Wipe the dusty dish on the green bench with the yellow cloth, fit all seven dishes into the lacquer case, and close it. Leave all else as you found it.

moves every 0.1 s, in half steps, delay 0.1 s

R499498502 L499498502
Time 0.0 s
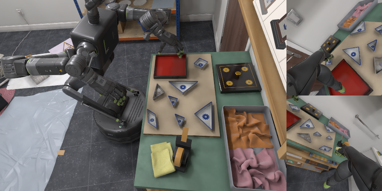C551 R436692401499600500595501469096t515488623i521606624m504606625r487607622l472604602e336646421 L510699475503600499406503533096t515512623i521394624m504394625r487393622l472396602e505688551

B501497500
B504488500
B507476500
B510465500
B513456500
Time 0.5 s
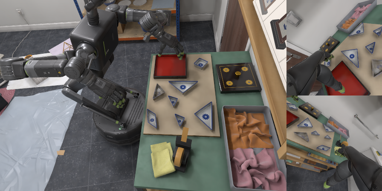C551 R436692395499600500595501468096t515488623i521606624m504606625r487607622l472604602e335646415 L510699469503600499406503533096t515512623i521394624m504394625r487393622l472396602e504688545

B515449500
B516445500
B516445499
B515448499
B514452500
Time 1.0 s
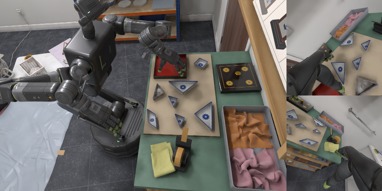C551 R434693365499600500595501468096t515488623i521606624m504606625r487607622l472604602e334646388 L508699438503600500406503533096t515512623i521394624m504394625r487393622l472396602e503688517

B512460500
B509469500
B506481500
hold
hold
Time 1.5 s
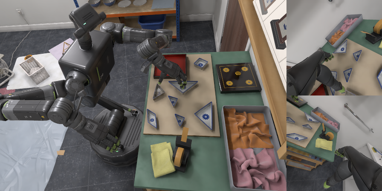C551 R433693347499600500595501468096t515488623i521606624m504606625r487607622l472604602e333645367 L508699420503600500406502533096t515512623i521394624m504394625r487393622l472396602e502688497

hold
hold
hold
hold
hold
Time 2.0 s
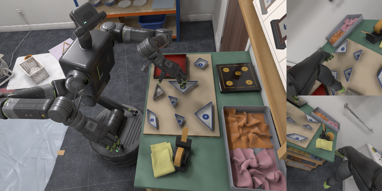C551 R433693348499600500595501468096t515488623i521606624m504606625r487607622l472604602e333646367 L508699421503600500406503533096t515512623i521394624m504394625r487393622l472396602e502688497

hold
hold
hold
hold
hold
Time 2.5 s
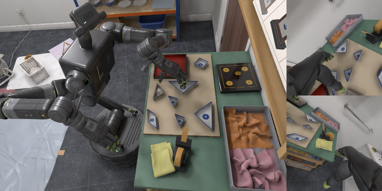C551 R433693348499600500595501468096t515488623i521606624m504606625r487607622l472604602e333646367 L508699421503600499406503533096t515512623i521394624m504394625r487393622l472396602e502688497

Ri501500500r500489501l500498501
Ri502500500m501500500r500458494l502476507
Ri502500500m502500500r502437467l506446496
Rm502500500r503449447l507439468
Rr502476456l505461455
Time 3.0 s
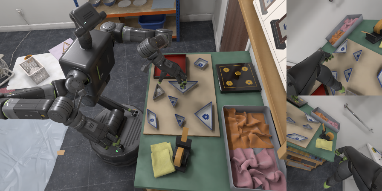C551 R433693348499600500595501468096t515488623i523605624m505606625r488551603l476563606e333646367 L508699421503600500406503533096t515512623i521394624m504394625r487393622l472396602e502688497

Rl501489465
Rr500500496l500501483
Rr500500498
Rr500501496l501500497 Lt507496501i500497499m500499500
Rr500500498 Lt537474501i501491496m500491499r500496499
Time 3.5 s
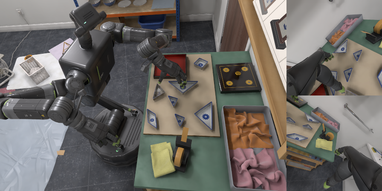C551 R433693348499600500595501468096t515488623i523606624m506606625r490540569l479539560e333646367 L508699421503600500406503533096t516511623i521394624m504394625r487393622l472396602e502688497

Rr500500498 Lt558443487i503475486m500478495r499487495l497496497
Rr500500499 Lt550418467i505470479m500461483r497472485l494491493
Lt510412453i505470475m500464479r496469480l490484486
Lt486438463i503484485r496479484l491484485
Lt480468480i501495495m501492492l494492492
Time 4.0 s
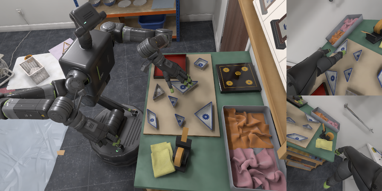C551 R433693348499600500595501468096t515488623i523606624m506606625r490540567l479539560e333646367 L508699421503600500406503533046t574418588i526362603m504352607r484362605l465386595e502688497

Li501499498m501500500r499498498
Lt494502505i501509508m500524516r500511509l499501500
Lt491511513i502516513m500581518r503558521l502525513
Lt484518516i502523517m501606479r507598494l511566504
Lt478516512i502518512m501581443r507588452l516577471
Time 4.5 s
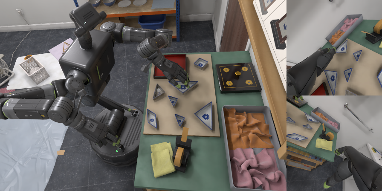C551 R433693348499600500595501468096t515488623i523606624m506606625r490540567l479539560e333646367 L508699421503600500406503533000t550409589i528374613m504427620r485417620l466412606e502688497

Lt482511506m501533445r505545439l512551450
Lt491505502i500509504l507515462
Lt497504500m500499493r500499488l503500486
Ri501498501 Lt500503501m500499497r500500497l501499495
R506502502500504500500t500506501i501491501m500494500 L498500508500506500500t500503501e503496511
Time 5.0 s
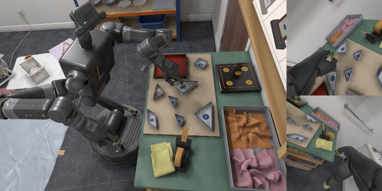C551 R433693348499600500595501468096t515488623i523605624m506606625r490540567l479539560e333646367 L508699421503600500406503533000t533421594i529390621m505460565r490463560l478463557e502688497

R516508500500510500500t500511501i500486501m500488500 L495502517500514500500t500501500e508488531
R530514498500518500500t500511501i500488500m500488500 L492506529500522500500e513486551
R540518496500524500500t500512500i500490500m500488500 L490510537500530500500e514488564
R545520495498526499500t500511500i500496500m500489500e554462485 L489512541500534500500e514490570
R547520494498526499500t500506500i500496500m500495500e554476475 L489510543498534499500e509490573
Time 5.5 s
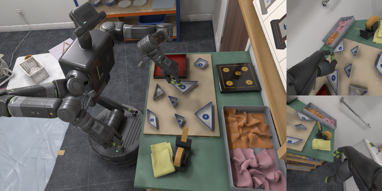C551 R440696347499600501590501456072t515502624i524588626m506591625r490540567l479539560e339639366 L506701426503600499413503550000t533422594i529390621m505459564r490463559l478463555e504686506

R545522493500526500500t500501500i500501500m501500500e559482472 L487510542499534502500e506498570
R545524493500528500500t500506500i500497500m500498500r500501499l500500499 L487510540499536502500
R545524493499528498500t500502500i500498500l500500499 L487512540499536502500
R545522493499528498500t500505500e571476484 L489514541500536500500
R545524493500528500500t500499500m500499500l500500501e569494473 L489512541500536500500
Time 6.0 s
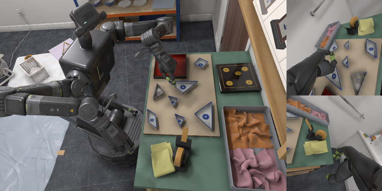C551 R453703344499600500575501434060t515510624i524585626m506585625r490540566l479539559e359631360 L502705437502600498435503576000t533422594i529390621m505459564r490463559l478463555e505688527

R545524493500528500500 L487512540500536500500
R545524493501528498500e574496478 L487512540499534502500e491534549
R545522493499528498500e573502476 L487512542499534502500
R545522493498526499500 L487512542500534500500
R545524495498526499500e577502490 L487512542500536500500
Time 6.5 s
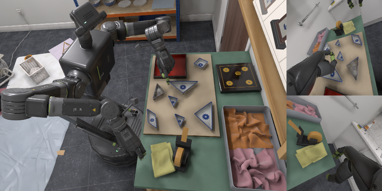C551 R464709342499600501558501419061t515509624i524585626m506585625r490541566l478539560e374630355 L499708445501600498459503591000t533422594i529390621m505459564r490463559l478463555e503694537

R547522496500526500500e576510487 L487514542500536500500
R544524497501528498500e574518485 L487512542499534502500
R545522495501528498500e572518488 L487510542499534502500
R543524493498528499500e573522491 L485512541500536500500
R543524493498526499500e570526494 L487512542500536500500
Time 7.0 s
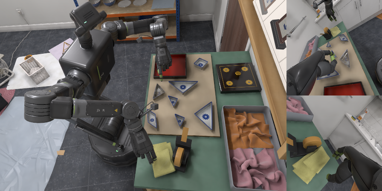C551 R477717341499600501534501406061t515509624i524585626m506585625r490541566l478539560e398634352 L495712457501600497492503600000t533422594i529390621m505459564r490463559l478463555e498699552

R543522495500526500500e568528495 L487510542500534500500
R538518496500524500500e559526497 L490508537500530500500
R530514498501518498500 L491506527500524500500
R517508498501510498500e525514498 L494504515499514502500
hold
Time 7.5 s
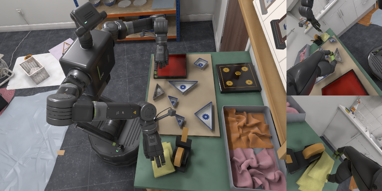C551 R485722340499600501517501402061t515509624i524585626m506585625r490541566l478539560e411639352 L493715464500600497516503599000t533422594i529390621m505459564r490463559l478463555e495702558

hold
R498498501
L498498501
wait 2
R498496501
L497496503
R498496501
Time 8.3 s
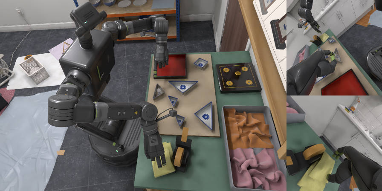C551 R486721340500600501517501401061t515509624i524585626m506585625r490541566l478539560e411640351 L493715464499600497516503599000t533422594i529390621m505459564r490463559l478463555e495702558

hold
hold
R498500501
R498510501e503516490
R498522499e505530483
R499534498
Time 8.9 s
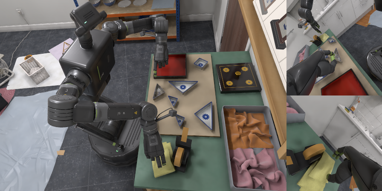C551 R485722340500600501517501401061t515509624i524585626m506585625r490541566l478539560e411641351 L493714465500600497516503599000t533422594i529390621m505459564r490463559l478463555e494702558

R497544497e511536482
R499546498498500499500e511542480
R499546498
R501536498
R500524500
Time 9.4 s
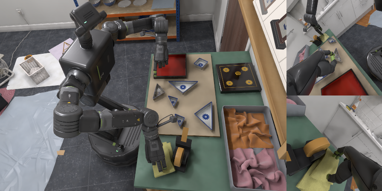C551 R485735339499600500517501401061t515509624i524585626m506585625r490541566l478539560e414650346 L493715464500600497516503599000t533422594i529390621m505459564r490463559l478463555e494702558

R498512501500502500500 L498498501
hold
hold
hold
R499502502
R499504502
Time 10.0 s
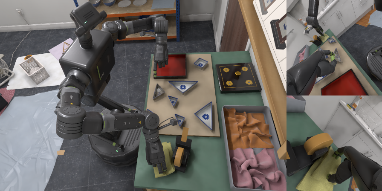C551 R485737339499600500516501401061t515509624i524585626m506585625r490541566l478539560e414651346 L492714464500600497516503599000t533422594i529390621m505459564r490463559l478463555e494702558

hold
R498500499
hold
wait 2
Rt500505500i500495500m500495500
hold
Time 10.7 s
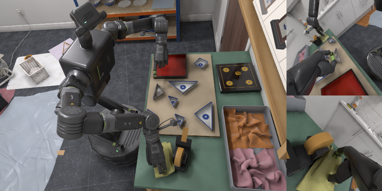C551 R485738339499600500516501401059t515510624i524584626m506584625r490541566l478539560e415651346 L492714464500600497516503599000t533422594i529390621m505459564r490463559l478463555e494702558

Rt500505500m500495500
Rt500504500i500495500m500495500
Rt500504500i500495500m500495500
Rt500504500i500495500m500495500
Rt500504500i500495500m500495500
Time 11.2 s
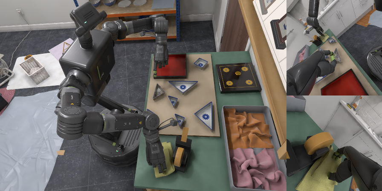C551 R485738339499600500516501401044t515517624i524576626m506576625r490541566l478539560e415651346 L492714464500600497516503599000t533422594i529390621m505459564r490463559l478463555e495702558

Rt500504500i500494500m500495500
Rt500504500i500494500m500495500
Rt500504500i500494500m500495500
Rt500504500i500494500m500495500
Rt500504500i500494500m500495500
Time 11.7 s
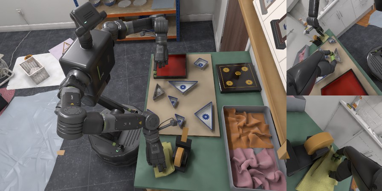C551 R485738339499600500516501401030t515522624i524567626m506568625r490541566l478539560e415651346 L492714464500600497516503599000t533422594i529390621m505459564r490463559l478463555e494702558

Rt500504500i500494500m500495500
Rt499505500i500494500m500495500
Rt499505500i500494500m500495500
Rt500505500i500494500m500495500
Rt500505500i500494500m500495500
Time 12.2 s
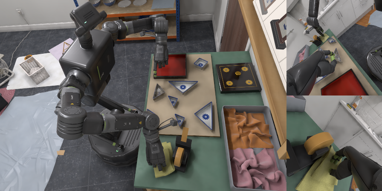C551 R485738339499600500516501401015t515529624i524558626m506560626r490541566l478539560e415651346 L492714464500600497516503599000t533422594i529390621m505459564r490463559l478463555e494702558

Rt500505500i500493500m500495500
Rt500505500i500493500m500494500
Rt500505500i500493499m500494500
Rt500505500i500494498m500494500
Rt500505500m500494500
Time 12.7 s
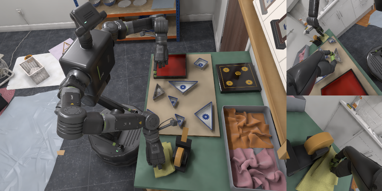C551 R485738339499600500516501401000t515537625i524548625m506551626r490541566l478539560e415651346 L492714464500600497516503599000t533422594i529390621m505459564r490463559l478463555e494702558

Rt500505500m500495500
Rt500506500
Rt500507499i499499500m500498499
Rt500508499
Rt500506498i499500500m500497498
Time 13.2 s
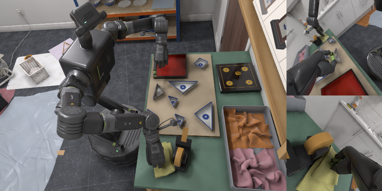C551 R485738339499600500516501401000t515540625i525549625m506548627r490541566l478539560e415651346 L492714464500600497516503599000t533422594i529390621m505459564r490463559l478463555e494702558

Rt501509497i498497499m499495497r500500499l501500498
Rt501513495i498494498m499493496r500500497l501500497
hold
Rr500500497l501500497
Rr500500497
Rl501500498
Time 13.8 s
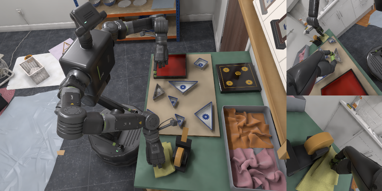C551 R485738339499600500516501401000t515542625i524548625m506548626r490540562l479539556e415651346 L492714464500600497516503599000t533422594i529390621m505459564r490463559l478463555e494702558

Rr500500497l500500498
Rl500500498
Rr500501497l500500498
Rl500501498
Rr500501498
Rr500501498l500501499
Rl500501499
Rr499501499l500501499
Rr499501499l500501499
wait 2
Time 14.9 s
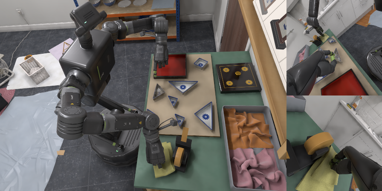C551 R485738339499600500516501401000t515542625i524548625m506548626r490543556l478542551e415651346 L492714464500600497516503599000t533422594i529390621m505459564r490463559l478463555e494702558

Rr500501500
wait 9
Rt500507498i499500500m500498499r500500501l500500501
Rt500488501i501514503m501516502r500498503
Rt500475501i501532501m501535502r500497508l501498505
Rt500470501i502535501m500531500r500498505l501498507
Rt500474499i500525498m499518498l501498506
Ri498512497m499510497r500500502l500499504
Ri498504498l500500502
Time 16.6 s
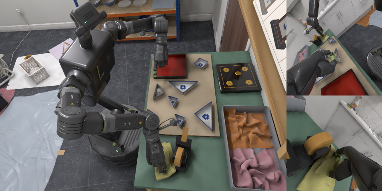C551 R485738339499600500516501401053t515514626i526583627m507581627r490540562l479539558e415651346 L492714464500600497516503599000t533422594i529390621m505459564r490463559l478463555e494702558

Rr500500502
Rr500500502
hold
hold
R499500502
R499504502
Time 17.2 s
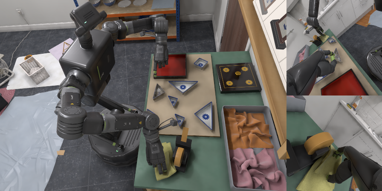C551 R485738339499600500516501401065t515507625i524587625m506587625r490540566l478539560e415651346 L492714464500600497516503599000t533422594i529390621m505459564r490463559l478463555e494702558

R498504501
hold
R498498501
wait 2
R499500502
R499502502
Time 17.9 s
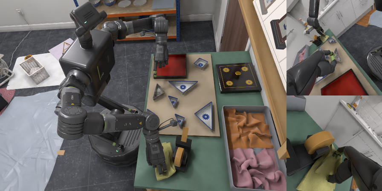C551 R485739339499600500516500401065t515507625i524587625m506587625r490540566l478539560e415652346 L492714464500600497516503599000t533422594i529390621m505459564r490463559l478463555e494702558

R498502501
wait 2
Rm500500501
hold
Rt500504499i500494500m500495500
Rt500504500
Rt500504500m500495500
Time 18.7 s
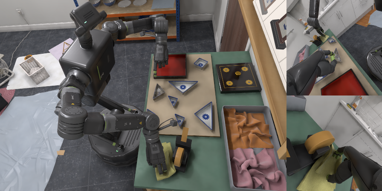C551 R485739339500600500516500401059t515509624i524583625m506584625r490540566l478539560e415652346 L492715464499600497516503599000t533422594i529390621m505459564r490463559l478463555e494702558

Rt500505500i500495500m500495500
Ri500495500m500495500
Rt500504500i500495500m500495500
Rt500504500i500495500m500495500
Rt500504500i500495500m500495500
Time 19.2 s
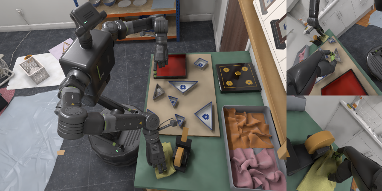C551 R485739339500600500516500401050t515513624i524578625m506578625r490540566l478539560e415652346 L492714464500600497516503599000t533422594i529390621m505459564r490463559l478463555e495702558

Rt500504500i500495500m500496500
Rt500504500i500495500m500496500
Rt500504500i500495500m500496500
Rt500504500i500495500m500496500
Rt500505500i500495500m500496500
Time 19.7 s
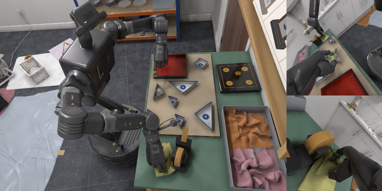C551 R485739339500600500516500401038t515519624i524571625m506572625r490540566l478539560e415652346 L492714464500600497516503599000t533422594i529390621m505459564r490463559l478463555e495702558

Rt500505500i500495500m500496500
Rt500505500i500495500m500496501
Rt500505500i500495500m500496501
Rt500505500i500495500m500496500
Rt500505500i500494500m500495500
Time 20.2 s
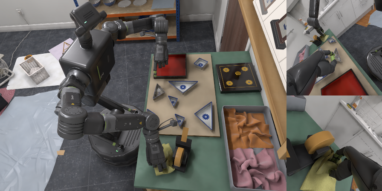C551 R485739339500600500516500401025t515525625i524565626m506566625r490540566l478539560e415652346 L492714464500600497516503599000t533422594i529390621m505459564r490463559l478463555e495702558

Rt500505500i500494500m500495500
Rt500505500i500494500m500495500
Rt500505500i500494500m500495500
Rt500506500i500493500m500495500
Rt500506500i500493500m500495500
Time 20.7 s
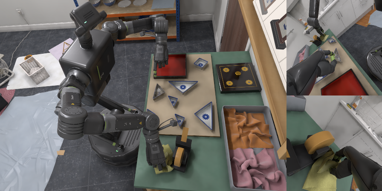C551 R485739339500600500516500401010t515532625i524557626m506557625r490540566l478539560e415652346 L492714464500600497516503599000t533422594i529390621m505459564r490463559l478463555e495702558

Rt500506500i499492499m500495500
Rt500507500i499492498m500494500
Rt500508499m500494499
Rt500504499i499496499m500493499
Rt500509498i499496499m499497499
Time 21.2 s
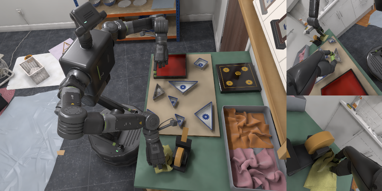C551 R485739339500600500516500401003t515534626i525551626m507553626r490540566l478539560e415652346 L492714464500600497516503599000t533422594i529390621m505459564r490463559l478463555e494702558

Rt501514496i498494498m499495497r500500499l501500499
R498504501t501519494i497492497m499494496r500500497l501500497
hold
Rr500500497
Rt502517495r500500497l501500498
Rl501500498
Rr500500497l500500498
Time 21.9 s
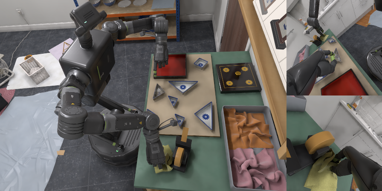C551 R486739339500600500516500401002t514535626i524552626m507552626r490540561l479539555e415652346 L492714465500600497516503599000t533422594i529390621m505459564r490463559l478463555e495702558

Rt502520493i497490496m499492496r500501497l500500498
Rt503530488i496485494m499488493l500501498
Rt504536484i495482492m498485491r500501498l500501498
Rr500501498
Rt504536484m496485492l500501498
Rr500501499
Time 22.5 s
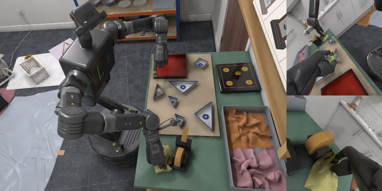C551 R486739339500600500516500401001t515535626i524551626m508552625r490541558l479540553e415652346 L492714465500600497516503599000t533422594i529390621m505459564r490463559l478463555e495702558

Rr500501499l500501499
hold
R496496501r499501499 L498500499
R494486500 L500506500
R494472500 L500510500
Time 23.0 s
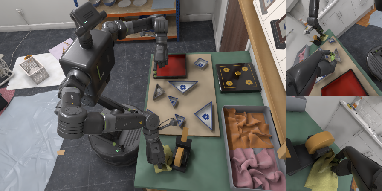C551 R485738339499600500516501401001t514536625i524551626m506552626r490543556l478542551e415652346 L493715464500600497516503599000t533422594i529390621m505459564r490463559l478463555e494702558

R494460500 L500514500
R493452502 L500516500
R493450502 L500518500
R492452508 L502518501
R488454513 L500516500
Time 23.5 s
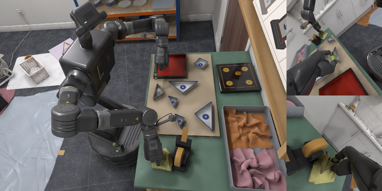C551 R484729339500600500516501401000t514537625i524551626m506552626r490543556l478542551e411648346 L493719464499600497516503599000t533422594i529390621m505459564r490463559l478463555e494704559

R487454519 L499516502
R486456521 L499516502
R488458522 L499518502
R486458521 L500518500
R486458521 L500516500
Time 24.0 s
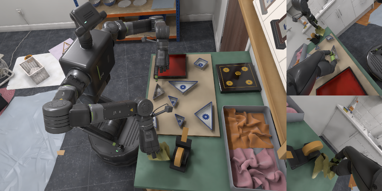C551 R481717344500600500516500401000t514537625i524551626m506552626r490543556l478542551e406642348 L493724464499600497516503599000t533422594i529390621m505459564r490463559l478463555e492706560

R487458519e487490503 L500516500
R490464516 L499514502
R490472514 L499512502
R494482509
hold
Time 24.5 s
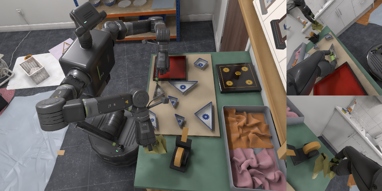C551 R478709348500600500516500401000t514537625i524551626m506552626r490543556l478542551e403640349 L494728464499600497516503599000t533422594i529390621m505459564r490463559l478463555e491708561

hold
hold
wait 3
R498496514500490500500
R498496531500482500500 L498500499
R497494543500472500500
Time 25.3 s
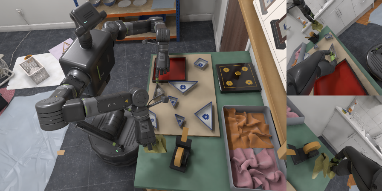C551 R478709348499600500518501402000t514537625i524551626m506552626r490543556l478542551e402640349 L494728464500600497516503599000t533422594i529390621m505459564r490463559l478463555e491708561

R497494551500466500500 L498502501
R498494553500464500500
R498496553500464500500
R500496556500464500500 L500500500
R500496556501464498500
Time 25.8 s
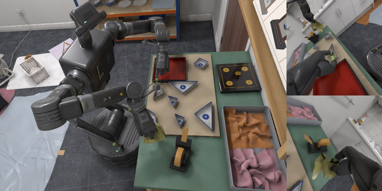C551 R478708362499600500548500412000t514537625i524551626m506552626r490543556l478542551e399639349 L494728464500600497516503599000t533422594i529390621m505459564r490463559l478463555e491708561

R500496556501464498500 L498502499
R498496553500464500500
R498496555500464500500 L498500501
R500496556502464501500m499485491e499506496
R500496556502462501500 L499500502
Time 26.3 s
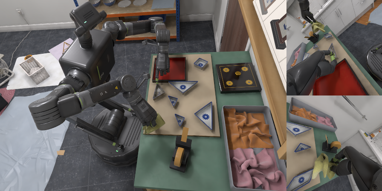C551 R479708376499600499573500432000t514537625i524551626m506552626r490543556l478542551e399638349 L494729464500600497516503599000t533422594i529390621m505459564r490463559l478463555e491708561

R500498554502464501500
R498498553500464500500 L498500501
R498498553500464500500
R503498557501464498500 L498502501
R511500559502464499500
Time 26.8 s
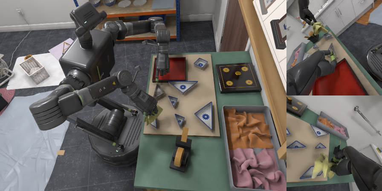C551 R479708388499600499590500456000t515537625i524551626m507552626r490543556l478542551e400638349 L494729464500600497516503599000t533422594i529390621m505459564r490463559l478463555e491709561

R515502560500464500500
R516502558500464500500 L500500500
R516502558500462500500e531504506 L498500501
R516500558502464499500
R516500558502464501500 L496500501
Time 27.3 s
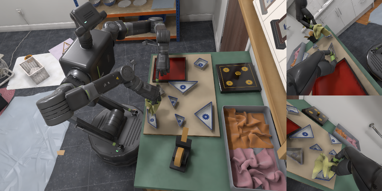C551 R483708403499600499599500487000t515537625i524551626m507552625r490543556l478542551e406637352 L494730464500600497516503599000t533422594i529390621m505459564r490463559l478463555e491709561

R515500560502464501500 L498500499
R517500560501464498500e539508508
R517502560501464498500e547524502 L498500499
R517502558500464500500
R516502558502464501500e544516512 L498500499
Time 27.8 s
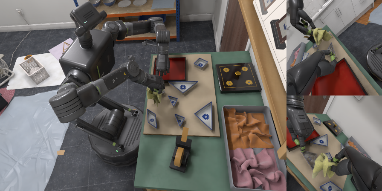C551 R488709419500600499598500520000t515537625i524551626m507551625r490543556l478542551e417639354 L494730464500600497516503599000t533422594i529390621m505459564r490463559l478463555e491709561

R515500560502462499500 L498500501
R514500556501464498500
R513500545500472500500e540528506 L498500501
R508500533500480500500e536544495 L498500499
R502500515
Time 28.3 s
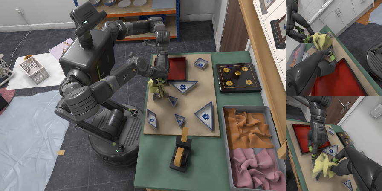C551 R493710433500600499588501548000t515537625i524551626m507551625r490543556l478542551e427643358 L493731464499600496516504599000t533422594i529390621m505459564r490463559l478463555e491709561

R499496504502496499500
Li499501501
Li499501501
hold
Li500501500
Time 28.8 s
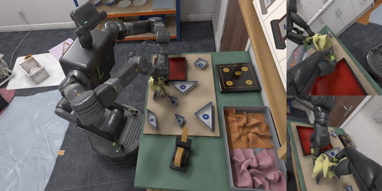C551 R493710435500600500585500552000t515537625i524551626m507551625r490543556l478542551e430647357 L493731464499600496516504599000t533422594i528390621m505459564r490463559l478463555e491709561

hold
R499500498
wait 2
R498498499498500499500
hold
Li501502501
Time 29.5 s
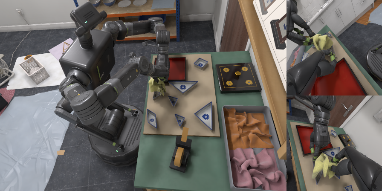C551 R493710435500600499585500552000t515537625i524551626m507551625r490543556l478542551e430647357 L493731464499600496516504599000t533422594i528390621m505459564r490463559l478463555e491709561

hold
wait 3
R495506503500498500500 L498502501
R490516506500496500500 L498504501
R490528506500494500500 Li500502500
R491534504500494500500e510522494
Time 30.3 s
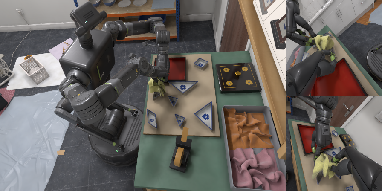C551 R493712435500600499584500554000t515537625i524551626m507551625r490543556l478542551e430647357 L493731464499600496516504599000t533422594i529389621m505459564r490463559l478463555e490710561

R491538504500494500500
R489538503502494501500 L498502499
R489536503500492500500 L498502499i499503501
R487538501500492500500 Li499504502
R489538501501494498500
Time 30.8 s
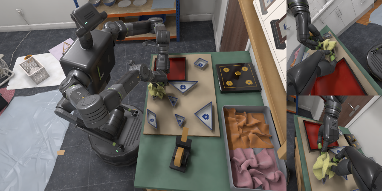C551 R491722436500600499581501559000t515537625i524551626m507551625r490543556l478542551e433652356 L494731464499600496516504599000t533422594i529389620m505459564r490463559l478463555e491710562

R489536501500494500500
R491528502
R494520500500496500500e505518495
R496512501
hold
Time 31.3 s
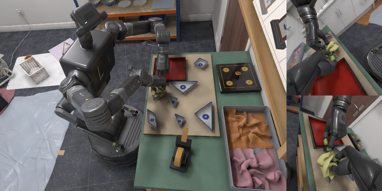C551 R489730437500600499578500562000t516537625i524551626m507551625r490543556l478542551e435656355 L493731464499600495516505599000t533422594i529390621m505459564r490463559l478463555e490710562

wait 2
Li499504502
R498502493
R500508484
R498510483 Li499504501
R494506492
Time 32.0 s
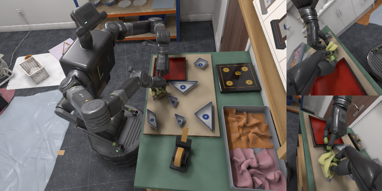C551 R489731436500600500578500562000t516537625i524551626m507551625r490543556l478542551e434657354 L493731464499600495516505599000t533422594i529389622m505459564r490463559l478463555e490710562

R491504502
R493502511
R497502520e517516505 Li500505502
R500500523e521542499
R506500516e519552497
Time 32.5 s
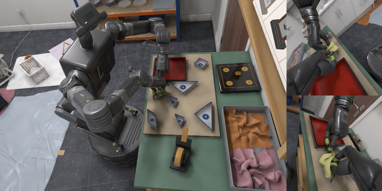C551 R488732438500600499578500562000t516537625i524552626m507551625r490543556l478542551e435658355 L493731464499600495516505599000t533422594i530390621m505459564r490463559l478463555e490710561

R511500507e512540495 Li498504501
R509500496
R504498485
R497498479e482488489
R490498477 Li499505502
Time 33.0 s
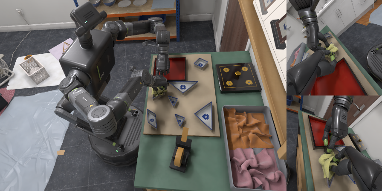C551 R490732437500600499578500562000t516537625i524552626m507551625r490543556l478542551e436665353 L493731464499600495516505599000t533422594i529390621m505459564r490463559l478463555e490710562

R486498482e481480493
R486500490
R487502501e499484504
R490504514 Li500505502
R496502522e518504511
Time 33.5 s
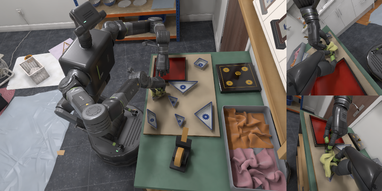C551 R488732436500600499578500562000t516537625i524552626m507551625r490543556l478542551e434662352 L493731464499600495516505599000t533422594i529390621m505459564r490463559l478463555e490709562

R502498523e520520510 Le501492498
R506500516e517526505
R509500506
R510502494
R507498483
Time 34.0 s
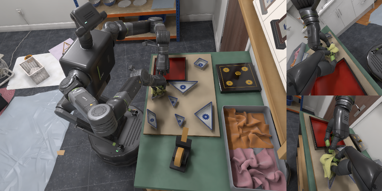C551 R489732439500600499578501562000t516537625i524551626m507551625r490543556l478542551e438665354 L493731464499600495516505599000t533422594i529390622m505459564r490463559l478463555e490709562

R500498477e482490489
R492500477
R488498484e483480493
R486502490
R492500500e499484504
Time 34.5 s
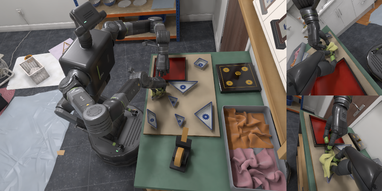C551 R488732436500600500578500562000t516537625i524552626m507551625r490543556l478542551e434662352 L493731464499600495516505599000t533422594i528390621m505459564r490463559l478463555e490709562

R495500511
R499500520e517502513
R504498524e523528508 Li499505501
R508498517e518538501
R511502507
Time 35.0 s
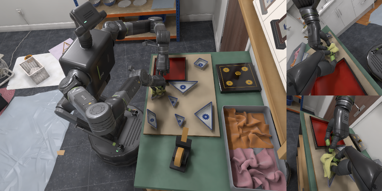C551 R489732439500600499578501562000t516537625i524551626m507551625r490543556l478542551e438665354 L493731464499600495516505599000t533422594i529390621m505459564r490463559l478463555e490709562

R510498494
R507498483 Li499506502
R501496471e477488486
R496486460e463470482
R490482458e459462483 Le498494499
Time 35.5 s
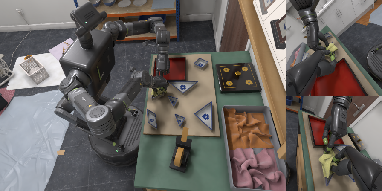C551 R490731435500600500578500563000t516537625i524552626m507551625r490543556l478542551e434663352 L494731464499600495516505599000t533422594i528390621m505459564r490463559l478463555e490709562

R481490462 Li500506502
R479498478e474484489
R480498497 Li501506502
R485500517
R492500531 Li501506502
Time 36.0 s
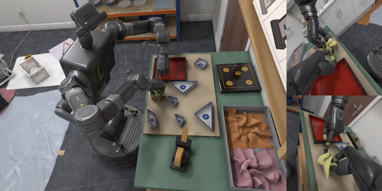C551 R486729431500600500578500562000t516537625i524552626m507551625r490543556l478542551e429659350 L494731464499600495516505599000t533422594i528391621m505459564r490463559l478463555e491710562

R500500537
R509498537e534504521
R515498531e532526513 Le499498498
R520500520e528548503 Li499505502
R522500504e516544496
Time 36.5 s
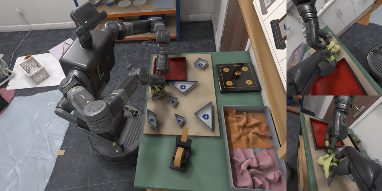C551 R488729439500600499578501562000t516537625i524551626m507551625r490543556l478542551e436660355 L494731464499600495516505599000t533422594i530391621m505459564r490463559l478463555e490709562

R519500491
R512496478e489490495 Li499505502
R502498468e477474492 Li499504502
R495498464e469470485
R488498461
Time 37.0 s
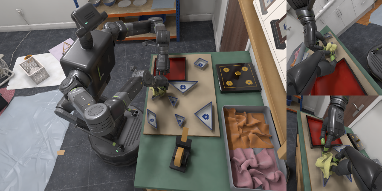C551 R492729435500600499578500562000t516537625i524552626m507551625r490543556l478542551e435663353 L494731464499600495516505599000t533422594i528391622m505459564r490463559l478463555e491710562

R479502470
R475502479 Li501503501
R475502493
R478502506
R484502521
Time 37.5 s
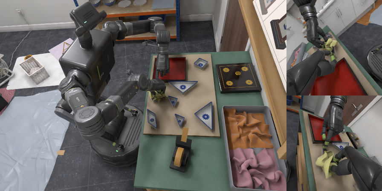C551 R487729430500600500578500562000t516537625i524552626m507551625r490543556l478542551e428660349 L494731464499600495516505599000t533422594i529390622m505459564r490463559l478463555e490709562

R491500533
R498500539
R508500539
R515498531e532516519
R519498522e528542505 Li500502500
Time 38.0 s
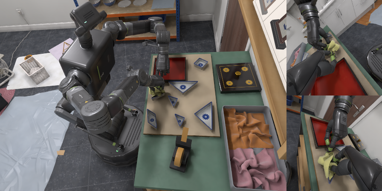C551 R487729438500600499578501562000t516537625i524552626m507551625r490543556l478542551e434659354 L494731464499600495516505599000t533422594i529390622m505459564r490463559l478463555e490709562

R519498505e516544496
R517496490 Li500503501
R512498478e488490493
R504498468e477474492 Li499503501
R499498471
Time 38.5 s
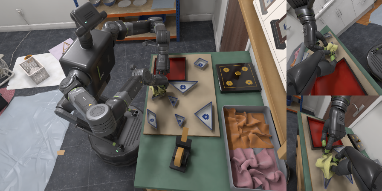C551 R492729436500600499578501562000t516537625i524552626m507551625r490543556l478542551e435662353 L494731464499600495516505599000t533422594i529390621m505459564r490463559l478463555e490709562

hold
R499500496
hold
hold
R485500486e483484493 Li500504502e503500497
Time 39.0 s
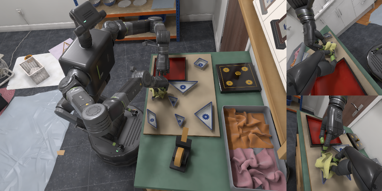C551 R492729434500600499578500562000t516537625i524552626m507551625r490543556l478542551e434662352 L494731464499600495516505599000t533422594i528390621m505459564r490463559l478463555e490709562

R474500472e468476487
R470500473 Li500504502
R471502484
R477502500
R484502514
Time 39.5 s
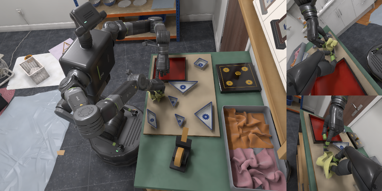C551 R486729430500600500578500562000t516537625i524552626m507551625r490543556l478542551e428658349 L494731464499600495516505599000t533422594i529390622m505459564r490463559l478463555e490709562

R492502529
R500502537
R508502539 Li500503501
R513500537e538518521
R518500527e531544506
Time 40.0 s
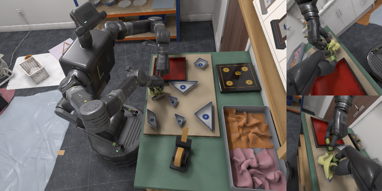C551 R486729437500600499578501562000t516537625i524552626m507551625r490543556l478542551e433657354 L493731464499600495516505599000t533422594i529390622m505459564r490463559l478463555e490709562

R520500511e521554497
R518498494
R511498482
R505496472e480484489 Li500503501
R497498464e471472486
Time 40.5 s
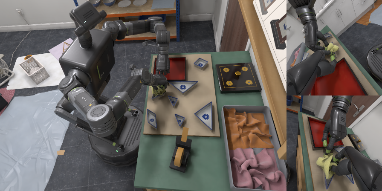C551 R491730438500600499578501562000t516537625i524552626m507551625r490543556l478542551e437665354 L494731464499600495516505599000t533422594i529390622m505459564r490463559l478463555e490709562

R489498464e467470485
R482498466
R478502475 Li500504501
R475504485
R479504501
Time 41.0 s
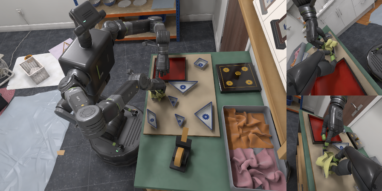C551 R487729430500600500578500562000t516537625i524552626m507551625r490543556l478542551e429660350 L493731464499600495516505599000t533422594i529390621m505459564r490463559l478463555e490708562

R484502512
R491502527
R499502535
R508502539
R515500535e535510524 Li499503501
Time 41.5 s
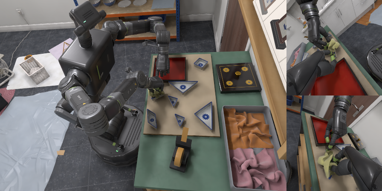C551 R486729435500600499578500562000t516537625i524552626m507551625r490543556l478542551e431659352 L493731464499600495516505599000t533422594i530391621m505459564r490463559l478463555e490708562

R520498526e530534510
R520498511e521548499
R516498496 Li499504502
R513496483e493502494
R503496472e480482490
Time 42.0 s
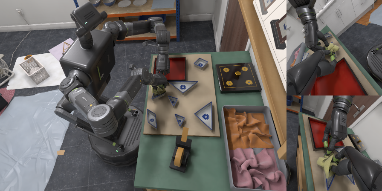C551 R490730439500600499578501562000t516537625i524552626m507551625r490543556l478542551e438665354 L494731464499600495516505599000t533422594i529390621m505459564r490463559l478463555e490709562

R494500467e472472488 Li499503501
R487504478
R481508495e490484497
R481512503
R486510507
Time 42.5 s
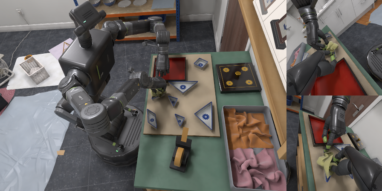C551 R488731434500600499578500562000t516537625i524552626m507551625r490543556l478542551e433660352 L493731464499600495516505599000t533422594i528390621m505459564r490463559l478463555e490709562

R491508512
R497502520
R502500525e524520513 Li500503501
R508500525e526540505 Le506506493
R511500513
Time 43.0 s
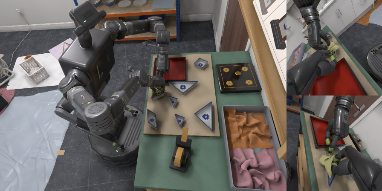C551 R488731438500600499578501562000t516537625i524551626m507551625r490543556l478542551e436661354 L493731464499600495516505599000t533422594i529390621m505459564r490463559l478463555e490708562

R512500503
R507498489
R499500481
R492500477e479490486 Li500503502
R487498478
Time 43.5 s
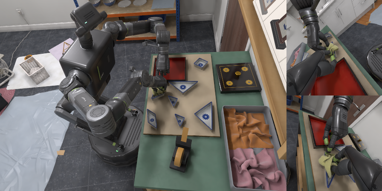C551 R489732436500600499578501562000t516537625i524552626m507551625r490543556l478542551e435664353 L494731464499600495516505599000t533422594i529390621m505459564r490463559l478463555e490709562

R485496488e485484494 Li500504502
R485500496e493482502 Li500502501
R491500510
R496498522
R502498525e524518513
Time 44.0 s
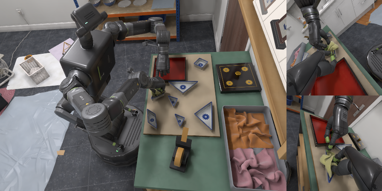C551 R487732437500600499578500562000t516537625i524551626m507551625r490543556l478542551e435661353 L494731464499600495516505599000t533422594i529389622m505459564r490463559l478463555e491709562

R508498523e523534506
R511500511 Li499502500
R512500501e506516500
R507498489 Li500502500
R502500478e484494490 Li500504501
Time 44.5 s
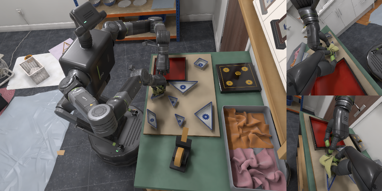C551 R489731439500600499578501562000t516537625i524551626m507551625r490543556l478542551e438665354 L493731464499600496516505599000t533422594i528390621m505459564r490463559l478463555e490709562

R495500474
R488498476e476482487
R483498487 Le506506493
R484498498e494480500
R491500510
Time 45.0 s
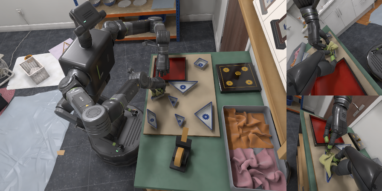C551 R487732435500600500578500562000t516537625i524552626m507551625r490543556l478542551e433663352 L493731464499600495516505599000t533422594i529390621m505459564r490463559l478463555e490709562

R499496520 Li500505502
R502498523e522514512
R506500522e523526508
R509500513
R512498501e506514500
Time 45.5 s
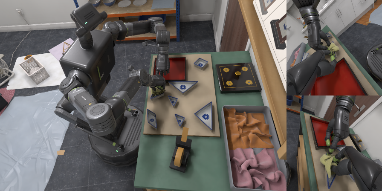C551 R488732439500600499578501562000t516537625i524551626m507551625r490543556l478542551e437663354 L493731464499600496516505599000t533422594i529390621m505459564r490463559l478463555e491710562

R505500489
R501500480e486496490
R498498483
hold
hold
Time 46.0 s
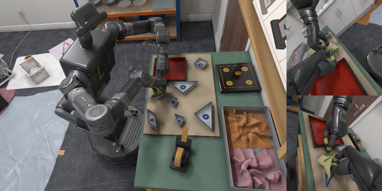C551 R489731437500600499578500562000t516537625i524551626m507551625r490543556l478542551e436664353 L493731464499600495516505599000t533422594i529390621m505459564r490463559l478463555e491710562

hold
R488496482e482486491
R480494468e465474484
R477494471
R481496485
R487502503
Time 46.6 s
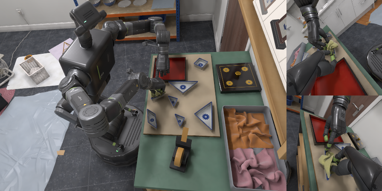C551 R486730432500600500578500562000t516537625i524552626m507551625r490543556l478542551e430660350 L493731464499600496516505599000t533422594i529390621m505459564r490463559l478463555e490709562

R495502517
R501502529
R506500533
R511500530e529518514
R515498523e525534507
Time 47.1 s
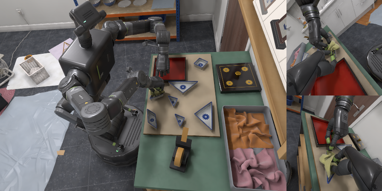C551 R487731438500600499578501562000t516537625i524551626m507551625r490543556l478542551e436660354 L493731464499600495516505599000t533422594i530390621m505459564r490463559l478463555e490709562

R515500506 Li498504502
R512496493e498496499
R501502480e487486494
R497500472
R490500468e473482486 Li500504501
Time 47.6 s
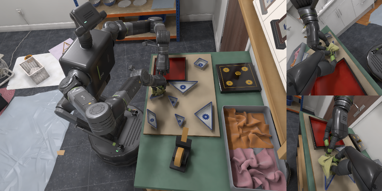C551 R489731437500600499578501562000t516537625i524551626m507551625r490543556l478542551e435662353 L493731464499600495516505599000t533422594i528390622m505459564r490463559l478463555e490710562

R485496471e470476488
R480496480
R482502491
R489502503 Li500505502
R494502515 Li500506502
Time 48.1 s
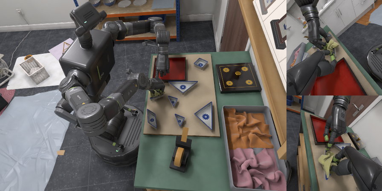C551 R486730433500600500578500562000t516537625i524552626m507551625r490543556l478542551e430659351 L493731464499600495516505599000t533422594i528389621m505459564r490463559l478463555e490709562

R500500525 Li500506502
R506498531
R513498528e529518514
R515498521e524542502
R513500506
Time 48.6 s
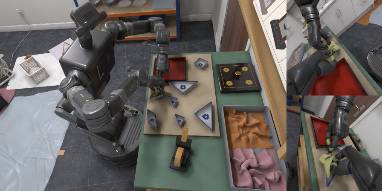C551 R487731438500600499578501562000t516537625i524551626m507551625r490543556l478542551e436659355 L493731464499600495516505599000t533422594i529390621m505459564r490463559l478463555e490710562

R510496492e499504498
R503498480e485482494
R498498475
R497500481
R496500491
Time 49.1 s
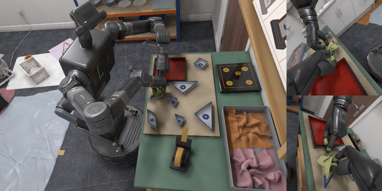C551 R489731436500600499578500562000t516537625i524552626m507551625r490543556l478542551e434661353 L493731464499600495516505599000t533422594i529390621m505459564r490463559l478463555e490709562

hold
hold
R499474498
R498448493
R497424487500506500500
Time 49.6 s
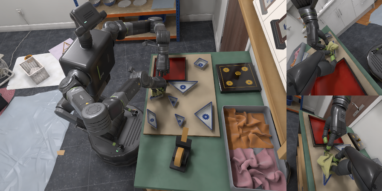C551 R489728435500600499578500562000t516537625i524552626m507551625r490543556l478542551e432658353 L494731464499600495516505599000t533422594i529390621m505459564r490463559l478463555e490709562

R497418481500512500500e467466493
R500418469500520500500
R503428459500526500500
R498454454500530500500
R490482452500534500500
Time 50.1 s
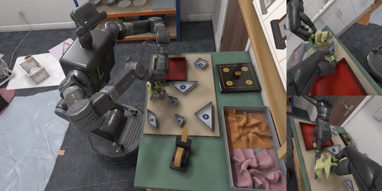C551 R489710428500600500586500551000t516537625i524551626m507551625r490543556l478542551e424651351 L493731464499600495516505599000t533422594i529390621m505459564r490463559l478463555e490709562

R487496449500536500500
R485496448500538500500e467500485
R485498448500538500500
R487498449498536499500 Li500506502
R487500449498536499500
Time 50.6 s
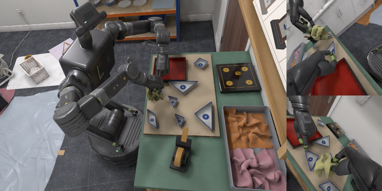C551 R486708415500600500598500522000t515537625i524551626m507551625r490543556l478542551e415649347 L493731464499600495516505599000t533422594i529390621m505459564r490463559l478463555e490709562

R487500449499538502500
R487500449499538502500e478504490
R487500449498536499500
R485500448498536499500 Li500505502
R485498446500538500500
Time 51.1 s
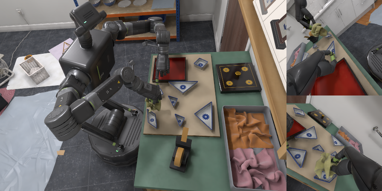C551 R483708400500600500599500486000t515537625i524551626m507551625r490543556l478542551e406650344 L494731464499600495516505599000t533422594i529390621m505459564r490463559l478463555e490709562

R487496449500538500500
R489496449498536499500
R491498448498538501500e489504495
R495500449499538502500
R496500451500538500500
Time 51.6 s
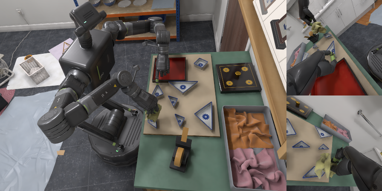C551 R480708388500600500590500457000t515537625i524551626m507551625r490543556l478542551e403650343 L493731464499600495516505599000t533422594i529391622m505459564r490463559l478463555e490709562

R498500452498536499500
R498500452498536499500 Li499504502
R498502452500536500500
R498502452500538500500
R500502452500538500500
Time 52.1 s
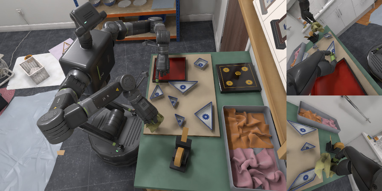C551 R479709375500600500571500430000t515537625i524551626m507552625r490543556l478542551e402651342 L493731464499600495516505599000t533422594i529390622m505459564r490463559l478463555e490709562

R500502452498538501500e510504501
R498502454498536501500
R496502451498538499500
R496500451500538500500 Li500505501
R496502451500538500500
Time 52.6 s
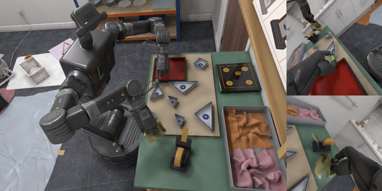C551 R479710361500600500541500409000t515537625i524551626m507552625r490543556l478542551e404651343 L494731464499600495516505599000t533422594i529390622m505459564r490463559l478463555e491710562

R498502454500534500500 Li500504501
R498502462498528499500
R498500475498520499500 Li500503501
hold
R499498498500504500500
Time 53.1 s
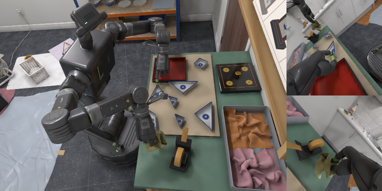C551 R479711352500600500518500402000t515537625i524551626m507552625r490543556l478542551e405651343 L494731464499600495516505599000t533422594i529390621m505459564r490463559l478463555e491710562

hold
hold
hold
hold
Li499504501
hold
hold
R499498502
Li500505502
hold
hold
R498498501
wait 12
Li499504502
hold
hold
hold
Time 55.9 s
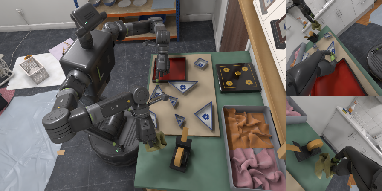C551 R479711352500600500517500401000t515537625i524551626m507552625r490543556l478542551e405651343 L493731464499600495516505599000t533422594i528390622m505459564r490463559l478463555e491710562

R500508500 L499494502
R501520498 L500484500i500504502
R503534497 L501474498
R503542495 L501464498502500499500i501500500
R504548493e512524493 L504462499502496499500i500497498
R503548488 L507464498500492500500
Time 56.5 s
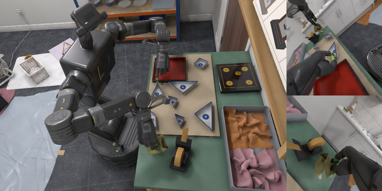C551 R480718351499600500517500401000t515537625i524551626m507552625r490543556l478542551e407653343 L494727463500600497516503599000t533422594i529394623m505459564r490463559l478463555e492708560

R503544482 L509464496500490500500
R502540476 L509462496500490500500
R501536473 L509464496500490500500
R501536473 L511466497500488500500
R503534474 L511466497500488500500
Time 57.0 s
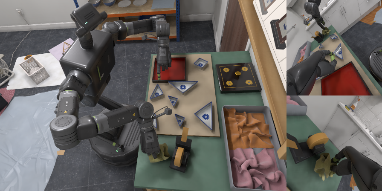C551 R481730345499600500517500401000t515537625i524551626m507552625r490543556l478542551e408659341 L497717462500600497507503600000t533422594i528391621m505459564r490463559l478463555e495703557

R503534472 L511466499500490500500
R504528478 L507472498500492500500
R502520486 L505480497501494498500
R500508494
L501496502
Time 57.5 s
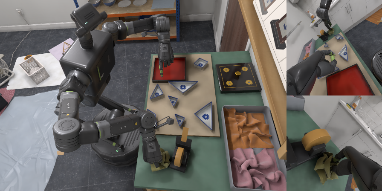C551 R482737340499600500517500401000t515537625i524551626m507552625r490543556l478542551e408662340 L499711461500600498499502600000t533422594i528391621m505459564r490463559l478463555e497700555

hold
L499498502
hold
hold
Rt504533485i495483493m498486492
Rt502519492i498495498m499497497r500499502l500499501
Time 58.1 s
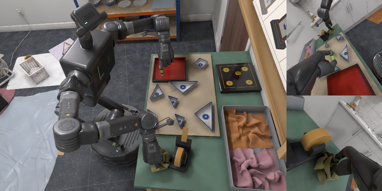C551 R482738339500600500517500401000t515537625i524551626m507552625r490543556l478542551e408662340 L500710462501600498499502600000t533422594i528391621m505459564r490463559l478463555e497699555

Rt501491499i502520502m501519500r500498506l500499503
Rt502473500i502534500m502529500l501497506
Rt501466500i501533499m500533500l501498507
Ri498520498m500520500r500500502
Rt500489499i498508499r500500502
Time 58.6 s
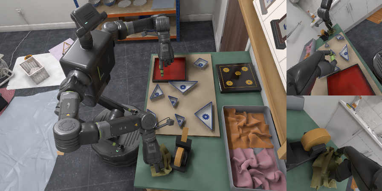C551 R482738339500600500517500401062t515509625i525585626m506586625r490541562l479539558e408662340 L500710461501600498499502600000t533422594i528391621m505459564r490463559l478463555e497699555

Rm500502500
Rr500500502
Rr500500502
hold
Rr500500502
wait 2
R499474502
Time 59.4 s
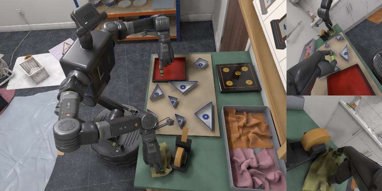C551 R482738339500600500517500401067t515506624i524588626m506588625r490541566l479539559e408662340 L500710461501600498499502600000t533422594i528391621m505459564r490463559l478463555e497699555

R498450501
R498424501
R493412502500498500500e477480500
R475412502500490500500
R451418499499482502500
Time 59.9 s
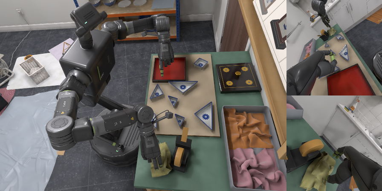C551 R481722339500600500518500402067t515506624i524588626m506588625r490541566l479539559e405658340 L500710461501600498499502600000t533422594i528391621m505459564r490463559l478463555e497699555

R430434498499476502500
R424444496500472500500
R417456492500470500500
R416464490500468500500
R413468491500468500500
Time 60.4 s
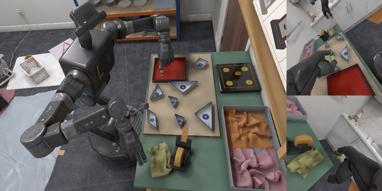C551 R461707337500600500543500410067t515506624i524588626m506588625r490541566l479539559e376667336 L499710461500600497499503600000t533422594i528391621m505459564r490463559l478463555e497699555

R417468492499470502500
R433474495499476502500
R455482498499482502500
R475490500
hold
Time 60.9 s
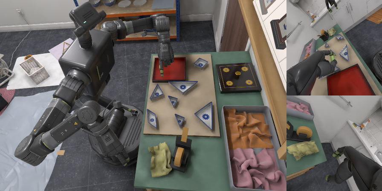C551 R447702335500600500559500419067t515506624i524588626m506588625r490541566l479539559e363683337 L499710461501600498499502600000t533422594i528391621m505459564r490463559l478463555e497699555

hold
hold
Lt500502503m500501501
Lt499516516i499501501m500502512
Lt493547531i497503503m500490541r500499501l500500501
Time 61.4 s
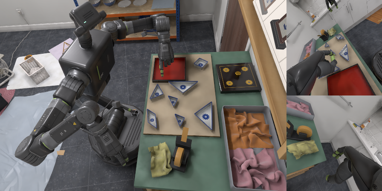C551 R446702335499600500559500419067t515506624i524588626m506588625r490541566l479539559e363684337 L499710461501600498499502600000t533425599i528391622m505461567r490463559l478463555e497699555

Lt488573528i496503503m500459557r500499503l500499502
Lt486572513m501435546r500498506l501499503
Lt488547500i498502501m501444521l501500502
Lt493523495l501500502
Lm500489499
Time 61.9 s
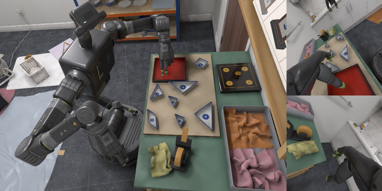C551 R446702335499600500559500419067t515506624i524588626m506588625r490541566l479539559e363684337 L499710461501600498499502600096t516508624i524394624m506397626r490461565l479462558e497699555

Lr500499501l500499501
L501500496500494500500t499493501i500505501m500505499r500499501l500499501
L504504486500488500500t499486501i500510501m500512500
L507506473500480500500t500484501i500512500m500512500
L510508461500472500500t500488500i500508499m500512500
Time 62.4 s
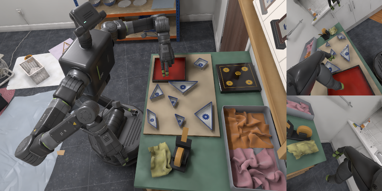C551 R446702335499600500559500419067t515506624i524588626m506588625r490541566l479539559e363684337 L500711459501600498494502600083t515501624i524403627m506403625r490460566l479461559e497699554

L510510455500466500500t500488500i500508499m500512500
L510512453500466500500t500486500i500511500m500512500
L512512456500466500500t500486500i500512500m500512500
L512510456500466500500t500489500i500512500m500512500
L512510456500466500500t500491500i500512500m500512500
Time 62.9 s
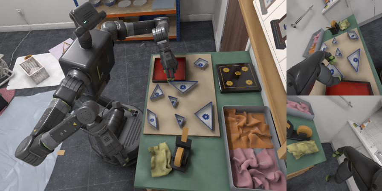C551 R446702335499600500559500419067t515506624i524588626m506588625r490541566l479539559e363684337 L504715446500600499462501593043t515480624i524421625m506423625r490460566l479461559e502699541

L514510456500466500500t500492500i500512500m500512500
L514510456500466500500t500491500i500512500m500512500
L514510456500466500500t500497500i500506500m500501500
L514510456501468498500t501493498i500504499m500504498r500500499l500500499
L511510457501468498500t500499500i500502500m500503500r500500501l501500500
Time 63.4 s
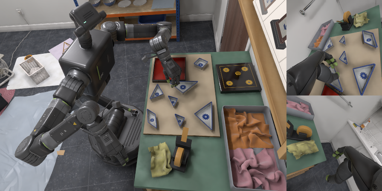C551 R446702335499600500559500419067t515506624i524588626m506588625r490541566l479539559e363684337 L508718435500600499436500577020t515470624i524436625m506435625r490460566l479461559e504699527

L511510457502466501500t500499500i500501500m500501500r500500501
L509510457502466501500t501490497i499506499m500504499r500500498l500500499e502490438
L512516456500466500500t500499500i500502500m500502500r500500499l500500501
L512526456500468500500t500497499m500502499l500499500
L510532461500472500500t501491497i499505498m500505498r500500498l500499498
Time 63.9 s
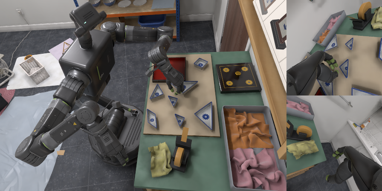C551 R446702335499600500559500419067t515506624i524588626m506588625r490541566l479539559e363684337 L512721424499600500418499557010t516464623i523440625m506439625r490460565l479461559e504697515

L508532471501478498500t500502500i501500500m500500501r500500501l501500500
L507522483499486498500t500496499i500503499m500503500r500500499l500500499
Lt500492497i499505499m500505498r500500497l500500498
L499500502t499504502i500498501m500499500r500500501l500500501
Lt500501501i500499500m500501500r500500501l501500500
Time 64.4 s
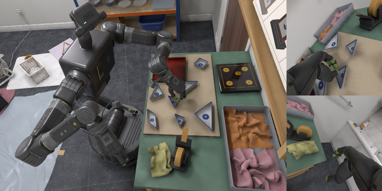C551 R446702335499600500559500419067t515506624i524588626m506588625r490541566l479539559e363684337 L513727419500600500411500546000t516457621i523444624m506445623r490460563l479460557e503700506

Lt499510504i501496502m500495503r500500502l500500502
Lr500500501l500500501
Lm500497501
Lr500500501
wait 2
L499508502
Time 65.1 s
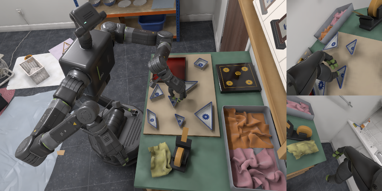C551 R446702335499600500559500419067t515506624i524588626m506588625r490541566l479539559e363684337 L513728419500600500411500546012t515467625i524440626m506440625r490460566l479461559e503700506

L499516502
L499522502
L499520502
L499512502
L499502502500500500500
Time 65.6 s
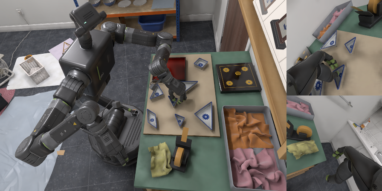C551 R446702335499600500559500419067t515506624i524588626m506588625r490541566l479539559e363684337 L514732419500600500411500546012t515467625i524440626m506440625r490460566l479461559e502702507

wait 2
Lt500493500i500506500m500505500
hold
Lt500493500i500507500m500505500
Lt500494499i500506499m500505500
Lt500497499i500503499m500501500
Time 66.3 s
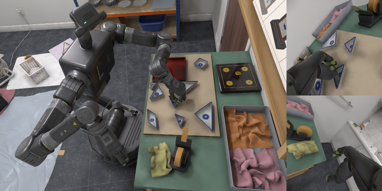C551 R446702335499600500559500419067t515506624i524588626m506588625r490541566l479539559e363684337 L514732419500600500411499546002t515461625i524445626m506444626r490460566l479461559e502703507

Lt501486495i498507497m500505497r500500499l500500499
Lt503475489i497511495m499509494r500500497l500500497
Lt504468484i496515493m499514492l501500497
Lt504469485r500500497
L499496504r500500497l501499498
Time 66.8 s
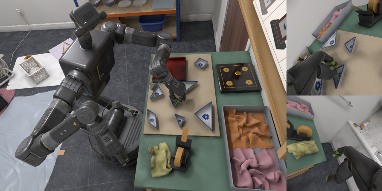C551 R446702335499600500559500419067t515506624i524588626m506588625r490541566l479539559e363684337 L514732419500600500411499546000t514459624i524447626m506445625r490460563l479461557e502703507

L499482504l501500498
L498464506r500500497l500500498
L498450516t505470486r500500497l500500498
L498448531500498500500e508470517
L502460540500490500500r500499498l500499498
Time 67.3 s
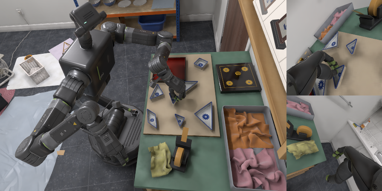C551 R446702335499600500559500419067t515506624i524588626m506588625r490541566l479539559e363684337 L513725421500600500411500546000t515459624i525447625m508445625r491460559l479460554e503699508

L503476542500478500500
L503494542500470500500e505486514
L504498540500468500500t505470485r499499499l500499499e506474516
L506498541500468500500e507466519
L506498541502466501500e506466516
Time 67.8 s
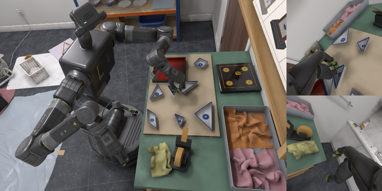C551 R446702335499600500559500419067t515506624i524588626m506588625r490541566l479539559e363684337 L515722431500600500403500525000t515459624i525447625m508445625r490459557l478459552e505693513

L507498543502466501500m497514492r500499499e504466516
L506498541500466500500e502466515
L506498541500466500500e502466515
L505498543500466500500e500466515
L505498543500466500500e500468515
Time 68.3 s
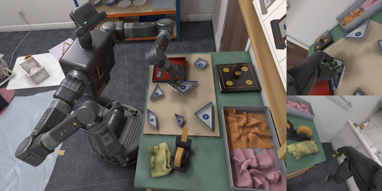C551 R446702335499600500559500419067t515506624i524588626m506588625r490541566l479539559e363684337 L516722441500600500400500498000t514459624i524447626m503446625r490458556l478458551e506686517

L505498543500466500500e500468515
L505500543501466502500e500470515
L506498541502468501500e499468512
L506496541500466500500e497466512
L506496541500466500500e497468512
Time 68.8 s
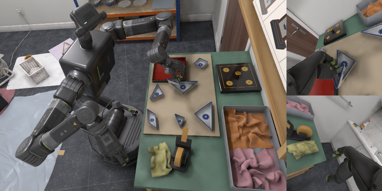C551 R446702335499600500559500419067t515506624i524588626m506588625r490541566l479539559e363684337 L518722452499600500405500469000t514459624i524447626m502446625r490458556l478458551e505678521

L506496541500466500500i495516493r500499499e494468513
L506498541500466500500e494470513
L508496541500466500500e494468513
L508502541502468501500i500518492m503511494e494472513
L505516536500478500500e494478513
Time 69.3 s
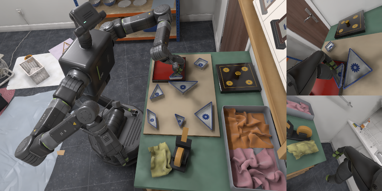C551 R446702335499600500559500419067t515506624i524588626m506588625r490541566l479539559e363684337 L519722463500600500421500439000t514459624i518445626m502447624r490457556l478458551e504669526

L501534529500490500500e496486514
L499542520t503471486i503518492m500509495e500496508
L502530509
L501518502e499498496
hold
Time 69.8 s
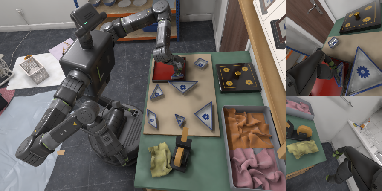C551 R446702335499600500559500419067t515506624i524588626m506588625r490541566l479539559e363685337 L520729468500600500425500434000t515458624i516445626m506447624r490457556l478458551e504668528

L498500501500500500500t501472486i503520491m499511494
hold
hold
Li499518492m499512493
L499496502
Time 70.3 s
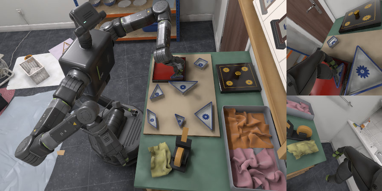C551 R446702335499600500559500419067t515506624i524588626m506588625r490541566l479539559e363684337 L520731468499600500425500434000t515458624i521445626m506445625r490457556l478458551e503667528

L501496502
L501496502
Lt500472486
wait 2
L498498499500502500500
L499500498500506500500e498488493
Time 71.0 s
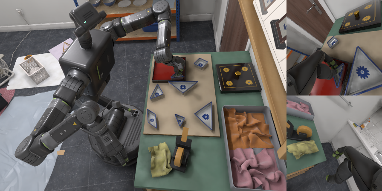C551 R446702335499600500559500419067t515506624i524588626m506588625r490541566l479539559e363684337 L520730468499600500425500434000t515458624i521445626m506445625r490457556l478458551e503667528

L499502496500510500500t499473486m499513493e497480497
L499502496498512499500
L499502496500510500500
L499500498500506500500e499494498
L500500500
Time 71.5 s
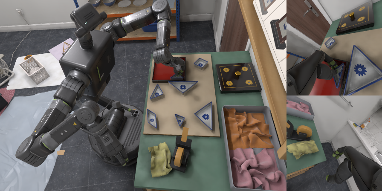C551 R446702335499600500559500419067t515506624i524588626m506588625r490541566l479539559e363685337 L520731466499600500420500440000t515458624i521446626m507445625r490457556l478458551e503665527

hold
hold
hold
L498500499
hold
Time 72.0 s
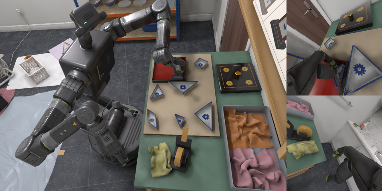C551 R446702335499600500559500419067t515506624i524588626m506588625r490541566l479539559e363684337 L520731466499600501420500440000t515458624i521446626m507446625r490457556l478458551e503664527

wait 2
Lt499486495i500509497m499507497
Lt501500500i500501500m500501500
Lt500501500i500499500m500499500
Lt500501500i499498500m500498500
Lt499501499i499498499m500498499
Lt500502500i499497500m500497500
Lt500505500i501496500m500495500r500501504l500501502
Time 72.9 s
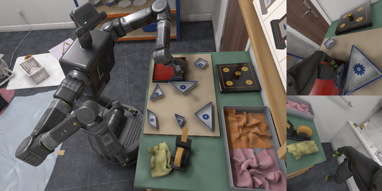C551 R446702335499600500559500419067t515506624i524588626m506588625r490541566l479539559e363684337 L520731466499600501420500440003t515461624i521443626m507443625r490457556l478458551e503664526

Li501497500m500497501l500502505
L499498502i502499499m499499500r500502507l500501504
Li502500500
Li502500500r500500503l500500502
Lr500500502
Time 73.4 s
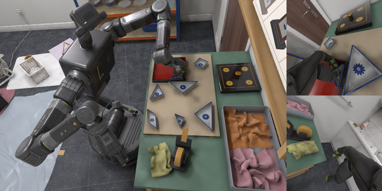C551 R446702335499600500559500419067t515506624i524588626m506588625r490541566l479539559e363684337 L520731466499600501420500440011t515466624i523440625m506440625r490459562l478460556e503664526

Lr500500502
Ll500500502
Lr500500502
L498496501t500503500i500498500m500498500l501501502
L498478501
L498460499e490466497
L503450490501510498500e485448494
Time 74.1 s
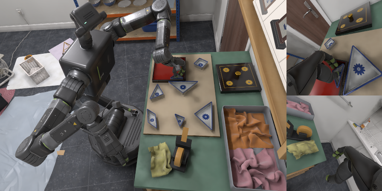C551 R446702335499600500559500419067t515506624i524588626m506588625r490541566l479539559e363684337 L520728465499600501420500440015t514468624i524438625m506438625r490459566l479461559e502661526

L508450477501520496500
L511464466502530494500
L515480459501534496500
L516490455501538496500
L515496452499538496500
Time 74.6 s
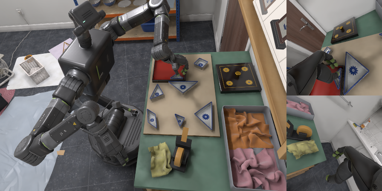C551 R446702335499600500559500419067t515506624i524588626m506588625r490541566l479539559e362683337 L524720456503600502407503463016t514469624i524438625m506438625r490459566l479461559e500656523

L514500454499536498500
L514500454499536498500
L514500454499536498500
L513498452499538498500
L513498450499538498500
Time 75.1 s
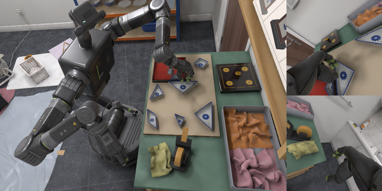C551 R446702335499600500559500419067t515506624i524588626m506588625r490541566l479539559e362683337 L528720444505600501400505491016t514469624i524438625m506438625r490459566l479461559e501657520

L513500452497538497500
L515500452497538497500
L515498452499536498500
L513498452499536498500
L512500454499536498500
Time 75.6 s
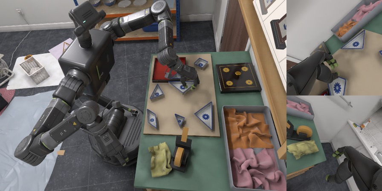C551 R446702335499600500559500419067t515506624i524588626m506588625r490541566l479539559e362683337 L532721430506600498403507525016t514469624i524438625m506438625r490459566l479461559e502660517

L514500454499536498500
L517500453499538498500
L517500453497538497500e503514480
L516498455497536497500
L514500454499536498500
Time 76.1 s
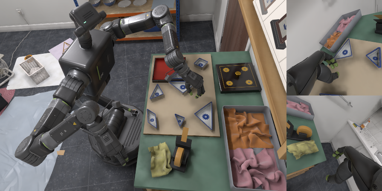C551 R446702335499600500559500419067t515506624i524588626m506588625r490541566l479539559e363684337 L536722417507600495417508555016t514469624i524438625m506438625r490459566l479461559e503665512

L514496454499536498500
L514508454499538498500
L516516457499536498500
L514520464498530499500
L509522475498520499500
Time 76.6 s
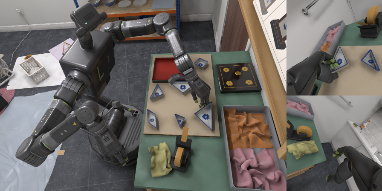C551 R446702335499600500559500419067t515506624i524588626m506588625r490541566l479539559e363685337 L540724403506600493440509580016t514469624i524438625m506438625r490459566l479461559e503673503

L503522488498510499500e498516485
L500524500
L499522504
L497522503500500500500
L498516501
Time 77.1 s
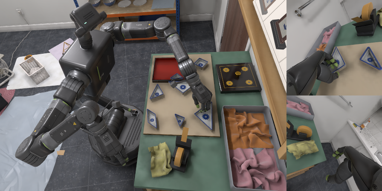C551 R446702335499600500559500419067t515506624i524588626m506588625r490541566l479539559e363684337 L541730402506599492444510582016t514469624i524438625m506438625r490459566l479461559e503676502

L499510502
L499504502
L499500502
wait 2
Lt501494500i500505500m500504500
hold
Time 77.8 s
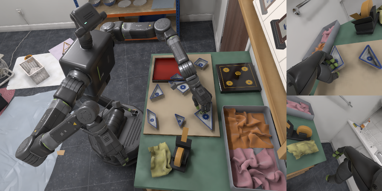C551 R446702335499600500559500419067t515506624i524588626m506588625r490541566l479539559e363684337 L541732401506600492444510582016t514469624i524438625m506438625r490459566l479461559e503678501

Li500506500m500504500
Lt500495500i500506500m500504500
Lt500496500i500506500m500504500
Lt500496500i500501499m500504500
Lt499500500m500505500
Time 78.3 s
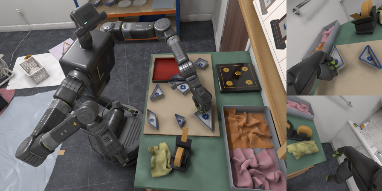C551 R446702335499600500559500419067t515506624i524588626m506588625r490541566l479539559e363684337 L541732401506600492444510582002t515461625i524445626m506444625r490459566l479461559e503678501

Lt500494498i499506498m500502499
Lt502483493i497512497m500506496r500500498l500499498
Lt503472487i496516494m499511493r500500497l501500497
Lt504470486i495517493m499513493l501500497
Lr500500497l501500498
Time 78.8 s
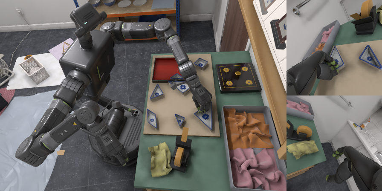C551 R446702335499600500559500419067t515506624i524588626m506588625r490541566l479539559e363684337 L541732401506600492444510582000t515460624i524446626m506446625r490459564l479461558e503678501

Lr500500497l500500498
L499494502i501517493l500500498
L499486504m498511494r500500497l500500498
L499476502
L499464502t504470485i503518492r500500497l500499498
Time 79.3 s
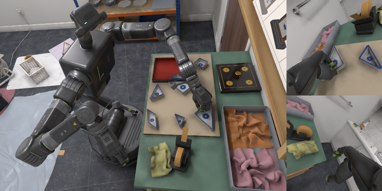C551 R446702335499600500559500419067t515506624i524588626m506588625r490541566l479539559e363684337 L541732401506600492444510582000t514460624i516447626m506447624r490460560l479461554e503678501

L497458503
L495456509
L495466511t503472486i499518492r499499498l500499499
L498480508
hold
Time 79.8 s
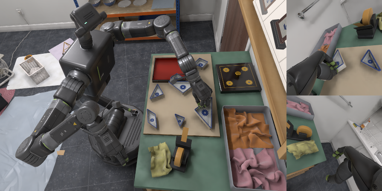C551 R446702335499600500559500419067t515506624i524588626m506588625r490541566l479539559e363684337 L540723402506600492444510582000t515459624i522446626m504446625r490459557l479460552e503674503

Lt502473487i498517493r500498499l500499499
hold
L499496504
L494496513497500497500e500490515
L492494523492498492500
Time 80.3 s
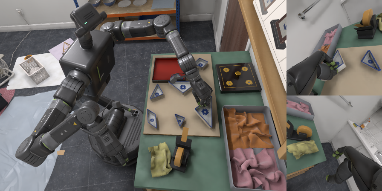C551 R446702335499600500559500419067t515506624i524588626m506588625r490541566l479539559e363684337 L540723403506600492444510582000t515458624i521446627m504446625r490457556l478458551e503673504

L489492534489498489500
L487496540487498488500
L487494542485496488500t501474488i498518492m501513493
L485494541485496488500
L483494541485498488500i500519491
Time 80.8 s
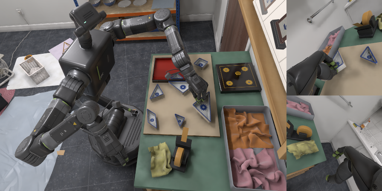C551 R446702335499600500559500419067t515506624i524588626m506588625r490541566l479539559e363684337 L538722410515597483444523579000t514458624i520445626m505446625r490457556l478458551e504671516

L484494537487498488500t501474487i502521490
L487494532488498491500
L491494525491498494500i499517493m499513492
Lt501473487i497510496m498516490
L498496506t503472487i497507497
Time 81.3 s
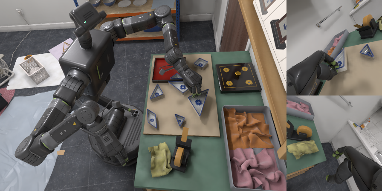C551 R446702335499600500559500419067t515506624i524588626m506588625r490541566l479539559e363684337 L536721418524593473445536575000t512459624i525450625m507444626r490457556l478458551e505675529

Lm496518489
hold
Lt504474488i496510496
Li496512495m500517490
hold
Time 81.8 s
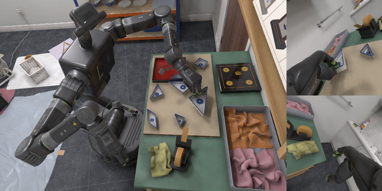C551 R446702335499600500559500419067t515506624i524588626m506588625r490541566l479539559e363684337 L535720418524593473445537575000t512458623i525447626m504444626r490457556l478458551e505675529

Lt505474488i496514494m501515491
hold
hold
Lt506473487m505513493
hold
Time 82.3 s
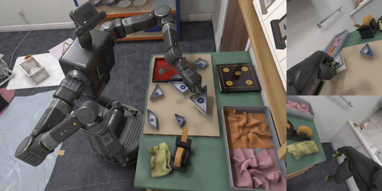C551 R446702335499600500559500419067t515506624i524588626m506588625r490541566l479539559e363684337 L536720419524593473445536575000t512459624i525447626m500445625r490457556l478458551e505675529

Lt506474488m503514492
L498492508m498517490e499490504
L495486519
L491482535
L483484547498500499500t505474488m496518489
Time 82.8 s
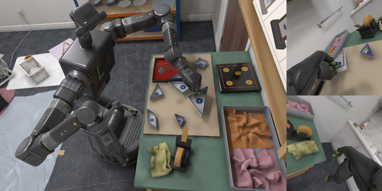C551 R446702335499600500559500419067t515506624i524588626m506588625r490541566l479539559e363684337 L535719421525593473445537575000t514458624i525447626m510444625r490457556l478458551e504673532

L483488557
L482494561498500499500
L482498559496498499500t507474488m500517490
L482500559t508474488i495514494m501515491e483504557
L482500559498498501500
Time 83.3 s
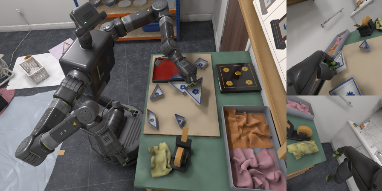C551 R446702335499600500559500419067t515506624i524588626m506588625r490541566l479539559e363684337 L531717433525592471445538574000t513458624i525447626m505444625r490457556l478458551e501674544

L482496559498500501500m499517490
L482498561498500501500i497517492m504512493
L482498559496498499500
L482498559i495517493m500514492
L484498560498498499500t506473487i493512495m500516491
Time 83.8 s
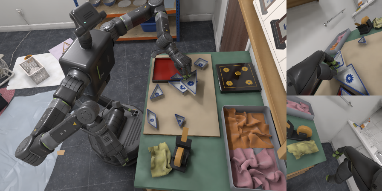C551 R446702335499600500559500419067t515506624i524588626m506588625r490541566l479539559e363684337 L527718448525592469443540572000t514459624i528448625m504444625r490457556l478458551e495676560

L485498558498500501500
L485498558496500501500i497517492m497516490e460502556
L485498558
L481498557498498499500
L481496555498498501500
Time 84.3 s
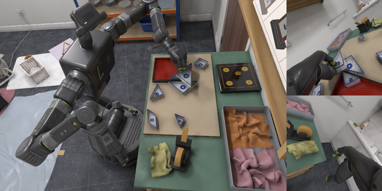C551 R446702335499600500559500419067t515506624i524588626m506588625r490541566l479539559e363685337 L523718463526591467443542571000t515459624i523446626m509445625r490457556l478458551e486678574

L481498555496498501500
L483498557
R499498502 L482500559498498499500
L483502557498498499500i497516493m496517490
L483508556
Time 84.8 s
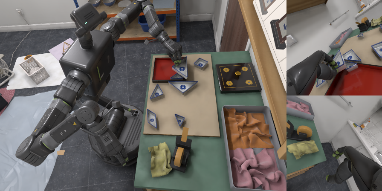C551 R446701335499600500559500419067t515506624i524588626m506588625r490541566l479539559e363685337 L518718478527590465441544568000t515459624i523446626m509445624r490457556l478458551e469682589

L487512548498500499500
L491514535i498517492m499515491
L496510522
Li497517493m500513493
Li494513495m503510494
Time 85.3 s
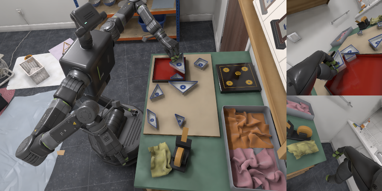C551 R446701336499600500559500419067t515506624i524588626m506588625r490541566l479539559e363685337 L515721487527589464441545568000t516460624i527447626m502447624r490457556l478458551e460685595

L500498500
hold
Lt502473487i494515493m502512493
hold
Li493516493m500514492
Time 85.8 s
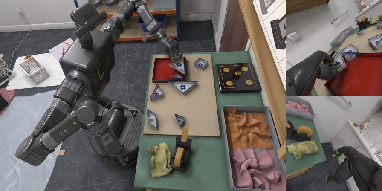C551 R446701335499600500559500419067t515506624i524588626m506588625r490541566l479539559e363685337 L515721488527590464441544568000t518459624i527446626m505446624r490457556l478458551e459685595

hold
hold
L500500500i497519492
hold
Lt499473487
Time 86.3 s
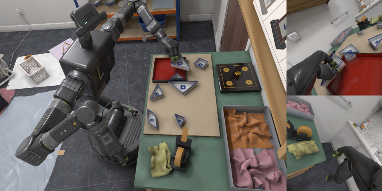C551 R446701335499600500559500419067t515506624i524588626m506588625r490541566l479539559e363685337 L515721488527590464441544568000t519459624i522445627m508449623r490457556l478458551e460685595

hold
hold
Lt498473487m497510494
hold
hold
Lt497473488
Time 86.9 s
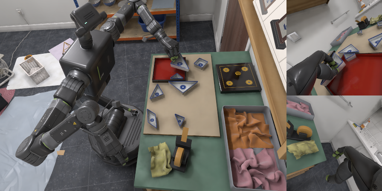C551 R446701335499600500559500419067t515506624i524588626m506588625r490541566l479539559e363685337 L515721488527590464441544568000t519459624i523445627m507448623r490457556l478458551e460685595

hold
hold
hold
hold
Lt497473487i497518492m498510495
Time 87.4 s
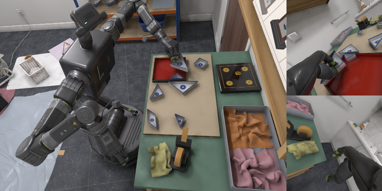C551 R446701335499600500559500419067t515506624i524588626m506588625r490541566l479539559e363685337 L515721488527590464441544568000t518459624i523445627m507448624r490457556l478458551e460685595

hold
L500496500502500501500
L502494501503502503500t497473487i496515494
L502492501507502504500
L502490501511502507500i496513495m500512493
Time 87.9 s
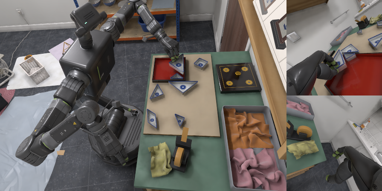C551 R446701335499600500559500419067t515506624i524588626m506588625r490541566l479539559e363685337 L516721488525591466441542569000t516459624i526447626m505446625r490457556l478458551e461684594

L502488501512504507500
L502486501512504507500
L502486501512504507500
L501484502512504509500e520480487
L503484503514504510500m500514492
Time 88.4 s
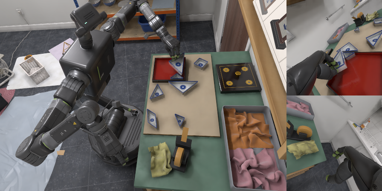C551 R446701335499600500559500419067t515506624i524588626m506588625r490541566l479539559e363685337 L516719488519595474441532574000t515459624i526447626m505445625r490457556l478458551e465682592

L504484501514504508500
L502488501512504507500
L502486501512504507500
L504486501512504507500
L502486501512504507500
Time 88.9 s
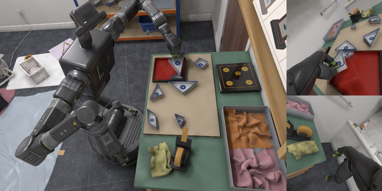C551 R446702335499600500559500419067t515506624i524588626m506588625r490541566l479539559e363684337 L516716488510598485442518579000t515459624i526447626m507445625r490457556l478458551e470678588

L502488501512502507500
L500488500509502506500
L500492500505502503500
L499496502
L499498502502500501500t500474487i495513494m498515491
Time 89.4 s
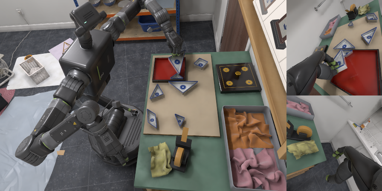C551 R446701335499600500559500419067t515506624i524588626m506588625r490541566l479539559e363684337 L517713488504600494443507582000t515459624i526447626m507445625r490457556l478458551e474674585

hold
hold
Lt502473487m504511494
hold
hold
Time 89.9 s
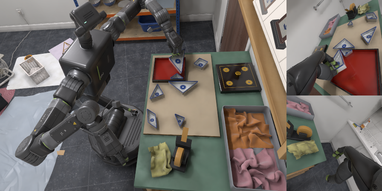C551 R446701335499600500559500419067t515506624i524588626m506588625r490541566l479539559e363684337 L517714488504600495443506582000t514460624i525447626m502446624r490457556l478458551e474674584

L499500502498498499500i495514494m501514492
L501504502498494499500
L501508502500490500500
L500510500500490500500
L500514500500492500500
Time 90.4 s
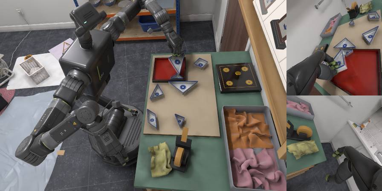C551 R446701335499600500559500419067t515506624i524588626m506588625r490541566l479539559e363684337 L517715489504600495440507580000t514459624i525448626m508445625r490457556l478458551e474674585

L501518502
L501520502m497515491
L499522502
L499524502
L500522500t503473488m495515492
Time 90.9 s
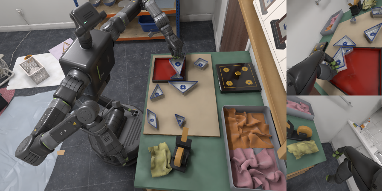C551 R446701335499600500559500419067t515506624i524588626m506588625r490541566l479539559e363684337 L517720489504600495437506578000t514459624i525449625m509445624r490457556l478458551e474676585

L500518500
L500512500
Lt504471486i496511495
hold
hold
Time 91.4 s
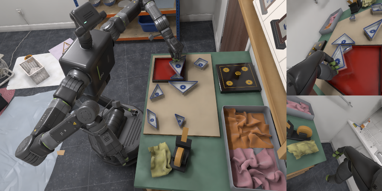C551 R446701335499600500559500419067t515506624i524588626m506588625r490541566l479539559e363684337 L517724489504600495437506578000t514460624i524449625m509446624r490457556l478458551e475677585

L499498502500496500500
L499498502500494500500
L499496504500494500500t506471486m496515491
L499494504500494500500
L499494504500492500500
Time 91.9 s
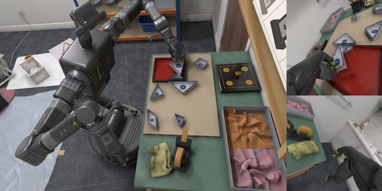C551 R446701335499600500559500419067t515506624i524588626m506588625r490541566l479539559e363684337 L517724489504600495434507575000t514460624i524449625m506446624r490457556l478458551e474677585

L499494504501492498500m501512494
L499494504501492498500t506472487i496514494m502511495
L499494504500490500500
L499494504500490500500m498515492
L499494504500492500500
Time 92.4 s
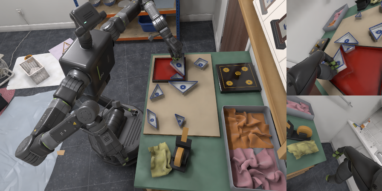C551 R446701335499600500559500419067t515506624i524588626m506588625r490541566l479539559e363684337 L517723490505600496429506570000t515459624i524447626m507445625r490457556l478458551e474677585

L498496506500492500500
L500496506500492500500
L500496506500492500500
L499494504500492500500
L497494503500494500500
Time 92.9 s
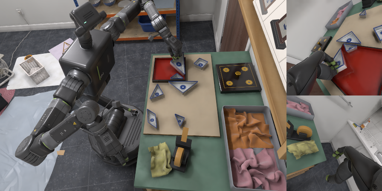C551 R446701335499600500559500419067t515506624i524588626m506588625r490541566l479539559e363684337 L517722491505600496424506565000t515459624i524447626m506445625r490457556l478458551e474677585

L498496501500496500500
L499498502
L499498502501498498500
hold
L500498500
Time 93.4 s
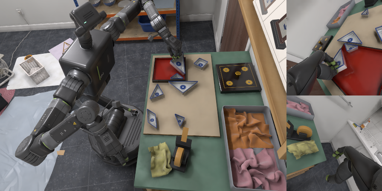C551 R446701335499600500559500419067t515506624i524588626m506588625r490541566l479539559e363684337 L517722492505600497422506563000t515459624i524447626m506445625r490457556l478458551e474677585

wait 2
L501498498
L499500496498502499500e501492498
L500502494498504499500
L498502491500504500500
L498504491500504500500t506473487m499516490
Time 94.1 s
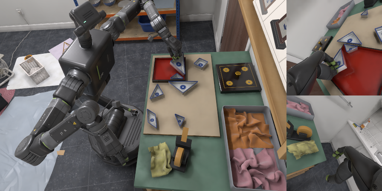C551 R446701335499600499559500419067t515506624i524588626m506588625r490541566l479539559e363684337 L517722491506600496423507564000t515459624i524447626m506445625r490457556l478458551e474676585

L498502491500504500500
L500502492500506500500
L500500492t508472487m503512493
L500500494500504500500
L499500496
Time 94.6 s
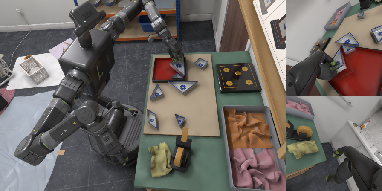C551 R446701335499600500559500419067t515506624i524588626m506588625r490541566l479539559e363684337 L517723488505600496426506567000t513460624i524448626m502446625r490457556l478458551e476675583

Lm501514492
L500498500
hold
hold
L500500500
L499500498500502500500
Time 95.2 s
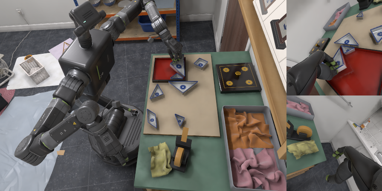C551 R446701335499600500559500419067t515506624i524588626m506588625r490541566l479539559e363684337 L517724487505600496427506568000t514459624i524448626m503445625r490457556l478458551e477675583

L499502496500504500500
L499504498500506500500
L498508499
L500510500500504500500
L500510500500504500500
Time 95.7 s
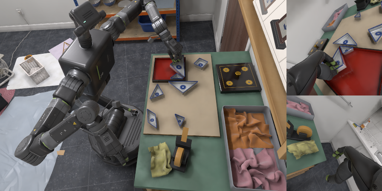C551 R446701335499600500559500419067t515506624i524588626m506588625r490541566l479539559e363684337 L517725487505600496429506570000t514460624i524447626m503446625r490457556l478458551e477676582

L500510500498506499500t506472487i496515493m502513492
L499512502
L501514502500504500500
L501512502501504498500i495514494m504511494
L499510502501506498500
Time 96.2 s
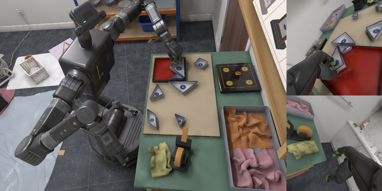C551 R446701335499600500559500419067t515506624i524588626m506588625r490541566l479539559e363684337 L517728486504600495432507573000t515461625i526448625m501447624r490457556l478458551e477677583

L499508502500504500500
L500506500
hold
Lt503470486m500511494
hold
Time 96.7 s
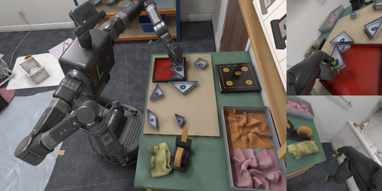C551 R446701335499600500559500419067t515506624i524588626m506588625r490541566l479539559e363684337 L517730486505600495434507575000t517461625i528448626m505447624r490457556l478458551e477678583

Li492515493
hold
hold
L501500502500502500500
L503500505500504500500
L505500505
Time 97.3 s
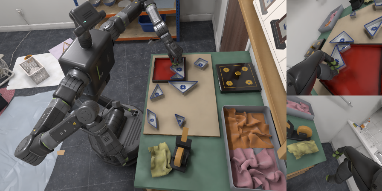C551 R446701335499600500559500419067t515506624i524588626m506588625r490541566l479539559e363684337 L517730487505600495435507576000t517461625i527448626m507447624r490457556l478458551e477678583

L505500503500502500500
L503500503500502500500
hold
hold
hold
L501500502499498502500i492516492m498510495
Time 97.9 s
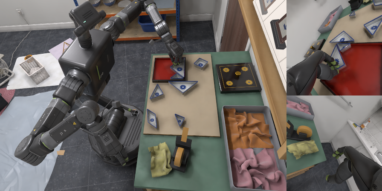C551 R446701335499600500559500419067t515506624i524588626m506588625r490541566l479539559e363684337 L518731487505600495436507576000t517461625i527448626m507447624r490457556l478458551e476678583

L501500502499496502500
L502500501500496500500
hold
hold
hold
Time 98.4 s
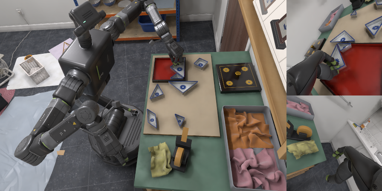C551 R446701335499600500559500419067t515506624i524588626m506588625r490541566l479539559e363684337 L518731487505600495434507575000t516461625i527449625m505447624r490457556l478458551e477678583

L501500502t501484494i494508497m500505498
Lt501500500i501500500m500501500
Lt500501500i501499500m500499500
Lt500501500i501499500m500498500
Lt500501500i500498500m500498500
Lt500502500i500498500m500497500
Lt499506499i501489500m500493500r500501504l500501503
Lt499504499i499492500m501493501
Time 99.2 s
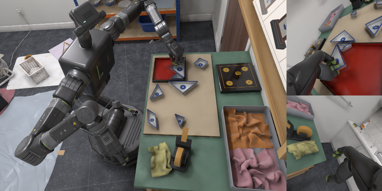C551 R446701335499600500559500419067t515506624i524588626m506588625r490541566l479539559e363684337 L518731487505600495434507575004t517464625i528446626m505444624r490457556l478458551e476678583

Li497494499m501496501r500502507l501502506
Lt499500500i497499500m501500501l500501503
Li497500500r500499503l500500503
Li498500500r500500502l500500502
Lr500500502
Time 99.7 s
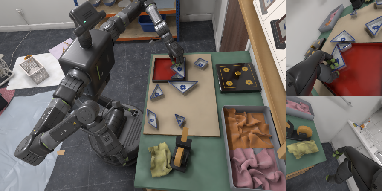C551 R446701335499600500559500419067t515506624i524588626m506588625r490541566l479539559e363684337 L518731487505600495434507575014t515468625i525438625m506439625r490458564l478460557e476678583

Lr500501502
Lm500499500l500500501
L499496502
L498478501l501501501
L498460499500502500500l501501501
L497454487501512502500
L498458475505524503500
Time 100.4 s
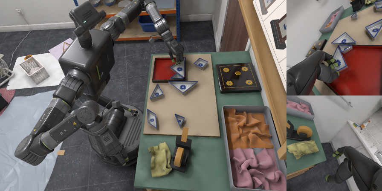C551 R446701335499600500559500419067t515506624i524588626m506588625r490541566l479539559e363684337 L518726487505600495435507576015t515468625i524438625m506438625r490459566l479461559e476677583

L499472467505532503500e529474470
L498484462501536502500
L498494462499536502500
L498498462500536500500
L499500465500536500500
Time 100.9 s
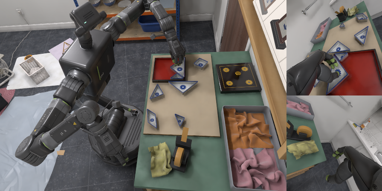C551 R446701335499600500559500419067t515506624i524588626m506588625r490541566l479539559e363684337 L517721478501600497460503591015t515468625i524438625m506438625r490459566l479461559e483673577

L497500464500538500500
L498500462498538499500
L498500462498536499500
L498500462500536500500
L498498462500538500500e528500456
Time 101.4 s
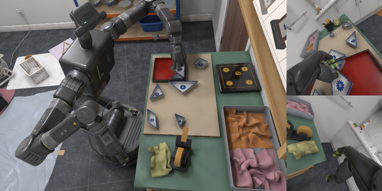C551 R446702335499600500559500419067t515506624i524588626m506588625r490541566l479539559e363684337 L516721467500600497492503600015t515468625i524438625m506438625r490459566l479461559e490673568

L498498462500538500500
L497498464500536500500
L497500464500536500500
L497498464498536499500
L497498464498538499500
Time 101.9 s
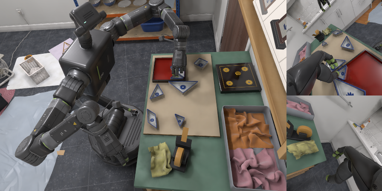C551 R446702335499600500559500419067t515506624i524588626m506588625r490541566l479539559e363684337 L516721456499600497528503596015t515468625i524438625m506438625r490459566l479461559e499675553

L499498467500538500500
L498500468500536500500e519502443
L497500466500536500500
L497498466500536500500
L497498466500536500500
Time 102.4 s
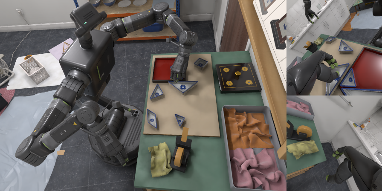C551 R446702335499600500559500419067t515506624i524588626m506588625r490541566l479539559e363684337 L515722448498600497555503583015t515468625i524438625m506438625r490459566l479461559e503676541

L497508466500536500500
L499516465498536499500
L499522471500530500500
L499522481500520500500
L500524492501510498500
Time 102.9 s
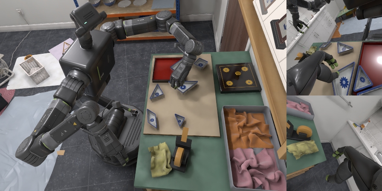C551 R446702335499600500559500419067t515506624i524588626m506588625r490541566l479539559e363684337 L514726439497600498578504563015t515468625i524438625m506438625r490459566l479461559e506681523

L500524500e500506492
L499522502
L498520501
L498518501
L498512501
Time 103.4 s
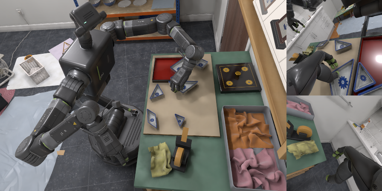C551 R446702335499600500559500419067t515506624i524588626m506588625r490541566l479539559e363684337 L514731438498600498579503562015t515468625i524438625m506438625r490459566l479461559e506683522

hold
hold
L499498504
hold
hold
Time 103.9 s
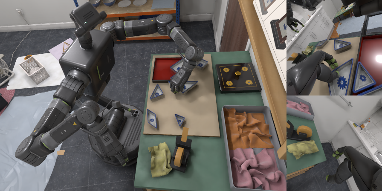C551 R446702335499600500559500419067t515506624i524588626m506588625r490541566l479539559e363684337 L514733439498600498579503562015t515468625i524438625m506438625r490459566l479461559e506684522

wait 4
L497496503t500495500i500504500m500505500
hold
Lt500495500i500504500m500505500
L499498502t500495500i499504500m500505500
Lt500500499i500504500m500505500
Li500505500m500505500
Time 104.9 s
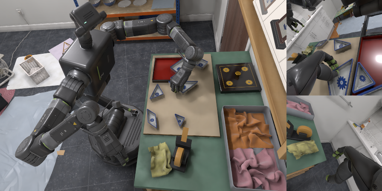C551 R446702335499600500559500419067t515506624i524588626m506588625r490541566l479539559e363684337 L514733439498600498579503562003t515463625i524444625m506445625r490459566l479461559e506684522

Li500505500m500500499
Lt500494498i499501499m500503498
Lt501482494i498505497m500507496r500500498l500500498
Lt503473490i497510495m499512494r500500497
Lt503472488i497513494m499514493l501500497
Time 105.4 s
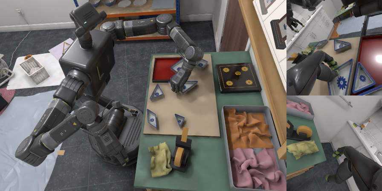C551 R446702335499600500559500419067t515506624i524588626m506588625r490541566l479539559e363684337 L514733439498600498579503562000t515462624i523447625m506447625r490459565l479461559e506684522

Lt503474488m498514492r500500497
L498490499r500500497l501499497
L498484499
L499474498r500500497l500500498
L499470498l500500498
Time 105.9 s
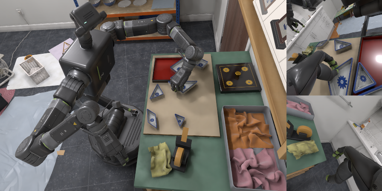C551 R446702335499600500559500419067t515506624i524588626m506588625r490541566l479539559e363684337 L514731438498600498579503562000t516460624i523447625m509448625r490460560l479460555e506683522

L498464499r500499497l500500498
L498460501e499478498
L499456502
L499456502r499499498l500499499
L498462501
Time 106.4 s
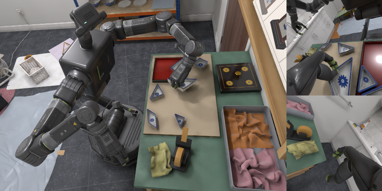C551 R446702335499600500559500419067t515506624i524588626m506588625r490541566l479539559e363684337 L514723438498600498579503562000t516461624i523447625m509448624r490459557l479460552e505679521

L498464501
L497470503t502473487i497512494r500498499l500499499
L499476504
L499486502
hold
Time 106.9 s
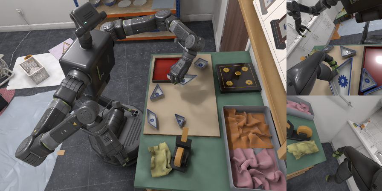C551 R446702335499600500559500419067t515506624i524588626m506588625r490541566l479539559e363684337 L514715438498600498579503562000t516461624i523447624m509448624r490457556l478458551e505675521

hold
Li498511495m496514492
hold
hold
L494498515e499494512
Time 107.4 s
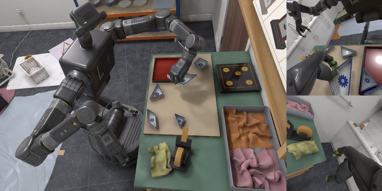C551 R446702335499600500559500419067t515506624i524588626m506588625r490541566l479539559e363684337 L514715437498600498579503562000t516461624i524447624m508448624r490457556l478458551e505675520

L490498528500502500500
L484496543
L480500551500502500500
L479500554500502500500i497510496
L480500553
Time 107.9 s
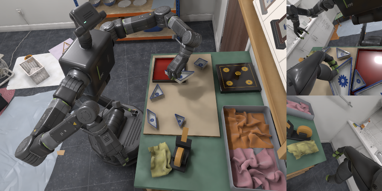C551 R446702335499600500559500419067t515506624i524588626m506588625r490541566l479539559e363684337 L511715446498600498579503561000t516461624i524447624m508448624r490457556l478458551e505675529

L480498553500502500500e493498550
L482496553500504500500
L482496553
L483496556
L481496555500502500500
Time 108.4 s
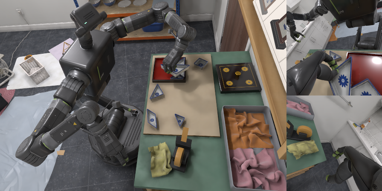C551 R446702335499600500559500419067t515506624i524588626m506588625r490541566l479539559e363684337 L505715461498600498581503559000t516461624i523446625m508448624r490457556l478458551e502676545

L480496553e484498545
L480496553502504501500
L480496553
L480498553
L481500555500502500500
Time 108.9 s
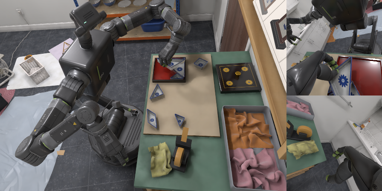C551 R446702335499600500559500419067t515506624i524588626m506588625r490541566l479539559e363684337 L501715472498600498582503557000t516461624i523446625m508448624r490457556l478458551e498676554

L481502555
L481502555499502502500
L482506553e472502544
L482510551
L485510540t501473487i499510496m497515491
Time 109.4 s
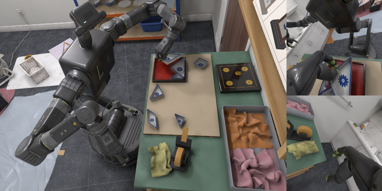C551 R446701335499600500559500419067t515506624i524588626m506588625r490541566l479539559e362683337 L496716487497600498583504556000t516461624i523446625m508448624r490457556l478458551e490678569

L490510528
L494504513
Li498509497m499513493
hold
hold
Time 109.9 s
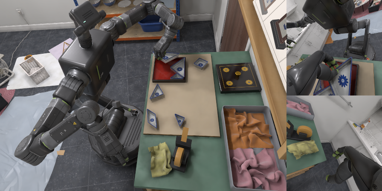C551 R446702335499600500559500419067t515506624i524588626m506588625r490541566l479539559e362684337 L495718491497600498583504556000t516461624i525446625m506448624r490457556l478458551e488679572

L499502498501504498500
L499506496
L500514494500504500500
L501518496500504500500
L501522498
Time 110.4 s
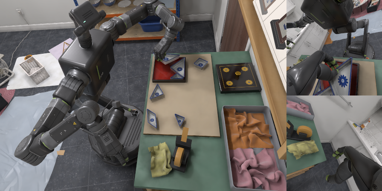C551 R446702335499600500559500419067t515506624i524588626m506588625r490541566l479539559e362684337 L495720489497600498584503554000t516461624i525447625m506448625r490457556l478458551e488680571

L502522499
L500518500
L500512500
hold
hold
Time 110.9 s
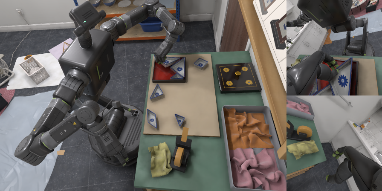C551 R446701335499600500559500419067t515506624i524588626m506588625r490541566l479539559e362684337 L495725489497600498585503553000t516461624i525447625m506448625r490457556l478458551e489682570

hold
L503498503
L505498503500498500500
L509500505
L512500503500498500500
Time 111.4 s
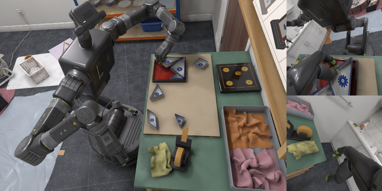C551 R446702335499600500559500419067t515506624i524588626m506588625r490541566l479539559e362684337 L496726489497600498584503554000t516461624i525447625m506448625r490457556l478458551e489682570

L512500503
L512498503501498498500
L514500504
L512500503500498500500
L506506502500498500500
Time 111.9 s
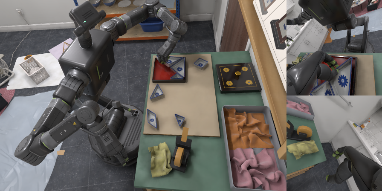C551 R446701335499600500559500419067t515506624i524588626m506588625r490541566l479539559e362684337 L499726490498600498584503555000t516461624i525447625m506448625r490457556l478458551e489682570

L502508501
L499512502
L499512502e499498502
L499514502
L500512500
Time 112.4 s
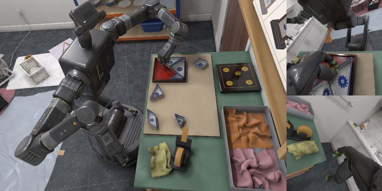C551 R446702335499600500559500419067t515506624i524588626m506588625r490541566l479539559e363684337 L500729490498600498583503555000t516460624i525446625m506448625r490457556l478458551e490683569

L500508500
L499506502
Lt501474487i497509496m498514491
hold
hold
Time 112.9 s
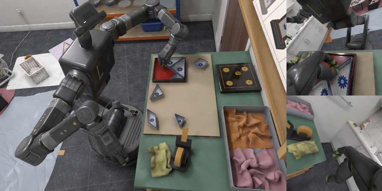C551 R446701335499600500559500419067t515506624i524588626m506588625r490541566l479539559e363684337 L500731490498600498583503555000t516460623i524446625m508448625r490457556l478458551e490684569

Lm497516491
L499500504500502500500
hold
Lt501475488i498510496m499515492
hold
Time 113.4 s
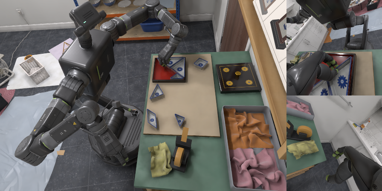C551 R446702335499600500559500419067t515506624i524588626m506588625r490541566l479539559e363684337 L500731490498600499584503555000t515459623i524446625m505448625r490457556l478458551e490684569

hold
Lt500487495i498505498m499508496
L499500504t499500500i499500500m499501500
Lt500501500i500499500m499499500
Lt500501500i500498500m499498500
Lt500501500i500498500
Lt500502500i500497500m499498500
Lt500506500i500495500m500493500r500502504l500501503
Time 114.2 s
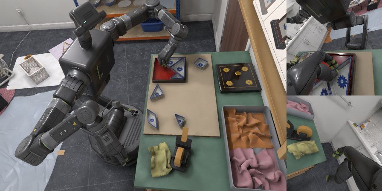C551 R446702335499600500559500419067t515506624i524588626m506588625r490541566l479539559e363684337 L500731490498600499584503555003t515462624i524443626m506445625r490457556l478458551e490684569

hold
Lr500502507l501502506
Lr500500504l500501504
Lr500500504l500500503
Lt500500501r500500502l500500502
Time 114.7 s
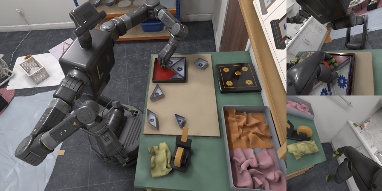C551 R446701335499600500559500419067t515506624i524588626m506588625r490541566l479539559e363684337 L500731490498600499584503555015t515468624i524438626m506438626r490459563l478460557e490684569

Lr500500502
Lr500500502
Ll500500501
L499494502r500501501
L499478502r500501501
L500458500500498500500l501501501
L496450491500488500500
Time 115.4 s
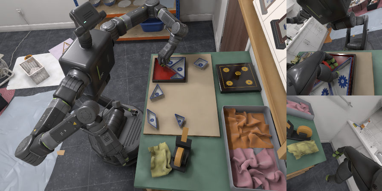C551 R446702335499600500559500419067t515506624i524588626m506588625r490541566l479539559e363684337 L500729490498600499584503555015t515468625i524438626m506438626r490460566l478460559e490683569

L493454480499474502500
L491470464498464499500
L490484454498460499500e501486498
L487492447500460500500
L487496447500460500500
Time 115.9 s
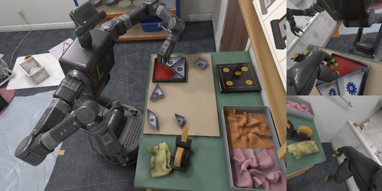C551 R446702335499600500559500419067t515506624i524588626m506588625r490541566l479539559e363684337 L499721482498600498566503575015t515468625i524438626m506438626r490460566l479461560e489680570

L487498447498460499500
L487498447498460499500
L487498447498460499500
L487498447500460500500e511480480
L489498447500460500500
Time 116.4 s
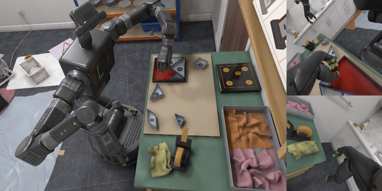C551 R446701335499600500559500419067t515506624i524588626m506588625r490541566l479539559e363684337 L497721467499600497536503593015t515468625i524438626m506438626r490460566l479461560e492678566

L492498446498460499500
L490500445498460499500
L488500445498460499500
L488500445500460500500e517466451
L490500445498460499500
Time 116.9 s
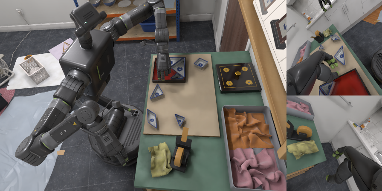C551 R446701335499600500559500419067t515506624i524588626m506588625r490541566l479539559e363684337 L495721453500600497502503600015t515468625i524438626m506438626r490460566l479461560e496672558

L489500447498458499500
L489502449500458500500
L489498447500460500500
L489498447498460499500
L487496447498460499500e509476420
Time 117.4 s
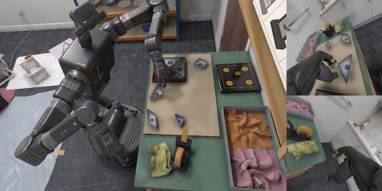C551 R446702335499600500559500419067t515506624i524588626m506588625r490541566l479539559e363684337 L493722439501600498467503594015t515468625i524438626m506438626r490460566l479461560e500664542

L488498445500458500500
L488498445500458500500
L488498445498460499500
L487498447498460499500
L487498447500460500500e486482405
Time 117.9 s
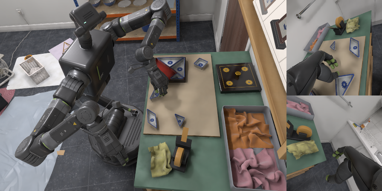C551 R446702335499600500559500419067t515506624i524588626m506588625r490541566l479539559e363684337 L491722424502600498436503577015t515468625i524438626m506438626r490460566l479461560e502660520

L485498446501460498500
L485498448501460498500
L485496446500460500500
L487498447500460500500
L489500447498460499500e471520414
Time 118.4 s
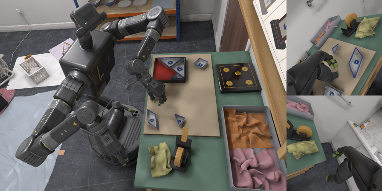C551 R446702335499600500559500419067t515506624i524588626m506588625r490541566l479539559e363684337 L488722410502600499413503549015t515468625i524438626m506438626r490460566l479461560e497657497

L490500445498460499500e475544417
L490500445500460500500e471552416
L489502447500460500500
L490512454501460498500
L492516459499462498500
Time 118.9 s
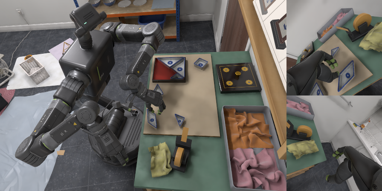C551 R446702335499600500559500419067t515506624i524588626m506588625r490541566l479539559e363684337 L486722397502600500401502515015t515468625i524438626m506438626r490460566l479461560e490665476

L493520471498470499500
L496516482500478500500
L497520495
L498524499e496526491
L499524502
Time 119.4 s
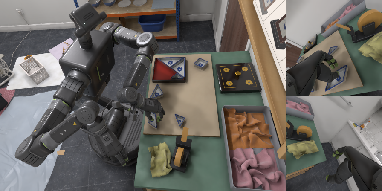C551 R446702335499600500559500419067t515506624i524588626m506588625r490541566l479539559e363684337 L484729391503600501400503495015t515468625i524438626m506438626r490460566l479461560e482672464

L499520502e501528496
L499514504
L499510504
hold
hold
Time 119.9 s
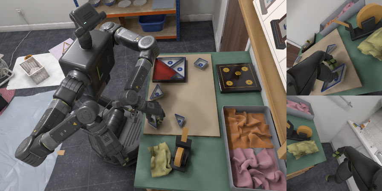C551 R446702335499600500559500419067t515506624i524588626m506588625r490541566l479539559e363684337 L485733391503600501400503495015t515468625i524438626m506438626r490460566l479461560e483676464

L499498502
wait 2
Lt500494500i500506500m501505500
hold
Lt500494500i500506500m500506500
Lt500494500i499506500m500506500
Lt500494500i500506500m500506500
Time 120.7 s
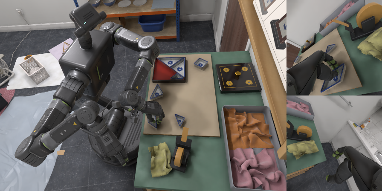C551 R446702335499600500559500419067t515506624i524588626m506588625r490541566l479539559e363684337 L485733391503600501400503495004t515463625i524444626m507443626r490460566l479461560e483676464

Lt500494498i499504499m500502499
Lt502482493i498508496m499507496r500500498l500499498
Lt503472486i496512493m499511492r500500497l500500497
Lt504469485i496514493m499513492l501500497
Li496516493m498514492r500500497l501500497
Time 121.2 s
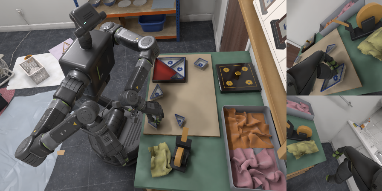C551 R446702335499600500559500419067t515506624i524588626m506588625r490541566l479539559e363684337 L485733391503600501400503495000t515459624i523446625m507446625r490460564l479461557e483676464

Lr500500497
Ll500500498
Lr500500497l500500498
hold
L499490502t505471486r500499497l500499498
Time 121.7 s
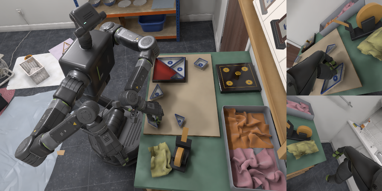C551 R446702335499600500559500419067t515506624i524588626m506588625r490541566l479539559e363684337 L485733391503600501400503495000t514459624i522445626m501447624r490460560l479461554e483676464

L498482501
L497472503
L497466503t504471486i498517492r500499498l500499499
L501460511
L503458521
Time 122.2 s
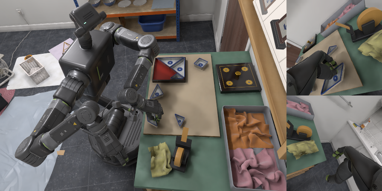C551 R446702335499600500559500419067t515506624i524588626m506588625r490541566l479539559e363684337 L484728391503600501400503495000t514459624i523446626m501447624r490459558l479460552e482674465

L506464541500502500500t503470485i496516493r499499499l500499499
L508470556
L511482567500504500500
L512492572500504500500e538488558
L513496576500504500500
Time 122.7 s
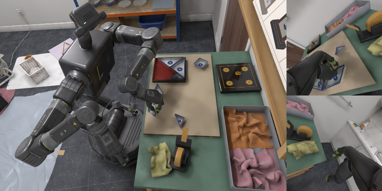C551 R446702335499600500559500419067t515506624i524588626m506588625r490541566l479539559e363684337 L486721401503600500400503497000t514461625i527450624m501447624r490458556l478458551e489670474

L512496578500504500500
L510498579502504501500m504514493r500499500e526474565
L510500579502504501500e516450564
L510498577502504501500e511444567
L510498577502504501500i492513494m504514492
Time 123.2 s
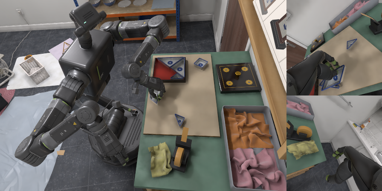C551 R446702335499600500559500419067t515506624i524588626m506588625r490541566l479539559e363684337 L490721423504600500400504501000t514462625i527450624m501448625r490457556l478458551e498661495

L512494578500504500500
L509500581500504500500t504467484i495515493
L509498581502504501500i502514494m502511494e513494576
L509496581502506501500
L510496579t502469485m500508495
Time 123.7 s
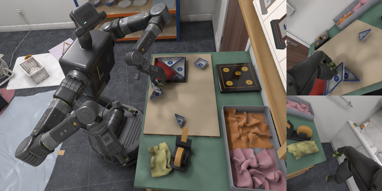C551 R446702335499600500559500419067t515506624i524588626m506588625r490541566l479539559e363684337 L492721441504600500400504504000t514460625i517447625m505449624r490457556l478458551e501660511

L510496579500504500500i500515493m497508496
L510498577500504500500
L510496577502504501500m499511494e491500587
L511496575502504501500m499514492
L511498575500504500500
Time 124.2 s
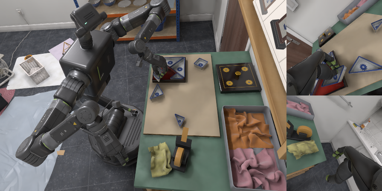C551 R446701335499600500559500419067t515506624i524588626m506588625r490541566l479539559e363684337 L495721460503600500400503508000t514460624i526449625m507445626r490457556l478458551e501660533

L511502575500504500500
L509504573502504501500
L507508558502504501500
L504510538e483510549
L503506519t504469485i494513493
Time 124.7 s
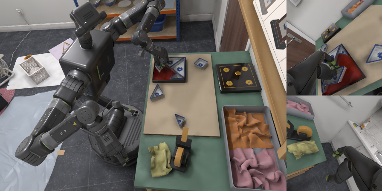C551 R446701335499600500559500419067t515506624i524588626m506588625r490541566l479539559e363684337 L498722479503600501401503512000t514460624i526450625m507445626r490457556l478458551e494665558

hold
hold
hold
L499500502t506469485i492513494m498515492
R499490502
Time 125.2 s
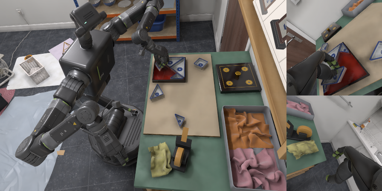C551 R446702335499600500559500419067t515506624i524588626m506588625r490541566l479539559e363684337 L498723480503600501401503512000t513460624i527451624m507445626r490457556l478458551e494665558

R498482501e496486501 L499502502e498494501
R498472501e493474502 Le496488501
R498466501501498498500e491462504 Le494482500
R497464503e491454504 Le494482498
R499460502e489444503 Lt507468484i492514492m499516491e494476498
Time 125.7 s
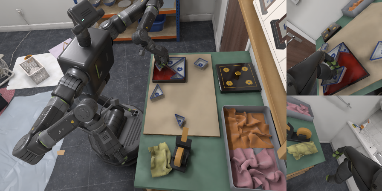C551 R446697335500600500560500420067t515506624i524588626m506588625r490541566l479539559e362680337 L498723480503600501401503512000t514460624i527450624m506445626r490457556l478458551e493663558

R499460502e491440504 Le494478498
R499458502e493442504 Le494476498
R501460502e493442502 L499498502t507468484i494514493m497514492e494476498
R501464502
R501466502e495454503 Lt508468484i496514493e496484499
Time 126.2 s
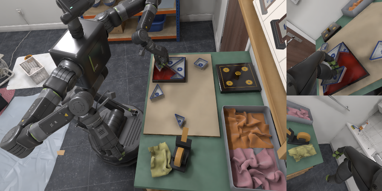C551 R446687335500600500560500420067t515506624i524588626m506588625r490541566l479539559e360665338 L498723480503600501401503512000t514460624i524449624m508445626r490457556l478458551e492657557

R501474502e488438507 Li500512495
R502474501e485438508 L501492502e496480499
R499494502499502502500 Li496515493m498514492
hold
R501496502500500500500 L502494501i494516492m500515492
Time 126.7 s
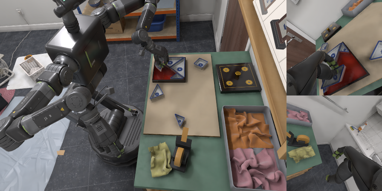C551 R446681335499600500559500419067t515506624i524588626m506588625r490541566l479539559e357652340 L498723481503600501401503512000t515460625i528449625m504446625r490457556l478458551e491654557

Li491517491m503516491
Li493517491m504516491
Li498516493m503514492
L500498500m502511493
L502498492t504468484m500509495
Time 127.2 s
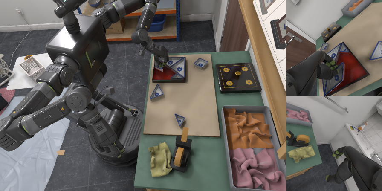C551 R446681335500600500559500420067t515506624i524588626m506588625r490541566l479539559e357653340 L498723481503600501401503512000t517460625i521446625m505449624r490457556l478458551e491654557

L502500484t502468484m498506497
L506500477
L507504473t501469484m499508496
L505512483
L500522494t500470485m499509495
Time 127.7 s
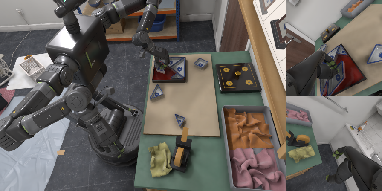C551 R446681335500600500559500420067t515506624i524588626m506588625r490541566l479539559e357653340 L499724475503600501401503512000t518459624i521445626m506449624r490457556l478458551e494655551

L500530500
L501530502
L501522502
L501514502t499470485e501502498
hold
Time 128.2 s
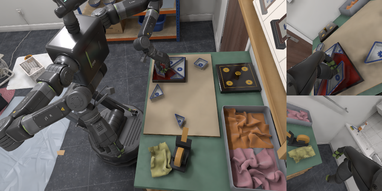C551 R446681335499600500559500420067t515506624i524588626m506588625r490541566l479539559e357652340 L499730475503600501401503512000t518459624i520445626m506448624r490457556l478458551e495658550

R499498502
hold
hold
Lt498470485
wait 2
L501500502
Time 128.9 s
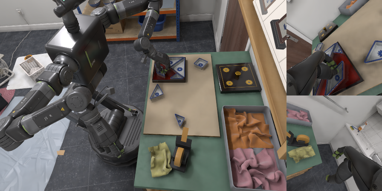C551 R446681335500600500559500420067t515506624i524588626m506588625r490541566l479539559e357652340 L499731475503600501401503512000t517459624i520445626m506448624r490457556l478458551e495658549

Lt497470485
hold
L499498502498502499500
hold
hold
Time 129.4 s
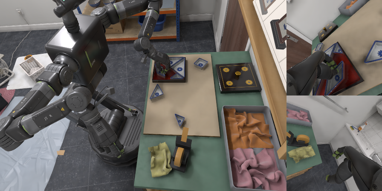C551 R446681335500600500559500420067t515506624i524588626m506588625r490541566l479539559e357652340 L499731475503600500401503513000t516459624i520445626m506448624r490457556l478458551e494658550

L499500504t495475488i500515494m500506497
L498500508t494478490i501513495m500505498
L496500514500502500500t493480491i501512495m500504498
L495498517500504500500t494482492i499510496
L497500520500506500500t494483493
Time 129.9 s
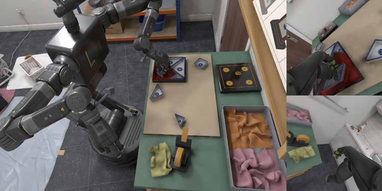C551 R446681335500600500559500420067t515506624i524588626m506588625r490541566l479539559e357652340 L499731476503600500401503514000t515459624i524446626m506445626r490457556l478458551e494658551

L497500518500506500500t496484494i498508497
L495500517500506500500t498485494
L494500515t498486494i498507497
L495500517498504499500
L497498518500506500500
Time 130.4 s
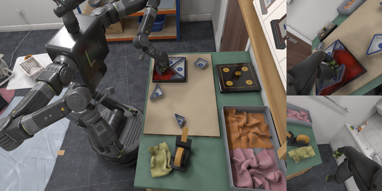C551 R446681335500600500559500420067t515506624i524588626m506588625r490541566l479539559e357652340 L498731480504600500402503518000t513459624i524446626m506445626r490457556l478458551e492658556

L497498518500506500500t498486495
L495498517500504500500m500506497
L496498515500504500500
L498498514m500505498
hold
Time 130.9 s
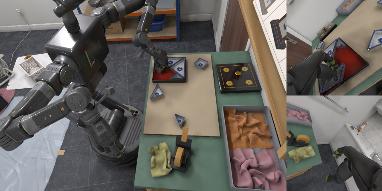C551 R446681335500600500559500420067t515506624i524588626m506588625r490541566l479539559e357652340 L497731484504600501403504522000t514460624i523446626m506446625r490457556l478458551e489659562

hold
hold
L501500502
L501500504499498502500
L503500505499494502500
L503500505498492499500
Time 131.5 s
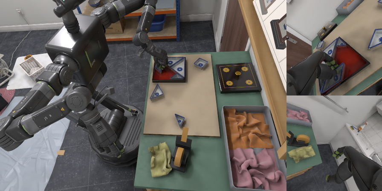C551 R446681335500600500559500420067t515506624i524588626m506588625r490541566l479539559e357652340 L497731485503600500402503522000t514460624i523445626m506446625r490457556l478458551e488659563

L501500504498492499500
L499500504500496500500t499486495
hold
hold
hold
L499500502500498500500t499493498i499504499m500503499
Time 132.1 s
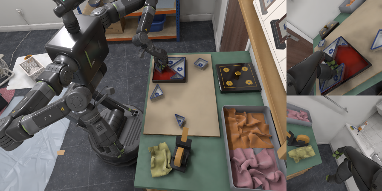C551 R446681335500600500559500420067t515506624i524588626m506588625r490541566l479539559e357652340 L497731485503600500402503517000t514460624i523445626m506446625r490457556l478458551e489659562

Lt499500500i500501500m500501500
Lt500501500i500499500m500499500
Lt500501500i500498500m500498500
Lt500502500i500497500m500497500
Lt500502500i500497500m500497500
Lt500505499i500496499m500496499r500502503l500501503
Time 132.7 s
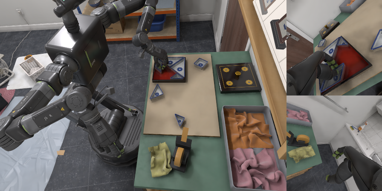C551 R446681335500600500559500420067t515506624i524588626m506588625r490541566l479539559e357652340 L497732485503600501401503516005t514462625i523443626m507443626r490457556l478458551e489659562

Lr500503504
Lt501503500r500502506l501502506
Ll500501503
Ll500500503
Lr500500502l500500502
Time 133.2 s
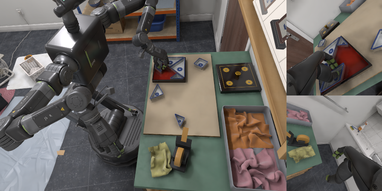C551 R446681335500600500559500420067t515506624i524588626m506588625r490541566l479539559e357652340 L497732485503600500401503516012t515467625i523439625m507440625r490460562l478460556e489659562

Lr500500502
Lr500500502
Lr500500502l501500501
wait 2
L501490502l500501501
L501480502i500501500e499482504
L499470502
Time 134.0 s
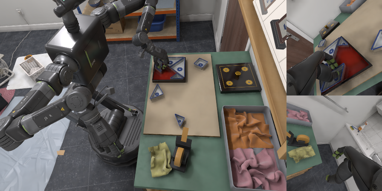C551 R446681335500600500559500420067t515506624i524588626m506588625r490541566l479539559e357652340 L497730485503600500401503516012t515467625i523439625m507439625r490460566l479461559e489659562

L500464500
L505458489500502500500
L507460473500504500500
L512472447500506500500
L518488426500508500500e531484432
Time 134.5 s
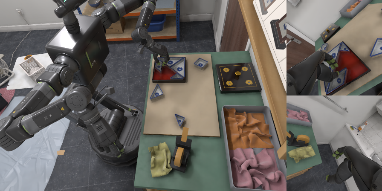C551 R446681335500600500559500420067t515506624i524588626m506588625r490541566l479539559e357653340 L498721481504600500402503518012t515467625i523440625m507439625r490460566l479461560e489653561

L519498414500510500500
L519500412500512500500
L517498412498510499500e521496421
L517498412498510499500
L517498413498510499500
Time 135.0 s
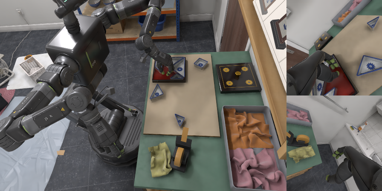C551 R446681335500600500559500420067t515506624i524588626m506588625r490541566l479539559e357653340 L503721459503600500404503527012t515467625i523440625m507439625r490460566l479461560e496651541

L518500416500510500500
L519498414498510499500e505502427
L518498416498510499500
L518498416498510499500
L519498414498512499500
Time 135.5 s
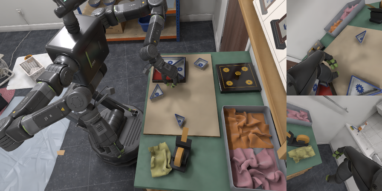C551 R446681335499600500559500420067t515506624i524588626m506588625r490541566l479539559e357652340 L507721436503600500406503535012t515467625i523440625m507439625r490460566l479461560e498652522

L519498414498512499500e492506428
L517498413498510499500
L517498413498510499500
L517498413498510499500
L519498414498510499500
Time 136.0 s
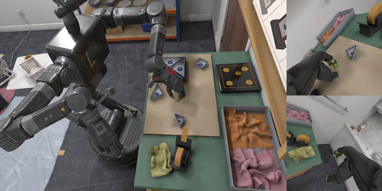C551 R446681335499600500559500420067t515506624i524588626m506588625r490541566l479539559e357652340 L513721410502600499411502545012t515467625i523440625m507439625r490460566l479461560e495656500

L520498416499510498500
L520502418499510498500
L519506422498510499500e467548431
L514516442498506499500e471558447
L509526467498504499500e478554465
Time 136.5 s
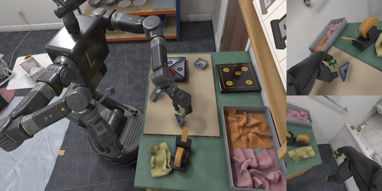C551 R446681335500600500559500420067t515506624i524588626m506588625r490541566l479539559e357652340 L518723390502600499415502552012t515467625i523440625m507439625r490460566l479461560e488665483

L504530486499502498500
L501526498e494532492
L498524501
L497522503
L499514502
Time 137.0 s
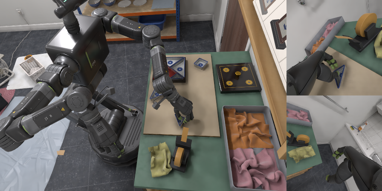C551 R446681335499600500559500420067t515506624i524588626m506588625r490541566l479539559e357652340 L518730388503600499415503553012t515467625i523440625m507439625r490460566l479461560e487672481

L499512504
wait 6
L498496501
hold
hold
hold
Lt500494499i500504500m500504500
hold
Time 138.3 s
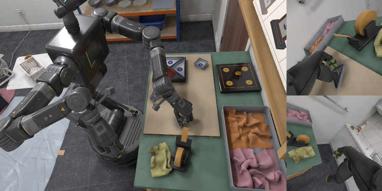C551 R446681335499600500559500420067t515506624i524588626m506588625r490541566l479539559e357652340 L518732388503600499415503553012t515467625i523440625m507439625r490460566l479461560e486674480

Li500504500m500504500
Lt500496500i500504500m500504500
Li500504500m500504500
Lt500502500i500499500m500502500
Lt500497499i499502499m499501499
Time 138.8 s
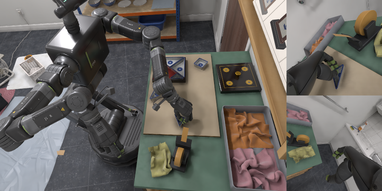C551 R446681335499600500559500420067t515506624i524588626m506588625r490541566l479539559e357652340 L518732388503600499415503553001t515461625i524445626m507445626r490460566l479461560e486674480

Lt501491497i499504498m499503498r500500497l500499498
Lt501487495i499506498m499505497l501500497
L499498504r500500497l501499497
Lt501489496i499506498r500500497l501499497
Lm500505498
Lr500500497l500500498
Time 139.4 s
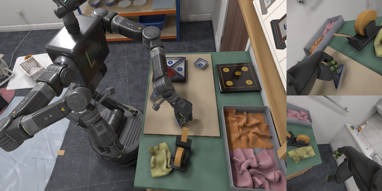C551 R446681335499600500559500420067t515506624i524588626m506588625r490541566l479539559e357652340 L518732388503600499415503553000t515460624i524446625m506445625r490460561l479460555e486674481

Lr500499497l500500498
L499490502
L498482501r500499497l500499498
L498472501
L499466504
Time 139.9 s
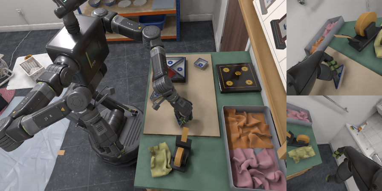C551 R446681335499600500559500420067t515506624i524588626m506588625r490541566l479539559e357652340 L518730388503600499415503553000t515460624i524446625m506445625r490459558l479459553e486673481

L499458510500502500500r500499499l500499499
L498456522
L494462546500506500500
L491472566500508500500
L490486578500508500500e533488577
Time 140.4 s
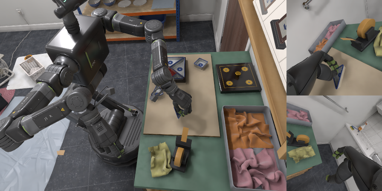C551 R446681335500600500559500420067t515506624i524588626m506588625r490541566l479539559e357652340 L517721394503600499417504555000t515460624i524446625m506445625r490458556l478458551e490669486

L487496579499510502500
L487500579499510502500
L487500581501510502500
L488498582502510501500e516494579
L488500584502510501500
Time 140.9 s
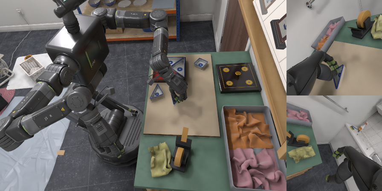C551 R446681335499600500559500420067t515506624i524588626m506588625r490541566l479539559e357652340 L514720416503600498422503563000t515460624i524446625m506445625r490458556l478458551e498667512

L488498584500510500500
L488496584499510502500
L490498584499508502500e498492584
L490500584502508501500
L488498582502510501500
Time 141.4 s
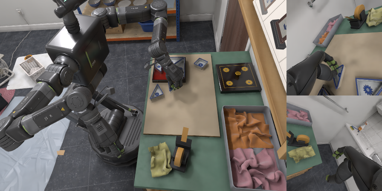C551 R446681335499600500559500420067t515506624i524588626m506588625r490541566l479539559e357652340 L511720437503600498427504569000t515460624i524446625m506445625r490458556l478458551e498666534

L487498581500510500500
L487498581499510502500
L487500581499510502500
L488498582502510501500
L488498584502510501500e463490583
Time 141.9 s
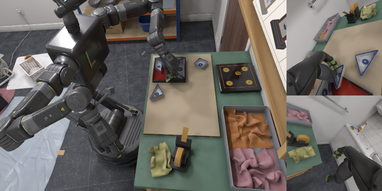C551 R446681335500600500559500420067t515506624i524588626m506588625r490541566l479539559e357652340 L508720455502600497433503574000t515460624i524446625m506445625r490458556l478458551e494666552

L488500584500510500500
L489504580500508500500
L492510562499506502500
L495512542499504502500
L496510522
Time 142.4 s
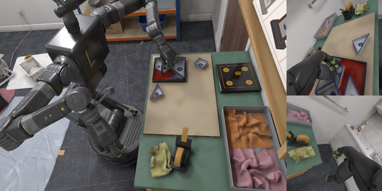C551 R446681335500600500559500420067t515506624i524588626m506588625r490541566l479539559e357653340 L505722473502600497439504579000t515460624i524446625m506445625r490458556l478458551e483666571

hold
L500500500
hold
hold
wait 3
L502500501
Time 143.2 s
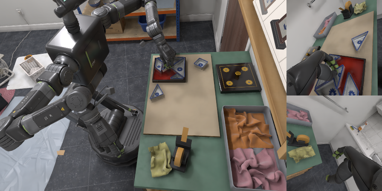C551 R446681335500600500559500420067t515506624i524588626m506588625r490541566l479539559e357652340 L505723475502600497439503579000t515460624i524446625m506445625r490458556l478458551e481666574

hold
hold
hold
L499506504
L498514506
L498524508
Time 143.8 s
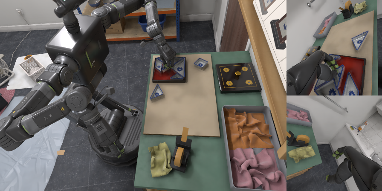C551 R446681335500600500559500420067t515506624i524588626m506588625r490541566l479539559e357652340 L505724475502600498439503579000t515460624i524446625m506445625r490458556l478458551e481666574

L500528508500498500500
L498524506
L499516504
L498510506
L500504508
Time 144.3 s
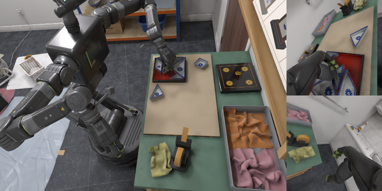C551 R446681335500600500559500420067t515506624i524588626m506588625r490541566l479539559e357652340 L504730476502600498438503579000t515460624i524446625m506445625r490458556l478458551e481669575

L497502510
L497502510
L497502510
L498500508i498507498r499499499
hold
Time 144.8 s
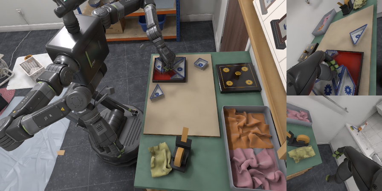C551 R446681335500600500559500420067t515506624i524588626m506588625r490541566l479539559e357652340 L504730478502600498438503579000t515460624i524446625m506445625r490458556l478458551e479669576

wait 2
L499500504
L498500506
L498500508
hold
L501500504
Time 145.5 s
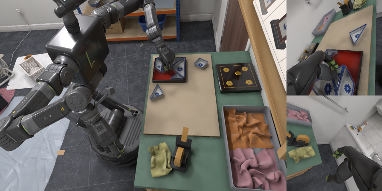C551 R446681335500600500559500420067t515506624i524588626m506588625r490541566l479539559e357652340 L504730479502600498438503579000t515460624i523446626m506445625r489457556l478458551e478669577

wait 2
Lt501495499i499503499m500503499
Lt500499500i500500501m500501500
Lt500501500i500499500m500499500
Lt500501500i500499500m500498500
Lt500502500i500496500m500497500
L499500502t500503500i500497500m500497500
Lt500503500
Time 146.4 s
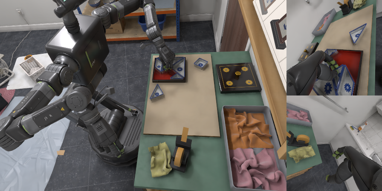C551 R446681335500600500559500420067t515506624i524588626m506588625r490541566l479539559e357652340 L504731480502600498438503579005t515462624i523443626m506442625r489457556l478458551e478669577

Li500498499m500498500r500501504l501502502
Lt500502500l500501503
Lr500502507l501502505
Ll500500504
Lt500501500r500499503l500500502
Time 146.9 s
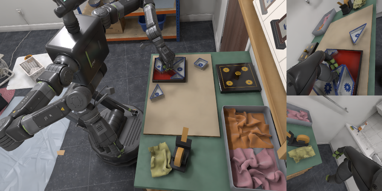C551 R446681335500600500559500420067t515506624i524588626m506588625r490541566l479539559e357652340 L504731480502600498438503579010t515466624i523440625m506440625r490459562l478460555e478669577

Lr500500502l500500502
Lr500500502
Lr500501503
Ll500500501
L499490502
L499480502e500486500
L502468501l501501501
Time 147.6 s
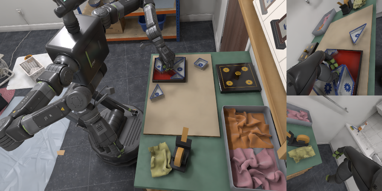C551 R446681335500600500559500420067t515506624i524588626m506588625r490541566l479539559e357652340 L503730480502600498438503579011t515466624i523440625m506440625r490460566l478460559e478669578

L504464499
L515460500500506500500
L526460503500512500500
L538472504500522500500
L541488501500532500500
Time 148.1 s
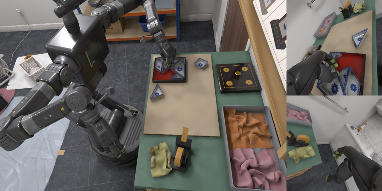C551 R446681335500600500559500420067t515506624i524588626m506588625r490541566l479539559e357652340 L506721480502600498441503581011t515466624i523440625m506440625r490460566l479461559e478665578

L541498501500538500500
L541498501500538500500
L541498501500538500500
L539498502500538500500
L539498502500538500500e518500478
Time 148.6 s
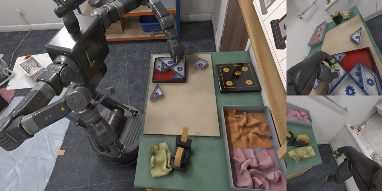C551 R446681335500600500559500420067t515506624i524588626m506588625r490541566l479539559e357652340 L517720479501600498472502596011t515466624i523440625m506440625r490460566l479461559e481664574

L539500502498538499500
L539500502499538498500
L539500502501538498500
L539500502500538500500
L539500502500538500500
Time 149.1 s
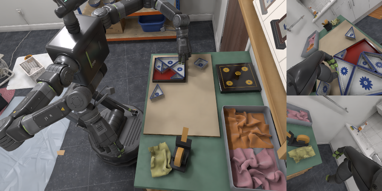C551 R446681335500600500559500420067t515506624i524588626m506588625r490541566l479539559e357653340 L527720479500600497505503600011t515466624i523440625m506440625r490460566l479461559e487667566

L539500502500538500500
L538500504500538500500
L538500504500538500500
L536500503501538498500e525498436
L537500502501538498500
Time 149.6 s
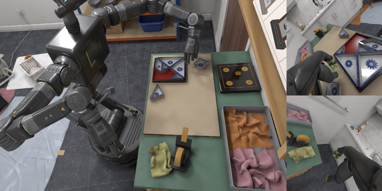C551 R446681335499600500559500420067t515506624i524588626m506588625r490541566l479539559e357652340 L536720480498600497538504592011t515466624i523440625m506440625r490460566l479461559e493669552

L539500500501538498500
L541508501500536500500
L541514501500532500500
L535522501501524498500
L527528501502516499500
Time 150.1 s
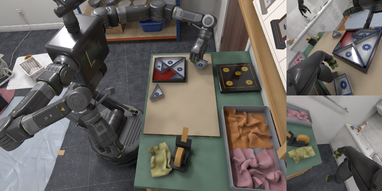C551 R446681335499600500559500420067t515506624i524588626m506588625r490541566l479539559e357652340 L545722480498600497563504578011t515466624i523440625m506440625r490460566l479461559e498669534

L514530504
L505528503
L501526504
L499522504
L498516501
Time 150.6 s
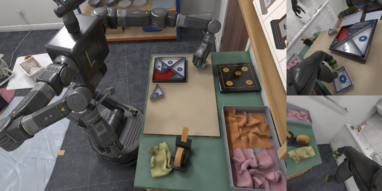C551 R446681335500600500559500420067t515506624i524588626m506588625r490541566l479539559e357652340 L549730480498600498568503573011t515466624i523440625m506440625r490460566l479461559e498673520

L499510502
L499504502
hold
hold
hold
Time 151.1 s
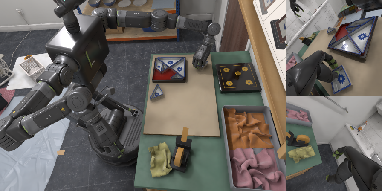C551 R446681335499600500559500420067t515506624i524588626m506588625r490541566l479539559e357652340 L549732480498600498568503573011t515466624i523440625m506440625r490460566l479461559e498674519

hold
hold
L497498503
hold
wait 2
Lt500496500i501504500m500505500
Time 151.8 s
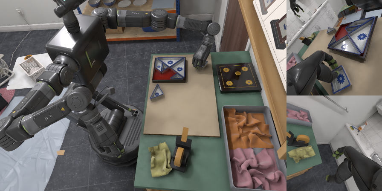C551 R446681335499600500559500420067t515506624i524588626m506588625r490541566l479539559e357652340 L549732480498600498568503573011t515466624i523440625m506440625r490460566l479461559e498674520

hold
Lt500496500i500505500m500505500
Lt500496500i500505500m500505500
Lt500496500i500505500m500505500
Lt500499500i500501500m500501500
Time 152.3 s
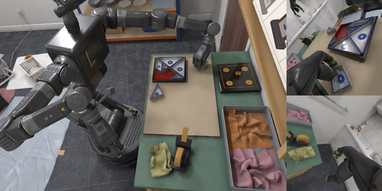C551 R446681335499600500559500420067t515506624i524588626m506588625r490541566l479539559e357652340 L549732480498600498568503573002t515462624i524446626m507446626r490460566l479461559e498674520

Lt501494498i499502499m499503498r500500498l500500499
Lt502488495i498504497m499505496r500500497l500500497
Lt502486495i498506497m499507496
Lr500500497l501500497
Li499507498m500507497r500500497l501499497
hold
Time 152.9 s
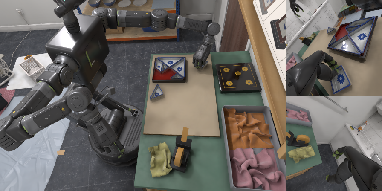C551 R446681335499600500559500420067t515506624i524588626m506588625r490541566l479539559e357652340 L549732480498600498568503573000t515461624i523446625m506446625r490460563l479461556e498674520

Lr500500497l500500498
Lt501487495l500500498
Lr500499497l500500498
hold
hold
L498490501r500499498l500499499
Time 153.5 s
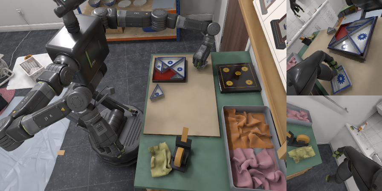C551 R446681335499600500559500420067t515506624i524588626m506588625r490541566l479539559e357652340 L549732480498600498568503573000t515461624i524447625m507447625r490459558l479460552e498674520

L497482503
L499474504
L497468503
L492462500r500499499l500499499
L484460500
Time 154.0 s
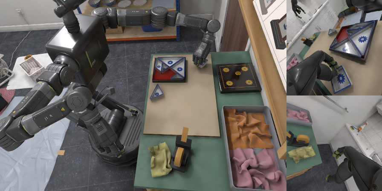C551 R446681335499600500559500420067t515506624i524588626m506588625r490541566l479539559e357652340 L548727480498600498568503573000t515461624i524447625m507447625r490458557l478459551e498672523

L474458497500502500500e501478552
L462460494498504499500
L447472488498506499500
L438486483500506500500
L430498481499508502500
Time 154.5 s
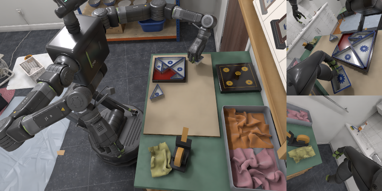C551 R446681335499600500559500420067t515506624i524588626m506588625r490541566l479539559e357653340 L539719478499600498571502571000t515461624i524447625m507447625r490458556l478458550e498668536

L430500483499508502500
L430498483499508502500e491498535
L430496481500506500500
L433496480498506499500
L433498480498508501500
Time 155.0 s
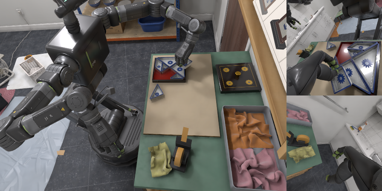C551 R446681335499600500559500420067t515506624i524588626m506588625r490541566l479539559e357653340 L522719472498600498575502566000t515461624i524447625m507447625r490458556l478458550e496668546

L430500481499508502500
L430500481500508500500
L432504484500506500500e497498510
L438510485499506502500
L453512490
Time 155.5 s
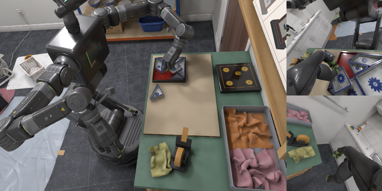C551 R446681335499600500559500420067t515506624i524588626m506588625r490541566l479539559e357653340 L503720467498600498579503561000t515461624i524447625m507447625r490458556l478458550e494669550

L469512494
L484508498
hold
hold
L499498502
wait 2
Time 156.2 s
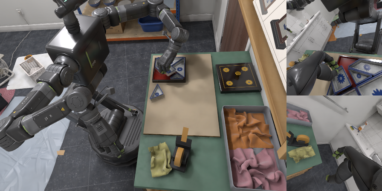C551 R446681335499600500559500420067t515506624i524588626m506588625r490541566l479539559e357653340 L498722466497600498580503560000t515461624i524447625m507447625r490458556l478458550e494670550

L499504502
L499510502
L499518504
L498522501
L498524501
L499524502
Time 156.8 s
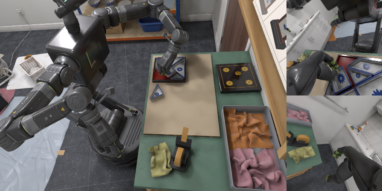C551 R446681335499600500559500420067t515506624i524588626m506588625r490541566l479539559e357653340 L498726466497600498580503560000t515461624i524447625m507447625r490458556l478458550e494672550

L499518502
L499514502
hold
L501502504
L503500505
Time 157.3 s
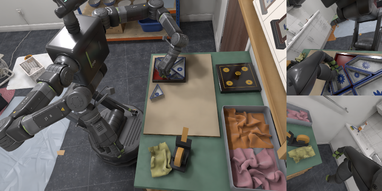C551 R446681335499600500559500420067t515506624i524588626m506588625r490541566l479539559e357653340 L498730466497600498580503560000t515461624i524447625m507447625r490458556l478458550e494674550

L505502505
hold
hold
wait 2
L501496502
hold
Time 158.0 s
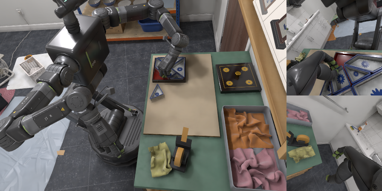C551 R446681335499600500559500420067t515506624i524588626m506588625r490541566l479539559e357653340 L499731466497600498580503560000t515461624i524447625m507447625r490458556l478458550e494674550

L501498502
hold
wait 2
Lt501490497i498505498m499506497
Lt500497499i499502499m500502499
Lt500501500i500499500m500499500
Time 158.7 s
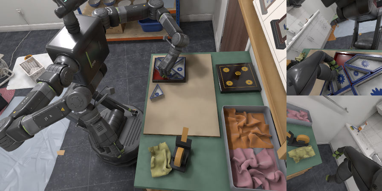C551 R446681335500600500559500420067t515506624i524588626m506588625r490541566l479539559e357653340 L499731466497600498580503560000t515461624i524447625m507447625r490458556l478458550e494674550

Lt500501500i501499500
Lt500502500i500498500m500498500
Lt500502500i500498500m500498500
Lt500505500i500494500m500494500r500501501l500501501
Lt500503500i500495500r500503503l500501503
Lr500502506l501502506
Lt500501500l500500504
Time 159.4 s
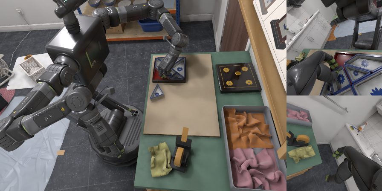C551 R446681335499600500559500420067t515506624i524588626m506588625r490541566l479539559e357653340 L499731466497600498580503560012t515466624i524439625m507439626r490460559l478460553e494674550

Lm499500500r500500503l500500502
Lr500500502l500500502
Lr500500502
Lr500500502
Lr500500502l500500502
Lr500500502
L501494504r500500502l501501502e499490502
L501484504
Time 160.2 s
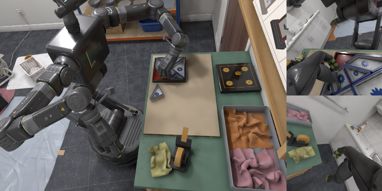C551 R446681335499600500559500420067t515506624i524588626m506588625r490541566l479539559e357653340 L499730466497600498580503560013t515467624i524439625m506439626r490460566l478460559e494674550

L501472502
L498466501
L497462495500494500500
L493462486500486500500
L493470480498476499500
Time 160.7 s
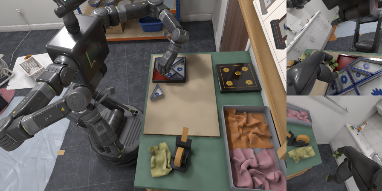C551 R446681335499600500559500420067t515506624i524588626m506588625r490541566l479539559e357652340 L499723465497600498578503562013t515467624i524439625m506439626r490460566l479461560e494671550

L493480480498466499500
L493490486500462500500e495486519
L494496490500460500500
L494498490500460500500
L496498491498460499500
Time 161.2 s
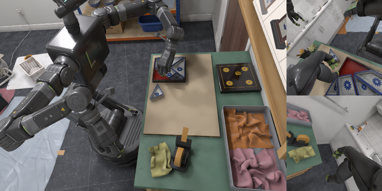C551 R446681335499600500559500420067t515506624i524588626m506588625r490541566l479539559e357653340 L498720460498600498556503583013t515467624i524439625m506439626r490460566l479461560e493668553

L496498493498460499500
L496498493500460500500
L496498493500460500500
L496498491500460500500e495482509
L498498491500460500500
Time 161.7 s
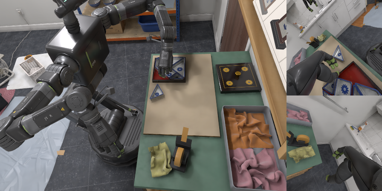C551 R446681335499600500559500420067t515506624i524588626m506588625r490541566l479539559e357653340 L498720457500600497519503598013t515467624i524439625m506439626r490460566l479461560e491665558

L498498491498460499500
L496500493498462499500
L496498493500462500500
L496498493500460500500
L496498491500460500500
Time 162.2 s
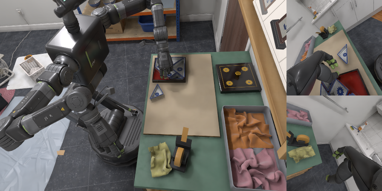C551 R446681335499600500559500420067t515506624i524588626m506588625r490541566l479539559e357652340 L498720455501600497489503599013t515467624i524439625m506439626r490460566l479461560e491662558

L496500491500460500500e506494485
L496500491500460500500
L496500491500458500500
L496502491500460500500
L496500491500460500500
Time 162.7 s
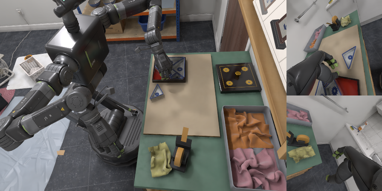C551 R446681335500600500559500420067t515506624i524588626m506588625r490541566l479539559e357652340 L497720453502600498454503589013t515467624i524439625m506439626r490460566l479461560e493662555

L496498491500460500500
L494498490500460500500
L496498493500460500500e513500460
L498498493500460500500
L496498493500460500500
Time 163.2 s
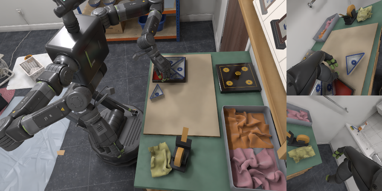C551 R446681335499600500559500420067t515506624i524588626m506588625r490541566l479539559e357652340 L497720450502600498426503567013t515467624i524439625m506439626r490460566l479461560e496664546

L496500491500460500500
L496500491500460500500
L498500491500460500500
L496500491500462500500e506500446
L496500491501462498500
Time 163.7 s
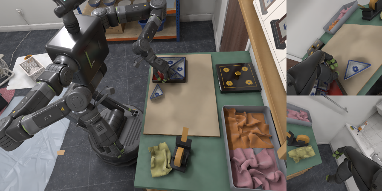C551 R446681335500600500559500420067t515506624i524588626m506588625r490541566l479539559e357652340 L496720448503600499407503537013t515467624i524439625m506439626r490460566l479461560e498666534

L498498493501460498500
L496500493500460500500
L496498491500460500500e500502446
L496498491502462501500e498480444
L496498491502462501500e497460443
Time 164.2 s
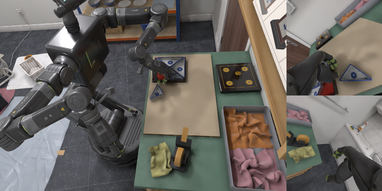C551 R446681335499600500559500420067t515506624i524588626m506588625r490541566l479539559e357652340 L495720446503600500400503503013t515467624i524439625m506439626r490460566l479461560e499667521

L495504488500460500500e493456440
L492510483500460500500e490466437
L491518481500466500500e489484441
L493522481500474500500e487490447
L495526486500484500500e491496463
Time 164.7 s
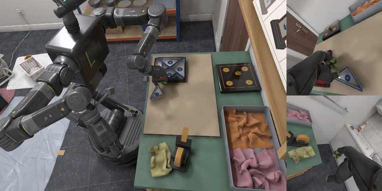C551 R446681335499600500559500420067t515506624i524588626m506588625r490541566l479539559e357652340 L493724442503600501405503469013t515467624i524439625m506439626r490460566l479461560e497658504

L498526493
L499526502
L499522504
L499520504
L499516502
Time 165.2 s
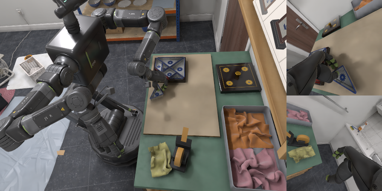C551 R446681335499600500559500420067t515506624i524588626m506588625r490541566l479539559e357652340 L493730441503600502406503466013t515467624i524439625m506439626r490460566l479461560e496660501

L500510500
hold
hold
hold
L501496504t500496500i500505500m500506499
hold
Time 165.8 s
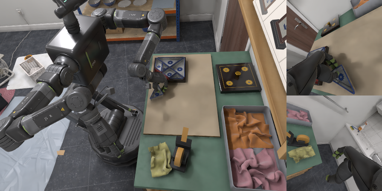C551 R446681335500600500559500420067t515506624i524588626m506588625r490541566l479539559e357652340 L493732441503600502406503466013t515467624i524439625m506439626r490460566l479461560e496662501

Lt500496500i500506500m500505500
Lt500496500i500506500m500505500
Lt500496500i500506500m500499500
Lt500498500i499503499
Lt501496498i498503498m500503498r500500499
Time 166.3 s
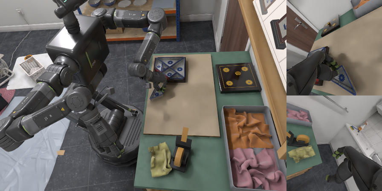C551 R446681335499600500559500420067t515506624i524588626m506588625r490541566l479539559e357652340 L493732441503600502406503466002t515462625i525446626m506444625r490460566l479461560e496662501

Lt501490496i498506497m500506498r500500497l500500498
Lt502486495i498508497m500508497
Lr500500497l501500497
Lr500500497
Lr500500497l501499497
Lr500500497
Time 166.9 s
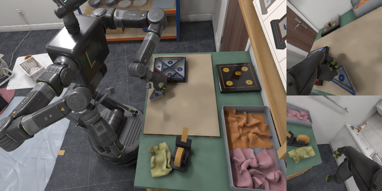C551 R446681335500600500559500420067t515506624i524588626m506588625r490541566l479539559e357652340 L493732441503600502406503466000t515461624i524447626m507447625r490460562l480461556e496662501

hold
Lr500499497l500500498
L501494502
L501488502
L499478502t501487495r499499498l500499498
L499470504
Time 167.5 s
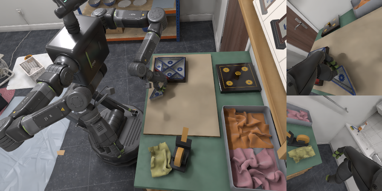C551 R446681335499600500559500420067t515506624i524588626m506588625r490541566l479539559e357652340 L493731441503600502406503466000t515461624i524447626m507447625r490459558l479460553e496661501

L498464506500502500500e500474506
L499462512500508500500i498506497r500498499l500499499
L497462518500516500500
L498460522500524500500
L497468520500528500500
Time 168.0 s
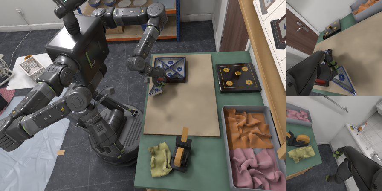C551 R446681335499600500559500420067t515506624i524588626m506588625r490541566l479539559e357652340 L493723443503600502404503471000t515461624i523447625m507447625r490457556l478458551e497656505

L498482516500532500500
L499494512499536502500
L499496512499538502500e503486542
L499498512500536500500
L499498512498536499500
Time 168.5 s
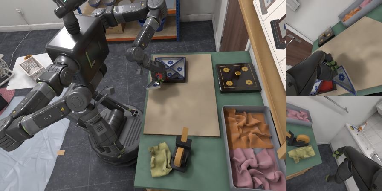C551 R446681335500600500559500420067t515506624i524588626m506588625r490541566l479539559e357652340 L493719446503600501400503504000t515461624i523447625m507447625r490457556l478458551e498650517

L499498512498536499500
L499496512500536500500
L499496512500538500500
L499498510500538500500e497492543
L499498510500536500500
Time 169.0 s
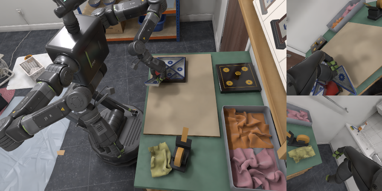C551 R446681335500600500559500420067t515506624i524588626m506588625r490541566l479539559e357652340 L493718448503600499407503536000t515461624i523447625m507447625r490457556l478458551e498650529

L497498510499536502500i499506498m499507497
L499496510498536501500
L499498512498536499500
L497500512500536500500e492496539
L499498510500536500500
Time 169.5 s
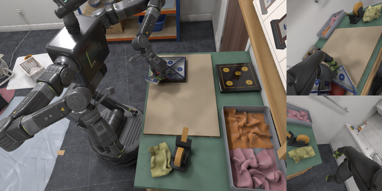C551 R446681335500600500559500420067t515506624i524588626m506588625r490541566l479539559e357653340 L492719449503600498421503561000t515461624i523447625m506447625r490457556l478458551e497650538

L499498510500536500500
L499500512499536502500
L499498512499536502500
L501496513498536499500e488490530
L499498512500536500500
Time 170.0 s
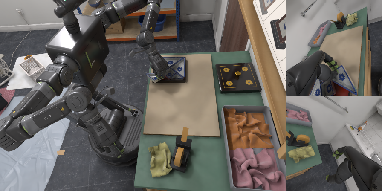C551 R446681335500600500559500420067t515506624i524588626m506588625r490541566l479539559e357652340 L492719452502600498447503585000t515461624i523447625m506447625r490457556l478458551e493648549

L499498512500538500500
L499498510499538502500i499505498
L499498512499536502500
L499498512500536500500
L499498512500538500500
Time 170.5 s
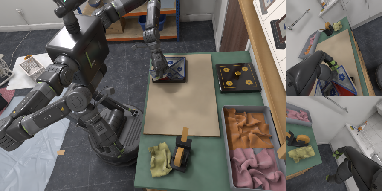C551 R446681335500600500559500420067t515506624i524588626m506588625r490541566l479539559e357653340 L491719454500600497478503597000t515461624i524447625m506447625r490457556l478458551e491646554

L498502516500538500500e495498511
L498506522500536500500
L499508529498532499500
L498512531500526500500
L498510524500516500500
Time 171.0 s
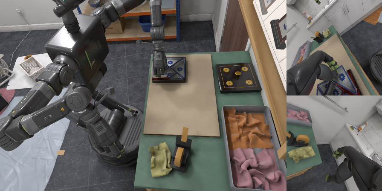C551 R446681335499600500559500420067t515506624i524588626m506588625r490541566l479539559e357652340 L490720458500600497508503600000t515461624i524447625m506447625r490457556l478458551e490649559

hold
L498500506500502500500
L499498502
hold
hold
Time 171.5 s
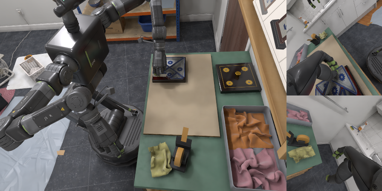C551 R446681335500600500559500420067t515506624i524588626m506588625r490541566l479539559e357652340 L490721461500600497513503599000t515461624i524447625m506447625r490457556l478458551e489650560

hold
hold
hold
L502500501
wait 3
L499498502500502500500
L502500501500506500500
L502502501500506500500
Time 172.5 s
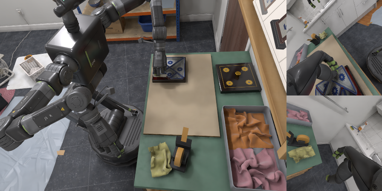C551 R446681335500600500559500420067t515506624i524588626m506588625r490541566l479539559e357652340 L490722460500600497513503599000t515461624i524447625m506447625r490457556l478458551e489650560

L502504501500506500500
L502506501i499504499m499507496
L502510501
L499510502
L499508502
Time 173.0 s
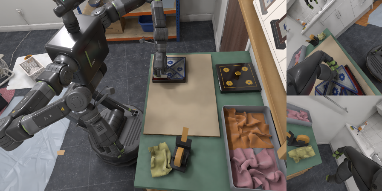C551 R446681335500600500559500420067t515506624i524588626m506588625r490541566l479539559e357652340 L490723460499600497517503598000t515461624i524446626m506448624r490457556l478458551e490652559

L499504502
hold
hold
hold
L499498502500502500500
L501500504500506500500
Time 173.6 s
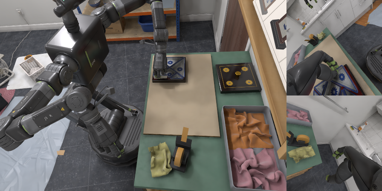C551 R446681335500600500559500420067t515506624i524588626m506588625r490541566l479539559e357652340 L490725460499600497518503598000t515461624i524446626m506448624r490457556l478458551e490653558

L501500504500508500500
L501502504500506500500
L499504504
L499506504e501498498
L499508502
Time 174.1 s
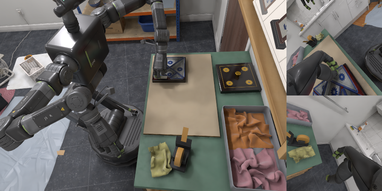C551 R446681335500600500559500420067t515506624i524588626m506588625r490541566l479539559e357652340 L490726461499600497522503598000t515461624i524446626m506448624r490457556l478458551e490654558

L502508501
L499506502
hold
hold
Lt500487495i499506498m500506497
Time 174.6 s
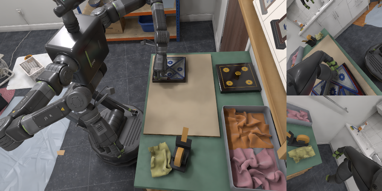C551 R446681335499600500559500420067t515506624i524588626m506588625r490541566l479539559e357652340 L490727461499600497522503598000t515461624i524446626m506448624r490457556l478458551e491654558

hold
hold
L502502501
L502506501
L500508500
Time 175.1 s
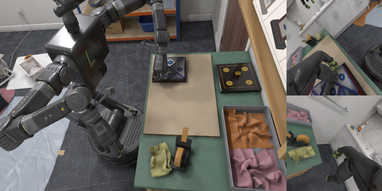C551 R446681335500600500559500420067t515506624i524588626m506588625r490541566l479539559e357652340 L490728460499600497522503598000t515461624i524447626m506448624r490457556l478458551e491654558

L499506502
hold
L499502504
hold
L499500502
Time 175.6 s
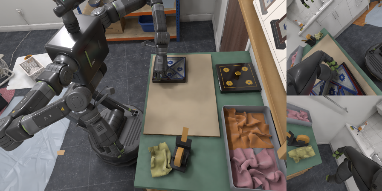C551 R446681335500600500559500420067t515506624i524588626m506588625r490541566l479539559e357652340 L490729460499600497522503598000t515461624i524447626m507448624r490457556l478458551e491655558

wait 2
Lt500494498i500503499m499503499
Lt499500500i500501500m500501500
Lt500501500i500499500m500499500
Lt500501500i500498500m500498500
Lt500501500i500497500m500497500
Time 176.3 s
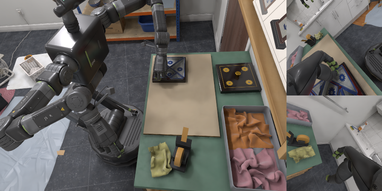C551 R446681335500600500559500420067t515506624i524588626m506588625r490541566l479539559e357652340 L490729460499600497522503598002t515463624i524446626m506447625r490457556l478458551e491655558

Lt500502500i500497500m500497500
Lt500503500i499497500m500497500
Lt500502500i499495500m500497500r500501502l500501502
Li500497499m500497500r500501504l500501503
Lr500503505l501503504
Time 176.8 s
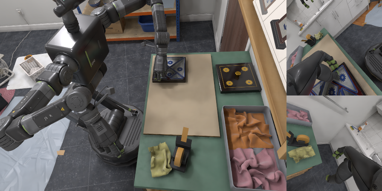C551 R446681335500600500559500420067t515506624i524588626m506588625r490541566l479539559e357652340 L490729460499600497522503598010t515466624i523440626m506442625r490458557l478459552e491655558

Lr500501506l501501505
Lt500501500r500500504
Lm500499500r500499504l500500503
Lr500500502
Lr500500502l500500502
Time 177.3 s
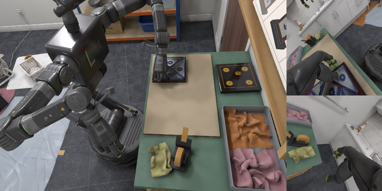C551 R446681335500600500559500420067t515506624i524588626m506588625r490541566l479539559e357652340 L490729460499600497522503598012t515467624i524440625m506440625r490459564l479461558e491655558

Lr500501501
L499492502l500500501
L499482504
L499472504
L501468502
L514464502500496500500
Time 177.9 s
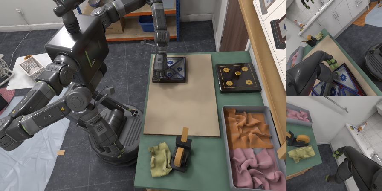C551 R446681335500600500559500420067t515506624i524588626m506588625r490541566l479539559e357652340 L490726461499600497522503598012t515467624i524440625m506440625r490460566l479461559e490653559

L531462500500490500500e497480503
Re500502500 L550468499500480500500
L563478498500474500500
L575482497498468499500
L575498499500464500500
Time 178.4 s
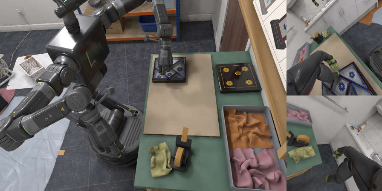C551 R446681335500600500559500420067t515506624i524588626m506588625r490541566l479539559e357652340 L500718460500600497510503599012t515467624i524440625m506440625r490460566l479461559e490649559

L579494500500464500500
L577494500501464498500
L577494500501464498500
L575496497499464498500
L575496499498464499500e507486473
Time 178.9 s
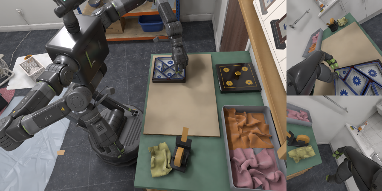C551 R446681335499600500559500420067t515506624i524588626m506588625r490541566l479539559e357652340 L520717460501600497478503598012t515467624i524440625m506440625r490460566l479461559e491648555

L575498499500464500500
L575496497501464498500
L575496497501464498500
L577494500501464498500
L577494500501464498500e509490459
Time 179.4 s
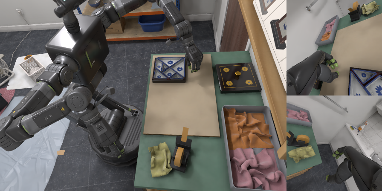C551 R446681335500600500559500420067t515506624i524588626m506588625r490541566l479539559e357652340 L540717459501600498448503586012t515467624i524440625m506440625r490460566l479461559e493645548

L577494500500462500500
L577492498499462498500
L577494500501464498500
L570494500501466498500
L558494499500472500500e507502450
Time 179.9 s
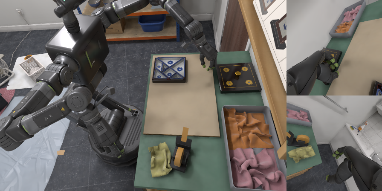C551 R446681335499600500559500420067t515506624i524588626m506588625r490541566l479539559e357652340 L560716459502600498424503565012t515467624i524440625m506440625r490460566l479461559e496645536

L542494499501480498500
L520494501501490498500
L505496503
hold
hold
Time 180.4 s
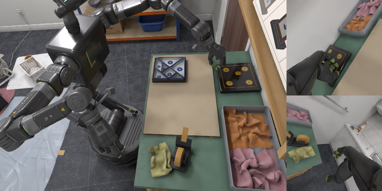C551 R446681335499600500559500420067t515506624i524588626m506588625r490541566l479539559e357652340 L570715459503600499415503552012t515467624i524440625m506440625r490460566l479461559e497646529

L499498502
L499498502
L500498508498498499500 B500500498
L500498515 B500500495
L501496521500496500500 B500500493
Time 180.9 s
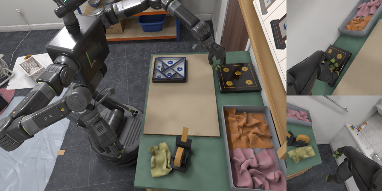C551 R446681335499600500559500419067t515506624i524588626m506588625r490541566l479539559e357652340 L570715459503600499415503552012t515467624i524440625m506440625r490460566l479461559e497646529

L500496525500496500500 B500500491
L500498531500496500500 B500500489
L500498537500494500500 B500500487
L501498542500494500500 B500500486
L502498546500494500500 B500500484
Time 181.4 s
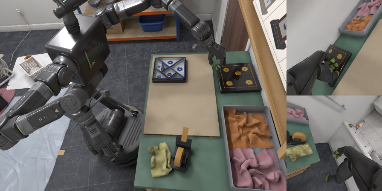C551 R440681333499600500556500417067t515506624i524588626m506588625r490541566l479539559e352653341 L570715459503600499414503552012t515467624i524440625m506440625r490460566l479461559e499645530

L503498551500492500500 B500500482
L502498554500490500500e494488531 B500500480
L502498556500492500500 B500500479
L501498558500492500500 B500500478
L502498563500490500500 B500500477
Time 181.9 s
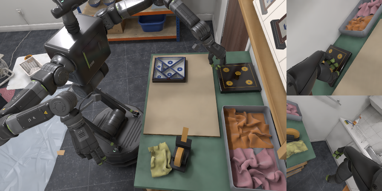C551 R430681330500600500550500413067t515506624i524588626m506588625r490541566l479539559e343652344 L570715459503600499415503552012t515467624i524440625m506440625r490460566l479461559e501643531

L503498565500490500500 B500500476
L503498565500490500500 B500500476
L501498565500490500500e489492543 B500500476
L502498563500490500500 B500500477
L504498563499490502500 B500500476
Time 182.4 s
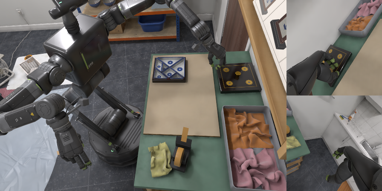C551 R417681327500600500542500409067t515506624i524588626m506588625r490541566l479539559e332653349 L570715459503600498415504552012t515467624i524440625m506440625r490460566l479461559e504642533

L504496563500490500500 B500500477
L502500561500490500500 B500500477
L503500559500490500500e488494538 B500500478
L502498554500492500500 B500500480
L501498550500492500500 B500500481
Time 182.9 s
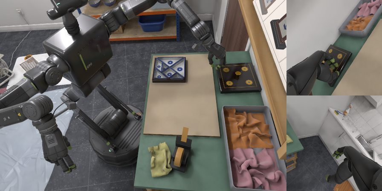C551 R403681325500600500533500406067t515506624i524588626m506588625r490541566l479539559e320652356 L570715459503600498414504552012t515467624i524440625m506440625r490460566l479461559e507641535

L502500548502492501500 B500500482
L503498542502494501500 B500500484
L502498538500494500500 B500500486
L501498533500494500500 B500500488
L501498527 B500500490
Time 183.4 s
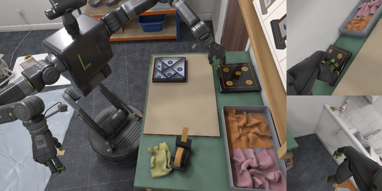C551 R395681325500600500528500404067t515506624i524588626m506588625r490541566l479539559e314653359 L570715459503600499414504552012t515467624i524440625m506440625r490460566l479461559e508642536

L503498521500498500500 B500500492
L502498517500498500500 B500500494
L501500511500498500500 B500500496
hold
L499500502
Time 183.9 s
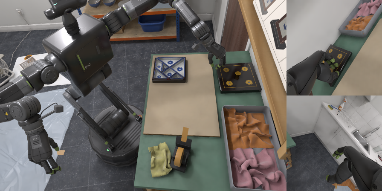C551 R392681325500600500526500403067t515506624i524588626m506588625r490541566l479539559e311653362 L570715459503600499415503552012t515467624i524440625m506440625r490460566l479461559e509643537

hold
hold
L518502496500494500500t500506500i500494500m500494500e505508489
L539504494500486500500t500512500i500488500m500488500e513516474
L560508491500480500500t500517500i500483500m500484500e519526460
L572508488500476500500m500487500e522532450
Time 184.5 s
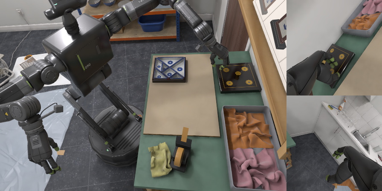C551 R392681325500600500526500403067t515506624i524588626m506588625r490541566l479539559e311653362 L575716459503600499411503546028t515474624i524432625m506431625r490460566l479461559e510645535

L577514490500472500500t500508500
L579510490500472500500
L577516492500476500500
L573520491501478498500
L556522492499484498500
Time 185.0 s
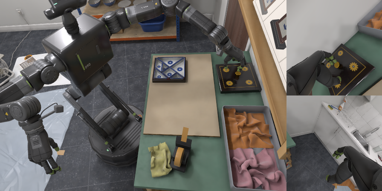C551 R392681325499600500526500403067t515506624i524588626m506588625r490541566l479539559e311652362 L596721456502600500403502524049t515485624i524422625m506421625r490460566l479461559e515654514

L536522495499492498500
L518524501
L506526502501498498500
L501524502
L500520500
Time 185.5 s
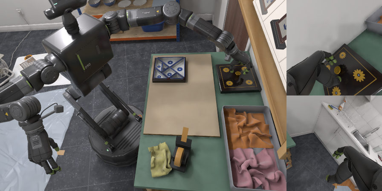C551 R392681325500600500526500403067t515506624i524588626m506588625r490541566l479539559e311652362 L601728456502600500402502519049t515485624i524422625m506421625r490460566l479461559e516660507

L500514500
L500508500
L499504502
hold
hold
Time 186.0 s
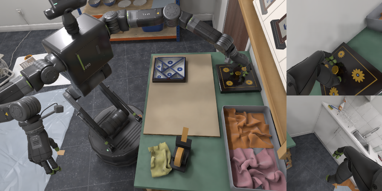C551 R392681325499600500526500403067t515506624i524588626m506588625r490541566l479539559e311652362 L602730456503600500402503519049t515485624i524422625m506421625r490460566l479461559e516662507

hold
hold
hold
L498496501
hold
L498496501
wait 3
L499502502
L499506502
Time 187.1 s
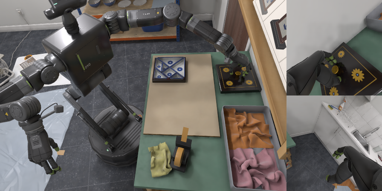C551 R392681325499600500526500403067t515506624i524588626m506588625r490541566l479539559e311652362 L601730456503600500402503519049t515485624i524422625m506421625r490460566l479461559e516661507

L499508502
hold
hold
hold
Lt500494500i500505500m500504500
hold
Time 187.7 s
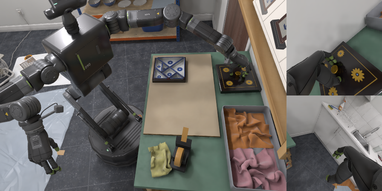C551 R392681325499600500526500403067t515506624i524588626m506588625r490541566l479539559e311652362 L602731456503600500402503519049t515485624i524422625m506421625r490460566l479461559e516662507

Lm500504500
Lt500496500i500504500m500504500
Lt500496500i500504500m500504500
Lt500496500i500504500m500504500
Lt500496500i500504500m500504500
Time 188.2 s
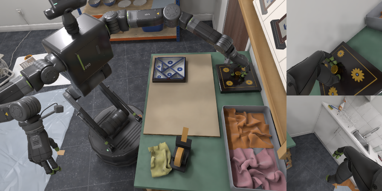C551 R392681325499600500526500403067t515506624i524588626m506588625r490541566l479539559e311652362 L602731456503600500402503519035t515478624i524429625m506428625r490460566l479461559e516662507

Lt500496500i500504500m500504500
Lt500496500i500504500m500504500
Lt500496500i500504500m500504500
Lt500501500i500504500m500504500
Lt500501500i500504500m500504500
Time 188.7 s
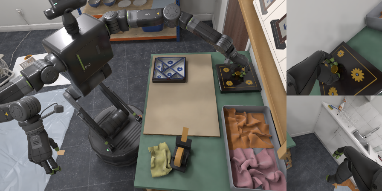C551 R392681325499600500526500403067t515506624i524588626m506588625r490541566l479539559e311652362 L602731456503600500402503519024t515473625i524435625m506434625r490460566l479461559e516662507

Lt500496499i499501500m500501500
Lt501487497i499503499m500503499r500500498l500500499
L498498501t502479494i498506498m500506497r500500497l501500497
Lt502479494i499508497m499508496
Li499510497m499509496r500500497l501499497
Lt502484495i499510497r500500497
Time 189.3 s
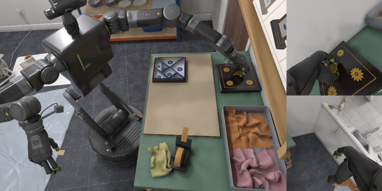C551 R392681325499600500526500403067t515506624i524588626m506588625r490541566l479539559e311652362 L601732456503600500402503519017t515468623i524436625m506436625r490460563l479461557e516662507

Ll500500498
Lr500500497l500500498
hold
Lr500499497l500499498
hold
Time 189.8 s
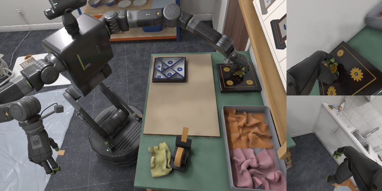C551 R392681325499600500526500403067t515506624i524588626m506588625r490541566l479539559e311652362 L602732456503600500402503519016t515468623i524437625m506437624r490460559l479460554e516662507

hold
L496488501r499499499l500499498
L491480502
L487470501
L482466504i498509497r500499499
L478462506500504500500
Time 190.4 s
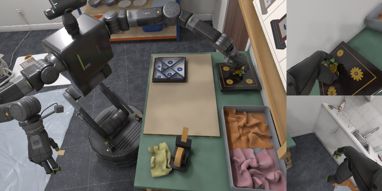C551 R392681325499600500526500403067t515506624i524588626m506588625r490541566l479539559e311652362 L600729456503600500402503519015t515467623i524437625m506437624r490458557l478458551e516660509

L470464511500506500500
L463460515499508502500
L455454515500510500500
L450454516500514500500
L448462517500516500500
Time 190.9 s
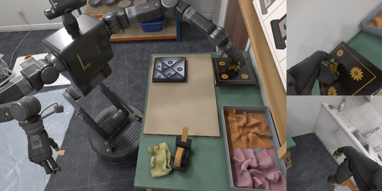C551 R392681325499600500526500403067t515506624i524588626m506588625r490541566l479539559e311652362 L591718458503600500403503526015t515467623i524438625m506437624r490458556l478458551e514652524

L448476517499522502500
L446490515499528502500
L447496513499530502500
L446498515500530500500
L448496515500530500500
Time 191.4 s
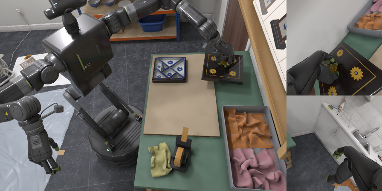C551 R392681325499600500526500403067t515506624i524588626m506588625r490541566l479539559e311652362 L578715462503600499411503546015t515467623i524438625m506437624r490458556l478458551e510652538

L448494517500530500500
L446494515499532502500
L446498515499532502500t500486495r500499500
L449500513500530500500
L449500513500530500500
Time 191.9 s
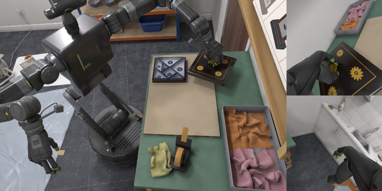C551 R392681325499600500526500403067t515506624i524588626m506588625r490541566l479539559e311652362 L565715465502600498426503567015t515467623i524438625m506437624r490458556l478458551e506654548

L449496513499530502500
L449494513499530502500
L451496514500530500500
L451498514500530500500
L450498516500530500500
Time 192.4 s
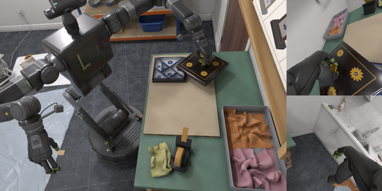C551 R392681325499600500526500403067t515506624i524588626m506588625r490541566l479539559e311652362 L552715468502600498446503584015t514467623i524438625m505437624r490457556l478458551e501657557

L450496516499530502500
L450498518499530502500
L450498516500530500500
L448500515500532500500
L449500513502532501500
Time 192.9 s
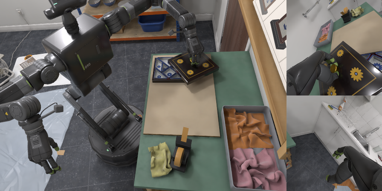C551 R392681325500600500526500403067t515506624i524588626m506588625r490541566l479539559e311652362 L538715472502600497473503596015t514467623i524438625m505437624r490457556l478458551e495661565

L449500513501530502500
L447498513499530502500
L446498515499530502500
L447496513500530500500
L447496513500530500500
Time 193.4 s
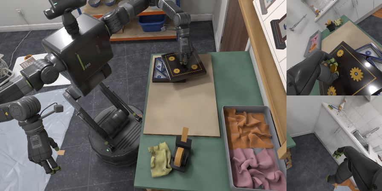C551 R392681325500600500526500403067t515506624i524588626m506588625r490541566l479539559e311652362 L525715475500600497497503600015t514467623i524438625m505437624r490457556l478458551e491663569

L449500513500530500500
L446508515501526502500
L446516515501520502500e481516516
L455518513500514500500
L469514508500508500500
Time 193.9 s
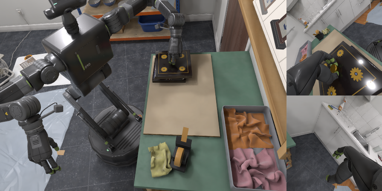C551 R392681325500600500526500403067t515506624i524588626m506588625r490541566l479539559e311653362 L511717478500600497521503598015t514467623i524438625m505437624r490457556l478458551e487665573

L484506504
hold
hold
hold
L502498499500502500500
hold
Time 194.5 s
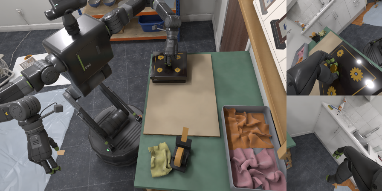C551 R392681325500600500526500403067t515506624i524588626m506588625r490541566l479539559e311653362 L507719480500600497524503597015t514467623i524438625m505437624r490457556l478458551e485667574

L501500502498500499500t501486497i498510497m500508497
L503504505496500499500
L502504507494500498500
L503504505494500498500
L499508502
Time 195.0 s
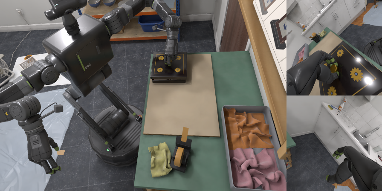C551 R392681325500600500526500403067t515506624i524588626m506588625r490541566l479539559e311653362 L507720480500600495525505597015t514468624i523438625m505437624r490457556l478458551e484667575

L500512500
L501514498
L502512499
hold
hold
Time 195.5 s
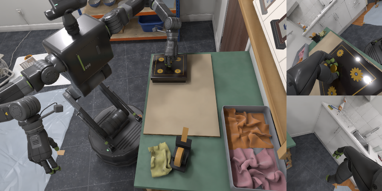C551 R392681325500600500526500403067t515506624i524588626m506588625r490541566l479539559e311653362 L507723481501600494525506597015t514468624i523438625m505437624r490457556l478458551e483667576

hold
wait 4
L501500498
L503502497
hold
L501498498498502499500
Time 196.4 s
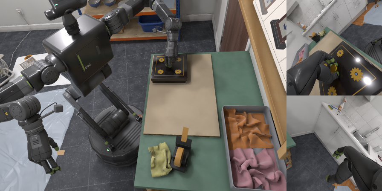C551 R392681325500600500526500403067t515506624i524588626m506588625r490541566l479539559e311653362 L507724481501600494525506597015t514468624i523438625m505437624r490457556l478458551e483667575

hold
hold
L501498498500500500500
L498498499501500498500
hold
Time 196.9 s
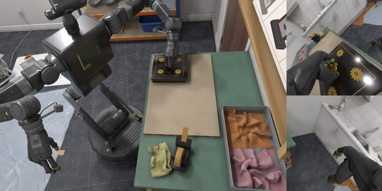C551 R392681325500600500526500403067t515506624i524588626m506588625r490541566l479539559e311653362 L507724481501600493526506596015t514468624i523438625m505437624r490457556l478458551e483667575

L498498499501500498500
L498498499
L498500499
L500504500
hold
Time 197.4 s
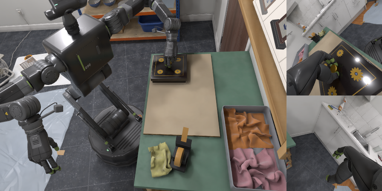C551 R392681325500600500526500403067t515506624i524588626m506588625r490541566l479539559e311653362 L507724481502600494526505596015t514468624i523438625m505437624r490457556l478458551e483667576

L502502501
hold
hold
L501498498
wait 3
L501500498
L501502498
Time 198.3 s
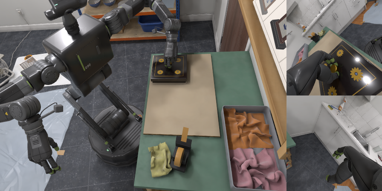C551 R392681325500600500526500403067t515506624i524588626m506588625r490541566l479539559e311653362 L507725481502600494526505596015t514468624i523438625m505437624r490457556l478458551e483667576

L501502498
L501502498
hold
hold
L500498500
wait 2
L501500498
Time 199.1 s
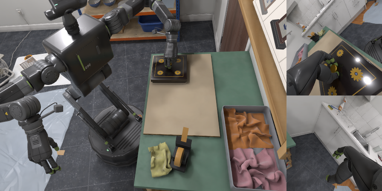C551 R392681325500600500526500403067t515506624i524588626m506588625r490541566l479539559e311653362 L507726481502600494526505596015t514468624i523438625m505437624r490457556l478458551e483667576

L500502500
L500502500
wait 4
L501502498t500492498i499505499m500504499
Lt501500500i500501500m500501500
Lt500501500i500499500m500499500
Lt500502500i500498500m500498500
L502500501t500502500i500498500m500497500
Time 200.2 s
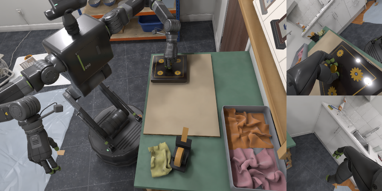C551 R392681325500600500526500403067t515506624i524588626m506588625r490541566l479539559e311653362 L507726481503600494526505596018t514469624i524437625m505436625r490457556l478458551e484667575

Lt500503500i500497500m500497500
Lt501511500i500491500m500491500r500502503l500501503
Lt501519500i500486500m501487500r500503504
Lt501526499i500482500m501483500r500502506l501502506
Lt501525498i500487500m501487500l500501504
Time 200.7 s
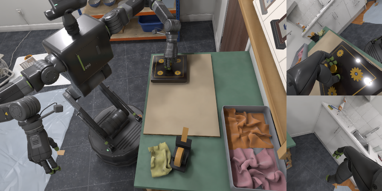C551 R392681325500600500526500403067t515506624i524588626m506588625r490541566l479539559e311653362 L507726481502600494526505596050t515486624i524422625m506421625r490460560l478460554e483667575

Lt501519498m500493500l500500503
Lt500503500i500497500r500500502l500500502
Lt500493502r500500502
L500498500t499490502r500500502l500500502
L500496500r500500502l500500501
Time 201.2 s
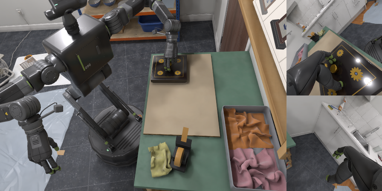C551 R392681325500600500526500403067t515506624i524588626m506588625r490541566l479539559e311653362 L507726481502600494526505596069t515498624i524414625m506414625r490460564l478460558e483667576

Lt500494500
L501498498t500498500l501501501
hold
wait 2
L500492500
L502482501
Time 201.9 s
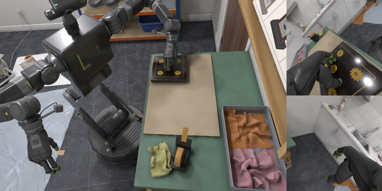C551 R392681325500600500526500403067t515506624i524588626m506588625r490541566l479539559e311653362 L507726481502600494526505596063t515492624i524414625m506414625r490460566l479461560e483667576

L502470501
L502464501
L501460504
L503458513
L503452528
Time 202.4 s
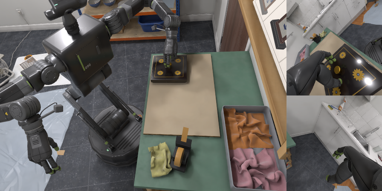C551 R392681325500600500526500403067t515506624i524588626m506588625r490541566l479539559e311653362 L507719481503600494526505596063t515492624i524414625m506414625r490460566l479461560e482667576

L502446538
L502448548
L502452554e464522519
L503456559
L505456559
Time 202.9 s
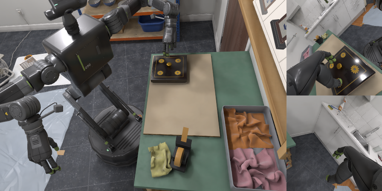C551 R392681325500600500526500403067t515506624i524588626m506588625r490541566l479539559e311653362 L507705493503600493526506596063t515492624i524414625m506414625r490460566l479461560e472672582

L504456561
L502456561
L502464548
L501474533
L502488515
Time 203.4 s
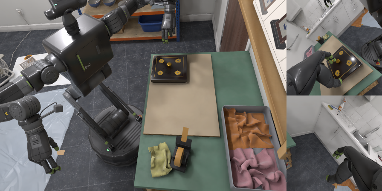C551 R392681325500600500526500403067t515506624i524588626m506588625r490541566l479539559e311653362 L507695508503600493526506596063t515492624i524414625m506414625r490460566l479461560e466675585

hold
hold
hold
hold
hold
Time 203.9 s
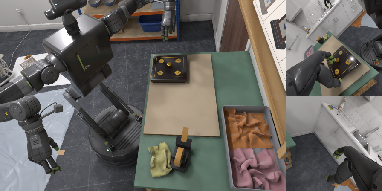C551 R392681325500600500526500403067t515506624i524588626m506588625r490541566l479539559e311653362 L507694509502600494526506596063t515492624i524414625m506414625r490460566l479461560e466675585

hold
L502498499
hold
hold
hold
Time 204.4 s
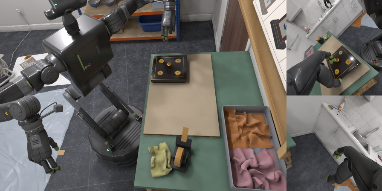C551 R392681325500600500526500403067t515506624i524588626m506588625r490541566l479539559e311653362 L507694509502600494526505596063t515492624i524414625m506414625r490460566l479461560e466675585

done
